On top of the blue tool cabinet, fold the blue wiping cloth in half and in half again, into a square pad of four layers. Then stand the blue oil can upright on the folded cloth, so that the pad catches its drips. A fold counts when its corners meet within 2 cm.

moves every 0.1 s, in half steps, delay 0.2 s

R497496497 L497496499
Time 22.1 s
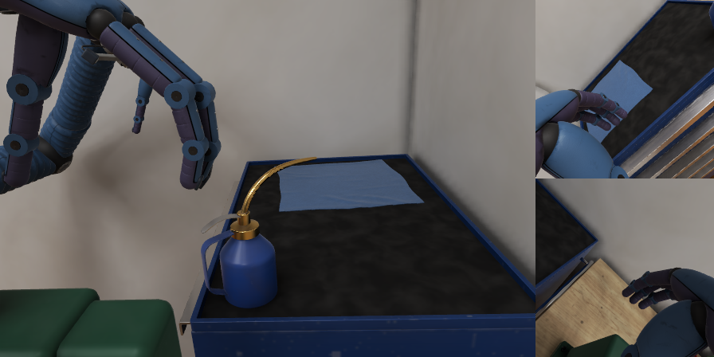C520 R466517314500600500600500494116t515473639i523611642m506611642r489611637e416497197 L441539453500600500400500506116t515527639i523389642m506389642r489389637e339563509

hold
Lr500512501
Lr499550491
Li501500500r500573464
Lr502562437
Lr502530444
R497498499
Lr501500491
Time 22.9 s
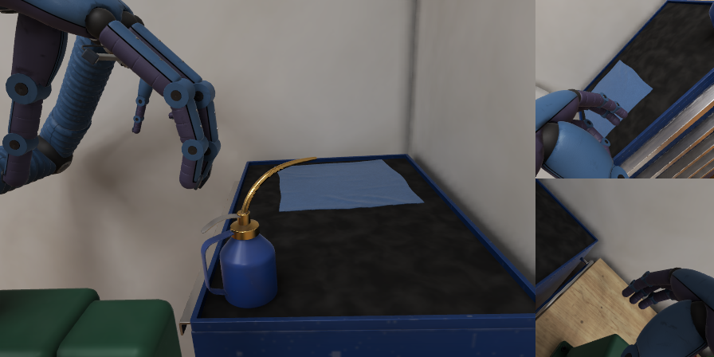C520 R466517314500600500600500494116t515473639i523611642m506611642r489611637e416497197 L441539453500600500400500506116t515527639i524389642m506389642r489453616e339563509

hold
L511502496t500497501i500504500m500504500
L530510494t500493502i500507500m500507500
L552516493500498500500t500490502i500510500m500510500
L571518491500498500500t500489502i500510500m500511500
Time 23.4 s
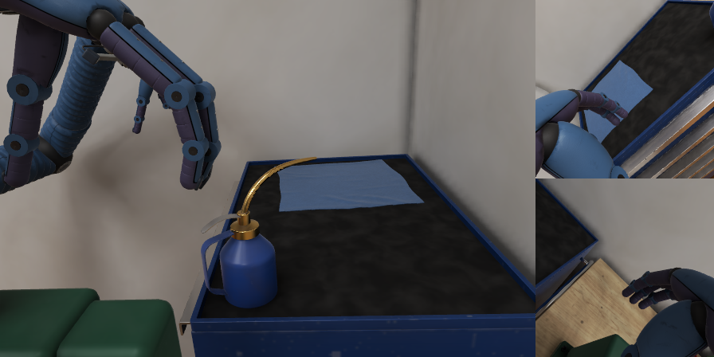C520 R466517314500600500600500494116t515473639i523611642m506611642r489611637e416497197 L442540453500600500400500506116t515527639i524390642m506390642r491469571e339562509

L584518486t500490503i500511500m500511500
L592518486500498500500t500490502i500511500m500511500e499334484
L596516484t500489501i500511500m500511500e521340470
L598516484t500489499i500511500m500511500e544366462
L600514485499498498500i500511500m500511500e561388456
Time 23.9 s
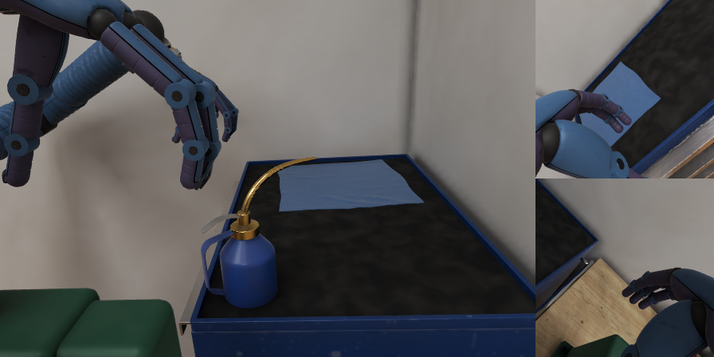C520 R466517314500600500600500494116t515473639i523611642m506611642r489611637e416497197 L461545451498600500400498505089t515511644i524407642m506407642r491469571e336530508

L600512485i500511500m500511500
L598512484499498498500i500511500m500511500
L598510484t500495498i500511500m500511500
L600506483t500495500i500511500m500511500
L599508481500498500500t500493501i500511500m500511500
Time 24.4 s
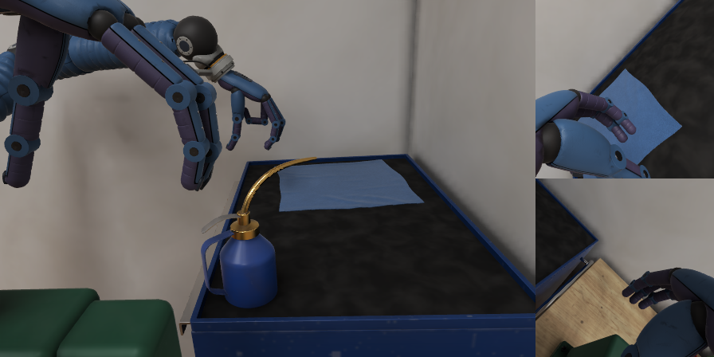C520 R467517314500600500600500494116t515473639i523611642m506611642r489611637e416497198 L488550447497600500400497504062t515501643i524424642m506424642r491469571e352500496

L599508481t500491501i500505500m500505500
L599508481t500490501i500505500m500505500
L598508484t500489501
L598508484499498498500t500488501
L600510483t500499500
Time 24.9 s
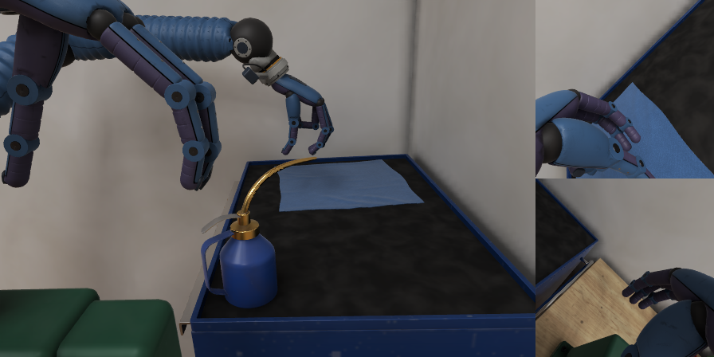C520 R466517314500600500600500494116t515473639i523611642m506611642r489611637e416496198 L514553443496600500400496503038t515490644i524437642m506437642r491468571e375490481

R497496497 L598512484t500491501i499505498m500505498r500500498
L598514484502498499500t499500500i500501500m501500500r500500499
L598516484t500496499i500499500
L595520483500498500500t500501499i500498501m500498501r500500501
L593526488t501489500i499504498m500505498r500500499
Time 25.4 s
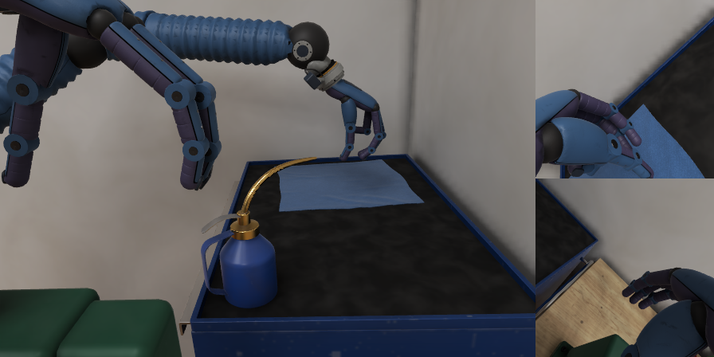C520 R466517314500600500600500494116t515473639i523611642m506611642r489611637e416496198 L541557440495600500400495502021t515479645i523443641m506443641r491468570e399492465

L585530488t500499500i500499500m499500500r500500501
L571532491i500499501
L551530495502498499500m500497501
L531530498t500501500
L514518497
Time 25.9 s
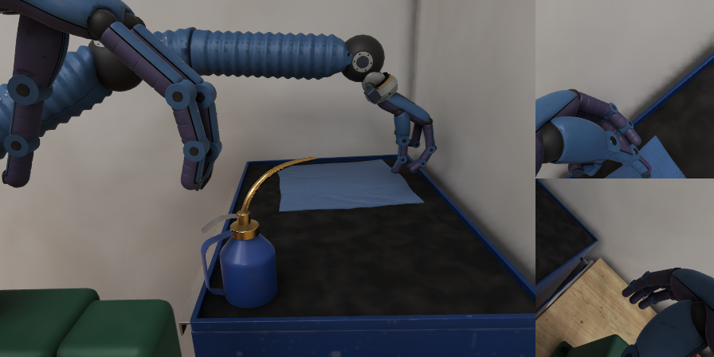C520 R467517314500600500600500494116t515473639i523611642m506611642r489611637e416496198 L565565437494600500400495501019t515476645i523441642m506441642r491469570e421504448

L502506499
L497496499
hold
hold
hold
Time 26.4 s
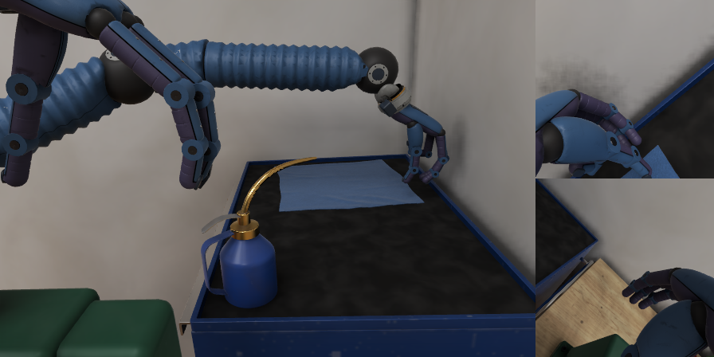C520 R466517314500600500600500494116t515473639i523611642m506611642r489611637e415496198 L570570437494600500400494500021t515477645i523440643m506440642r491468571e426508444

L497494499
L495490497
hold
L495492497
hold
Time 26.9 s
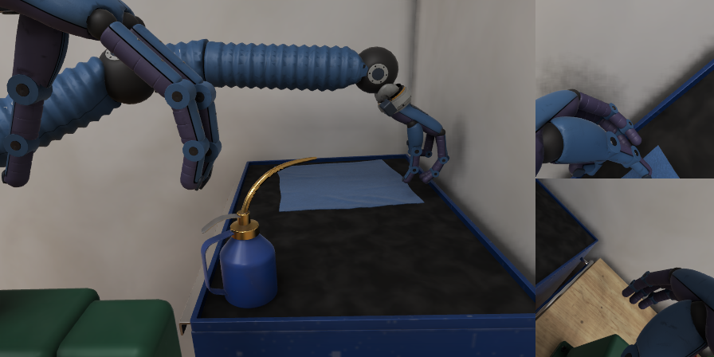C520 R466517314500600500600500494116t515473639i523611642m506611642r489611637e416496198 L570570437495600500400495500021t515477645i523440643m506440642r491468571e426508444

hold
L497514497
L497532497
L497542499
L497542499
L497532497
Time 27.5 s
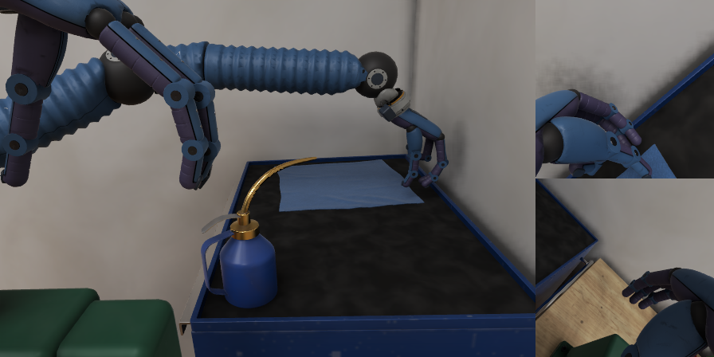C520 R466517313500600500600500494116t515473639i523611642m506611642r489611637e416496198 L570573437495600500400495500021t515477645i523440643m506440642r491468571e426509445

L497518497
L497504497
hold
hold
Li501499499
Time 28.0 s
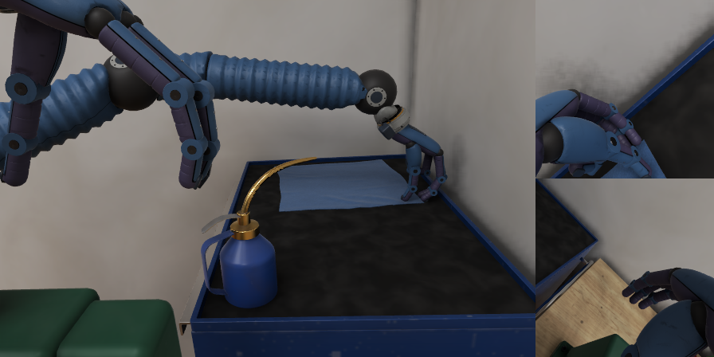C520 R466517313500600500600500494116t515473639i523611642m506611642r489611637e415496198 L570580437495600500400495500021t515477644i523441643m506441642r491468571e427512445

Lt500498500i501502500m500501500
L495502497t500495500i500505500m500505500
L491500499i500505500
L491500499t501495500i500506500m500505500
L491500499t501495500i500505500m500505500
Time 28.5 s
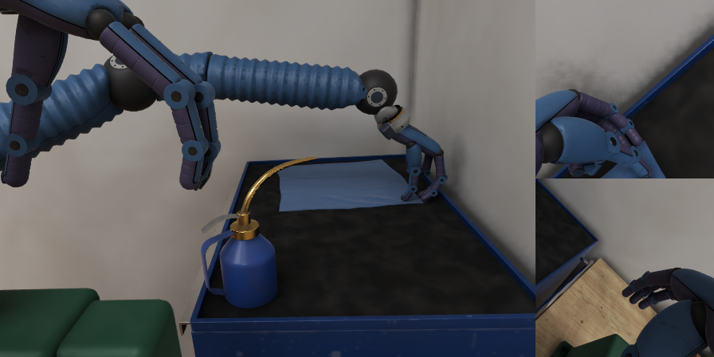C520 R466517314500600500600500494116t515473639i523611642m506611642r489611637e416496198 L570580437494600500400494500019t514477644i524443642m506442642r491468571e427512445

L490500497t500495500i500505500m500505500
L490500497t500495500i500506500m500505500
L490500497t500495500i500505500m500505500
L491500499t500495500i500506500m500505500
L493500498i500506500m500505500
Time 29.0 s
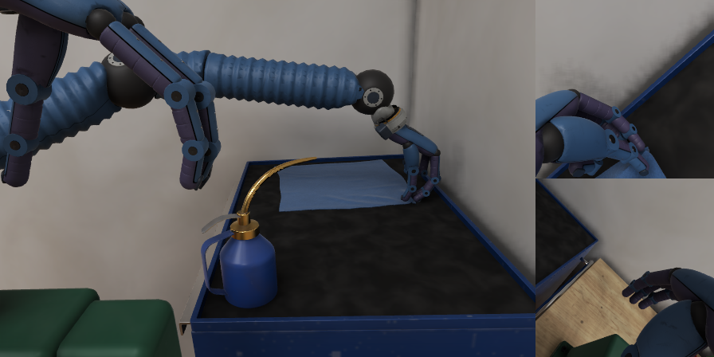C520 R466517314500600500600500494116t515473639i523611642m506611642r489611637e416496198 L568580437495600500400495500005t514471644i524451642m506450642r491468571e425511447

Lt501496499m500505500
Li499504499
L495498497t501497500i498504499m500502499
L493486498499500492500t501491500i497506497m499505497r500500497
L490472497499500485500t501486499i497508496m499507496r500500496
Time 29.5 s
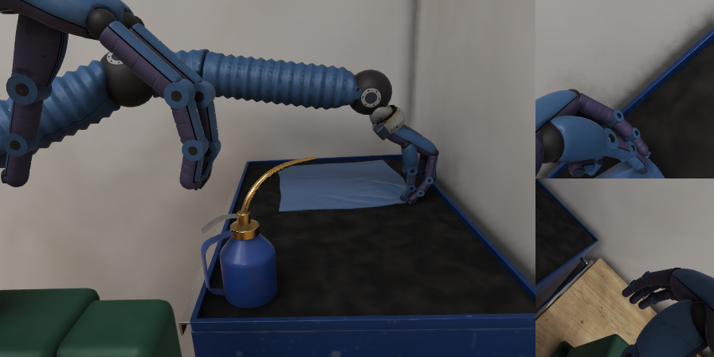C520 R466517314500600500600500494116t515473639i523611642m506611642r489611637e416496198 L567580437495600500400495500000t514469644i525457643m507455643r491468571e424510448

L485454499500498481500t502484499i497508496m499507496
L480442496500500481500r500500496
L472434497500500481500r500499496e463460523
L467436496501500483500e461458522
L476456498r500499497e476476510
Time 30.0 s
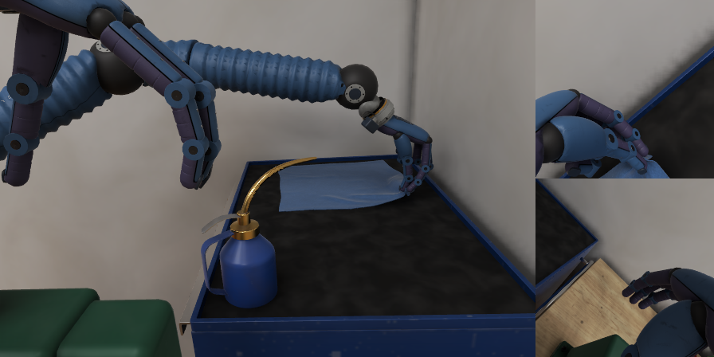C520 R466517314500600500600500494116t515473639i523611642m506611642r489611637e415496198 L566575437505600500400505499000t513469644i524458643m506455643r491468567e417503454

Lr500499497
L497500499500500500500r500499497
Lr500499497
Lr500499497
Lr500498498
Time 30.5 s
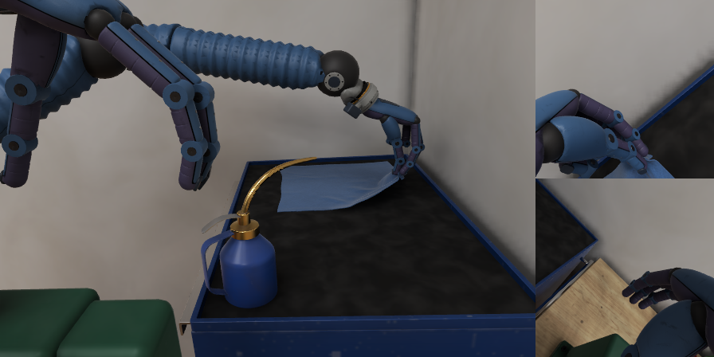C520 R466517313500600500600500494116t515473639i523611642m506611642r489611637e416496198 L562565437515599500401515499000t513469644i524458643m506455643r491467561e410496457

hold
L498494494
L498494494
hold
hold
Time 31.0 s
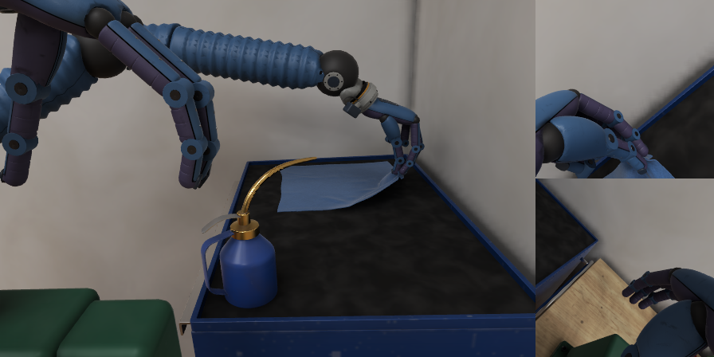C520 R466517314500600500600500494116t515473639i523611642m506611642r489611637e415496198 L562565437515599500401515499000t513469644i524458643m506455643r491465558e410496457

hold
L468466498499500492500
L438440498499500485500
L413432498500500481500
L404448499500498481500
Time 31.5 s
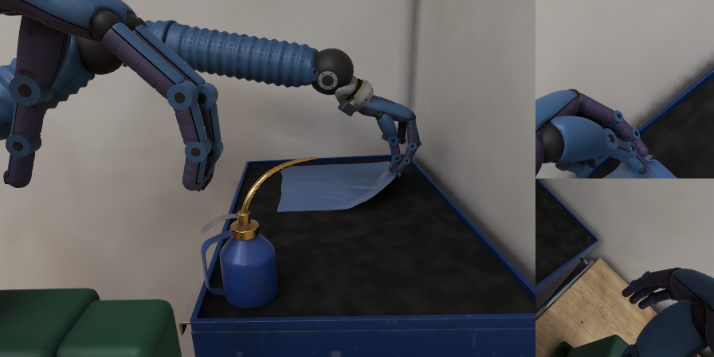C520 R467517314500600500600500494116t515473639i523611642m506611642r489611637e416496198 L558561437518598500402518499000t513469644i524458643m506455643r491464558e407494459

R497498499 L402468497501498483500
L400486498501500483500
L401506500501500483500e417508562
R499498498 L403522501499500484500e423552585
L416534501499500484500e437584589
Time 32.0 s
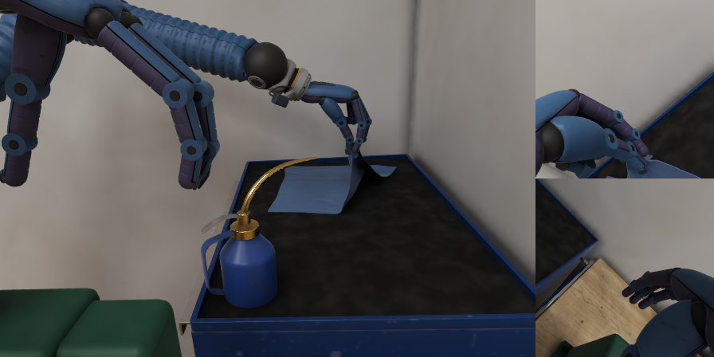C520 R466517314500600500600500494116t515473639i523611642m506611642r489611637e416496198 L534552436536593501407536499000t513469644i524458643m506455643r491464558e382479470

L430538498501500483500
L446538497501500483500
L458532495501500483500
L475518496501500489500
hold
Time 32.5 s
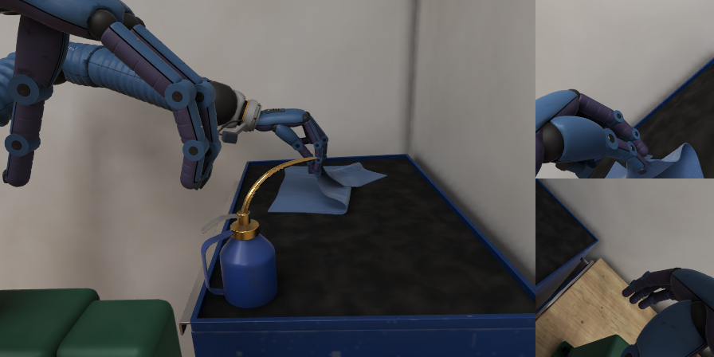C520 R466517314500600500600500494116t515473639i523611642m506611642r489611637e416497198 L517561437550586501414550498000t513469644i524458643m506455643r491464558e363500492

hold
R497496497
hold
hold
L498498501
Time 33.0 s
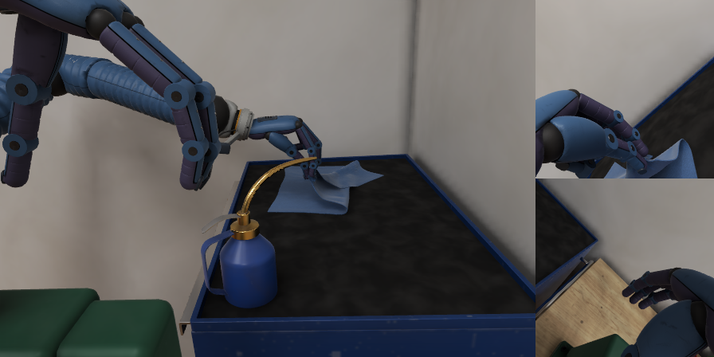C520 R466517313500600500600500494116t515473639i523611642m506611642r489611637e416497197 L515563436553585501415553498000t513469644i524458643m506455643r491464558e361508496

L498498501
hold
hold
hold
L487500498500504500500
L474506498500510500500
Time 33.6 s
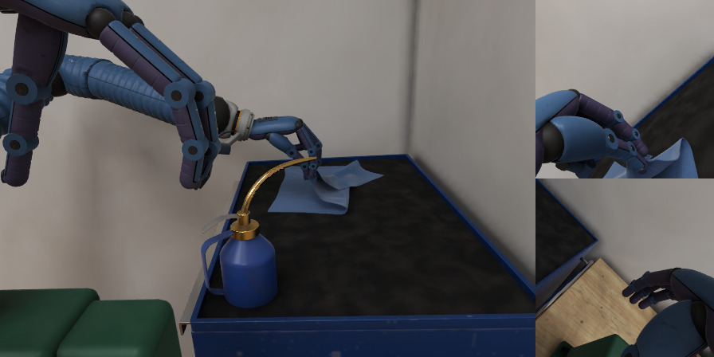C520 R466517313500600500600500494116t515473639i523611642m506611642r489611637e416496197 L515563437553585501415553499000t513469644i524458643m506455643r491464558e361508496

L461510498500512500500
L454514496500514500500
L450516496500514500500
L452516495500512500500
L461512496500512500500
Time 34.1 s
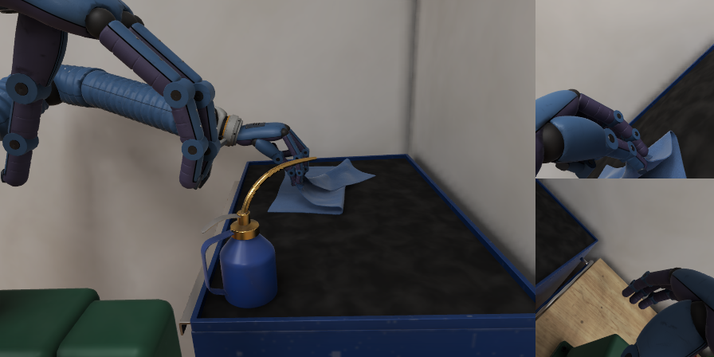C520 R466517314500600500600500494116t515473639i523611642m506611642r489611637e416496198 L507567436553585496415553507000t513469644i524458643m506455643r491464558e354514500

L473508496500512500500
L485500499
hold
L497496499
hold
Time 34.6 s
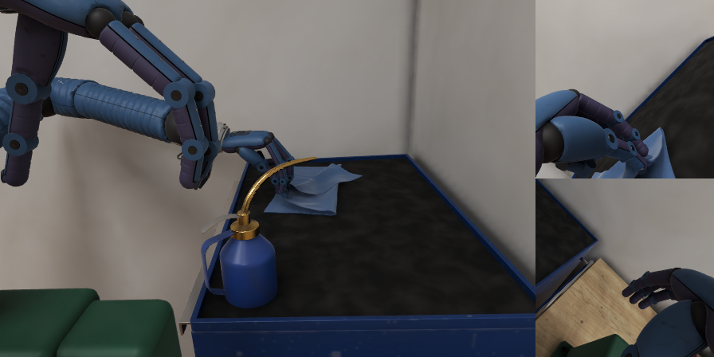C520 R466517314500600500600500494116t515473639i523611642m506611642r489611637e415497197 L500570436553585491416553514000t513469644i524458643m506455643r491464558e346521504

hold
hold
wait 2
L490506497502502512500
L485516499505504526500
L481522500506504532500
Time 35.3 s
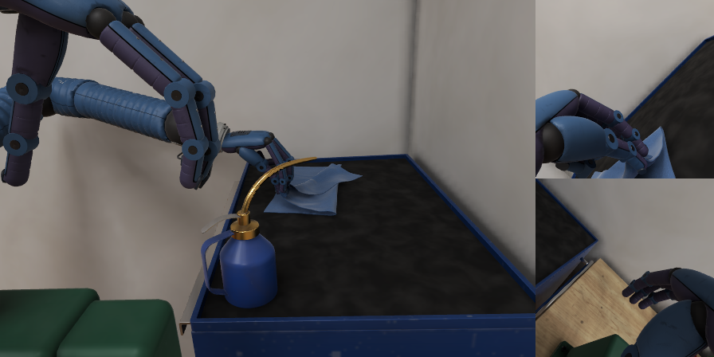C520 R466517314500600500600500494116t515473639i523611642m506611642r489611637e416497198 L500570436552585491416553514000t513469644i524458643m506455643r491464558e346521504

L484526501506502532500
L490522501506502532500e551362415
L498514501507502527500r499500500e556386416
L499506498504500518500t502489500i498503498m500503497r500501502e541432442
Lt502497500i499494499m500496498r500502506
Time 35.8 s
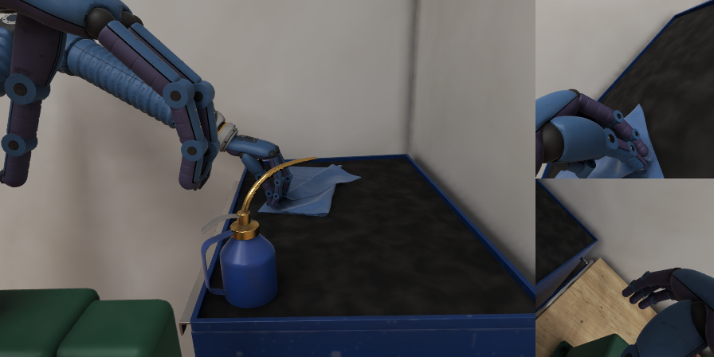C520 R466517313500600500600500494116t515473639i523611642m506611642r489611637e415496197 L495578436526596495405526519000t513469644i524458643m506455643r491464558e353488489

L496496499501500502500t501504500i500487500m501490499r501505509
R496494499 Lt501506500i500488499m500490500r500503509
Li500491500r500501507
L498496494i500497500
hold
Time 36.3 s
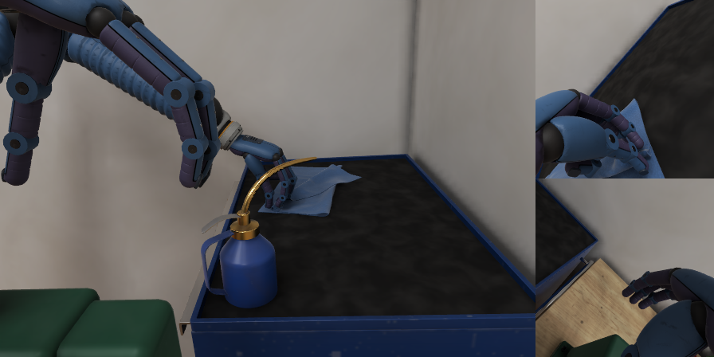C520 R466517314500600500600500494116t515473639i523611642m506611642r489611637e416496198 L495579437520598496404521519011t515471644i524445642m506445642r491469568e357479482

Li500501500
hold
hold
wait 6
L497472497500504500500t500503500i500497500m500497500
L497448499501506502500t500504500i500496500
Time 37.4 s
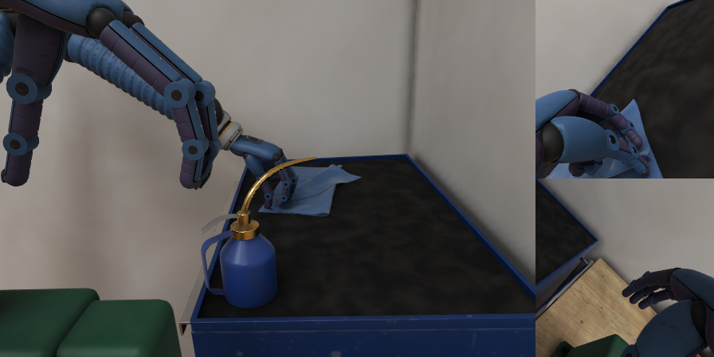C520 R466517314500600500600500494116t515473639i523611642m506611642r489611637e416496198 L495579436520598496404521519014t515473644i524444642m506444642r491468571e358479482

L505426503504514505500t500504500
L514422510504520507500
L537436530504524507500
L563456550504526507500
L577472560505526509500
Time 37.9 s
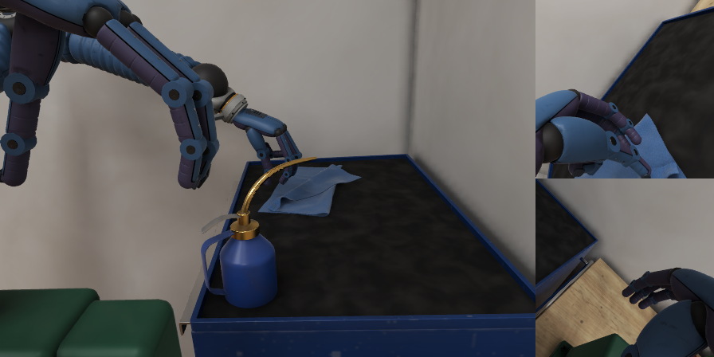C520 R466517313500600500600500494116t515473639i523611642m506611642r489611637e416496198 L497564438516599496406517530021t515476644i524440642m506441642r491468571e354485487

R498498494 L579478560505526509500
L579478558506526506500
R494496496 L579482560506526504500
L580488562506524506500
L581494564506524506500
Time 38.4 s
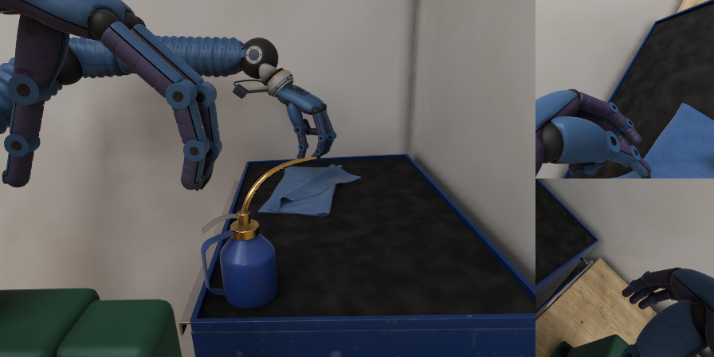C520 R466517313500600500600500494116t515473639i523611642m506611642r489611637e416497197 L518558454507600498415508552021t515476644i524440642m506441642r491468571e372500489

L580500562506524506500
L577506560506524506500
L568516551506524506500
L553526539506524506500
L534530525506520504500
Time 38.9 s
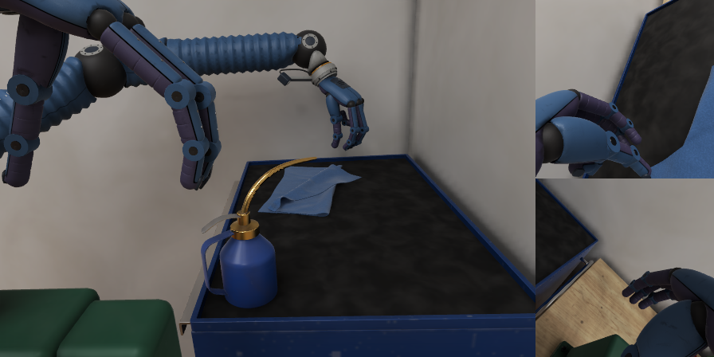C520 R466517314500600500600500494116t515473639i523611642m506611642r489611637e416496198 L537559470501600500427500569021t515476644i524440642m506441642r491468571e400508474

L519526513506516504500
L506512506
hold
hold
L493496498
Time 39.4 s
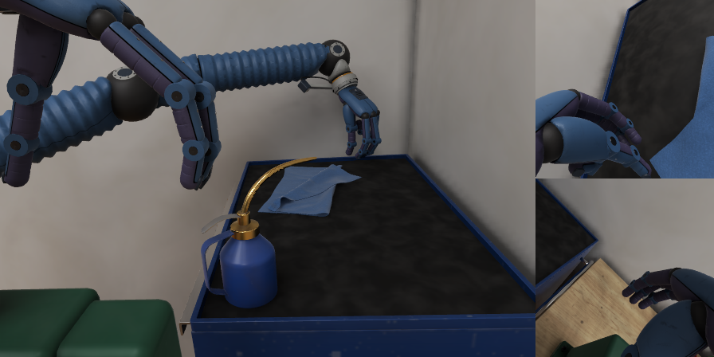C520 R466517314500600500600500494116t515473639i523611642m506611642r489611637e415496198 L546567477496600504440495580021t515476644i524440642m506441642r491468571e421519458

hold
L497500497
L497512497500496500500
L497524499500490500500
L496534501500488500500
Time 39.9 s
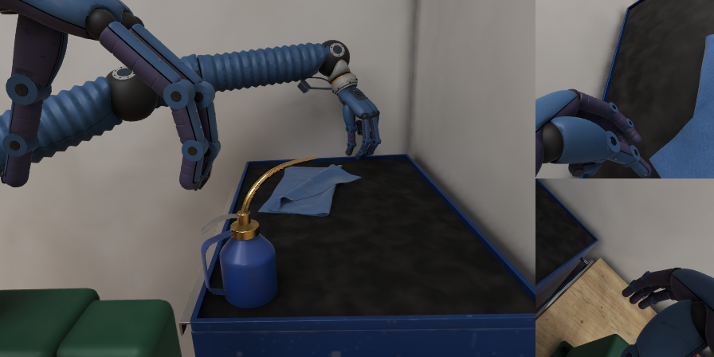C520 R466517314500600500600500494116t515473639i523611642m506611642r489611637e415496197 L546567477496600504440494579021t515476644i524440642m506441642r491468571e421519458

L497536499499488498500
L498538501499488498500
L498534501502488499500
L499526498502488499500
L497514499500490500500t500498500i500502500m500502500
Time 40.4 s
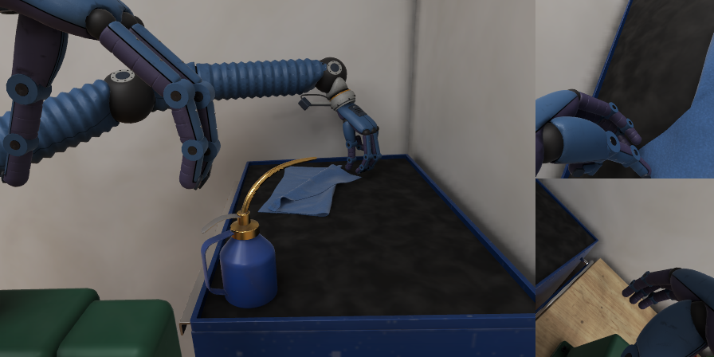C520 R466517314500600500600500494116t515473639i523611642m506611642r489611637e415496198 L547578478496600504431495572021t515476644i524440642m506441642r491468571e417521463

L494504500500494500500t500495500i500505500m500505500
L492502503m500505500
L492502503t501495500i500505500m500505500
L492502503t501495500i500505500m500505500
L492502503t501495500i500505500m500505500
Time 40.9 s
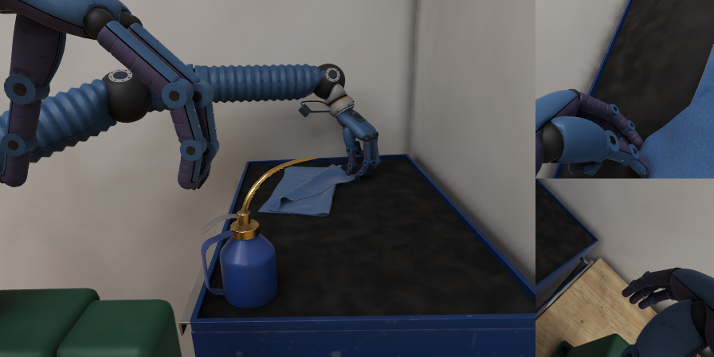C520 R466517314500600500600500494116t515473639i523611642m506611642r489611637e416496198 L546580478496600504427494568013t514473644i524445642m506445642r491468571e415521465

L492502503t501495500i500505500m500505500
L492502503t500495500i500506500m500505500
L492502501i500506500m500505500
Lt500496500i500506500m500505500
Lt500496499i499506499m500506499
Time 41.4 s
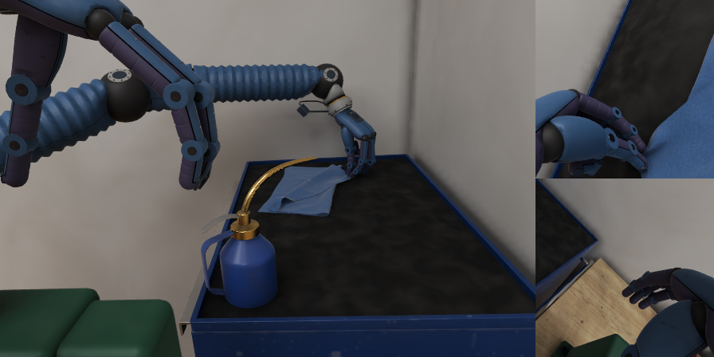C520 R466517314500600500600500494116t515473639i523611642m506611642r489611637e416496198 L545580479496600504427494568000t515468644i524452643m506453643r491468571e414521466

hold
L494500500499498498500t501495500m500503498r500500499
L489492504495492491500t501489499i498506497m500506496r500500496
L484480508490486484500t502484499i497508496m499508495
L474466515489482479500r500500496
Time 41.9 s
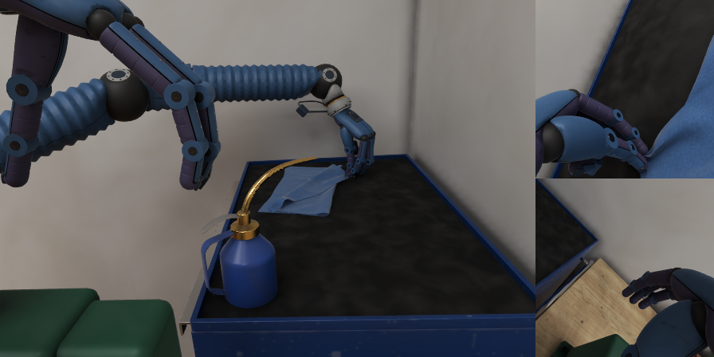C520 R466517314500600500600500494116t515473639i523611642m506611642r489611637e416496198 L545580479496600504427495568000t514468644i524456643m506455643r491468570e413521467

L467454515488480477500r500499496
L458450520488482477500
L456452521489484480500r500499497
L469470515492488488500r500499497
Lr500499497
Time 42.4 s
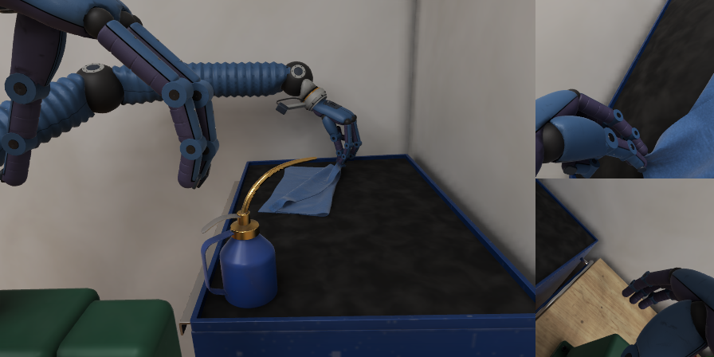C520 R466517314500600500600500494116t515473639i523611642m506611642r489611637e415496197 L539572484516599494417517554000t514467644i524457642m505456643r491467564e394518483

Lr500499497
R499498498 L499496496r500499497
Lr500499498
L483484506499498496500r499498498
L461464522494490487500
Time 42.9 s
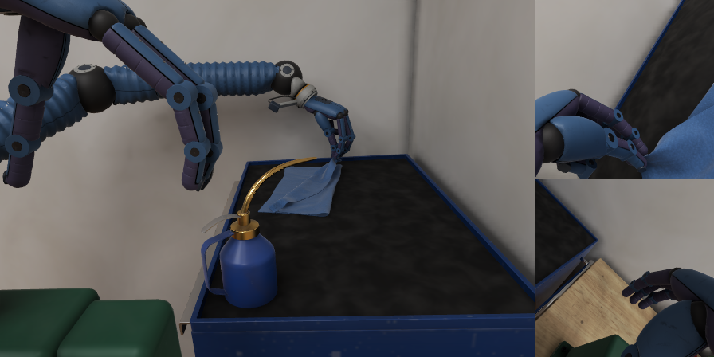C520 R467517314500600500600500494116t515473639i523611642m506611642r489611637e416497197 L537570485519598493416521550000t514467644i524457642m505456643r491466559e387518488

L440456535491484480500
R496496499 L426470542489482479500
L429494539489482479500
L434512537489480479500
L445522531487480479500
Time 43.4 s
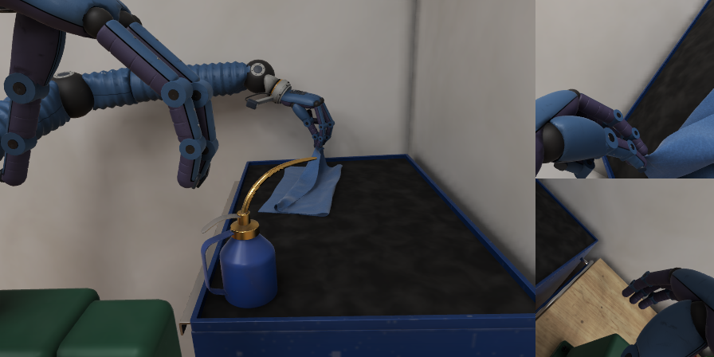C520 R466517314500600500600500494116t515473639i523611642m506611642r489611637e415496197 L525563493534593489415535538000t514467644i524457642m505456643r490464557e369522498

R499498496 L455528524487482479500
L468524513490486484500
L482508504495492491500
R499496496
hold
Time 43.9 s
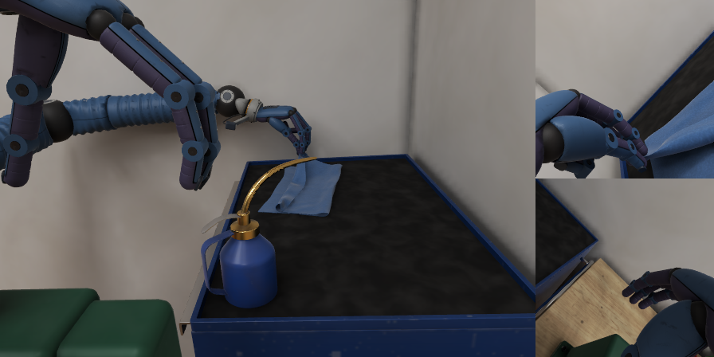C520 R466517314500600500600500494116t515473639i523611642m506611642r489611637e415497197 L515570499551585487418553521000t514467644i524457642m505456642r490464557e348539507

hold
L486498503
L477498506
R496496499 L475498508
L479496505
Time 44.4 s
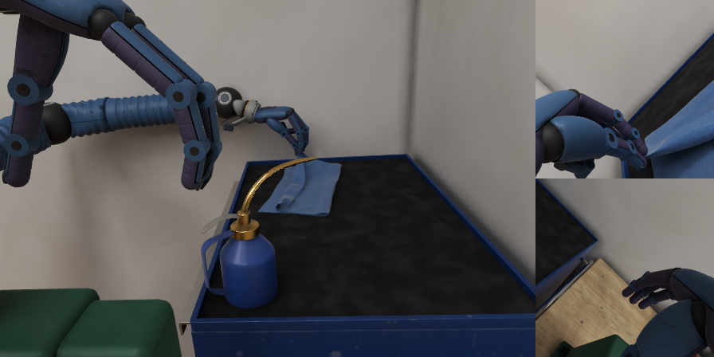C520 R467517314500600500600500494116t515473639i523611642m506611642r489611637e416497197 L514570500552585487418553520000t514467644i524457642m505456642r490464557e346541508

L485496501
hold
hold
L497494497
hold
hold
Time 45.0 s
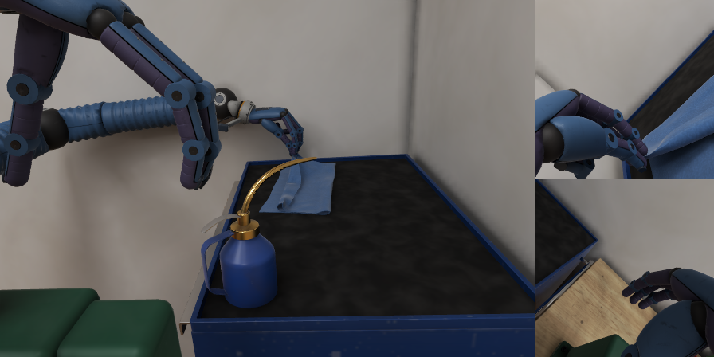C520 R466517314500600500600500494116t515473639i523611642m506611642r489611637e416497197 L510570501551585487418553520000t514467644i524457642m505456642r490464557e342545508

R497496497 L495494497
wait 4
L497478492502498499500
L499460485502494499500
L497448484500492500500
L493448485500492500500
L492454488500494500500
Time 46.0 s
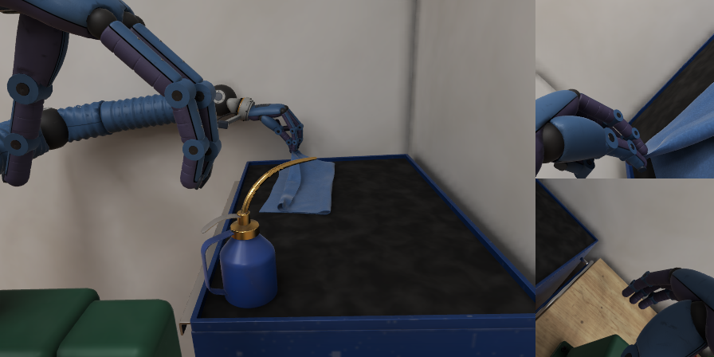C520 R466517314500600500600500494116t515473639i523611642m506611642r489611637e416497197 L510567500552585488417553519000t514467644i524457642m505456642r490464557e342544508

L493464492500494500500
L494480496
hold
hold
hold
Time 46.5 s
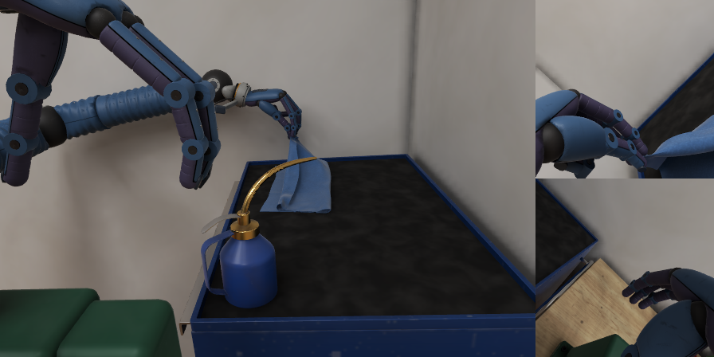C520 R466517314500600500600500494116t515473639i523611642m506611642r489611637e416497197 L509558499552585491416553514000t514467644i524457642m505456642r490464557e342543509

hold
hold
L496496495
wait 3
L488506502501500502500
L478518510502498506500
L469530515501498508500
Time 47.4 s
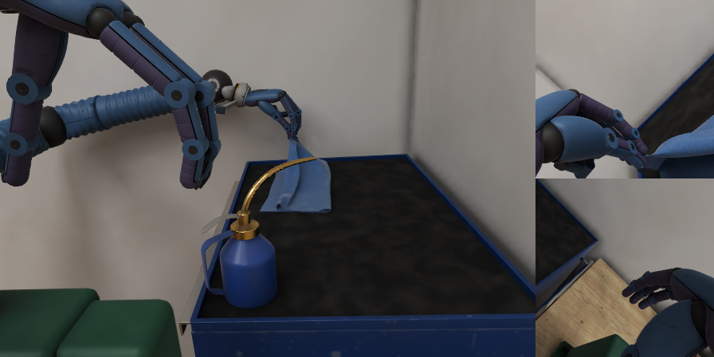C520 R466517314500600500600500494116t515473639i523611642m506611642r489611637e416497197 L509558498552585491416553514000t514467644i524457642m505456642r490464557e342544509

L467538515501498508500
L471546514503498508500
L476548510503498508500
L483548506501498508500
L488544502501498508500
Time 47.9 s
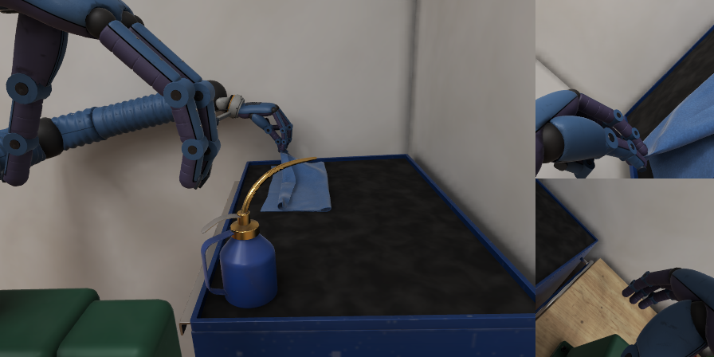C520 R466517314500600500600500494116t515473639i523611642m506611642r489611637e416497197 L502569503546588493413547513000t514467644i524457642m505456642r490464557e337551509

L494532500503498508500
L497520499502498506500i497507497m500507496
Lt501491499i498502498m501502497r501502503
Lt501500500i499494499m501494499r501502506
L497496497t501506501i500488500m501489500r501504509
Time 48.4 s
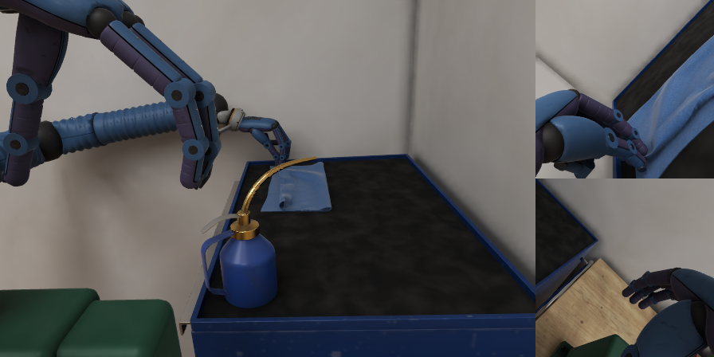C520 R466517314500600500600500494116t515473639i523611642m506611642r489611637e416497197 L500579504541591495410541512000t514467644i524457643m506456642r490464557e336554510

Lt501508501i500489500m500489501r500502507
Li500492500r500501507
Li500498500m500498500r500501505
Lt500504499r500501503
hold
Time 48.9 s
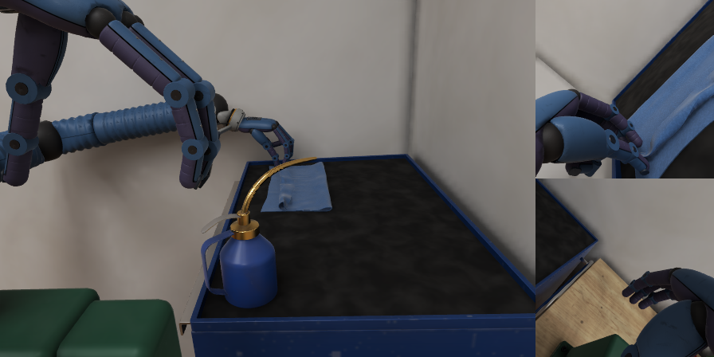C520 R466517314500600500600500494116t515473639i523611642m506611642r489611637e416497197 L500579504541591495410541512012t515471645i523444642m506444643r491468568e336553510

Lt500504500
hold
Lt499504500
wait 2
L501478496501498502500
L510460492t499504500
L532454481501498502500t500501500
L552462472501496502500t500498500e558426489
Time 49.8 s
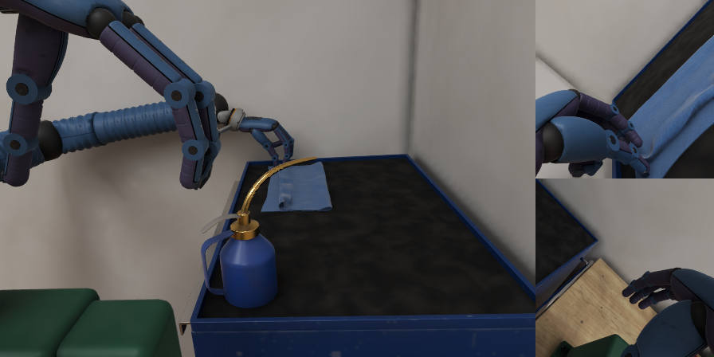C520 R466517314500600500600500494116t515473639i523611642m506611642r489611637e416497197 L501578504540591495409541511015t515474644i524444642m507444642r491469571e337553509

L564476466501496502500e568422481
L568498464501496502500
L549516475500494500500
L520532489500494500500
L496528499500496500500
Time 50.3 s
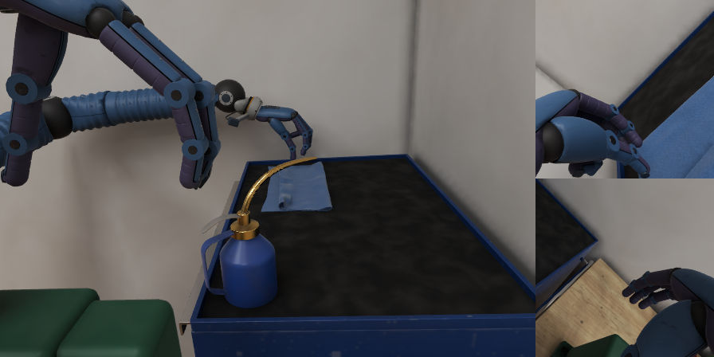C520 R466517314500600500600500494116t515473639i523611642m506611642r489611637e416497197 L514572498538592496408538509014t514473644i524444642m507444642r491469571e350535506

L484512503500498500500
L477502506
L472498510
L461496515
L453496518
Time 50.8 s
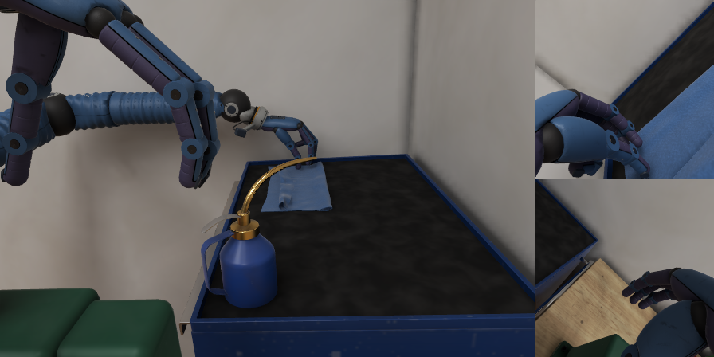C520 R466517314500600500600500494116t515473639i523611642m506611642r489611637e415496197 L515578497538592497408538506014t514473644i524444642m507444642r491469571e351536506

L448496522
L448496522
L448496522501500502500
L451494519
L459494516
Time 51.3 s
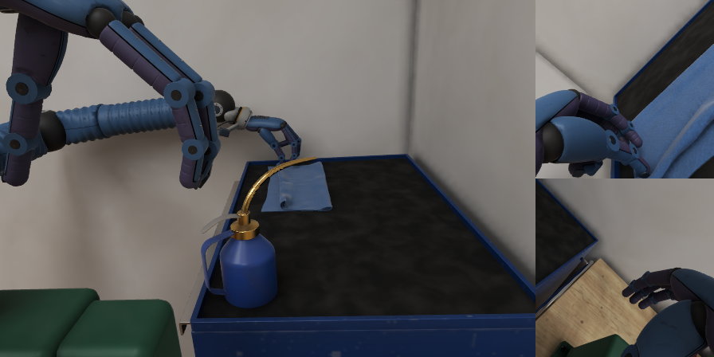C520 R466517314500600500600500494116t515473639i523611642m506611642r489611637e416497197 L504578503538592497408538506014t514473644i524444642m507444642r491469571e340548509

L467496513501500502500
L475494506501500510500
L479494501501500523500
L482494498501500529500
L482496498501500529500
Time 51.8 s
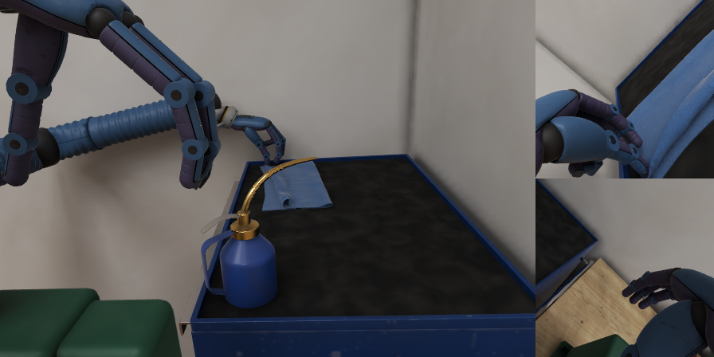C520 R466517314500600500600500494116t515473639i523611642m506611642r489611637e416497197 L494579507535594498406535506014t515473644i524444642m507444642r491469571e333558510

L480496498501500529500
L483494499503500527500
L489494499501500516500
hold
hold
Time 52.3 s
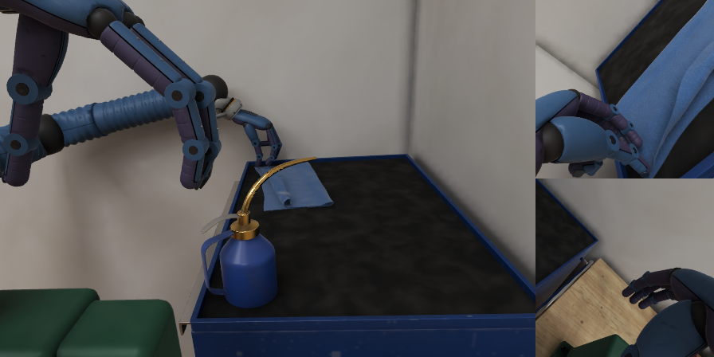C520 R466517314500600500600500494116t515473639i523611642m506611642r489611637e416497197 L489579508512599499401512506014t515473644i524444642m507444642r491469571e339548509

L497494497
hold
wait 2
L503478484501498497500
L510464467501494496500
L521460442502490493500
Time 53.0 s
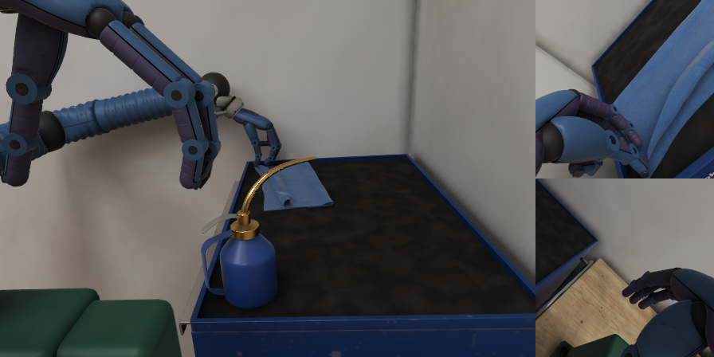C520 R466517314500600500600500494116t515473639i523611642m506611642r489611637e415497197 L488579507507600499400507506014t514473644i524444642m507444642r491469571e340547509

L529470423503488490500
L536476408502488489500
L538484401500486487500e535464490
L539490398500486487500
L541496397502486487500
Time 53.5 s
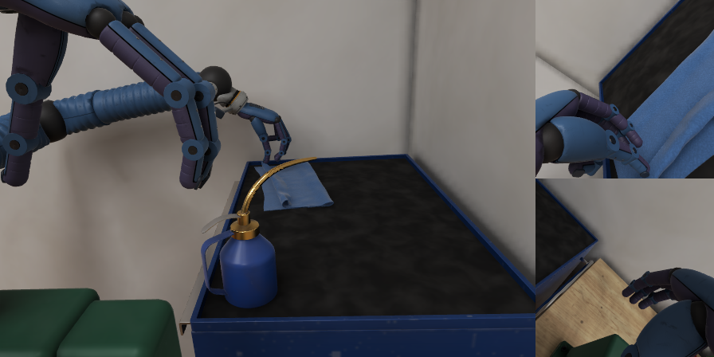C520 R466517314500600500600500494116t515473639i523611642m506611642r489611637e416497197 L495572492514599502401514498014t514473644i524444642m507444642r491469571e344540508

L541494397502486487500
L539496398502486487500
L538500401502486487500
L536506406500486487500
L526520428500488487500e553476476
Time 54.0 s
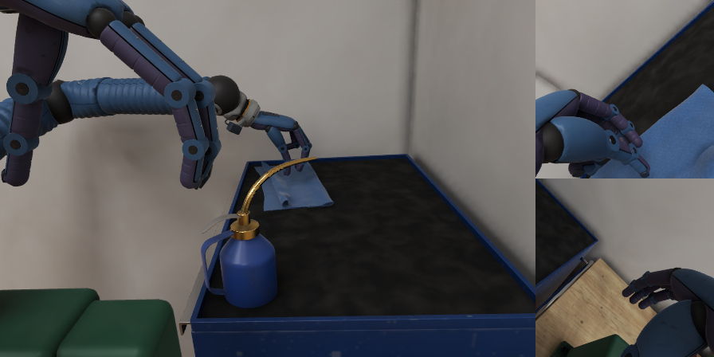C520 R466517314500600500600500494116t515473639i523611642m506611642r489611637e416497197 L508571463526596506405526484014t514473644i524444642m507444642r491469571e356527503

L513528451502488487500e539498485
L497528473501488489500
L487518486501490491500
L477506489
L470498485
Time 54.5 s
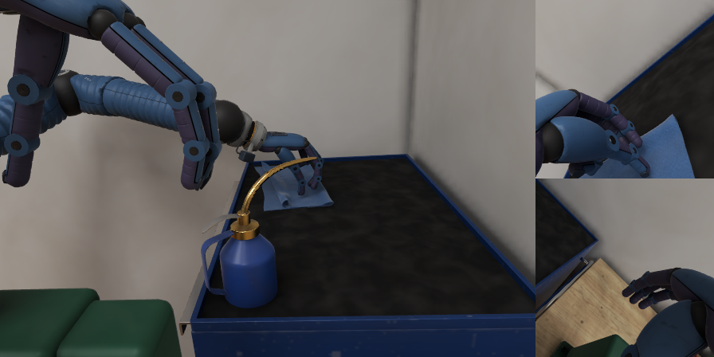C520 R466517314500600500600500494116t515473639i523611642m506611642r489611637e416497198 L513577449534593511411536473014t514473644i524444642m507444642r491469571e366521498

L461494479
L454496476
L451496474
L451496474
L451496474
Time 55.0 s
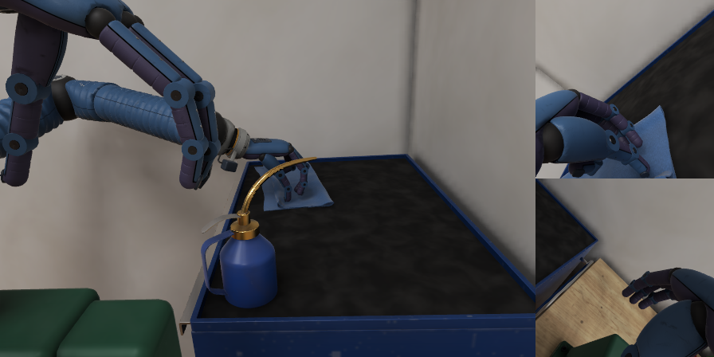C520 R466517313500600500600500494116t515473639i523611642m506611642r489611637e416497198 L504578445536593512412538472014t514473644i524444642m507444642r491469571e362524501

L451496474
L458496476
L466496482499500503500
L477496487496500512500
L482496491493500522500
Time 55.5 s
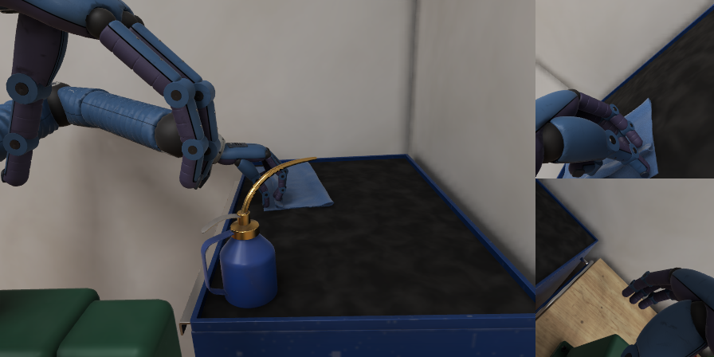C520 R466517314500600500600500494116t515473639i523611642m506611642r489611637e416497198 L493578439536593512412538472014t514473644i524444642m507444642r491469571e356528503

L483494493492500526500
L481496494492500526500
L483496493492500526500e515484493
L485494494492500526500
L490494495495500516500
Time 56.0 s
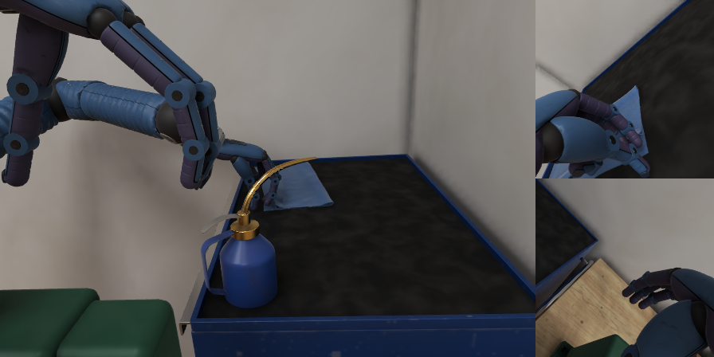C520 R466517314500600500600500494116t515473639i523611642m506611642r489611637e416497198 L487579437517598505406518470014t514473644i524444642m507444642r491469571e357525503

L495496497
L496496499501500502500
L497496499
hold
hold
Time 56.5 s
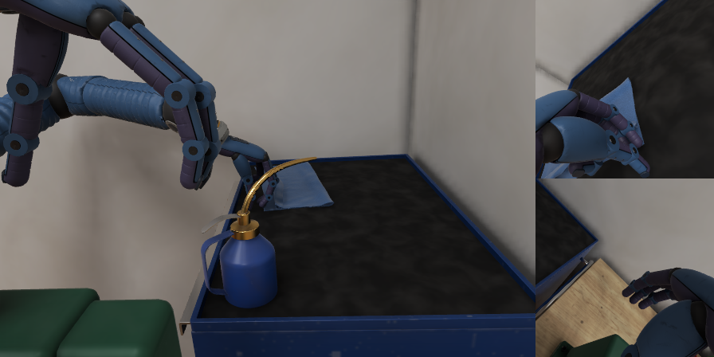C520 R466517314500600500600500494116t515473639i523611642m506611642r489611637e416497198 L485578436507600502405507470014t514473644i524444642m507444642r491469571e358523502

hold
hold
L498496501
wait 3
L500480513501500497500
L504464530501498497500
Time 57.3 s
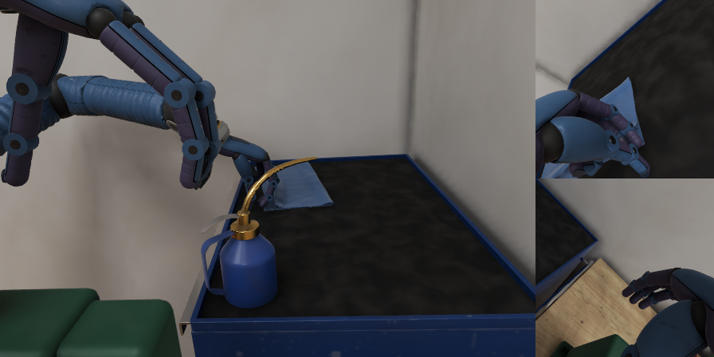C520 R466517314500600500600500494116t515473639i523611642m506611642r489611637e416497198 L485579436507600502405507470014t514473644i524444642m507444642r491469571e359523502

L510462554503494495500
L514468573503492490500
L517478589505492490500
L518482597505492490500
L519488599505492490500
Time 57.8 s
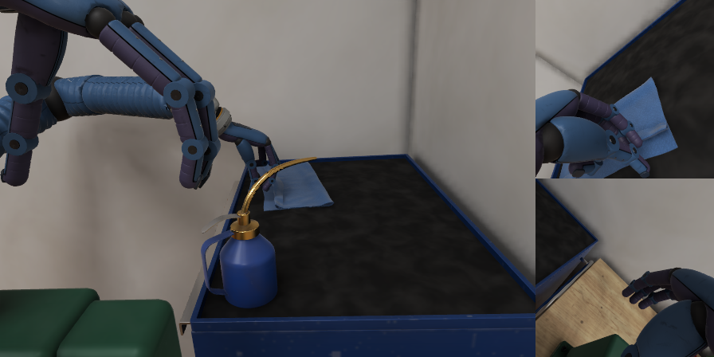C520 R466517314500600500600500494116t515473639i523611642m506611642r489611637e416496198 L488573447510599504406511467014t514473644i524444642m507444642r491469571e354526503

L518490597505492490500
L520492597507492489500e484536510
L519494599507492489500
L519496599504490488500
L519498599504490488500
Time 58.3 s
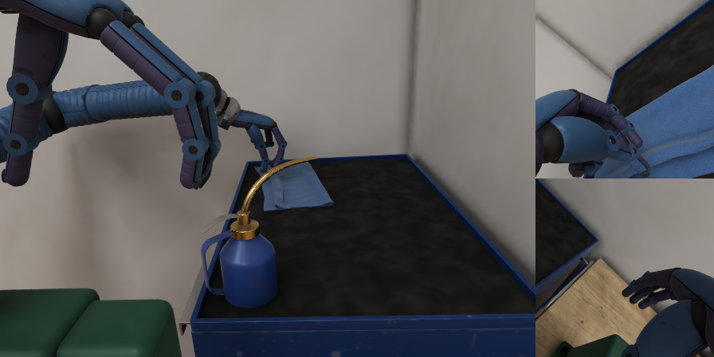C520 R466517314500600500600500494116t515473639i523611642m506611642r489611637e416496197 L494570474519598509410521461014t514473644i524444642m507444642r491469571e348535507

L519502595507492489500
L517506587507492489500
L511518564505492490500
L505530539505492490500
L498528513505492490500
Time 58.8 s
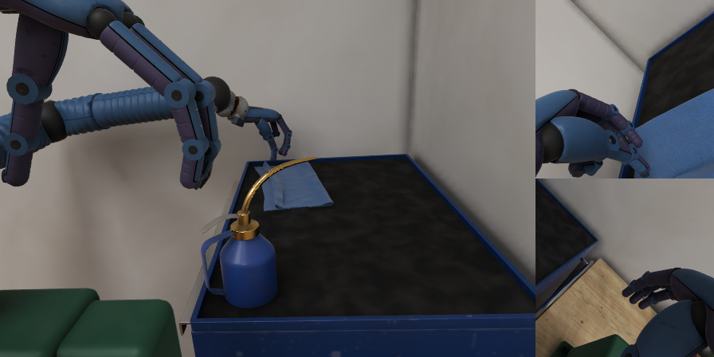C520 R466517314500600500600500494116t515473639i523611642m506611642r489611637e416496197 L500571500527595515416531455014t514473644i524444642m507444642r491469571e344540508

L493518492504494492500
L489508479
L487500473
L483496468
L483494461
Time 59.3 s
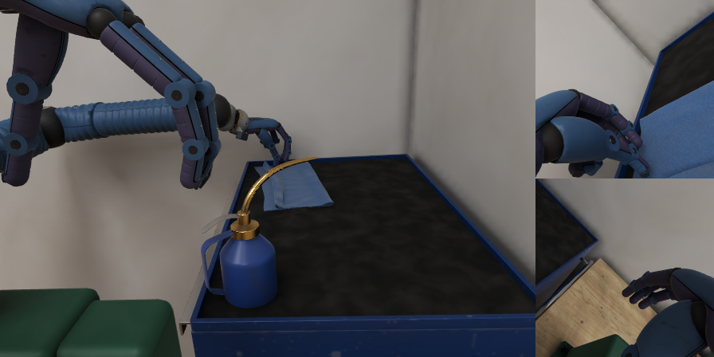C520 R466517314500600500600500494116t515473639i523611642m506611642r489611637e415496197 L500578504532593519421537452014t514473644i524444642m507444642r491469571e342544508

L484496459
L483496457
L485496456
L486496458
L488496458
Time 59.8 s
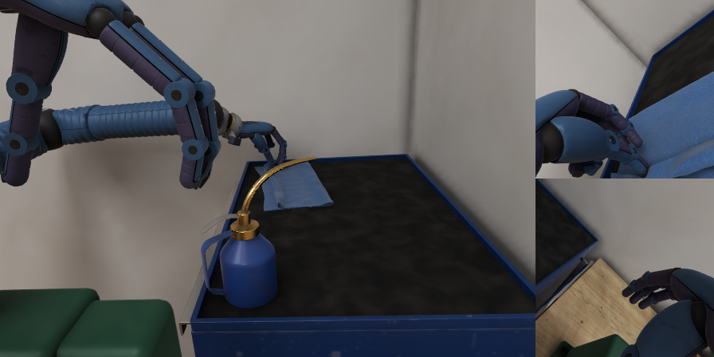C520 R466517314500600500600500494116t515473639i523611642m506611642r489611637e416496197 L496578495532593519421538452014t514473644i524444642m507444642r491469571e341545509

L490494457
L491494455
L492494456
L492496456
L494496458
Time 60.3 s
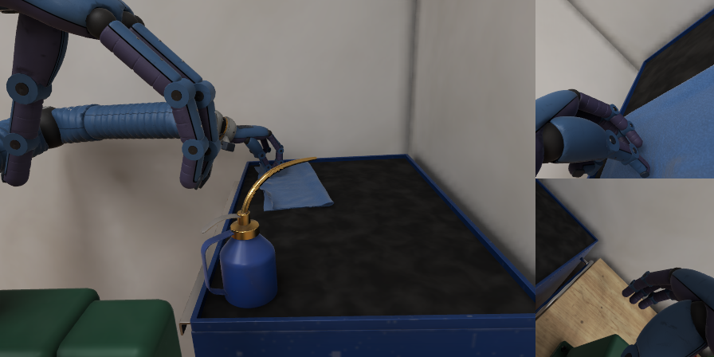C520 R466517314500600500600500494116t515473639i523611642m506611642r489611637e416496197 L494578484532593519421538452014t514473644i524444642m507444642r491469571e342544508

L495496461e518488496
L495494468
L495496480
L497494492
hold
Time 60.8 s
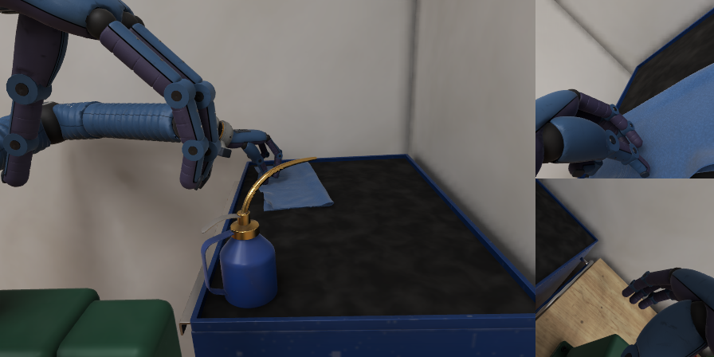C520 R466517314500600500600500494116t515473639i523611642m506611642r489611637e416497197 L493578474532593520421538452014t514473644i524444642m507444642r491469571e345541508

hold
L499496485
L499496471
L499494460
L499494454
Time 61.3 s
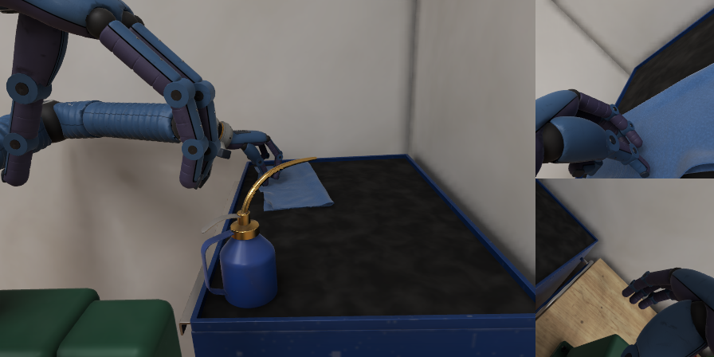C520 R466517314500600500600500494116t515473639i523611642m506611642r489611637e416496197 L493578471532593519421537452014t514473644i524444642m507444642r491469571e346540507

L500496451
L500496451
L499494454
L499494454
L499496454
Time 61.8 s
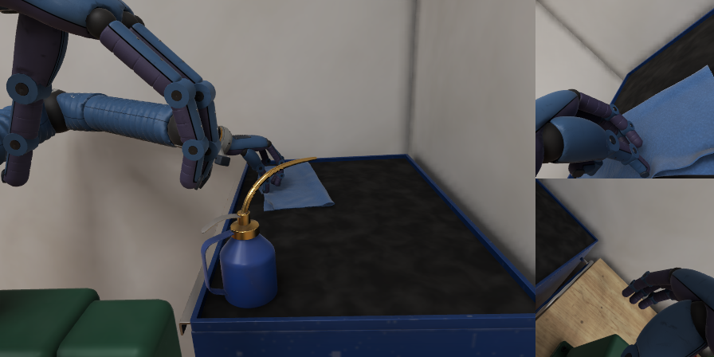C520 R466517314500600500600500494116t515473639i523611642m506611642r489611637e416496197 L493578459532593519421538452014t514473644i524444642m507444642r491469571e352533505

L500496451
L499496452
L497496453
L495496453
L493494454
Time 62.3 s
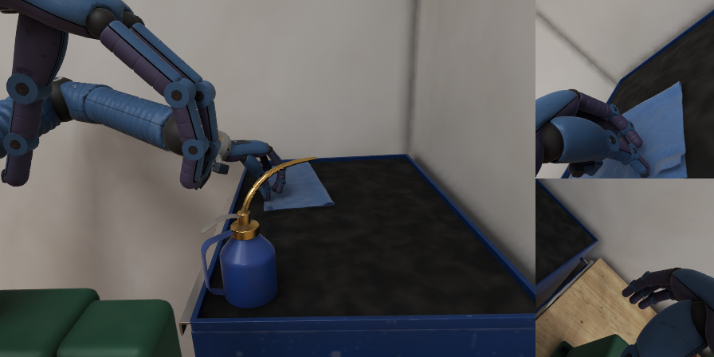C520 R466517314500600500600500494116t515473639i523611642m506611642r489611637e416496198 L494578447532593519421537452014t514473644i524444642m507444642r491469571e359525502

L493494460
L493494467500502500500
L493484479500510500500
L492470496500518500500e477524514
L493460523500522500500
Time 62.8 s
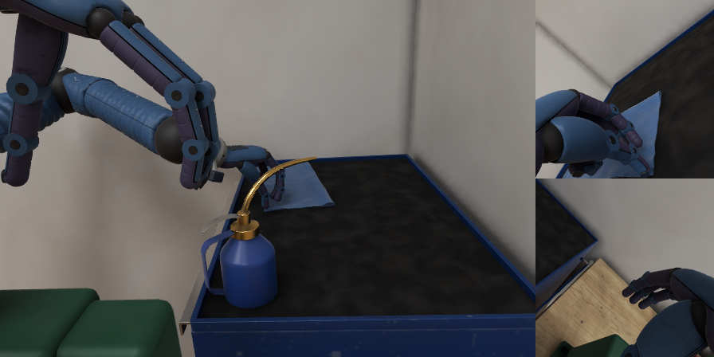C520 R466517314500600500600500494116t515473639i523611642m506611642r489611637e416496198 L493578437532593519420537453014t514473644i524444642m507444642r491469571e365519499

L495462548500524500500
L499472572500524500500
L502484588499524498500
L503492596499524498500
L504496598500524500500
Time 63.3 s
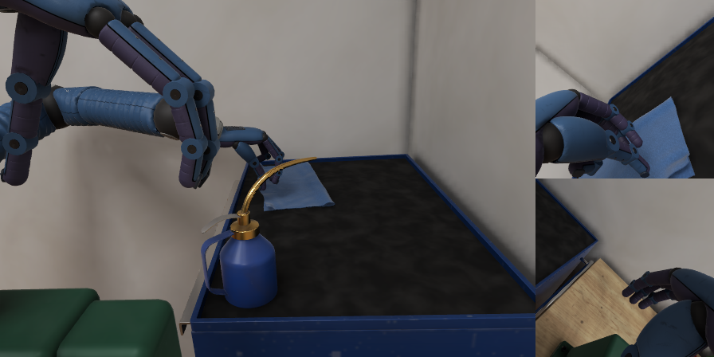C520 R466517314500600500600500494116t515473639i523611642m506611642r489611637e416496198 L492570448535593512412537470014t514473644i524444642m507444642r491469571e352530505

L503496596500524500500
L500496595499524498500
L500498589501522497500
L501500578502522499500
L500500561500524500500
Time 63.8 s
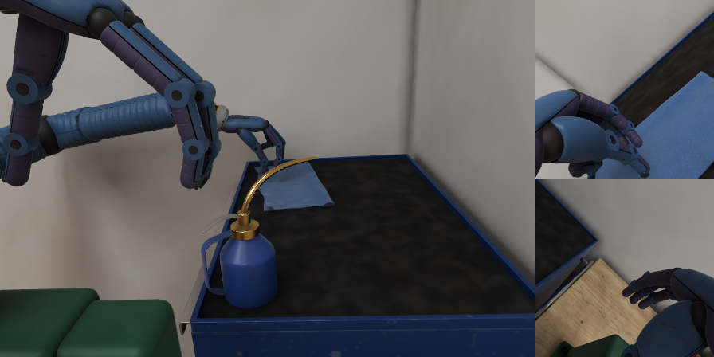C520 R466517314500600500600500494116t515473639i523611642m506611642r489611637e416497197 L493571471537593504408537488014t514473644i524444642m507444642r491469571e338550509

L498498545500522500500
L498496524502514499500
hold
L497496499
hold
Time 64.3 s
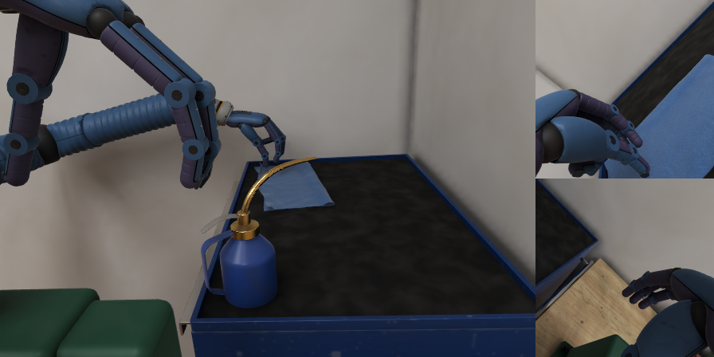C520 R466517314500600500600500494116t515473639i523611642m506611642r489611637e416497197 L494571486537593498408538506014t514473644i524444642m507444642r491469571e334556510

L501496496499498503500t500502500i500498500m500498500
L512498485500494513500t500504500i500496500m500496500
L526502472499492523500
L540506457501490527500e576388483
L543514454501488529500e584390474
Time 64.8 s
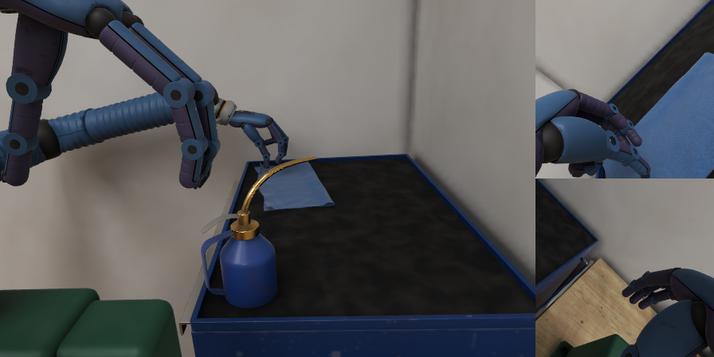C520 R466517314500600500600500494116t515473639i523611642m506611642r489611637e416497197 L496572485532595498405532504019t514475644i524441642m507441642r491469571e336553510

L541522459499490530500e588406468
L532526470499490530500e583416464
L520522483499490530500e573434465
L509514490501490527500
L507504489501494516500
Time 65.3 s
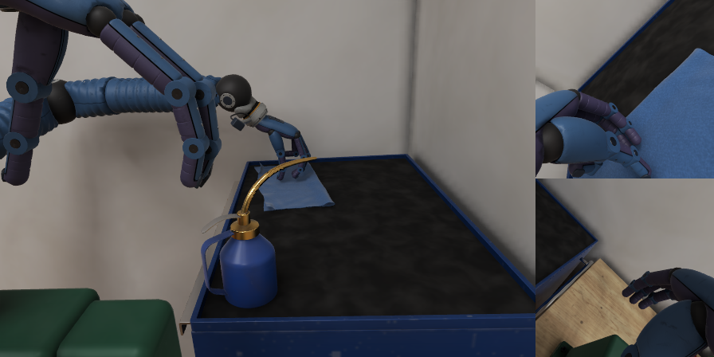C520 R466517314500600500600500494116t515473639i523611642m506611642r489611637e416496197 L505579476505600499400505494021t514477644i524440642m507440642r491469571e356527503

L505498484
L504498475t501500500
L506498468
L509498465
L508498468
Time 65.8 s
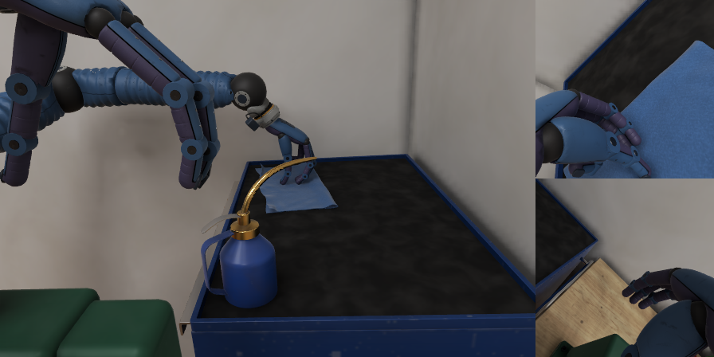C520 R466517314500600500600500494116t515473639i523611642m506611642r489611637e416497197 L507580471494600500401494490021t514477644i523441642m507440642r491469571e365519498

L507498472
L504496482499500498500t501498500i500501500m500502500
L496486493500504487500t500499500i500499500m500501500
L486476503500508475500t500494500i500502499m500503499r500500499
L472468518501510470500t500489500i499505499m499505498r500500496
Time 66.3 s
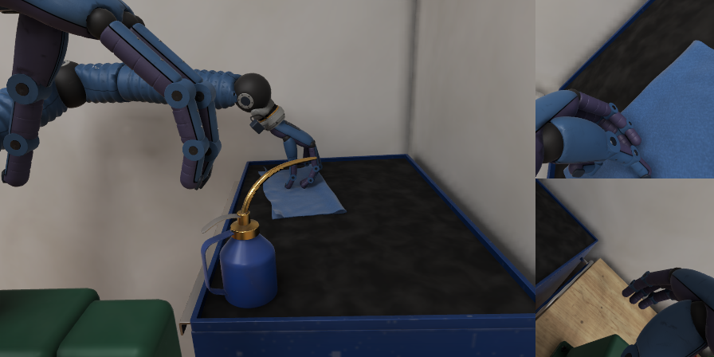C520 R466517314500600500600500494116t515473639i523611642m506611642r489611637e416497198 L509580465495600500401495491020t515476644i523441642m507441642r491469571e369515496

L464466531500512468500t501486500i499507498m499506497
L455472543500512468500t500502500i500500501m500501501r500500501
L451482548501510470500i501499502
L455488543501510470500i501498502r500500503
L467492532499510473500
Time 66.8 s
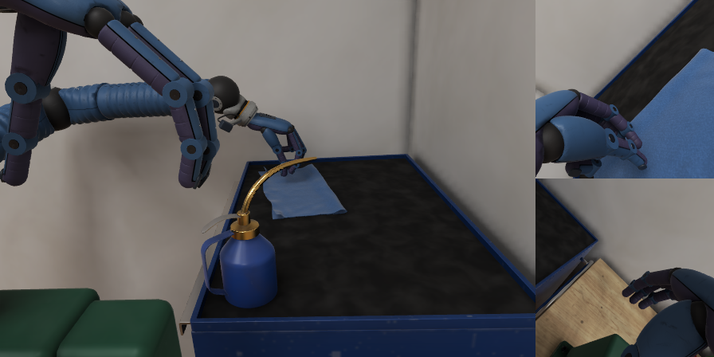C520 R466517314500600500600500494116t515473639i523611642m506611642r489611637e416496197 L502574473523597499403523500007t515467645i523445641m506446641r491469568e351531505

L480496515501506483500
hold
hold
hold
hold
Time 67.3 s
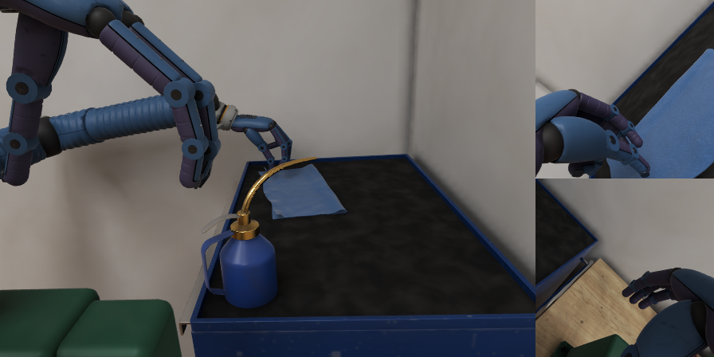C520 R466517314500600500600500494116t515473639i523611642m506611642r489611637e415497197 L498573479538593498408538506013t515473644i524444643m506445642r491469570e338550509

hold
L494508506
L493518511
L491522511
L491518511
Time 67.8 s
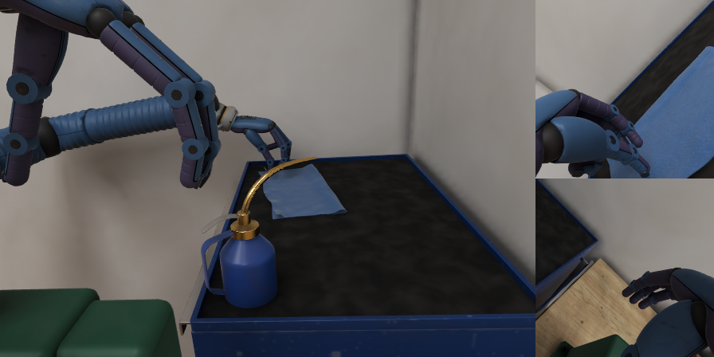C520 R466517314500600500600500494116t515473639i523611642m506611642r489611637e416497198 L497574480537593498407538505013t515473644i524444643m506445642r491469570e337551509

L491510516
L489500523
L486494528
L486496534
L487496536
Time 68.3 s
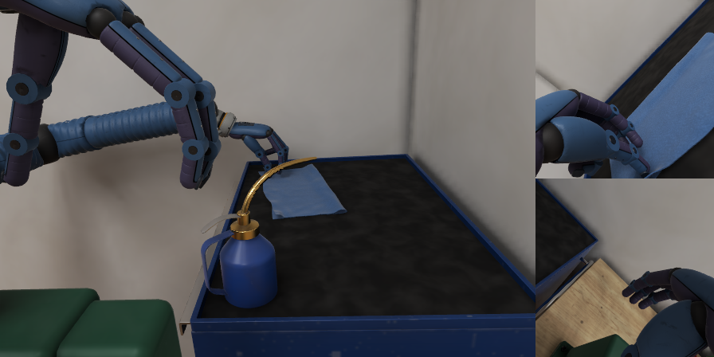C520 R466517314500600500600500494116t515473639i523611642m506611642r489611637e416497197 L495578484538593498407538506013t515473644i524444643m506445642r491469570e335556510

L485496537
L482494535
L482496534
L486494526
L489494518t500502500i500498500m500498500
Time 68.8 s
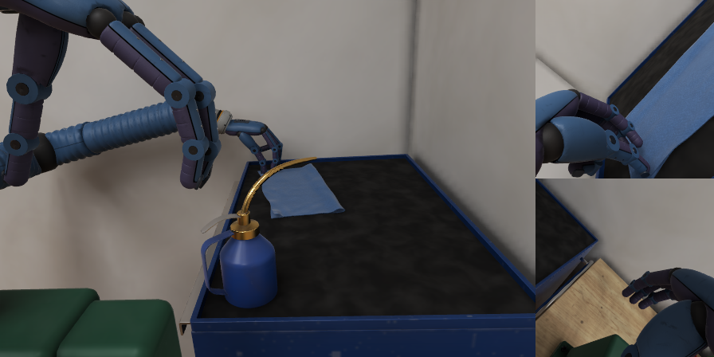C520 R466517314500600500600500494116t515473639i523611642m506611642r489611637e416497197 L491578495538593498407538506013t515473644i524444643m506445642r491469570e331562510

L494490508t500504500i500496500m500495500
L496486501498498501500m500496500
L499480496496488499500
L499478498493478498500e503486501
L499482498495482497500
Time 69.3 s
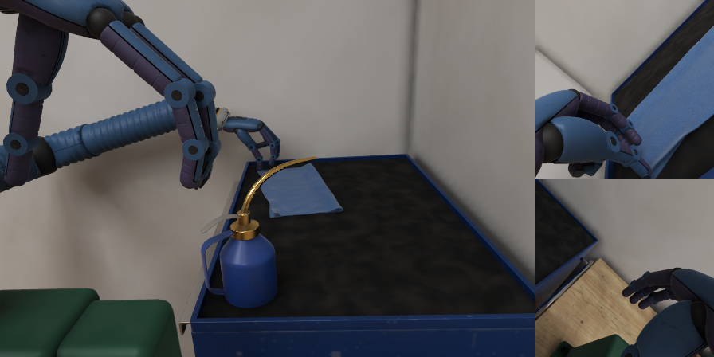C520 R466517314500600500600500494116t515473639i523611642m506611642r489611637e416497197 L490577498537593498407537505020t515476644i524441643m506441642r491469570e330564509

hold
hold
hold
L499486496494486500500
L501478496489470499500
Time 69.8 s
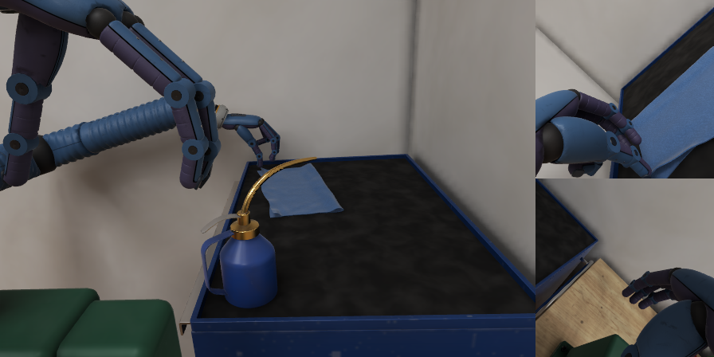C520 R466517314500600500600500494116t515473639i523611642m506611642r489611637e416497197 L490575498539592499408538493021t515476644i524440643m506440642r491469570e330563510

L504472494487464500500
L507474496487464500500
L508474497489464499500
L508476497489462498500
L511476494489462498500
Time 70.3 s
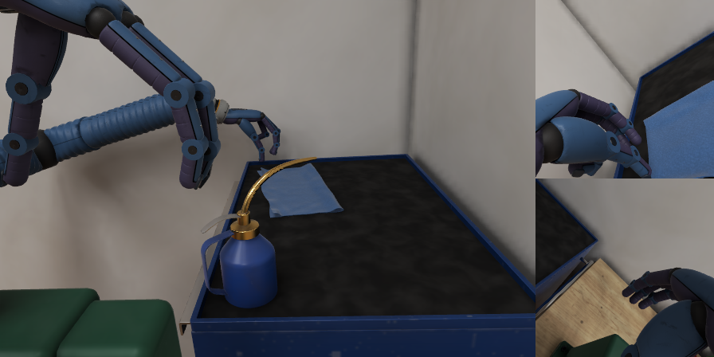C520 R466517314500600500600500494116t515473639i523611642m506611642r489611637e416497197 L492571498539592499412537468021t515477644i524440643m506440642r491469570e332560510

L513476494489464499500
L513476496487464500500
L513480496487464500500
L515480495489464498500
L516482497489464498500
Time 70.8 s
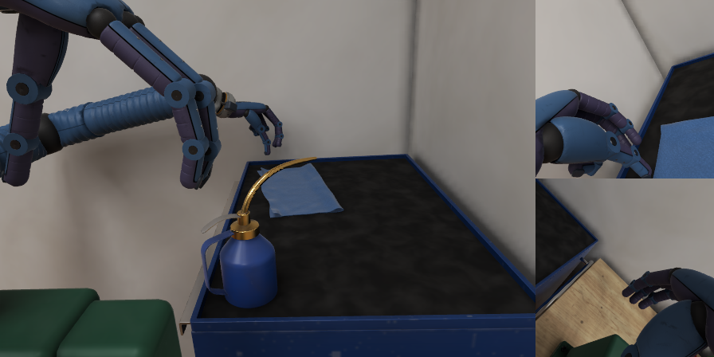C520 R466517314500600500600500494116t515473639i523611642m506611642r489611637e416497197 L495566498540592502429532437021t515477644i524440643m506440642r491469570e338549509

L518484496487464500500
L520488495487462500500e553442482
L520494495489462499500e552448480
L519502500489464499500e552450478
L515506501489464499500
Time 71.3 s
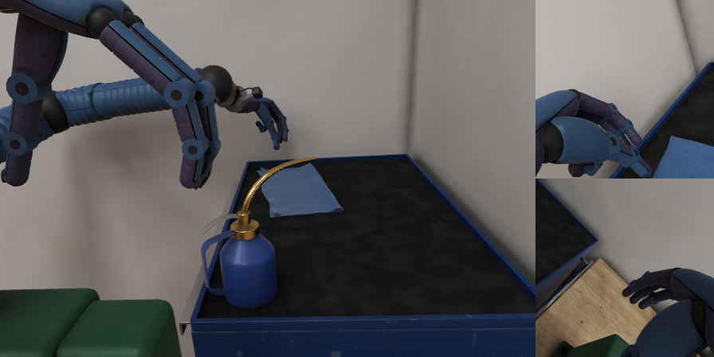C520 R466517314500600500600500494116t515473639i523611642m506611642r489611637e416497197 L501562497539592505458523412021t515477644i524440643m506440642r491469570e349533506

L513510500487464500500
L508514499487464498500
L507516502489464498500
L505514503489464499500
L503512501489466499500
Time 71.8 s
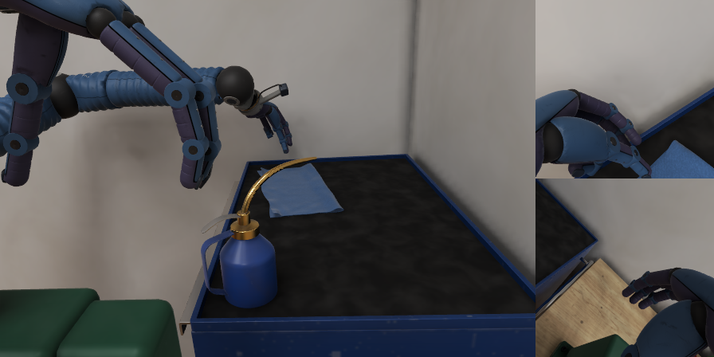C520 R466517314500600500600500494116t515473639i523611642m506611642r489611637e416497197 L505566498539592507490512401021t515477644i524440643m506440642r491469570e360523501

L502506499492474501500
L499504498494484500500
hold
L496498499500498500500
hold
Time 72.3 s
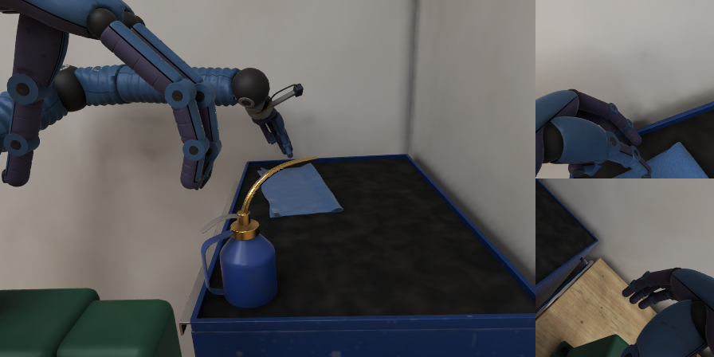C520 R466517314500600500600500494116t515473639i523611642m506611642r489611637e416497197 L506570499537592509513504401021t515477644i524440643m506440642r491469570e368518497

hold
L499510496
L497526497
L497536497
L495536497
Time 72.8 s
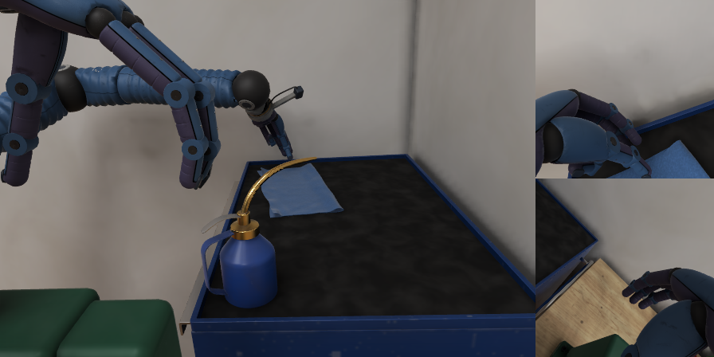C520 R466517314500600500600500494116t515473639i523611642m506611642r489611637e416497197 L506572499537593509513505401021t515477644i524440643m506440642r491469570e368518497

L495526497500502500500
L497514497t500498500i500503500m500502500
L498504494t500495500i500506500m500505500
Lm500505500
L498498494t500495500i500506500m500505500
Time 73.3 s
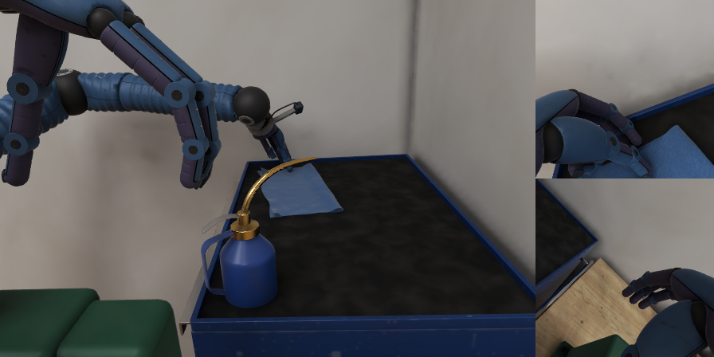C520 R466517314500600500600500494116t515473639i523611642m506611642r489611637e416497197 L506580499537593509513505401021t515476644i524441643m506441642r491469570e368520497

L497498492t500496500i500506500m500505500
L499498492t500496500i500506500m500505500
L499498492t500496499i500506499m500505500
L497498492t500496499i500506499m500505500
L497498492t500496499i500506499m500505500
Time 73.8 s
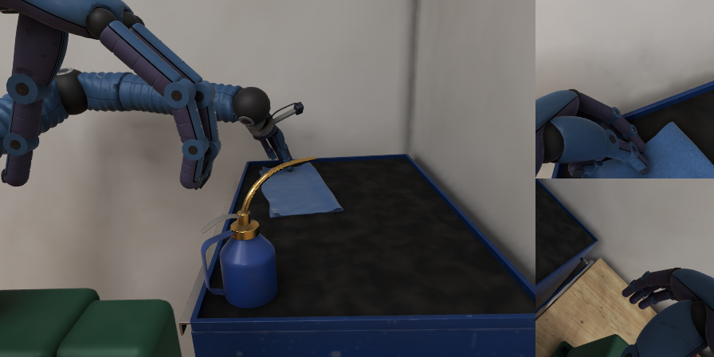C520 R466517314500600500600500494116t515473639i523611642m506611642r489611637e416497198 L506580497537593509513505401004t515470644i524451643m506449642r491469570e369520497

Lt500495499i500505500m500505500
Lt500495499m500505500
Lt500495499m500506500
L499498496t500496500i499503499m499503499
L500488494506498500500t500491499i498505497m499505497r500499498
L501476489511496501500t500485498i497507496m499508495r500500496
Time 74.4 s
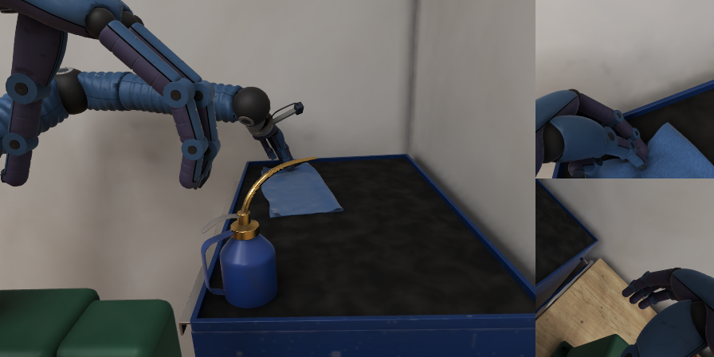C520 R466517314500600500600500494116t515473639i523611642m506611642r489611637e416497198 L506580497537593509513505401000t515466644i525457643m507453643r491469570e369520497

L500460481513494502500t501486499i497506497m499507496r500500496
L498450475515494501500t501492499i498504498m500505497r500500496e527476480
L499444465515494501500t501493500i499503499m500505498r500499496e530474477
L499446460513494502500
L501462472509496501500r500499497
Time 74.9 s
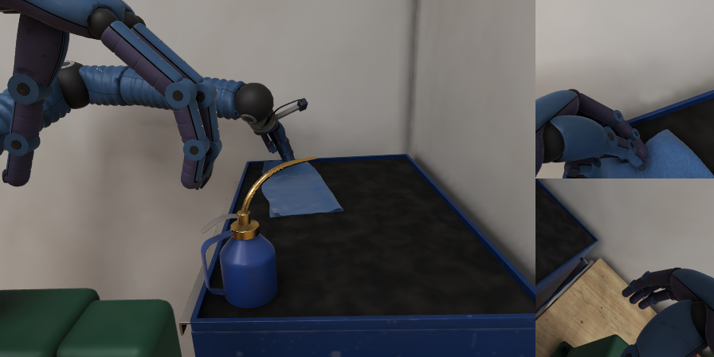C520 R466517314500600500600500494116t515473639i523611642m506611642r489611637e416497197 L506573494535592519516514402000t515465643i524458642m506453643r491468566e372515494

Lr500499497
L497496499
Lr500499499
hold
L500480481502498499500
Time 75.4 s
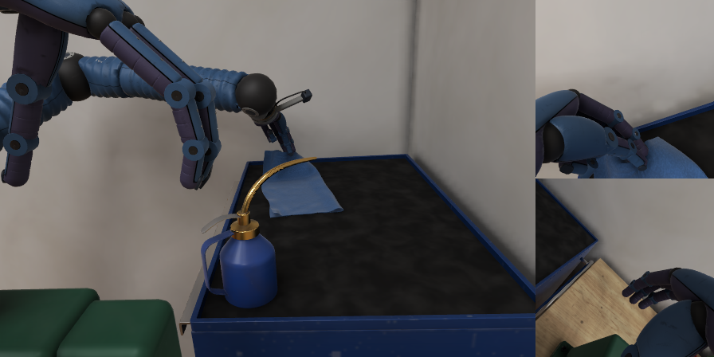C520 R466517314500600500600500494116t515473639i523611642m506611642r489611637e416497198 L506567489534590526519520404000t515466644i525458643m507453643r491467561e376511491

L502456455509496501500
L505440433513496502500
L505440422515494501500
R497498497 L505446420515494501500
L505452420513494502500
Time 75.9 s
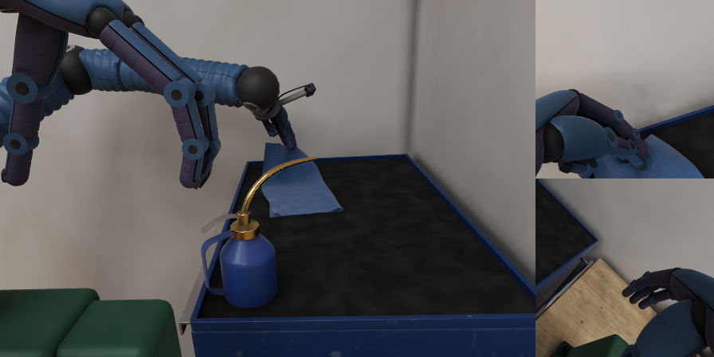C520 R466517314500600500600500494116t515473639i523611642m506611642r489611637e416497197 L507561483533590530520524405000t515466644i525458643m507453643r491466561e380505487

L506466418513494502500e552444434
L505488416515494501500e556448428
R497496499 L504504418515494501500e559466431
L505518429513494502500
L505520441513494502500
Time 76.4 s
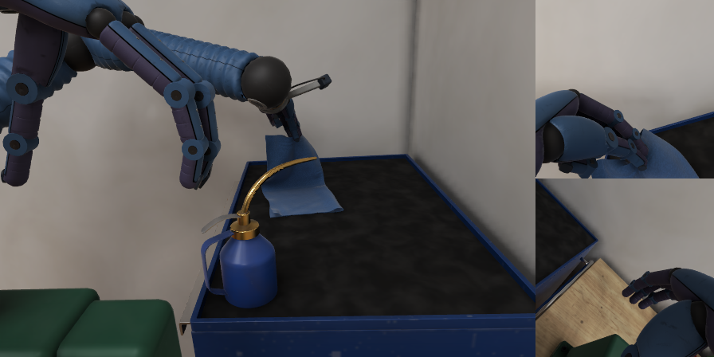C520 R466517314500600500600500494116t515473639i523611642m506611642r489611637e416496198 L509550461530584544525538411000t515466644i525458643m507453643r491466561e391491472

L503522453513494502500
L499516466511496501500
hold
L496496495
hold
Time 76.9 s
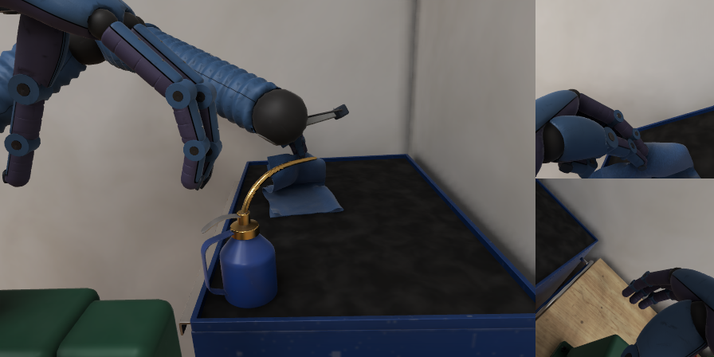C520 R467517314500600500600500494116t515473639i523611642m506611642r489611637e416496198 L511556447526579556529549418000t515466644i525458643m507453643r491466561e403489460

hold
hold
L499496498
hold
hold
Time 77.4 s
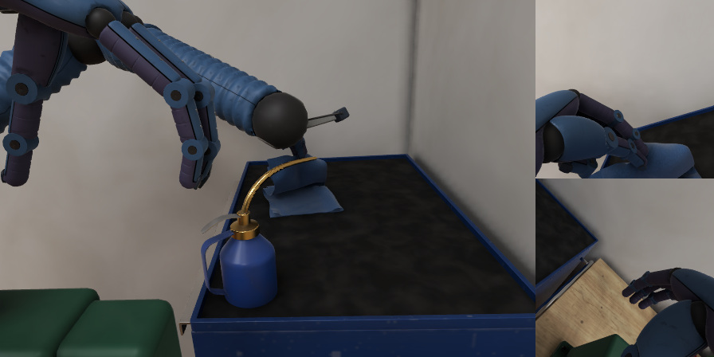C520 R466517314500600500600500494116t515473639i523611642m506611642r489611637e416496198 L511556447526579556529549418000t515466644i525458643m507453643r491466561e403489459

L494498489498500501500
L494502481496502499500
L497506478494502500500
L497510478494502500500
L497510480496502499500
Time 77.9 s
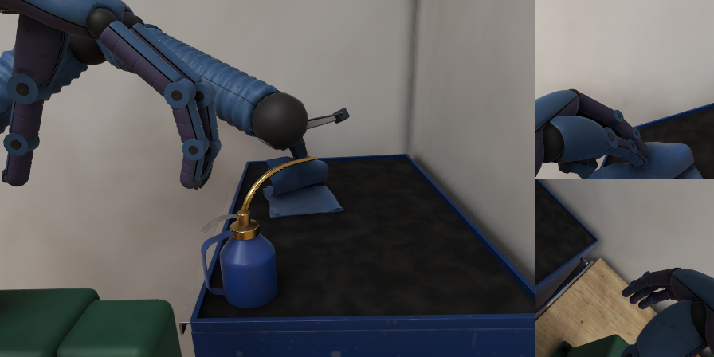C520 R466517314500600500600500494116t515473639i523611642m506611642r489611637e416496198 L510557445527579555529548417000t515466644i525458643m507453643r491466561e404489459

L497510486496502499500
L497504492496502499500
hold
L497496497
hold
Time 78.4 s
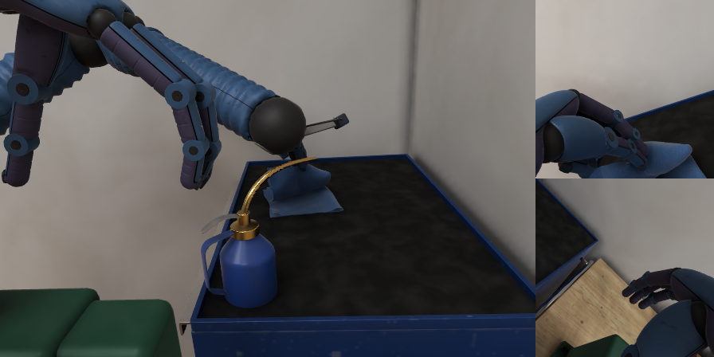C520 R466517314500600500600500494116t515473639i523611642m506611642r489611637e416496198 L510560441528582550527544414000t515466644i525458643m507453643r491466561e404490459

hold
hold
hold
hold
L496510501493502498500
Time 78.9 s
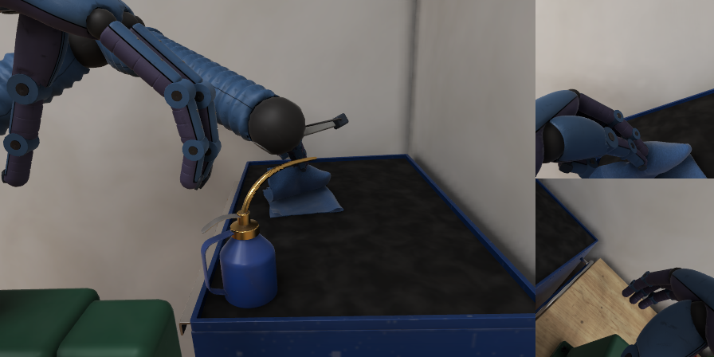C520 R466517314500600500600500494116t515473639i523611642m506611642r489611637e416496198 L510560441528582550527543414000t515466644i525458643m507453643r491466561e404490459

L496526501487506498500
L497538497483508499500
L499538490482508498500
L499532485484506497500
L499526484487504498500
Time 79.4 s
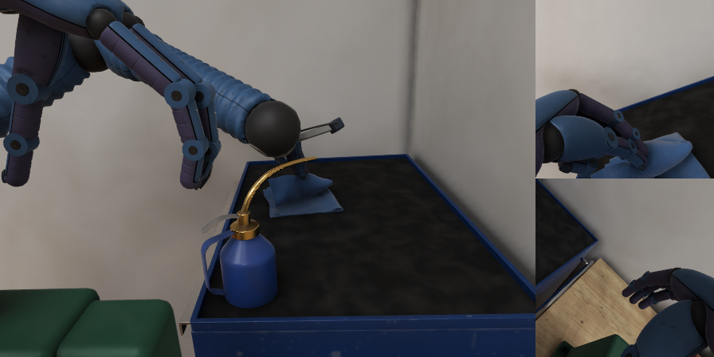C520 R466517314500600500600500494116t515473639i523611642m506611642r489611637e416496198 L510566441530585542524536410000t515466644i525458643m507453643r491466561e403494463

L497526486489504499500
L497530491489506499500
L498524494489506498500
L497514497489504498500t500493499
Lt500496500i499500499m499501498r500501502
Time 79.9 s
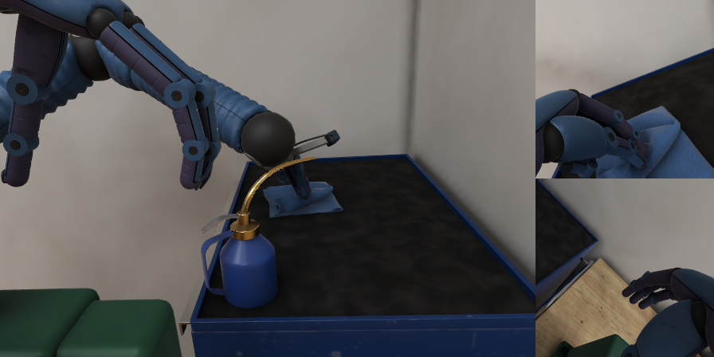C520 R466517314500600500600500494116t515473639i523611642m506611642r489611637e416496198 L511575437533589531521526406000t515466644i525458643m507453643r491466561e402498467

Lt500502500i500492500m499496498r500502506
Lt500506501i500488500m500492499r500501507
Lt500508500i500489500m500492499r500501507
L499496498i499493500m500495501r500501505
hold
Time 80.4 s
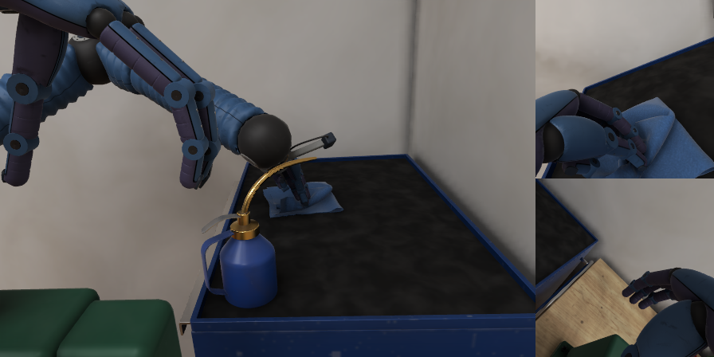C520 R466517314500600500600500494116t515473639i523611642m506611642r489611637e416496198 L511578436534590525519520404002t515467644i524451642m506449642r491468566e401500469

Lt500501500
hold
hold
L497496497498502501500
L498494494487506498500
L499494490474510498500
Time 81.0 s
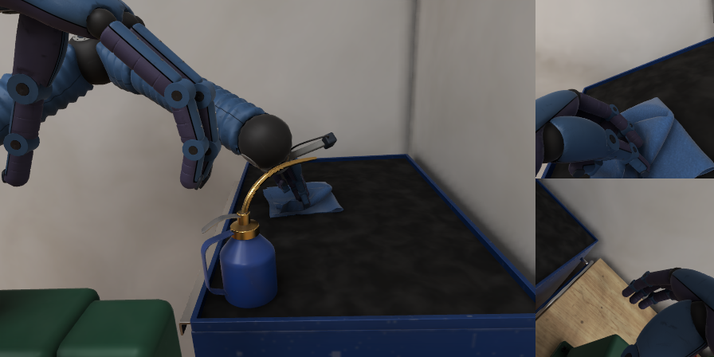C520 R466517314500600500600500494116t515473639i523611642m506611642r489611637e416496198 L511578436534591525519519404013t515472644i523444642m506444642r491469571e401500469

L499492484467512496500
L499494477467514496500e478534535
L501492472475512496500e490526520
L502494468484506497500
L502494463491504499500
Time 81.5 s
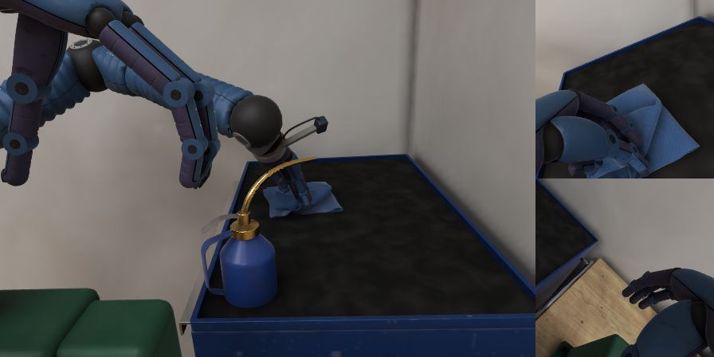C520 R466517314500600500600500494116t515473639i523611642m506611642r489611637e416496198 L511578432537593502510498401013t515472644i523444642m506444643r491469571e395505477

L501496466
R497496497 L499496479500500500500
hold
hold
L497494499t500502500i500499500m500499500
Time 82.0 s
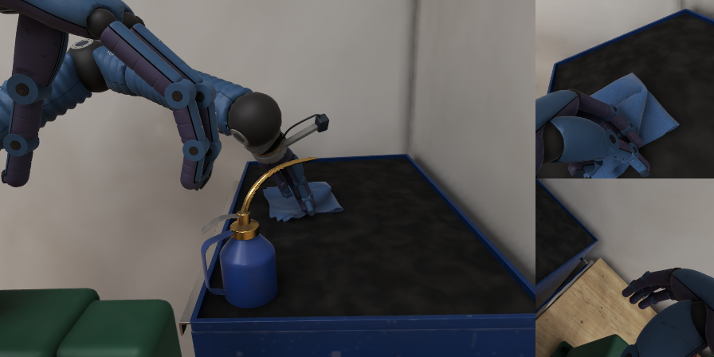C520 R466517313500600500600500494116t515473639i523611642m506611642r489611637e416497198 L512578424538592494507491401013t515472644i523444642m506444643r491469571e396505476

L497490499t500505500i500496500m500496500
L497488497
L497488499500502500500
L497486499503516501500
L498486501505528503500
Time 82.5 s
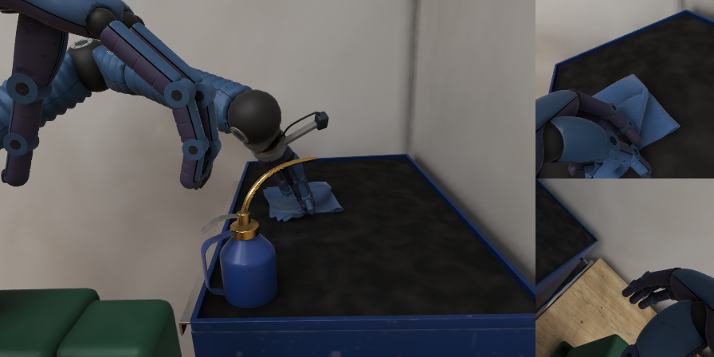C520 R466517314500600500600500494116t515473639i523611642m506611642r489611637e416496198 L512577424538592494507490401020t515476644i523440642m506440642r491469571e396505476

L498486501508536504500
L498484501507538502500
L497484499507538502500
L497484499507536502500e485514518
L499484498507536502500e485516518
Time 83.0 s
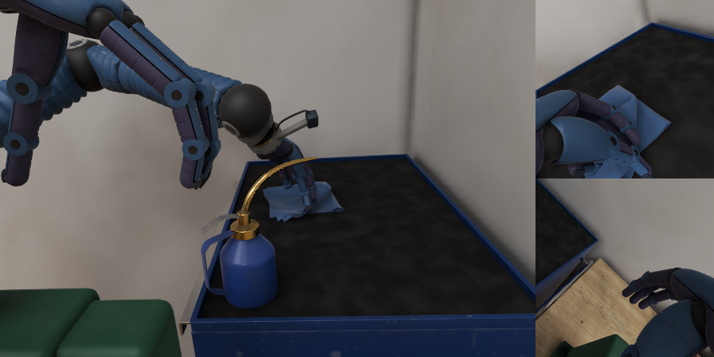C520 R466517314500600500600500494116t515473639i523611642m506611642r489611637e416496198 L512574424533594488479495402021t515476644i523440642m506440643r491469571e391505479

L499486498507536502500
L498486501508536504500
L498484501508538504500
L497484499505538503500
L497486499505536503500
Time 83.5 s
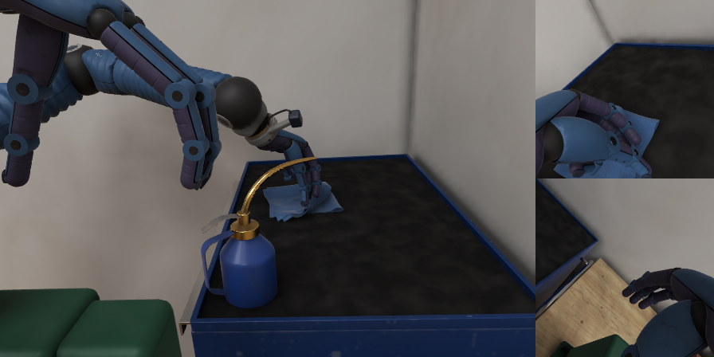C520 R466517314500600500600500494116t515473639i523611642m506611642r489611637e416497198 L512571424526595485448500415021t515476644i523440642m506440643r491469571e386507484

L497484499507536502500
L497484499507536502500
L497486499505536503500e491516511
L497486499505536503500e493518511
L497486499507538502500
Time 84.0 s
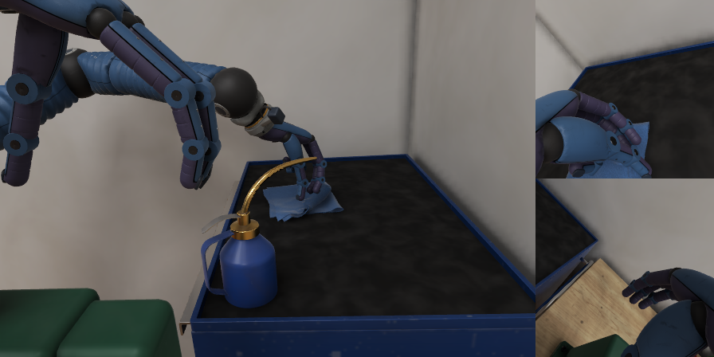C520 R466517314500600500600500494116t515473639i523611642m506611642r489611637e416497198 L511568425517597483422503437021t515476644i523440642m506440643r491469571e381509488

L497486499507536502500
L497484499506536504500
L497486499506536504500
L495486497507536502500
L495486497507538502500
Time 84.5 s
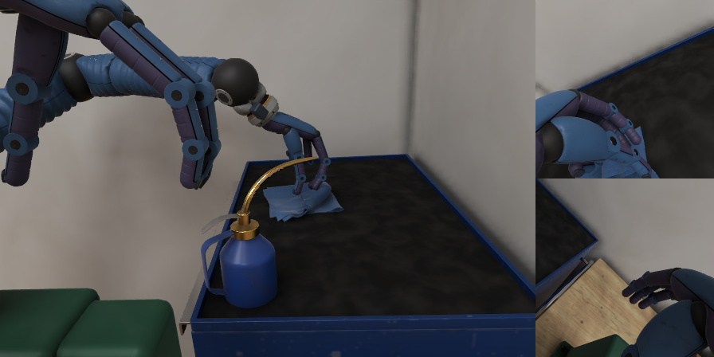C520 R466517314500600500600500494116t515473639i523611642m506611642r489611637e416497198 L511566425508598484406503467021t515476644i523440642m506440643r491469571e378511490

L497484499507538502500
L497486499508536504500
L495486497506536504500e510512499
L495486497505536503500
L495486497507536502500
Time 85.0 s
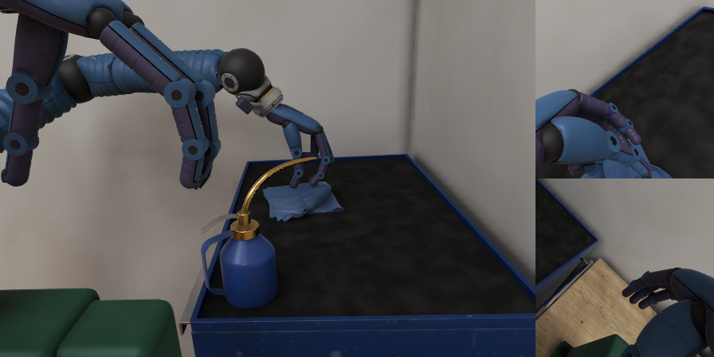C520 R466517314500600500600500494116t515473639i523611642m506611642r489611637e416497198 L510563425501599490400501500021t515476644i523440642m506440643r491469571e377512491

L495486497508536504500
L495486497508538504500
L496488499505538503500
L496492499505536503500
L496498501508536504500
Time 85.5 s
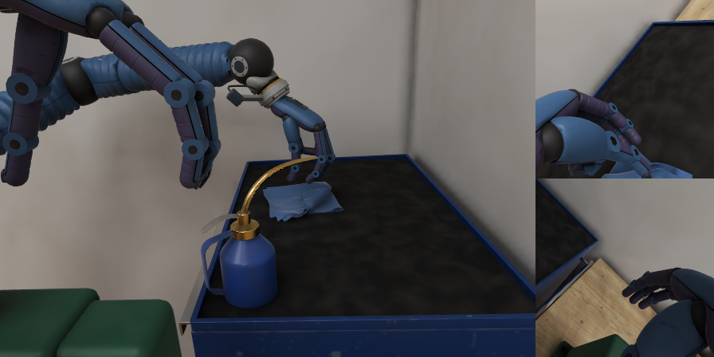C520 R466517314500600500600500494116t515473639i523611642m506611642r489611637e416497198 L509561425496600496406497534021t515476644i523440642m506440643r491469571e379514490

L498504501508536504500
L499504498508536504500
L499504498508536504500
L499504498508538504500e531512485
L499506498505538503500
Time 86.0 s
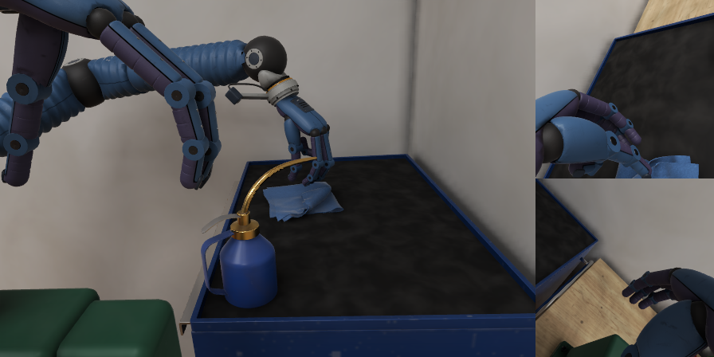C520 R466517314500600500600500494116t515473639i523611642m506611642r489611637e416497198 L509562426492600505423491563021t515476644i523440642m506440643r491469571e383515488

L499508498505536503500
L499506498508536504500
L499506496508536504500e532494476
L499506496508536504500e529482473
L499504498508536504500
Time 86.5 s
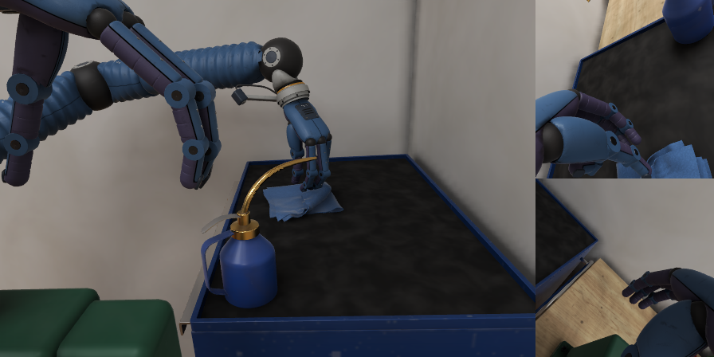C520 R466517314500600500600500494116t515473639i523611642m506611642r489611637e416496198 L510565427493599513449485584021t515476644i523440642m506440643r491469571e390516485

L499502498507532502500
L499504498505528503500
L500502500503516501500
L497500499
hold
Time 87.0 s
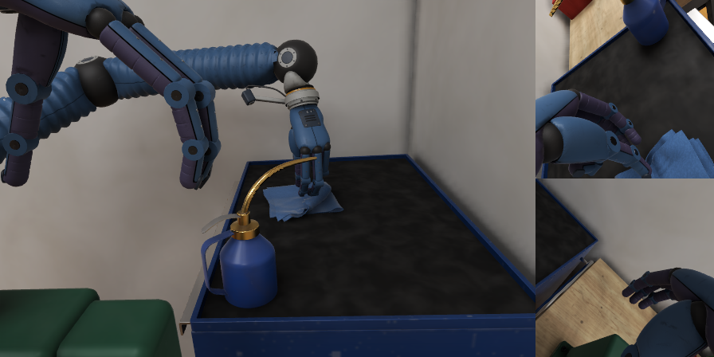C520 R466517314500600500600500494116t515473639i523611642m506611642r489611637e416497198 L510567427495598520475479595021t515476644i523440642m506440643r491469571e395514481

hold
hold
hold
L497510497t500504500i500497500m500497500
L492522496
L490530497497500499500e503506501
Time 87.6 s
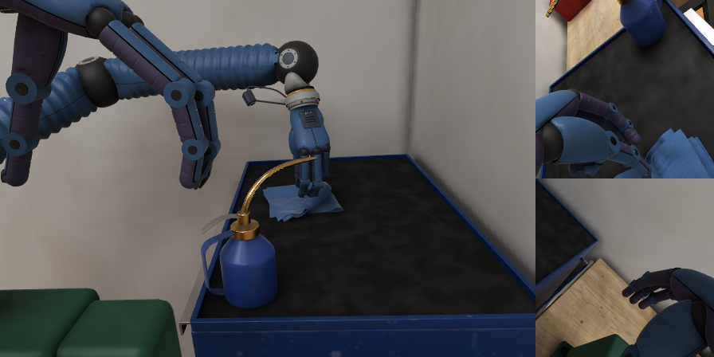C520 R466517314500600500600500494116t515473639i523611642m506611642r489611637e416497198 L510567427495598520476479595021t515476644i523440642m506440643r491469571e395514480

L490530497e500498500
L490530497497500499500e501506502
L490530497497500499500e501514504
L493524498496500499500e503516503
L495512497t500498500i500502500m500503500
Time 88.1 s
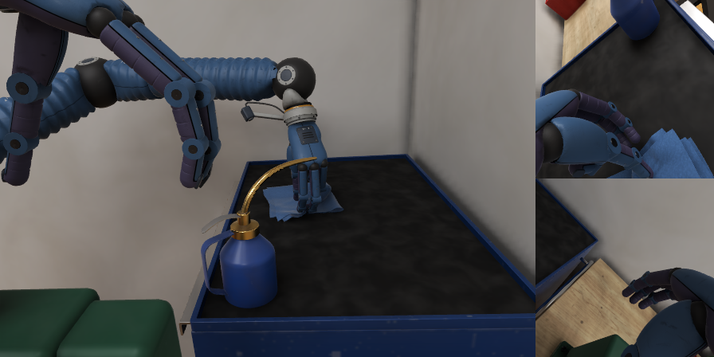C520 R466517314500600500600500494116t515473639i523611642m506611642r489611637e416496198 L509575426496598519476481595028t515480644i523437642m506437643r491469571e394515482

L496502499t500495500i500506500m500506500
L494498502
L495496504t500495500i500505500m500506500
L497496503t500495500i500506500m500506500
L497494505t500495500m500506500
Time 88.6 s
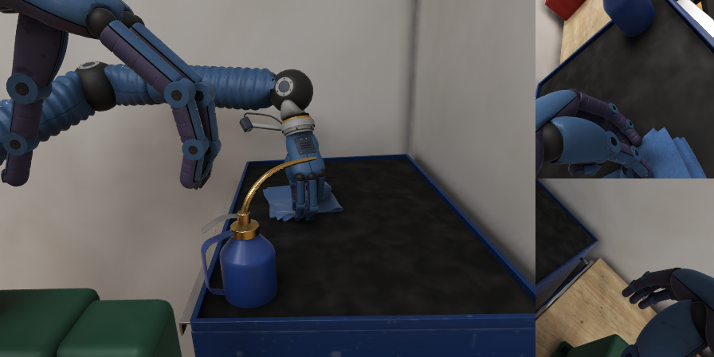C520 R466517314500600500600500494116t515473639i523611642m506611642r489611637e416496198 L508580427496599517476483595019t515476644i523442643m506442643r491469571e393517483

L496494506t500496500i500506500m500506500
Lt500496499i500506499m500506499
L497496503t500496499i500506499m500506499
L497496503t500496500i500506500m500506500
L496496506t500495499i500505500m500505500
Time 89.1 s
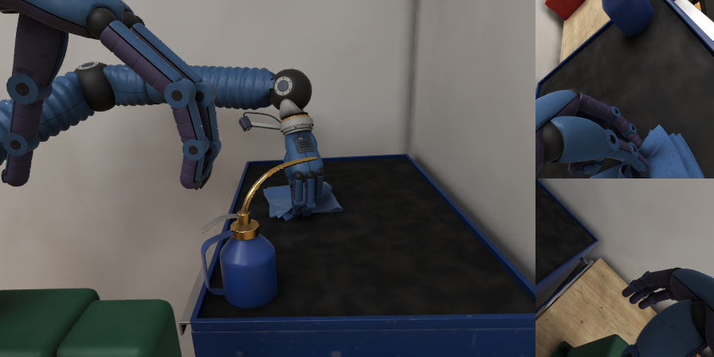C520 R466517314500600500600500494116t515473639i523611642m506611642r489611637e416496198 L507580428496599517476483595005t515471644i524450643m506451643r491469571e392517484

Li500506500m500505500
Lt500499500i499503499m500502499
Lt500494500i498505498m500506497r500500499
L497494497t500488499i497507496m499508495r500500496
L497484499t501484499i497508496m499509495
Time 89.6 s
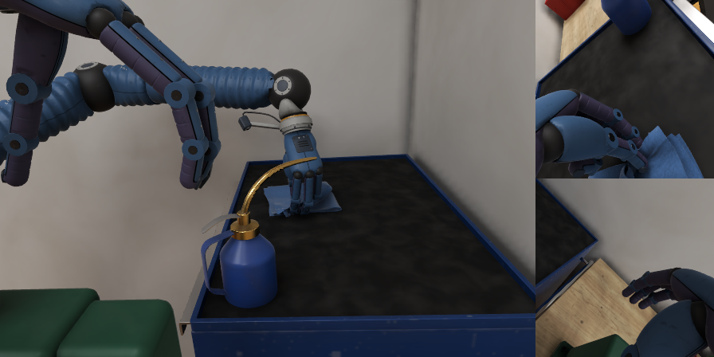C520 R466517314500600500600500494116t515473639i523611642m506611642r489611637e416496198 L507580429496599517476483595000t515469644i525454643m506455644r491469571e392517484

L496474501r500500496
L495464504r500499496
L494458506
L494460508r500499496
L494466508r500499497
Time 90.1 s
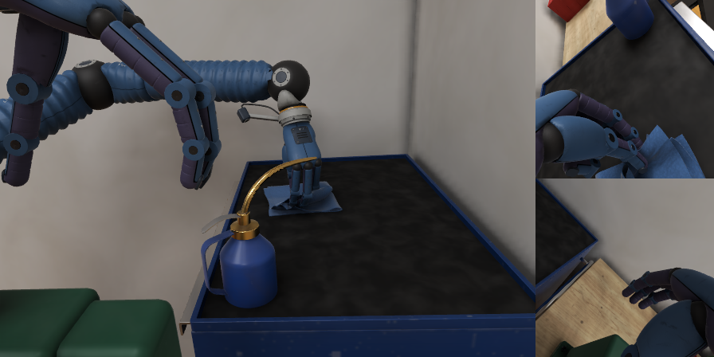C520 R466517314500600500600500494116t515473639i523611642m506611642r489611637e416496198 L506575430496599517476483595000t515468644i524455643m506455644r491468565e391516484

L495478504r500499497
Lr500499497
Lr500499497
Lr500498498
hold
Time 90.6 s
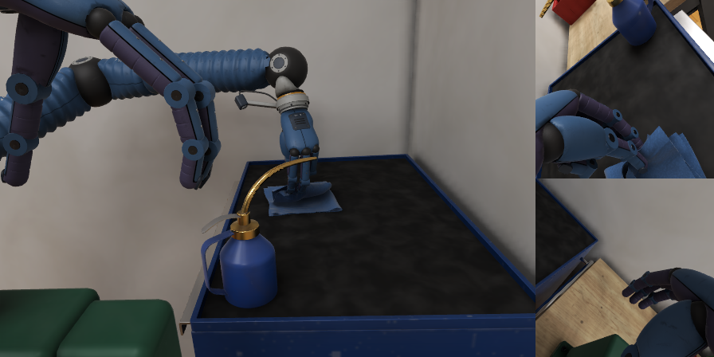C520 R466517314500600500600500494116t515473639i523611642m506611642r489611637e416496198 L506569432496599517476483595000t515468644i524455643m506455644r491467560e390514484

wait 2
L497484505
L496470514497500499500
L495458523
L495452529497500499500
L495442535497500499500
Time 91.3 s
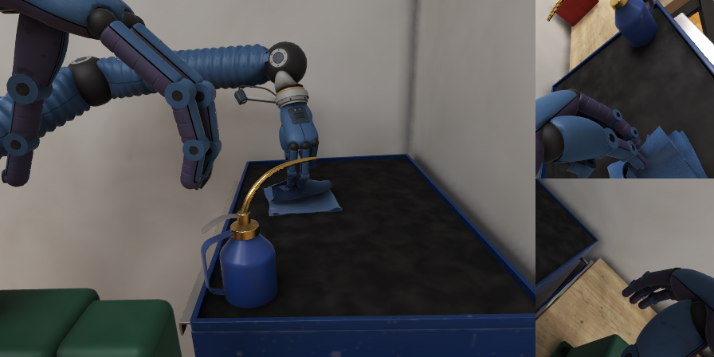C520 R466517314500600500600500494116t515473639i523611642m506611642r489611637e416496198 L506566434496599516475484596000t515468644i524455643m506455644r491465558e389514485

L494438544
L495442554498500501500
L495448559497500499500
L493458566497500499500
L492468570498500501500
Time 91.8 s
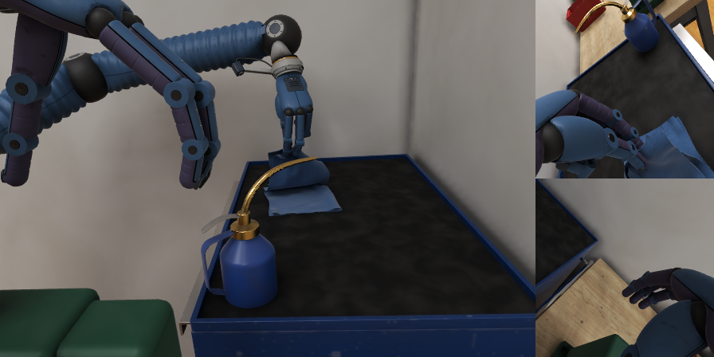C520 R466517314500600500600500494116t515473639i523611642m506611642r489611637e416496198 L505553446497599513476486596000t515468644i524455643m506455644r491465558e386512486

L493478572498500501500
L493488574497500499500
L491498575
L493506572
L493516566497500499500
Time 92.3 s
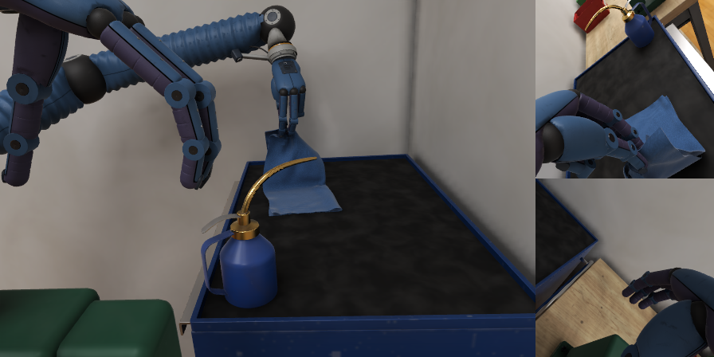C520 R466517314500600500600500494116t515473639i523611642m506611642r489611637e416497198 L504547463497599510475489596000t515468644i524455643m506455644r491465558e383512488

L495526559e506530506
L493534542e506528506
L495536523500500500500
L496530508497500499500
L497522499
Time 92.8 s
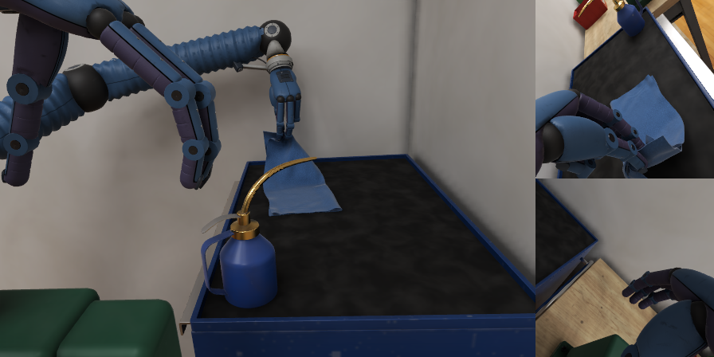C520 R466517314500600500600500494116t515473639i523611642m506611642r489611637e416497197 L503555480498600508475491597000t515468644i524455643m506455644r491465558e382518490

L497510497
hold
hold
hold
hold
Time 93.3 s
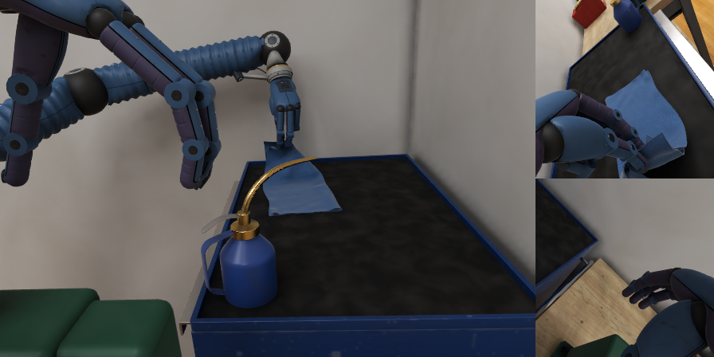C520 R466517314500600500600500494116t515473639i523611642m506611642r489611637e416496197 L502559481498600507475493597000t515468644i524455643m506455644r491465558e381520492

hold
hold
L499494496
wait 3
L494488483507502502500
L493478467516506503500
L492470452520508502500
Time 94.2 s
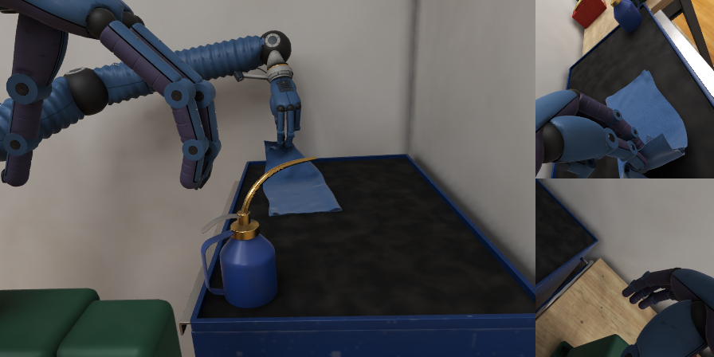C520 R466517314500600500600500494116t515473639i523611642m506611642r489611637e416496197 L503559481498600508475492597000t515468644i524455643m506455644r491465558e381520492

L490468444522508501500
L488468434520506504500
L490470425520506504500
L493480422520506504500
L495488422520508504500
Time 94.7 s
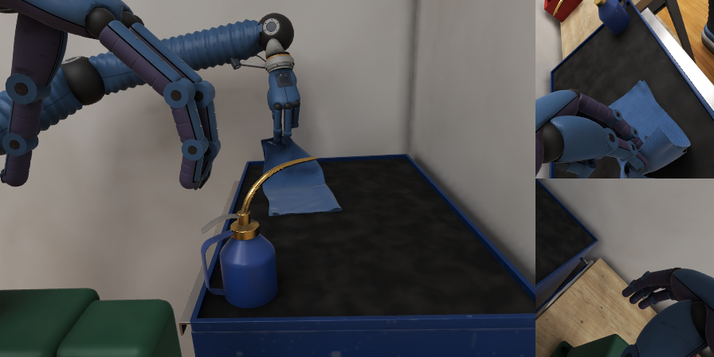C520 R466517313500600500600500494116t515473639i523611642m506611642r489611637e416496197 L501553468496597526482474595000t515468644i524455643m506455644r491465558e382513489

L495498430520508504500
L495506441520506504500
L495510455518506504500
L497508465518506502500e526492478
L497504480511504501500
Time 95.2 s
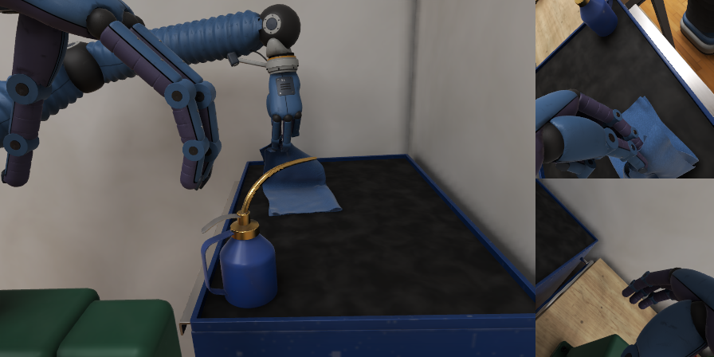C520 R466517313500600500600500494116t515473639i523611642m506611642r489611637e416496198 L500552452495591542488458590000t515468644i524455643m506455644r491465558e386505483

L497498492504502501500
hold
hold
L497496497
hold
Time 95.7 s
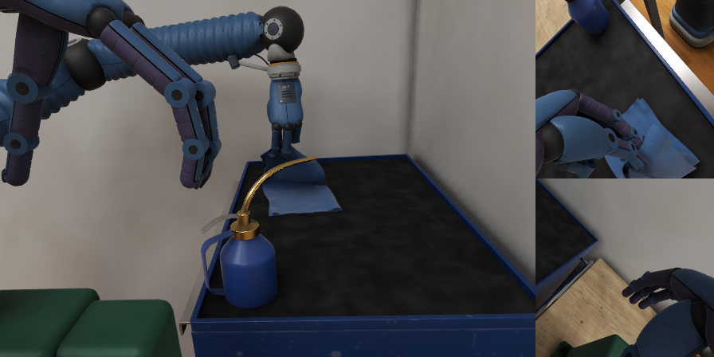C520 R466517314500600500600500494116t515473639i523611642m506611642r489611637e416496198 L500553448495587550492450586000t515468644i524455643m506455644r491465558e389504481

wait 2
L504510480497500499500
L510524461496500499500
L509534453494500500500
L507538458493500498500
L501544466493500498500
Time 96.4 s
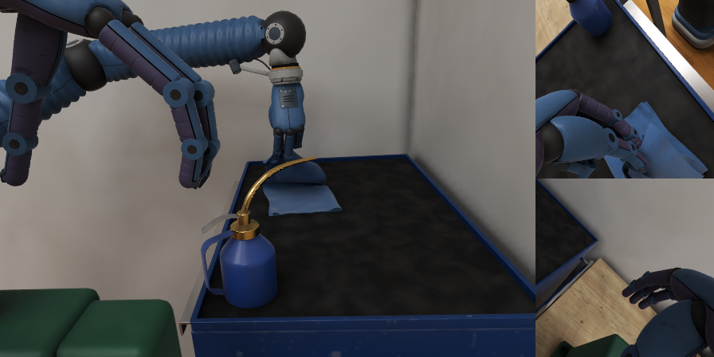C520 R466517314500600500600500494116t515473639i523611642m506611642r489611637e416497198 L501556444496587548492451587000t515468644i524455643m506455644r491465558e391504480

L499544471494500500500
L499546477494500500500
L498546482493500498500
L496538489493500498500
L496530493494500500500
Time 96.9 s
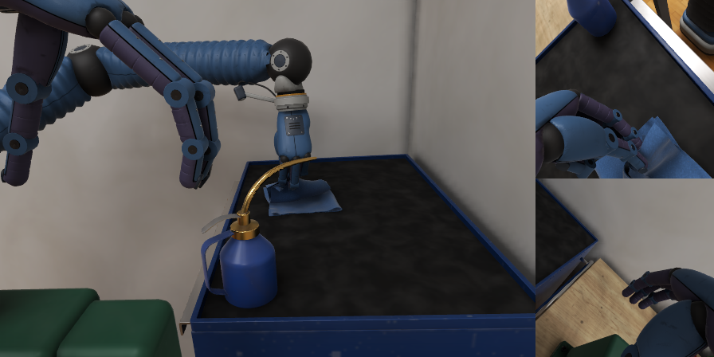C520 R466517314500600500600500494116t515473639i523611642m506611642r489611637e416496198 L503569436496590543492456590000t515468644i524455643m506455644r491465558e393508479

L496520495494500500500
L499514496493500498500
hold
hold
hold
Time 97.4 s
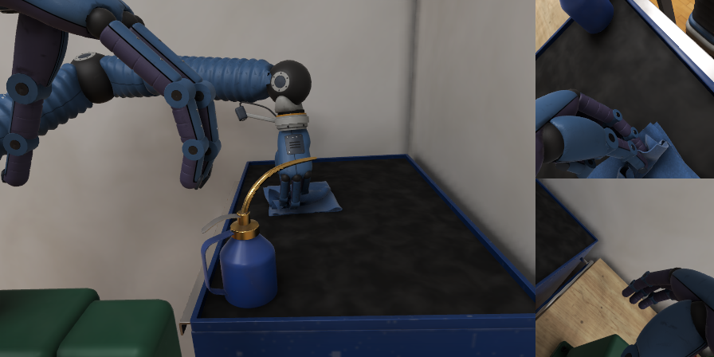C520 R466517314500600500600500494116t515473639i523611642m506611642r489611637e416496198 L503578434496593538491462592000t515468644i524455643m506455644r491465558e393512481

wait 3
L496498499
hold
hold
L497494499
hold
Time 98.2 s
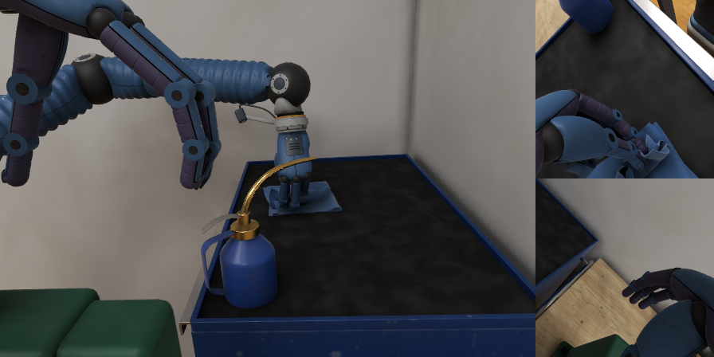C520 R466517314500600500600500494116t515473639i523611642m506611642r489611637e416497198 L502578434497593537491463592000t515468644i524455643m506455644r491465558e393512482

L497492499
L498480501
L497464503
L496450506e505498496
L498438511e503492495
L497430522e502484493
L496422531e496482495
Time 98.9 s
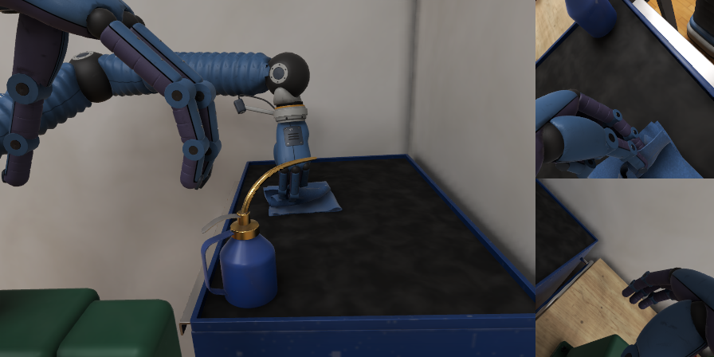C520 R466517314500600500600500494116t515473639i523611642m506611642r489611637e416496198 L502572435497593537491463592000t515468644i524455643m506455644r491465558e392511482

L493426542e496490499
L492434551
L494444563
R497498499 L494452570
L493464574
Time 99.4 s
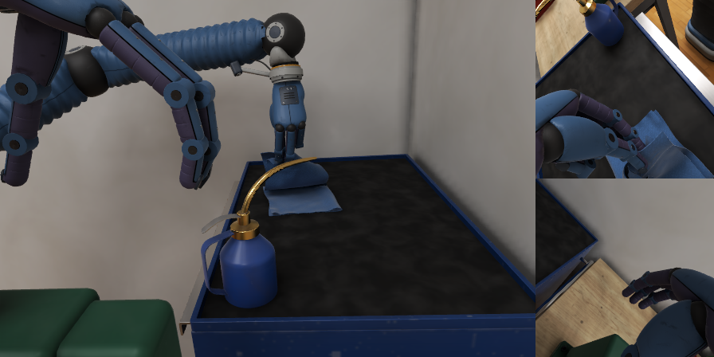C520 R466517313500600500600500494116t515473639i523611642m506611642r489611637e416496198 L502556443497593537491463592000t515468644i524455643m506455644r491465558e389508482

L492478577
L492492577
L493502572
L492514558
L493522542
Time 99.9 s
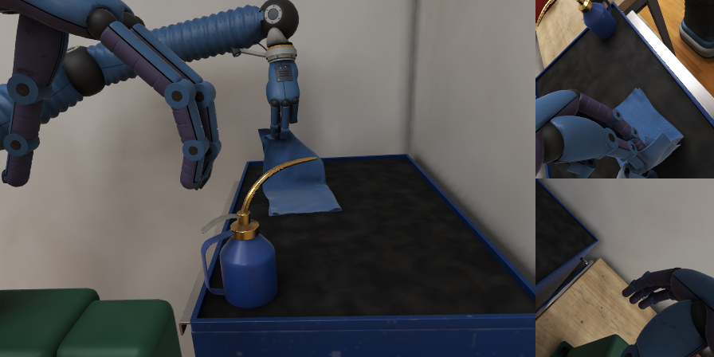C520 R466517314500600500600500494116t515473639i523611642m506611642r489611637e416497198 L500548465497593537491463593000t515468644i524455643m506455644r491465558e385508485

L494526527
L496522512
L496510489504500501500
L498496469
L499490454504500501500
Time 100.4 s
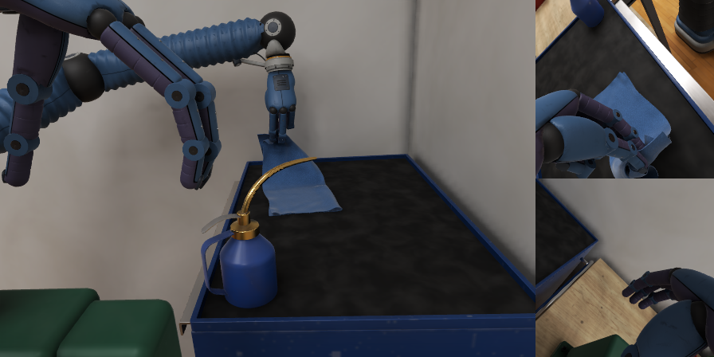C520 R466517314500600500600500494116t515473639i523611642m506611642r489611637e416497197 L499554476497593537491463592000t515468644i524455643m506455644r491465558e382511488

L498490450504500499500
L499492446504500499500e516500490
L497494442504500501500
L498502439
L499508441503500501500
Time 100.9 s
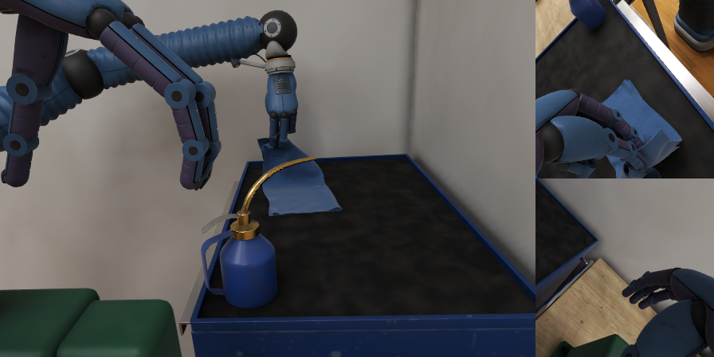C520 R466517313500600500600500494116t515473639i523611642m506611642r489611637e416497198 L499554465497591541491459591000t515468644i524455643m506455644r491465558e384510486

L498516444504500501500
L499524448
L500526456502500499500
L499524465504500499500
L499518471504500501500
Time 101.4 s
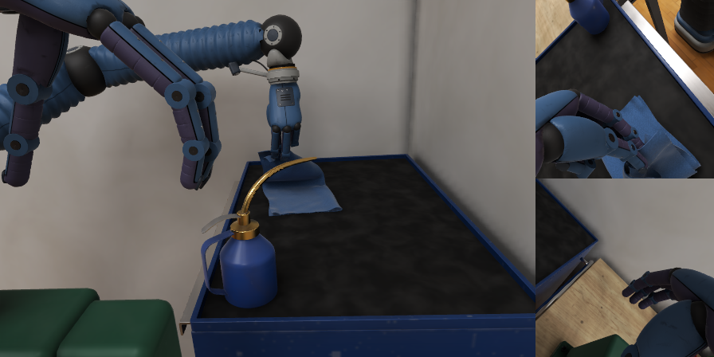C520 R466517314500600500600500494116t515473639i523611642m506611642r489611637e416497198 L500558451496590544492456589000t515468644i524455643m506455644r491465558e387508483

L499514477504500501500
L497506486
hold
hold
hold
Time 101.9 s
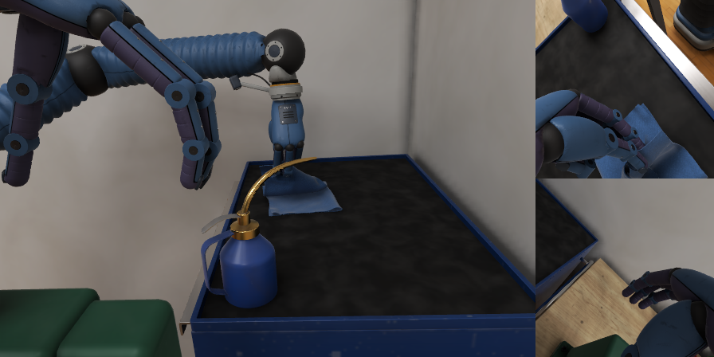C520 R466517314500600500600500494116t515473639i523611642m506611642r489611637e416497198 L500563444495588547492453588000t515468644i524455643m506455644r491465558e390507482

hold
L499508485
L500522475
L499530466
L499530466
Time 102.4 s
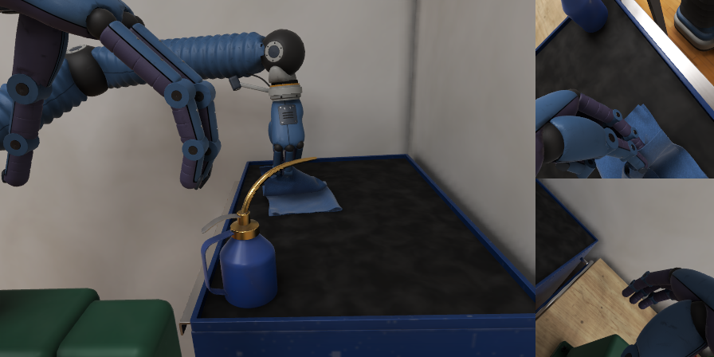C520 R466517314500600500600500494116t515473639i523611642m506611642r489611637e416497198 L500564444496588547492453588000t515468644i524455643m506455644r491465558e390508482

L499530466
L501528470
L499524473
L499522477
L499518484
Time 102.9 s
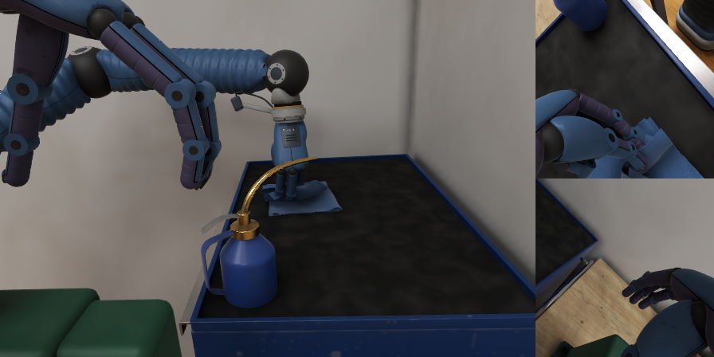C520 R466517314500600500600500494116t515473639i523611642m506611642r489611637e416497198 L501572436495588547492453588000t515468644i524455643m506455644r491465558e393509480

L498514488
hold
hold
hold
L497496499
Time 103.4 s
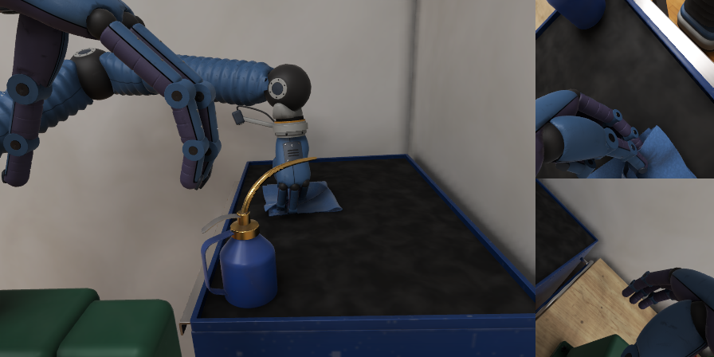C520 R466517314500600500600500494116t515473639i523611642m506611642r489611637e416496198 L501578432495588547492453588000t515468644i524455643m506455644r491465558e395509479

hold
Lt501486499i498506497m499507495
L497494497t501494500i500500498m500500497r500502505
Lt500502500i500492499m500492498r500502506
Lt500505500i500490499m500490499r500504509
L497494497493500498500t500507500i500490500m500490500r500502508
L496494495480500498500t500504500i500495500m500495500r500501506
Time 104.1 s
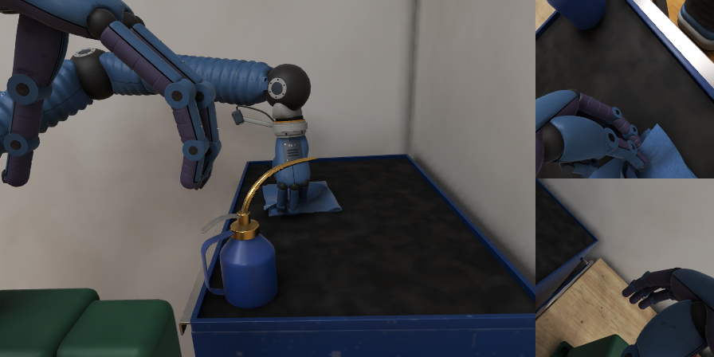C520 R466517314500600500600500494116t515473639i523611642m506611642r489611637e416496198 L501578432496588547492453588002t515468644i524450642m506450642r491467563e395509479

L496494493470500498500m500499500e491538522
L496496489467500496500i500501500e491542522
L499498484467500496500
L499496477470500498500
L500494475474500498500
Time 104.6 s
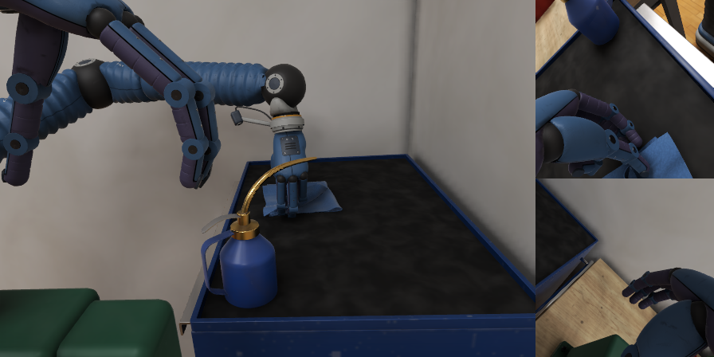C520 R466517314500600500600500494116t515473639i523611642m506611642r489611637e416496198 L501578430497595530491470595014t515472644i524443642m506444642r491468570e391515484

L499494473478500497500
L499494479482492498500e495502504
L497490491489478498500e489486504
L497484497492468496500
L496484499493464498500
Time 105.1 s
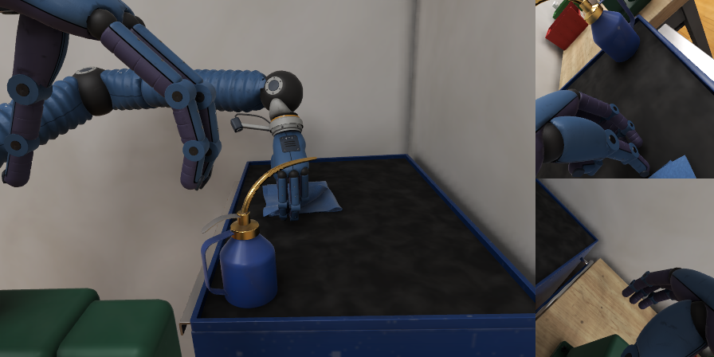C520 R466517314500600500600500494116t515473639i523611642m506611642r489611637e416497198 L501578422499600507486493599013t515472644i524444642m506444642r491468570e389520487

L497480503493464498500
L498478507493464498500
L498476511492464496500
L496476514494466496500
L495478516495466497500
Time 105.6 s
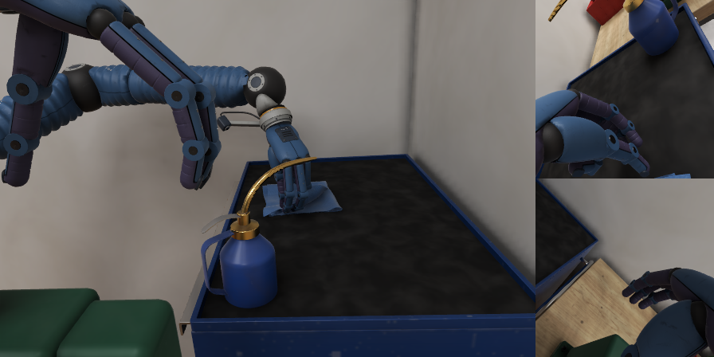C520 R466517314500600500600500494116t515473639i523611642m506611642r489611637e416497198 L501574423500600500455500589013t515472644i524444642m506444642r491468570e381518491

L495480516493464498500
L494484519493464498500
L496482518492464496500
L496482518494464496500
L494484521495466497500
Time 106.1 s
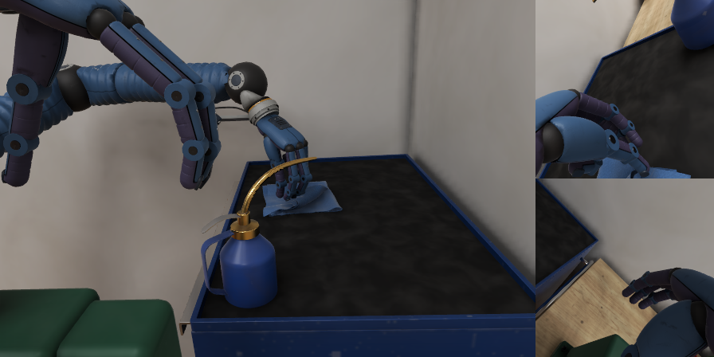C520 R466517314500600500600500494116t515473639i523611642m506611642r489611637e416497198 L501570428503600494429506570013t515472644i524444642m506444642r491468570e372518495

L494486519495466497500
L494488521493464498500e479510511
L494486519493464498500
L496486520495464497500
L496488518495464497500
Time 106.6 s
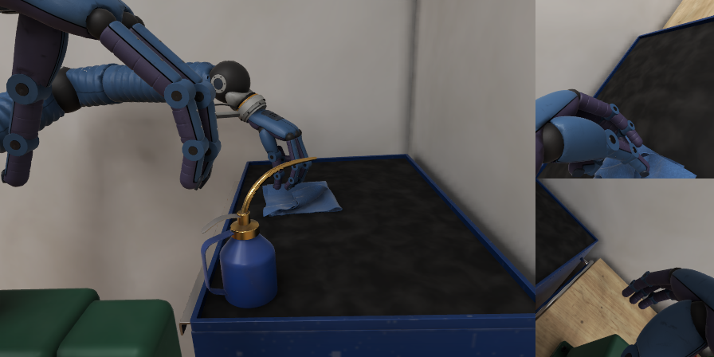C520 R466517314500600500600500494116t515473639i523611642m506611642r489611637e416497198 L500567434508599490410511542013t515472644i524444642m506444642r491468570e364519499

L494488521495464497500
L494488519493466498500
L494490515493466498500
L496494512496464495500
L494496508500464494500
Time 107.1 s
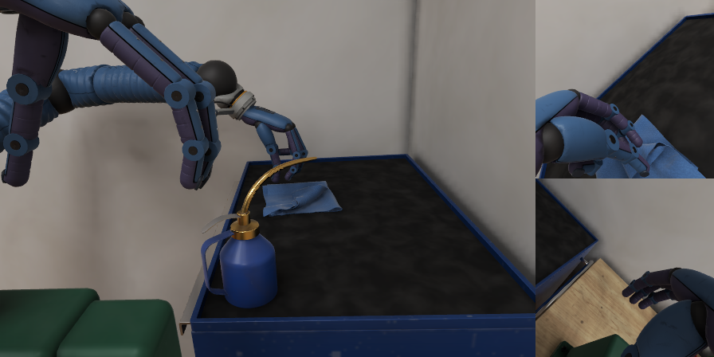C520 R466517314500600500600500494116t515473639i523611642m506611642r489611637e416497198 L500565439513598487402515510013t515472644i524444642m506444642r491468570e358520501

L494496508500464494500
L495496510502464493500
L494500515502464493500
L494498515502462493500e509498497
L494498513502462493500
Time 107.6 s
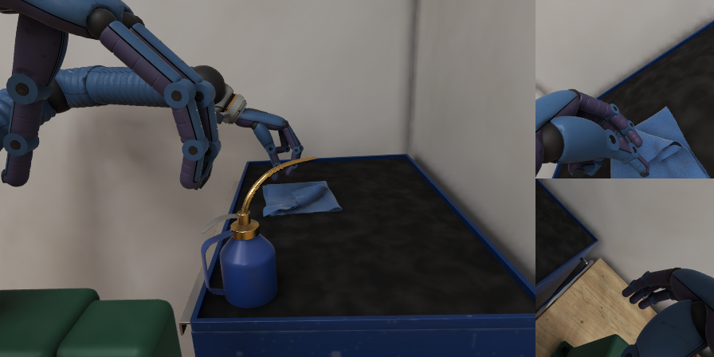C520 R466517314500600500600500494116t515473639i523611642m506611642r489611637e416497198 L500565443522597493405520478013t515472644i524444642m506444642r491468570e356519501

L496498512502464493500
L496498514502464493500
L496498514502464493500
L494498513502464493500
L494498513502464493500
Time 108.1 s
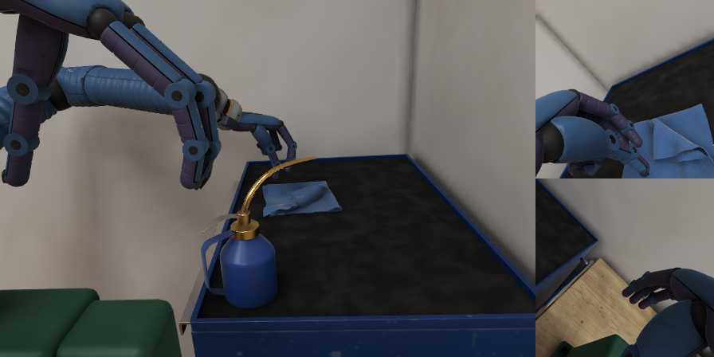C520 R466517314500600500600500494116t515473639i523611642m506611642r489611637e416497198 L499566448530595502419526447013t515472644i524444642m506444642r491468570e358517500

L496498512502464493500
L496500514502464493500
L496500514502464493500
L496500514503464495500
L498500511503462495500
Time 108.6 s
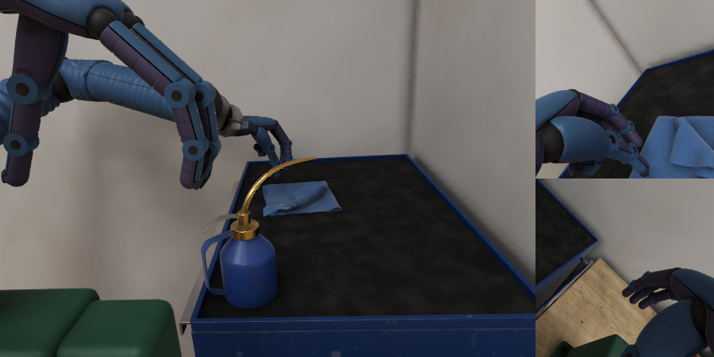C520 R466517314500600500600500494116t515473639i523611642m506611642r489611637e416496198 L499566453534593514443532424013t515472644i524444642m506444642r491468570e364512497

L498502511502462493500
L497502510502464493500
L497504510502464493500
L499502504502464493500e549488469
L498502501500464494500
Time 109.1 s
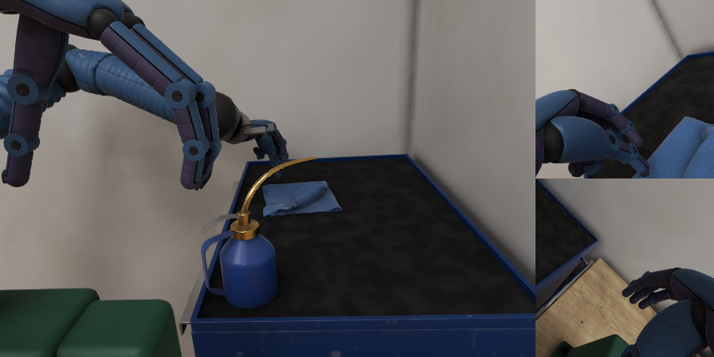C520 R466517314500600500600500494116t515473639i523611642m506611642r489611637e416496198 L499568457533591526473535410013t515472644i524444642m506444642r491468570e373505491

L499500496501472496500
L499496496501486497500
hold
hold
L497494499
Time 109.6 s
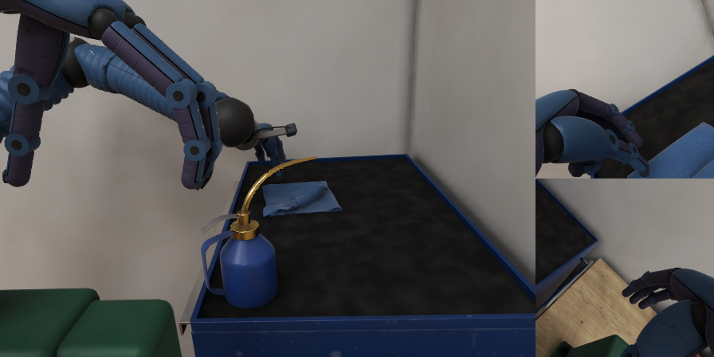C520 R467517314500600500600500494116t515473639i523611642m506611642r489611637e416497198 L499569458530589533496536407013t515472644i524444642m506444642r491468570e381502485

L503500503
L511508509
L514520510
L508532506
L504532499
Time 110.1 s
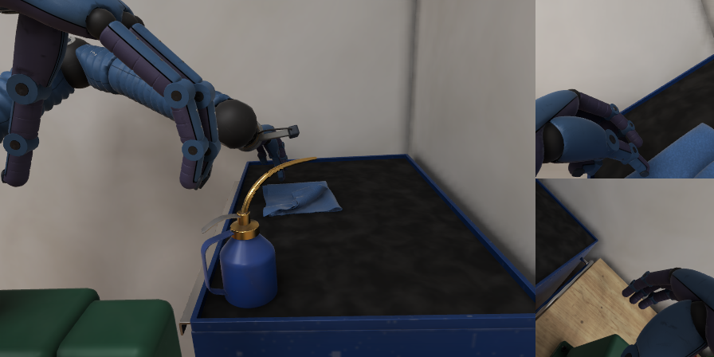C520 R466517314500600500600500494116t515473639i523611642m506611642r489611637e416497198 L501571459530589533496536407013t515472644i524444642m506444642r491468570e382503484

L504520492
L508506487
L511500482
L516496478
L521496476
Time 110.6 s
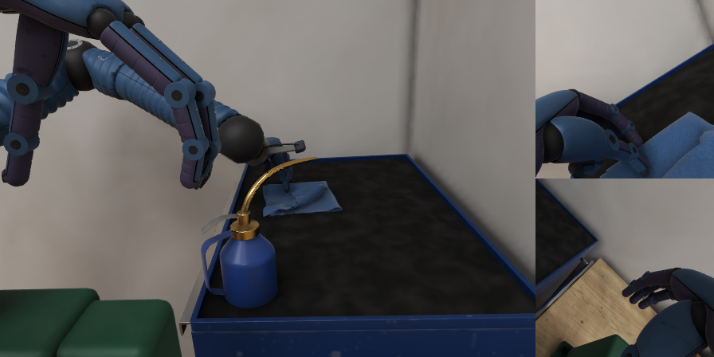C520 R466517314500600500600500494116t515473639i523611642m506611642r489611637e416497198 L503577458530589533496536407013t515472644i524444642m506444642r491468570e386504483

L525496473
L525496473
L525494473
L522494471
L522494471500500500500
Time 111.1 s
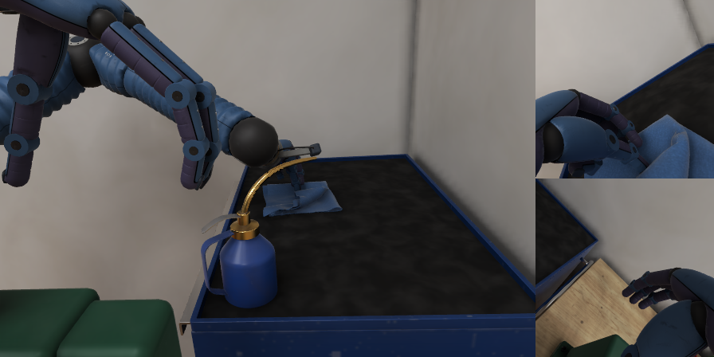C520 R466517314500600500600500494116t515473639i523611642m506611642r489611637e416497198 L510577452530589534496536407013t515472644i524444642m506444642r491468570e393502477

L520494477
L513496483
hold
hold
hold
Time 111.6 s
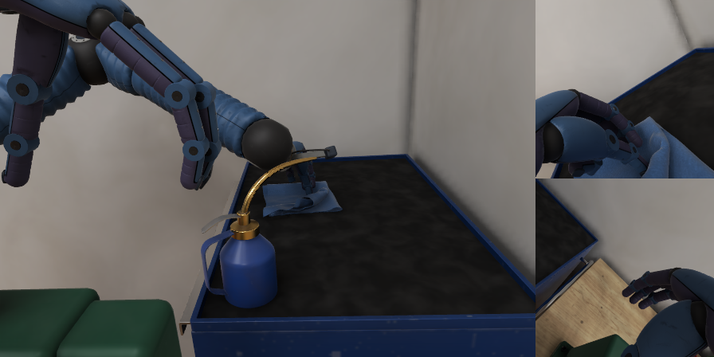C520 R466517314500600500600500494116t515473639i523611642m506611642r489611637e416497198 L515577447529590534496536407013t515472644i524444642m506444642r491468570e399500471

L505494490
L514496480
L521496474
L522496471
L522494471
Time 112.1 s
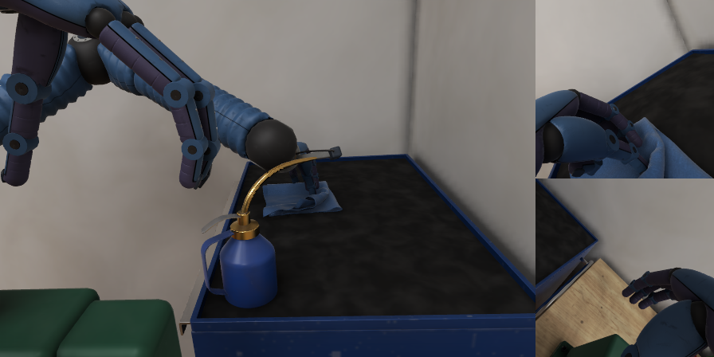C520 R466517314500600500600500494116t515473639i523611642m506611642r489611637e416497198 L516577445529590533496536407013t515472644i524444642m506444642r491468570e401500469

L522494471
L523496473
L524496471
L520496472
L516494478
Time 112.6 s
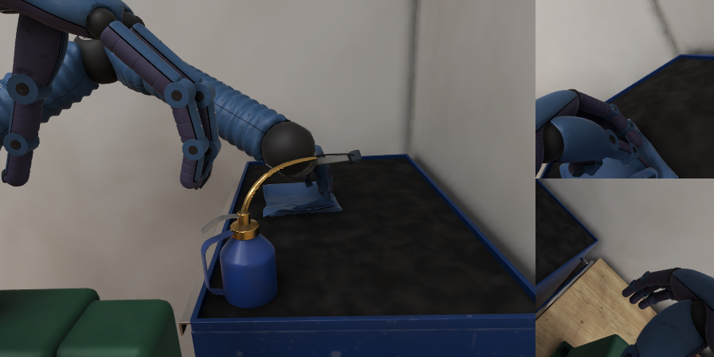C520 R466517314500600500600500494116t515473639i523611642m506611642r489611637e416497198 L524577437529590533496536407013t515472644i524444642m506444642r491468570e408499462

L508494487
hold
hold
hold
L505496490
L511494484
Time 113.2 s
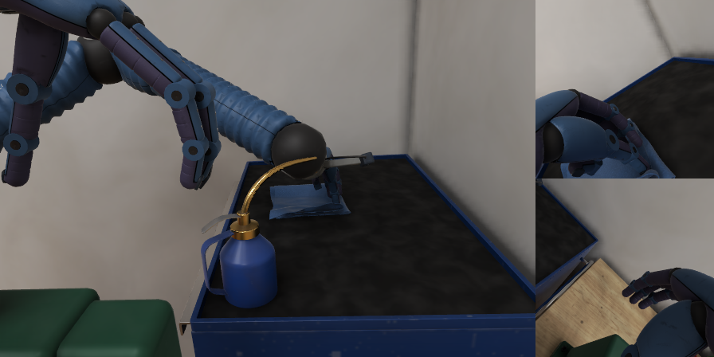C520 R466517314500600500600500494116t515473639i523611642m506611642r489611637e416496198 L527577434529590533496536407013t515472644i524444642m506444642r491468570e411499458

L517492475
L517488475
L516474478
L511458482
L506448487
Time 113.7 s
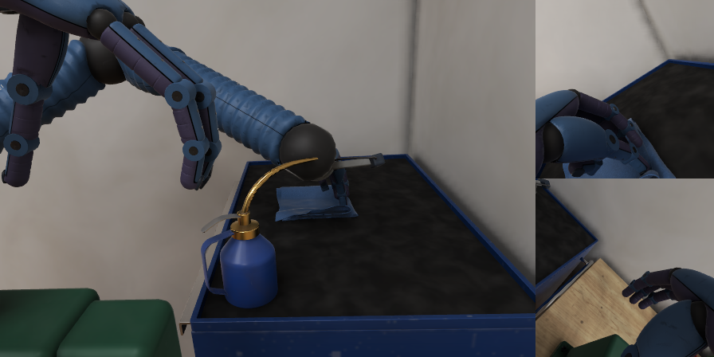C520 R466517314500600500600500494116t515473639i523611642m506611642r489611637e416497198 L531577430529590534496536407013t515472644i524444642m506444642r491468570e415499454

L503448490e505494490
L504450492
L504456492
L500472494
L499486496
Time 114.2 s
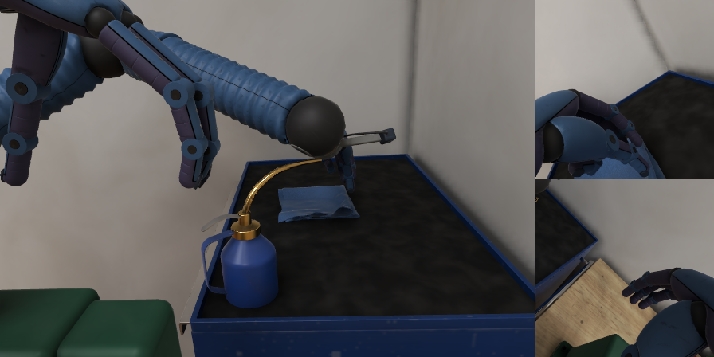C520 R466517314500600500600500494116t515473639i523611642m506611642r489611637e416496198 L533565427529590533496536407013t515472644i524444642m506444642r491468570e415495451

hold
hold
L489492493496514501500t500502500i500498500m500498500
L478488486492528501500t500506500i500495500m500495500
L466484482488534502500t500509500i500491500m500492500
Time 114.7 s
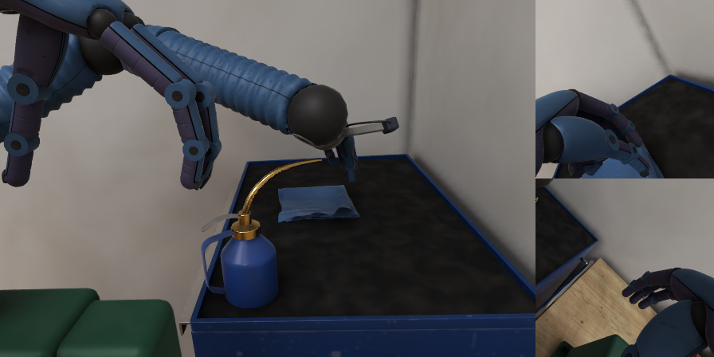C520 R466517314500600500600500494116t515473639i523611642m506611642r489611637e416496198 L534562426530590533495536407013t515472644i524444642m506444642r491468570e414494450

L463482477488536502500t500512500i500490500m500490500
L461482471488536502500t500512499i500489500m500489500
L460482469488536502500t500512499i500489500m500489500
L460482469488534502500t500512499i500489500m500489500
L460480469488534502500t500513498i500489500m500489500
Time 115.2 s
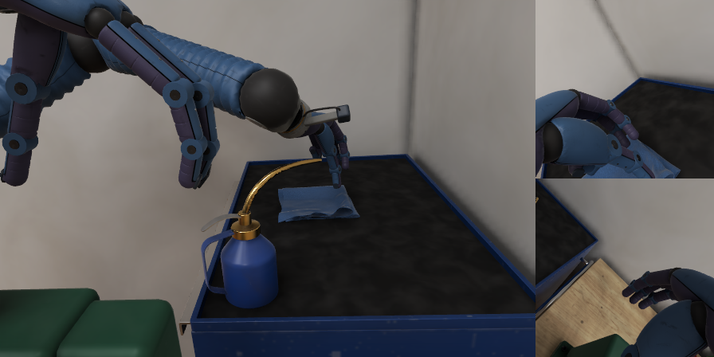C520 R466517314500600500600500494116t515473639i523611642m506611642r489611637e416496198 L526559419535593513465526410040t515485644i524431642m506431642r491468570e402493464

L457482468488534502500t500513498i500489500m500489500
L457482468488536502500t500512498i500489500m500489500
L460484469488536502500t500512498i500489500m500489500e464532544
L462482469488536502500t500510501i500489500m500489500
L462486469488534502500t500510500i500489500m500489500
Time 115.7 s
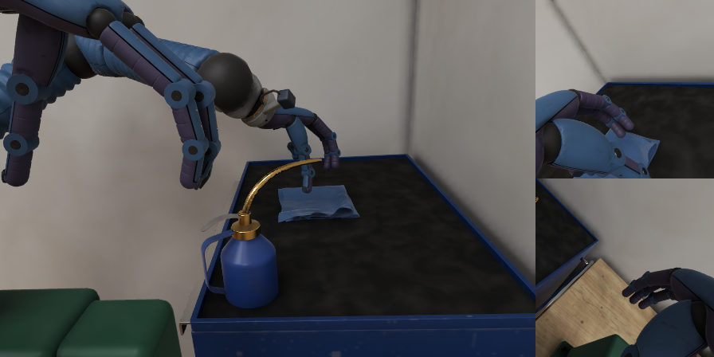C520 R466517314500600500600500494116t515473639i523611642m506611642r489611637e416496198 L515555410535593492437517424076t515504642i524413642m506413642r491468570e390497476

L464486470490532501500t500509500i500490500m500489500
L477490480492520501500t500510498i500493500m500493500
hold
L497494497500502500500t500503499
hold
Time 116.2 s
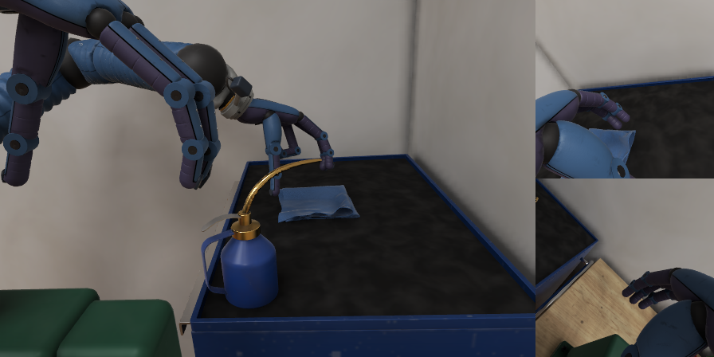C520 R466517314500600500600500494116t515473639i523611642m506611642r489611637e416497198 L507553403530592476420511441105t515518642i524398642m506397642r491468570e381503485

L497496499500500500500
L498496501500502500500t500499500i500502500m500502500
L498500513506510504500t500496500i500506500m500505500
L499504528511520509500t500493500i500509500m500509500
L500508538516526509500t500493502i500510500m500510500
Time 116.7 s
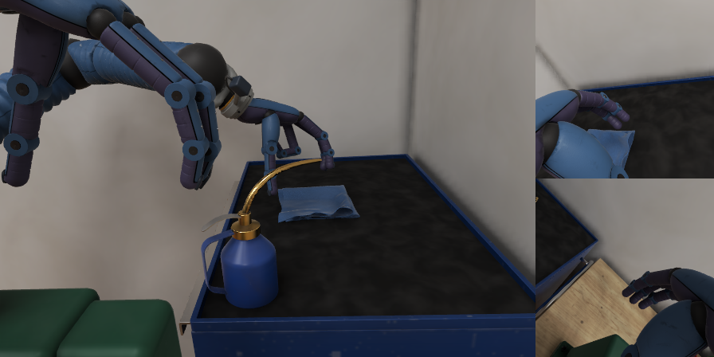C520 R466517314500600500600500494116t515473639i523611642m506611642r489611637e416497198 L507553403529593476420511441107t515519641i524397642m506398642r491468570e381503486

L501512542515528508500t500490500i500511500m500511500
L501514542515528508500t500490500i500511500m500511500
L501516540516528509500i500511500m500511500e497520510
L500520536516528509500t500495500i500511500m500511500e501522508
L501526534514526510500t500494499i500511500m500511500
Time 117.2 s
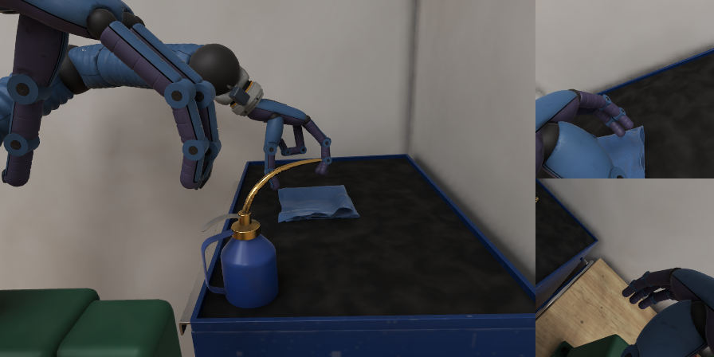C520 R466517314500600500600500494116t515473639i523611642m506611642r489611637e416497198 L507557415516597484407510465075t515505642i524415642m506415642r491468570e377506489

L501528529513526508500t500492499i500511500m500511500
L500530525515528508500t500494501i500511500m500511500
L499528515516528509500t500493501i500511500m500511500
L500518506513526508500t500491501i500510500m500511500
L500506500510516505500t500489501i500505500m500505500
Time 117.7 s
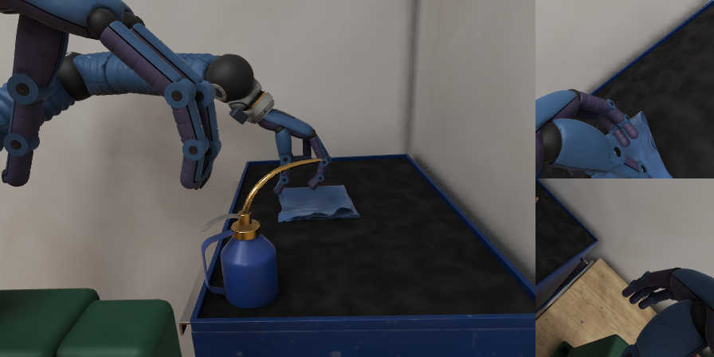C520 R466517314500600500600500494116t515473639i523611642m506611642r489611637e416497198 L507566424505600495401504491051t515498643i524432642m506432642r491468570e376511491

Lt500489501i500504500m500504500
L497496497500500500500t500489500m500501500
L497496499t500489500i500501500
Lt500498500i499502499m500502499r500500499
Lt500499500i499500500m500501500r500500501
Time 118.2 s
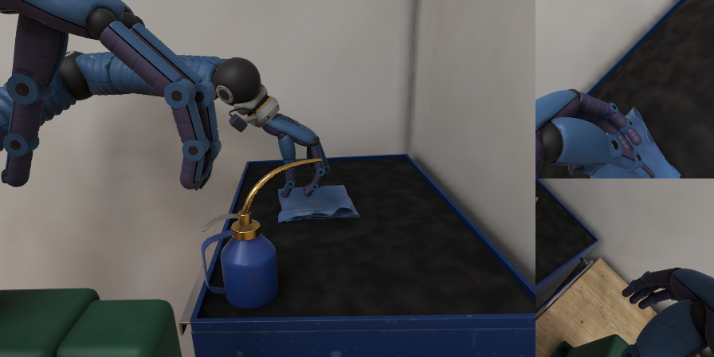C520 R466517314500600500600500494116t515473639i523611642m506611642r489611637e416497198 L508568424501600500400501500026t515482644i524441642m506441642r491468570e378510490

Li500497500m500497500r500500501
L501500496500498500500t500503500i500493501m500493501
L504506492502496499500t500507500i500490500m500490500
L508514491501496497500t500510500i500489500m500489500r500500499
L506518494499496498500t500511499i500489500m500489500
L503522497499496498500t500511499i500489500m500489500
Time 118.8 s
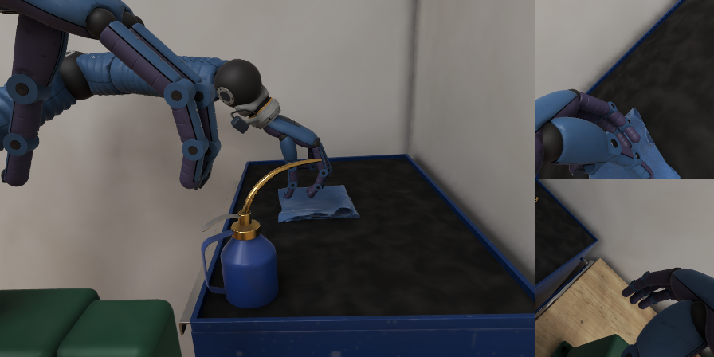C520 R466517314500600500600500494116t515473639i523611642m506611642r489611637e416497198 L508569424501600500400501499032t515482645i523435642m506435642r491468571e379510489

L499524498500496500500t500511498i500489500m500489500
L497524497500496500500t500511498i500489500m500489500
L497520497499494498500t500511498i500489500m500489500
L497516497t500511498i500490500m500490500e510512499
L497512499501496497500e510512499
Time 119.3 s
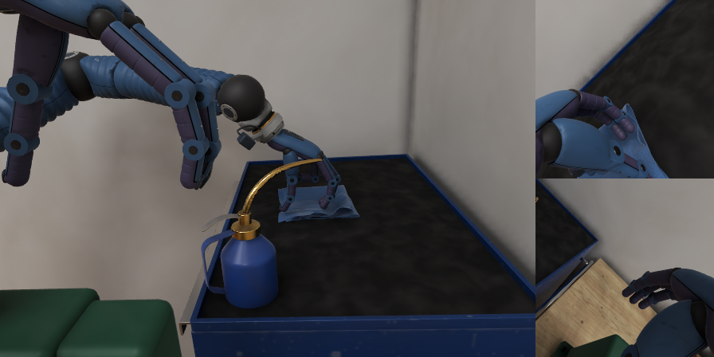C520 R466517314500600500600500494116t515473639i523611642m506611642r489611637e416497198 L510576423502600500400502495066t515499643i523418642m506417642r491468570e381511489

L497508499502496499500
L497506499500496500500t500499500i500501500m500501500
L499500498i500501500m500501500
L502498499t500494502i500503500m500503500r500500499
L502496499t500489503i500506500m500506499r500500496
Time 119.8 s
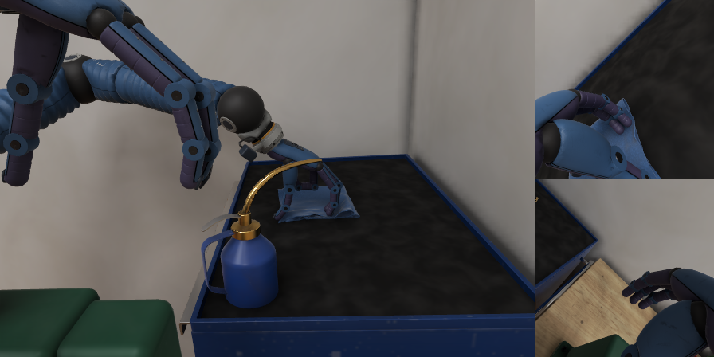C520 R466517314500600500600500494116t515473639i523611642m506611642r489611637e416497198 L510580423503600500400503491086t515509641i523408642m506408642r491468570e381512489

L502496499t500486504i500507500m500507499
Lm500506499r500500496
Lt500490502i500506500m500506500r500499496
Lt501495500
Lt501498500r500499497
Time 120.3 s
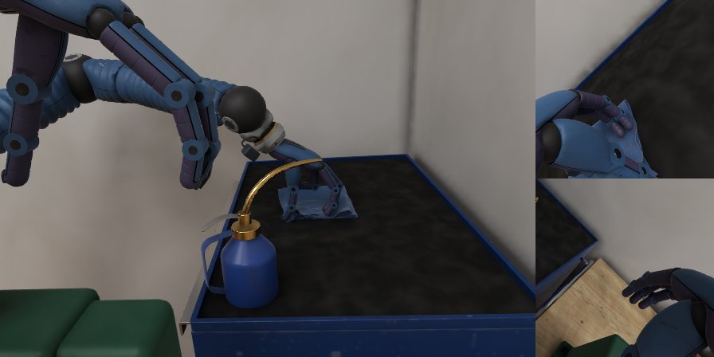C520 R466517314500600500600500494116t515473639i523611642m506611642r489611637e416497198 L511580424503600500400503491067t514498644i523415642m506416641r491468566e382512488

Li500502500r500499497
Lt500499500i500502500m500501501r500499498
Lt500500499i500501500r500500501
L499498496501500502500t500501499r500501503
L499496496500500506500t500500499i500501500m500501500r500501504
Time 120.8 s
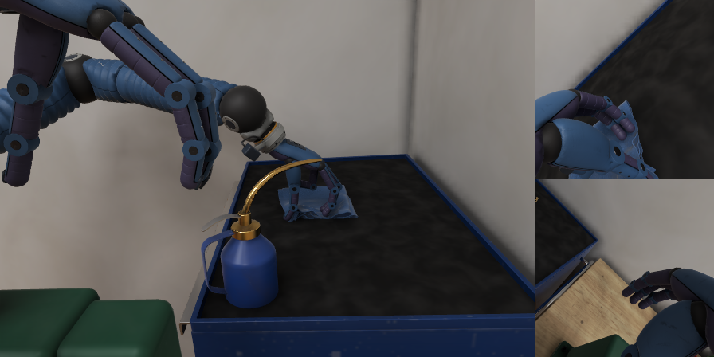C520 R466517314500600500600500494116t515473639i523611642m506611642r489611637e416497198 L511580424503600500400503491060t515495644i524420642m506420642r491467561e382512488

L499494496500500506500t500499500i500502500r500501504
L499494498500500506500r500500503
L499494498500500506500m500501500r500500503
L499494498499500509500
L500494500499500511500i500501500m500501500
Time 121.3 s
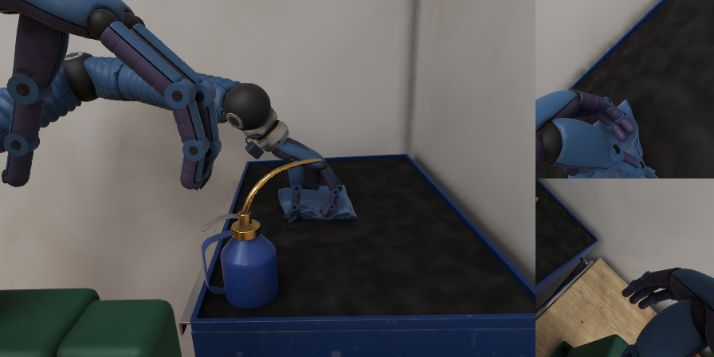C520 R466517314500600500600500494116t515473639i523611642m506611642r489611637e416497198 L511580423499600500400499491058t515494644i523421642m506421642r491468566e383511487

L502494499499500511500
L501492497501500515500i500501500m500501500r500501501
L501492497499500517500
hold
L499496498499500504500
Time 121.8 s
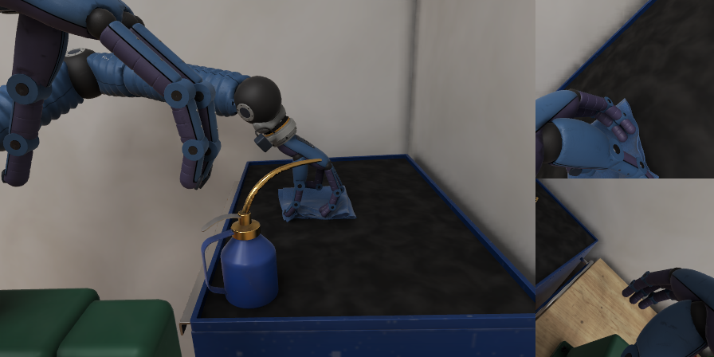C520 R466517314500600500600500494116t515473639i523611642m506611642r489611637e416497198 L511579424489599499401489491057t515494644i524422642m506422642r491468568e387509484

Lt500499500
L497496499
L497494499
L497484497t500501500
L497474497t500503500i500499500m500499500r500500501
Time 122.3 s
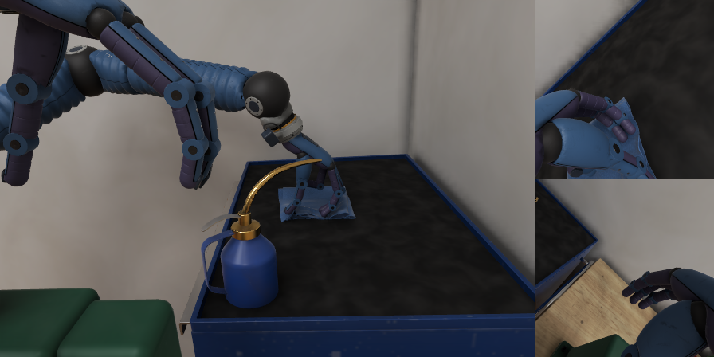C520 R466517314500600500600500494116t515473639i523611642m506611642r489611637e416496198 L511578424483599498402483491055t515493644i524422642m506423642r491469569e389508483

L497466499r500500502
L497464499t500498500i500502500m500502500
L493474498502502493500t500493500i500506500m500506500
L489486498501502485500t500490501i500509500m500509500
L485496501501504483500t500489501i500510500m500510500
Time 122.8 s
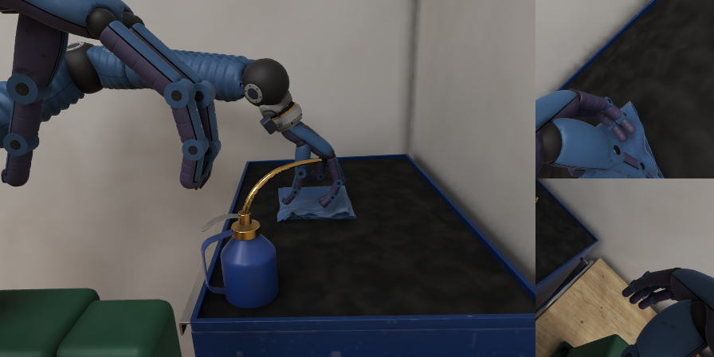C520 R466517314500600500600500494116t515473639i523611642m506611642r489611637e416496198 L511573424483599498402483491058t515495644i524422642m506422642r491469571e388506482

L483496499501504483500t500489500i500510500m500511500
L483498499501504483500t500489500i500511500m500511500
L484498497501504483500t500495500i500507500m500503500e480526522
L485500499501506485500t500492500i499505499m500505498r500500498
L485500499499506485500t500499500i500501500m500502500r500500499
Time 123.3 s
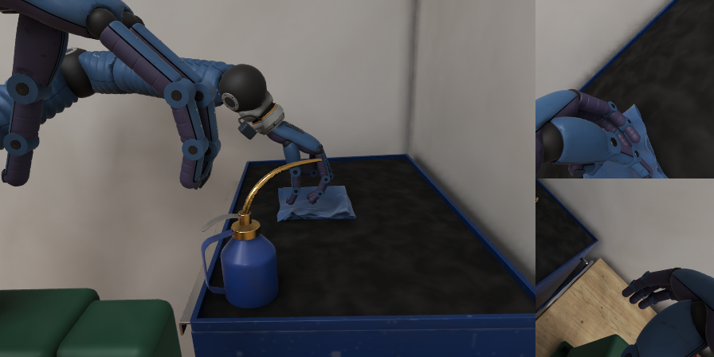C520 R466517314500600500600500494116t515473639i523611642m506611642r489611637e416496198 L508572424499600500400499494023t515477644i524439642m506439642r491469571e381509488

L485502499499504484500t500497499i500503500m500505500
L485502499501504483500t500489500i500506499m500504499r500500499
L487502498501504483500t500499500i500501500m500501500r500500501
L487504498501504483500t500498500i500501500m500501500
L489504498501504483500t500506500i500499501m500499501
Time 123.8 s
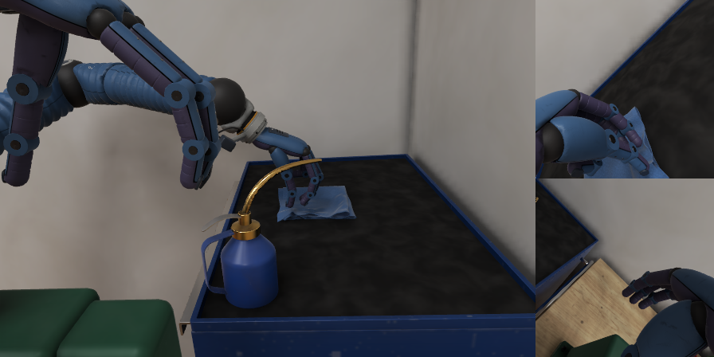C520 R466517314500600500600500494116t515473639i523611642m506611642r489611637e416497198 L506573424514599500401514499008t515468644i523445641m506445641r491469569e374515494

L491502499501504485500
L493498498
L495496497499502496500
L497496497499500498500
hold
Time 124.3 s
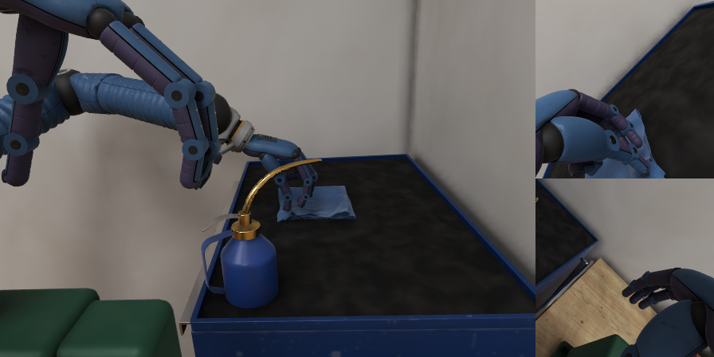C520 R466517314500600500600500494116t515473639i523611642m506611642r489611637e416497198 L505575424525597500403525502013t515473645i523444642m506444642r491469571e369521497

L499496498
hold
hold
L496506501501504508500
L495516504501508515500
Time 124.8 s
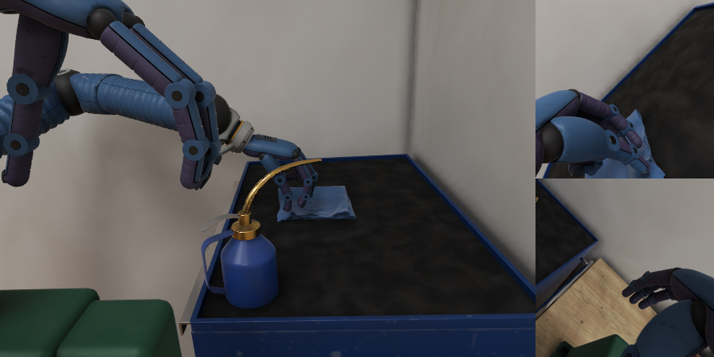C520 R466517314500600500600500494116t515473639i523611642m506611642r489611637e416497198 L505575424526597500403526502014t515473645i523444642m506444642r491469571e368521498

L496518501499506511500
L500514500500502506500t500503500i500497500m500498500
L504506499502500512500t500504500i500496500m500497500
L509500497503500520500t500503500i500498500m500498500
L511502496503500520500t499507500i500496500m500496500
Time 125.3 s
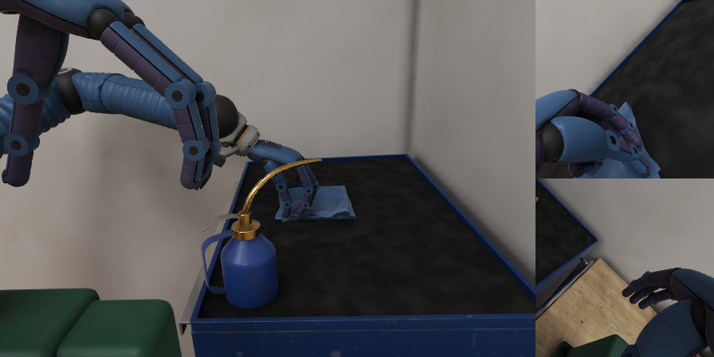C520 R466517314500600500600500494116t515473639i523611642m506611642r489611637e416497198 L504579425518598499402518505015t515473644i523443642m506443642r491469571e370520497

L511502496501500516500t500505500i500499500m500498500
L508500499t500507500i500495500m500495500
L506500500501500504500t500505500i500498500m500498500
L504500499t500507499i500495500m500496500
L506500498i500498500m500498500
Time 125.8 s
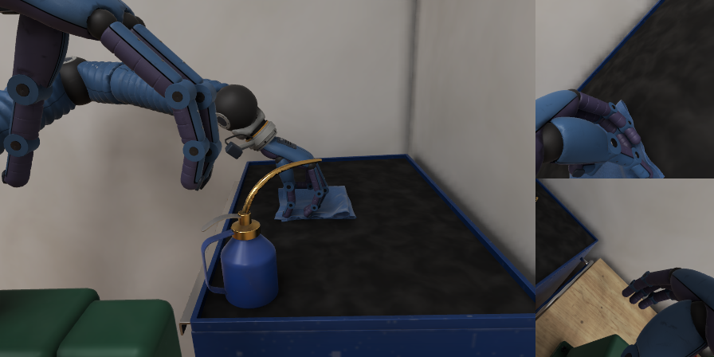C520 R466517314500600500600500494116t515473639i523611642m506611642r489611637e416497198 L507579424504600500400504506026t515480644i523439642m506439642r491469571e377514492

L506500498t500508499i500495500m500495500
L506500498t500506499i500498500m500498500
L506500498499500498500t500508499i500495500m500495500
L506500498i500497500m500497500
L506500498t500508499i500494500m500494500e511508496
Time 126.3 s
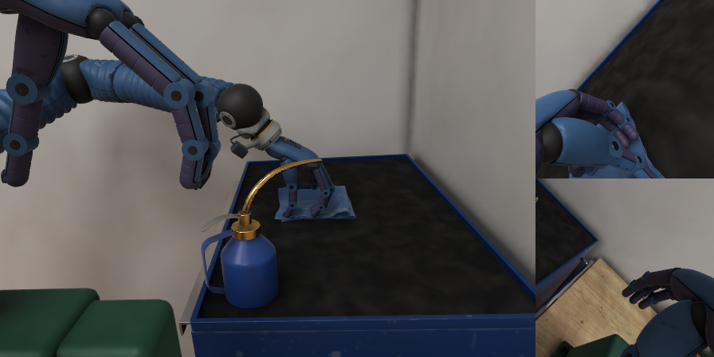C520 R466517314500600500600500494116t515473639i523611642m506611642r489611637e416497198 L509579424503600500400503506040t515488644i523433642m506433642r491469571e379512490

L506500498t500506499i500497500m500497500
L506500498t500507499i500495500m500495500
L506500498
L506500498t500507499i500494500m500494500
L504498499i500496500m500496500
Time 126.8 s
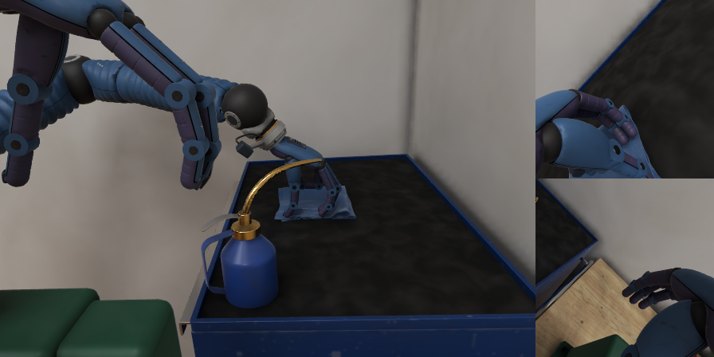C520 R466517314500600500600500494116t515473639i523611642m506611642r489611637e416497198 L511579424503600500400503506054t515496643i523427642m506427642r491469571e380513489

L506498498t500507499i500494500m500494500
L506498498
L506498498t500506498i500494500m500494500
L505498496
L505498496t500506498i500493500m500493500
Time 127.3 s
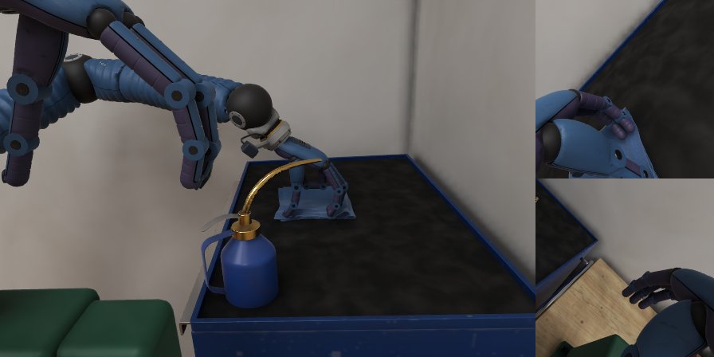C520 R466517314500600500600500494116t515473639i523611642m506611642r489611637e416497198 L513580424503600500400503506071t515505642i523419642m506419642r491469571e382512488

L506498498t500504499i500496500m500496500
L506498498t501506499i500494500m500494500
L506496498t501503499i500497500m500497500
L506496498t500504502i500494500m500495500
L506498498t500502503i500497500m500498500
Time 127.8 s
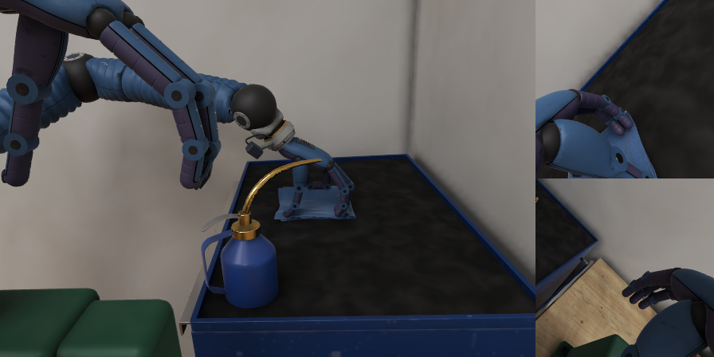C520 R466517314500600500600500494116t515473639i523611642m506611642r489611637e416497198 L515580424503600500400503506087t515513640i523411642m506410642r491469571e384512487

L506498498501500496500t500504501i500495500m500495500
L506500498t500504498i500498500m500498500
L506502498t500500496i500495500m500495500
L506502498499500496500t500501497i500492500m500493500
L504500499t501503499i500489500m500490500
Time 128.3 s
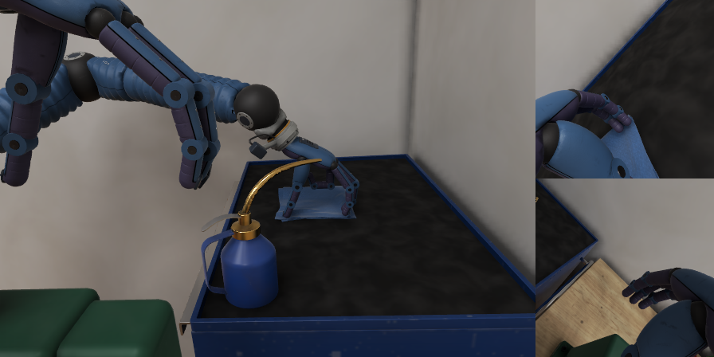C520 R466517314500600500600500494116t515473639i523611642m506611642r489611637e416497198 L517580424504600500400504506101t515522640i523405642m507405642r491469571e385511486

Lt501507500i500487499m500490500
Lt501510498i500484499m500491500
Lt500509497i500492499m500494500
Lt500507497i500499500
Li500503500
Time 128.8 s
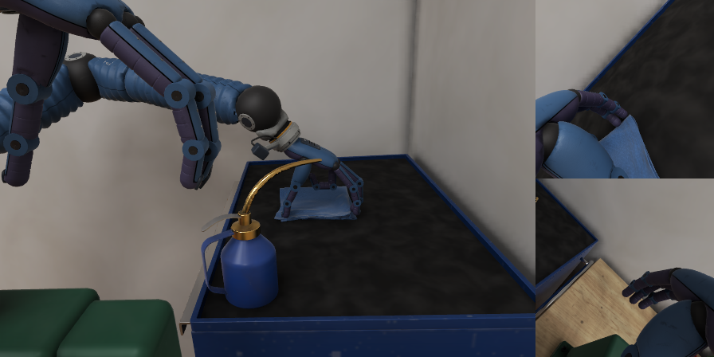C520 R466517314500600500600500494116t515473639i523611642m506611642r489611637e416497198 L518580424505600499400505506116t516530637i523387642m507391642r491469571e385511486

hold
hold
L497488497t499499500
L497478497t500494503i500503501m500502500
L494472494496500501500t500489505i500506500m500505500
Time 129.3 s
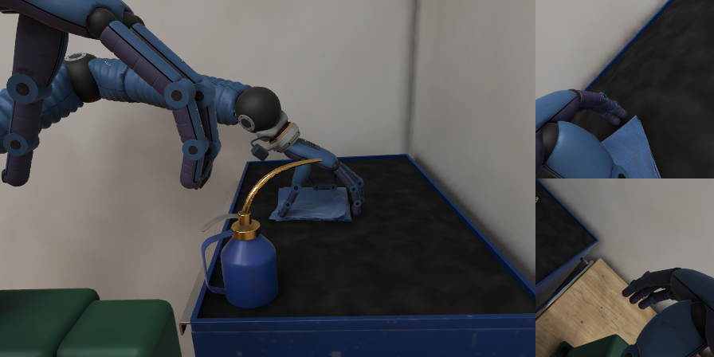C520 R466517314500600500600500494116t515473639i523611642m506611642r489611637e416497198 L518580424506600499400506506116t515535634i523389642m507389642r491469571e385512486

L490466489491502503500t500487506i500506500
L480454477482506504500t500490504i500505500m500505500
L468440467474508505500t500493502i500504500m500505500
L458436457470508506500t500498501i500502500m500503500e482518517
L453438448471508508500e486520515
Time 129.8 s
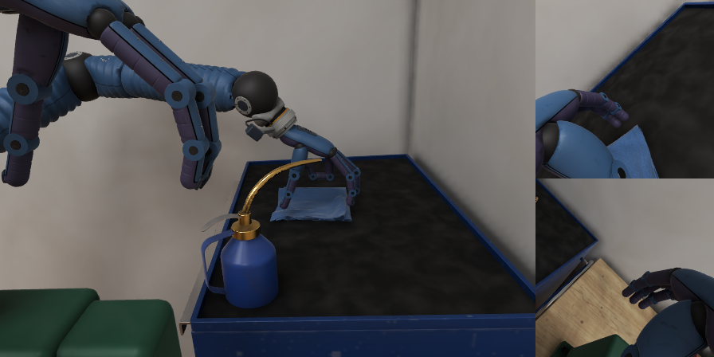C520 R466517314500600500600500494116t515473639i523611642m506611642r489611637e416497198 L515572420503599490400504508111t515521641i523396642m507395642r491469571e383511487

L451446443469510508500e487516513
L450448439469510508500e489512510
L448454440469508508500e489514510
L447460438469508508500e491522511
L447468431470510506500e495524510
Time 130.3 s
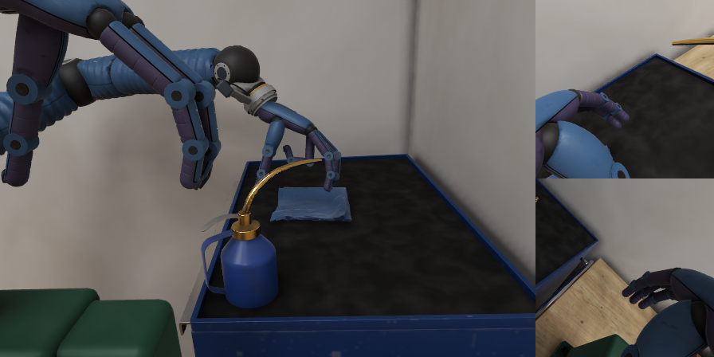C520 R466517314500600500600500494116t515473639i523611642m506611642r489611637e416497198 L504559406496594466401501515107t515520641i523397642m507397642r491469571e377514492

L449482431470510506500e498520507
L457500434469510508500e502524506
L466514444469508508500
L478522459475508506500
L487522473480506505500
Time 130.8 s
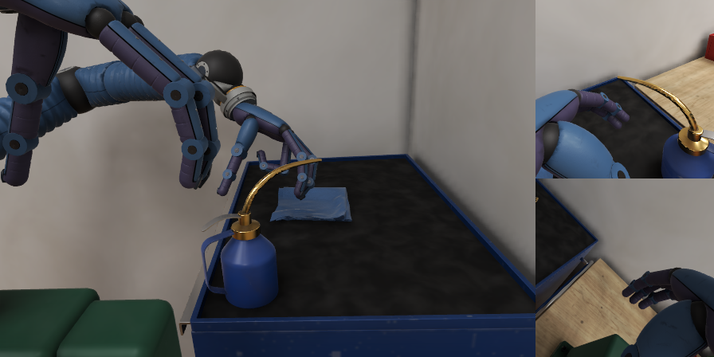C520 R466517314500600500600500494116t515473639i523611642m506611642r489611637e416497198 L490553386486579441403500524108t515520641i523397642m507397642r491469571e375519494

L493512485488502502500
L496502493
hold
hold
hold
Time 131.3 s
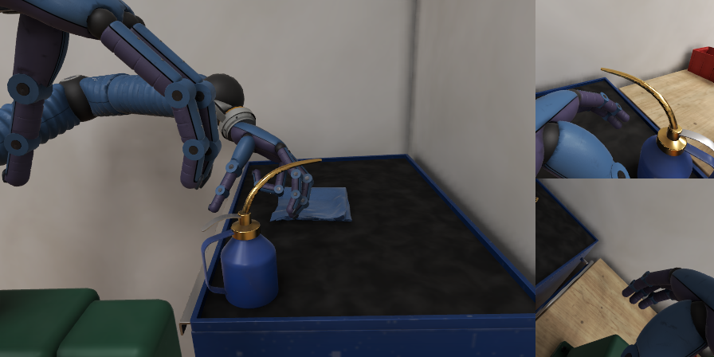C520 R466517314500600500600500494116t515473639i523611642m506611642r489611637e416497198 L488556381482571432404501526108t515520641i523397642m507397642r491469571e375524496

hold
L495510485
L490524470500502500500
L486536458
L485538456500500500500e519486487
L485540456e520480485
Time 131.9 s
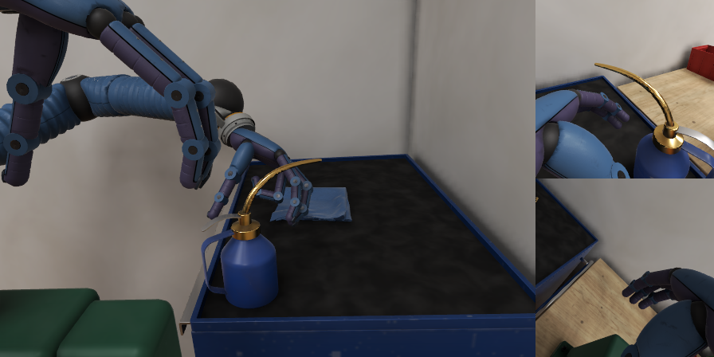C520 R466517314500600500600500494116t515473639i523611642m506611642r489611637e416497198 L487559379481571432404500527108t515520641i523397642m507397642r491469571e376524495

L486536458
L488532466
L492520475
hold
L496498495
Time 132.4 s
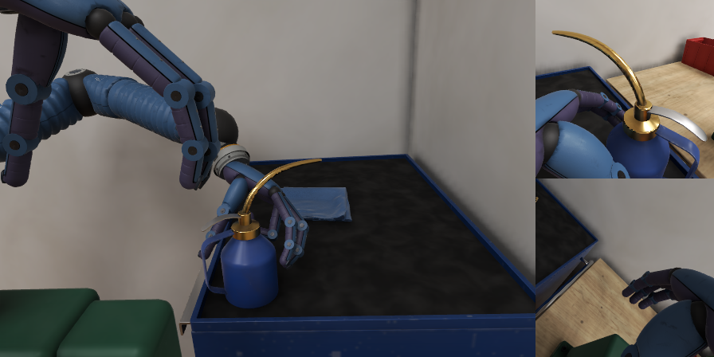C520 R466517314500600500600500494116t515473639i523611642m506611642r489611637e416497198 L484569368481571432404500527108t515520641i523397642m507397642r491469571e380521492

hold
Lt500498500i500504500m500504500
Lt500495500i500508500m500507500
Lt500493501i500511500m500510500
Lt500493502i500511500m500510500
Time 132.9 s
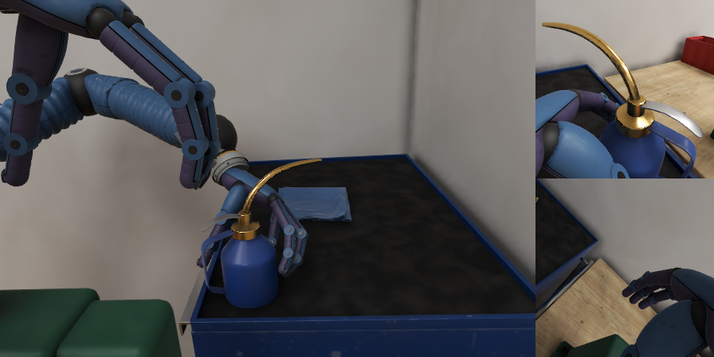C520 R466517314500600500600500494116t515473639i523611642m506611642r489611637e416497198 L484571366481571432404500527104t515519642i523400642m507399642r491469571e381521491

Lt500490500i500511500m500511500
Li501500500m500499500
Li500497500
Lt500496500i500495500
Lt500493499
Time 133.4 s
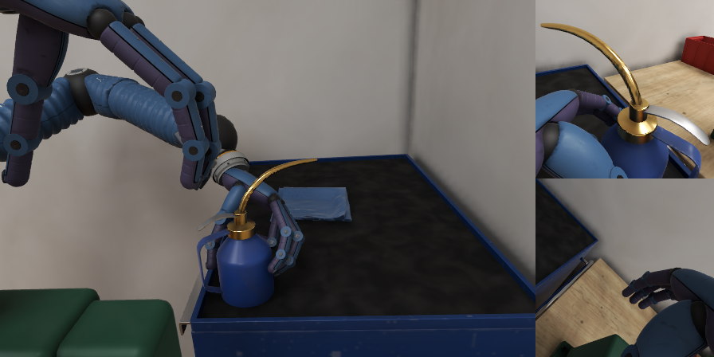C520 R466517314500600500600500494116t515473639i523611642m506611642r489611637e416497198 L484572366481571432404500527080t515506642i524412642m507410642r491469571e381521491

Lt500496502i500504500m500503500
Lt500488506i499514500m499513499r500499497
Lt501476505i499522499m499520497r500500496
Lt501468502i498521498m499520496r500500496
Lt502468502m500517497r500499496
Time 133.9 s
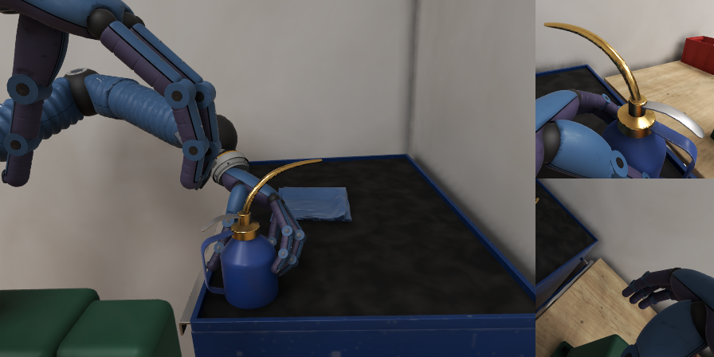C520 R466517314500600500600500494116t515473639i523611642m506611642r489611637e416497198 L484571366481571432404500527082t515505645i524409642m507407642r491468570e381521491

Li498520498m500518497r500499496
hold
Li499522497r500499497
Lm500520496r500499497
hold
L497492499i498523497r500499497
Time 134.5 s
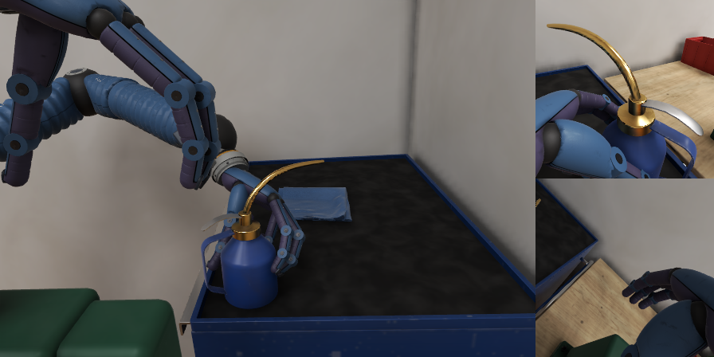C520 R466517314500600500600500494116t515473639i523611642m506611642r489611637e416497198 L484571366481571432404501527080t514504644i524409643m506408642r491467563e381521492

L497480499
L501464504
L504448511i498523497r500498499
L509440527
L517440543
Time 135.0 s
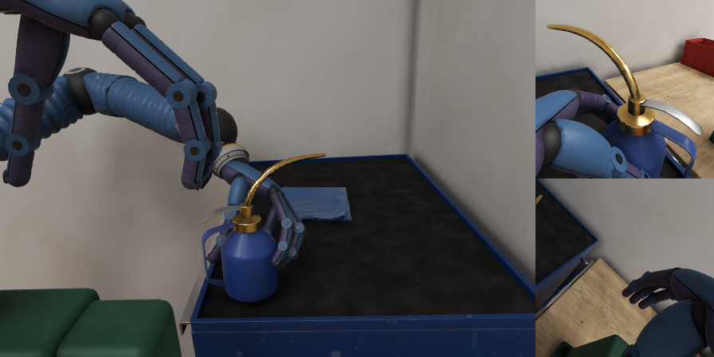C520 R467517314500600500600500494116t515473639i523611642m506611642r489611637e416497198 L484569367481571432404500527080t514504644i524409643m506408643r491466559e381520492

L522446560
L529456575
L535466583
L535474585
L536482587
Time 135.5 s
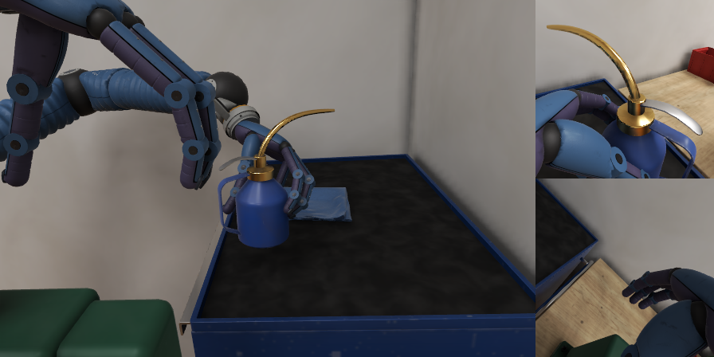C520 R466517314500600500600500494116t515473639i523611642m506611642r489611637e416497198 L490555382481571432404500527080t514504644i524409643m506408643r491464558e376521494

L536486587
L536490587e507522502
L536496587
L536502587
L536504587
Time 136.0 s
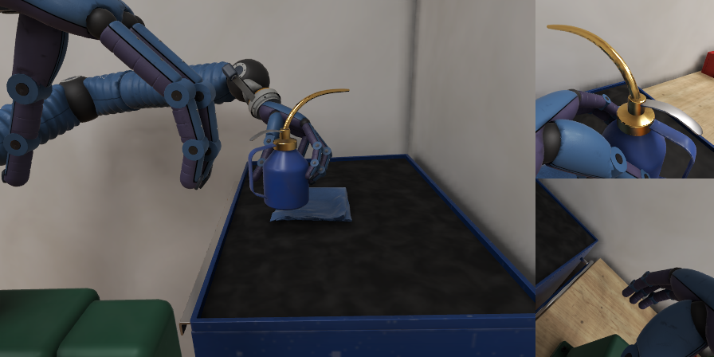C520 R466517314500600500600500494116t515473639i523611642m506611642r489611637e416497198 L500552406481571432404500527080t514504645i524409643m506408643r491464558e375525496

L535512585
L534522581
L531534572
L524542557
L515544539
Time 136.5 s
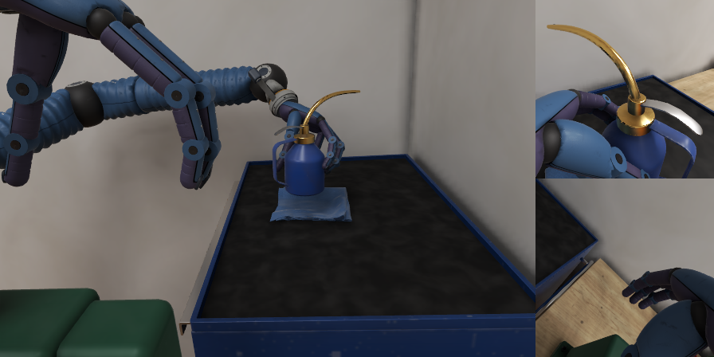C520 R466517314500600500600500494116t515473639i523611642m506611642r489611637e416497197 L510557429481570432404500527080t514503645i524409643m506408643r491464558e377528495

L508542523
L501532510
L499522503e509500495
L498508501e511496494
L497498499e511496494
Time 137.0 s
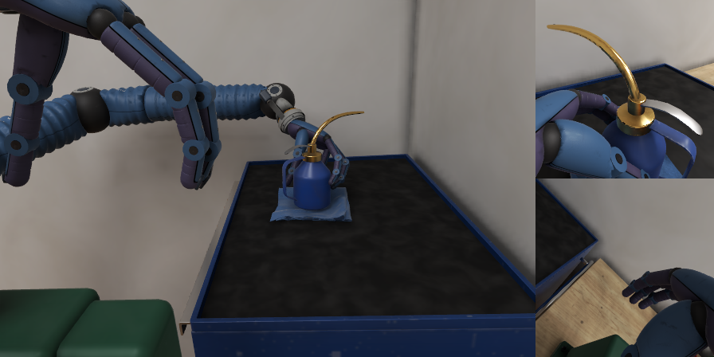C520 R466517314500600500600500494116t515473639i523611642m506611642r489611637e416497197 L514570438481571432404500527080t514503645i524409643m506408643r491464558e380532495

hold
hold
hold
L497498499t501485502i499512499m500510498
Lt499500500i499500500m500500501
Lt500501501i500499500m500499500
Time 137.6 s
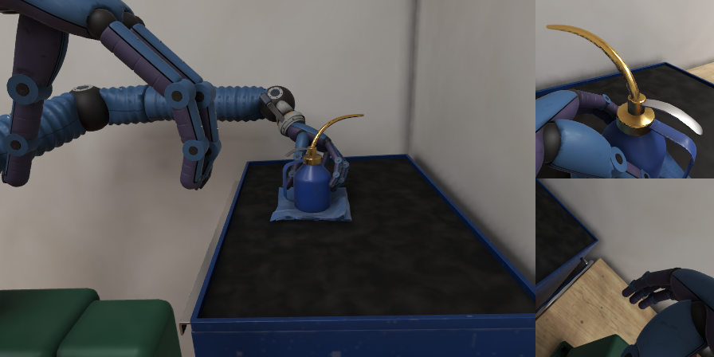C520 R466517314500600500600500494116t515473639i523611642m506611642r489611637e416497197 L514570438481571432404500527080t515504644i524409643m506408643r491464558e380531495

Lt500499501
Lt500500499i500499500m500500499
Lt500501498m500499500
Lt500503498i500495500m500495500r500500501
Lt500511498i500491500m500492500r500502505
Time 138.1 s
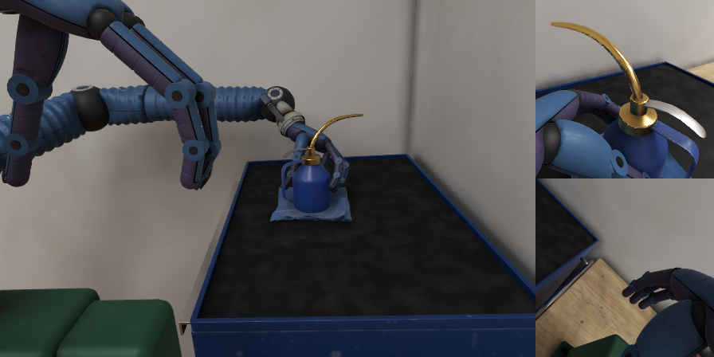C520 R466517314500600500600500494116t515473639i523611642m506611642r489611637e416497198 L514571438481571432404500527086t515508643i524407643m506406642r491464558e380531495

Lt500513498m500492500r500502506
Lt500512498r500502507
Lt500504500r500502506
Lr500502505
Lr500502504
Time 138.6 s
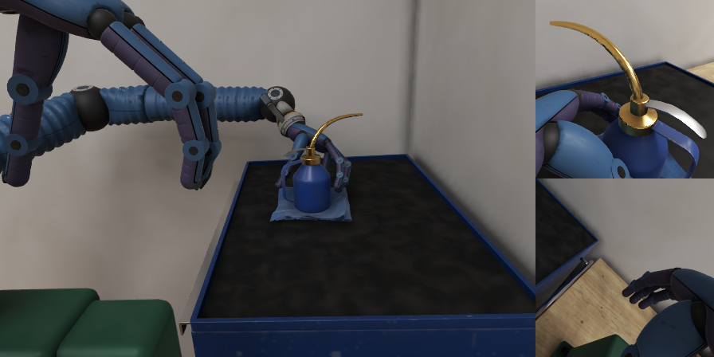C520 R466517314500600500600500494116t515473639i523611642m506611642r489611637e416497197 L514571438481571432404500527108t515521641i524398643m506397643r491466565e380531495

hold
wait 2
L502480512
L506462530
L510444543
L513436551
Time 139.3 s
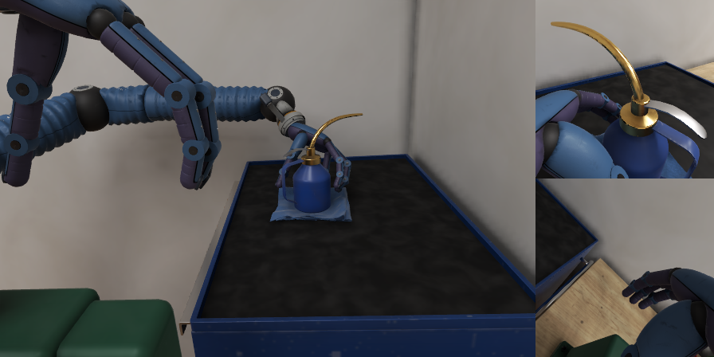C520 R466517314500600500600500494116t515473639i523611642m506611642r489611637e416497197 L514570439481571432404500527108t515520641i524398643m506397643r491469570e380531494

L515426556
L515424558
L512428555
L512434547
L508444535
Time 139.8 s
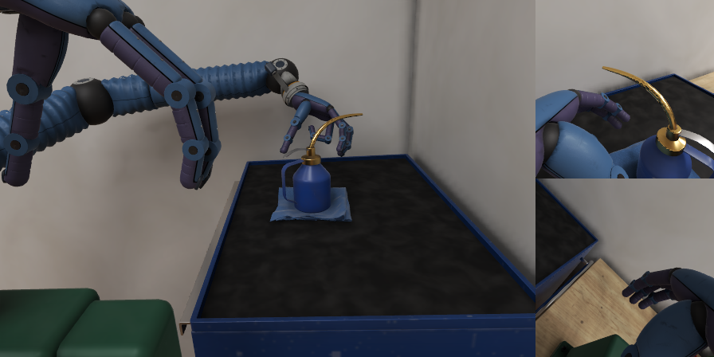C520 R466517314500600500600500494116t515473639i523611642m506611642r489611637e416497197 L518554453481571432404500527108t515520641i524398643m506397643r491469570e384526491

L504458524
L500476513
hold
hold
hold
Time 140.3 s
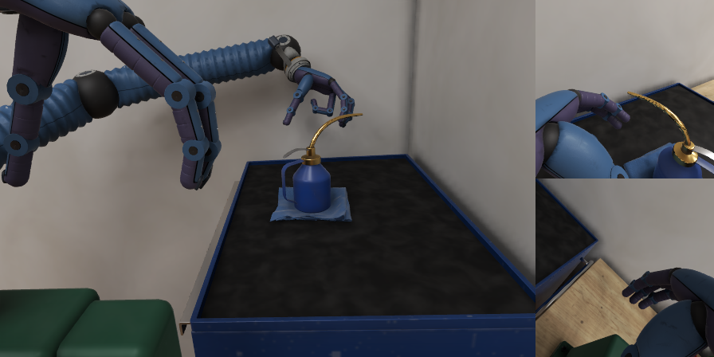C520 R466517314500600500600500494116t515473639i523611642m506611642r489611637e416497197 L521542462481571432404500527108t515520641i524398643m506397643r491469570e388522488

hold
hold
L499494496
hold
hold
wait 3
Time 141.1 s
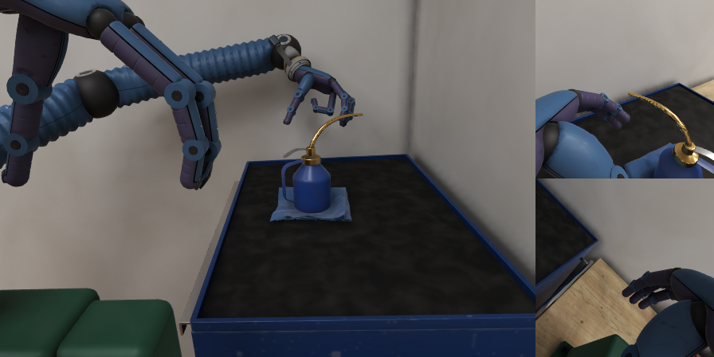C520 R466517314500600500600500494116t515473639i523611642m506611642r489611637e416497197 L521542462481571432404500527108t515520641i524398643m506397643r491469570e388521488

hold
hold
hold
hold
hold
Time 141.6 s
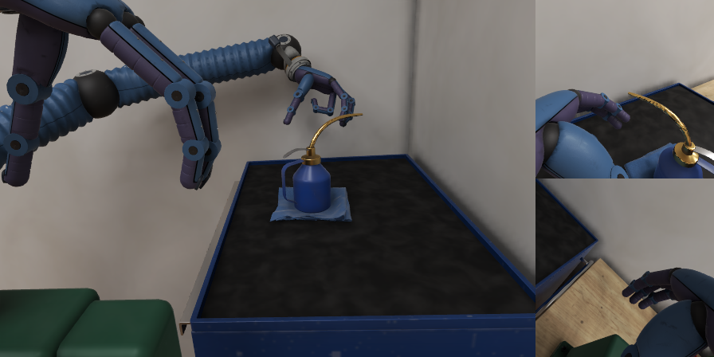C520 R466517314500600500600500494116t515473639i523611642m506611642r489611637e416497197 L521542462481571432404500527108t515520641i524398643m506397643r491469570e388521488

done
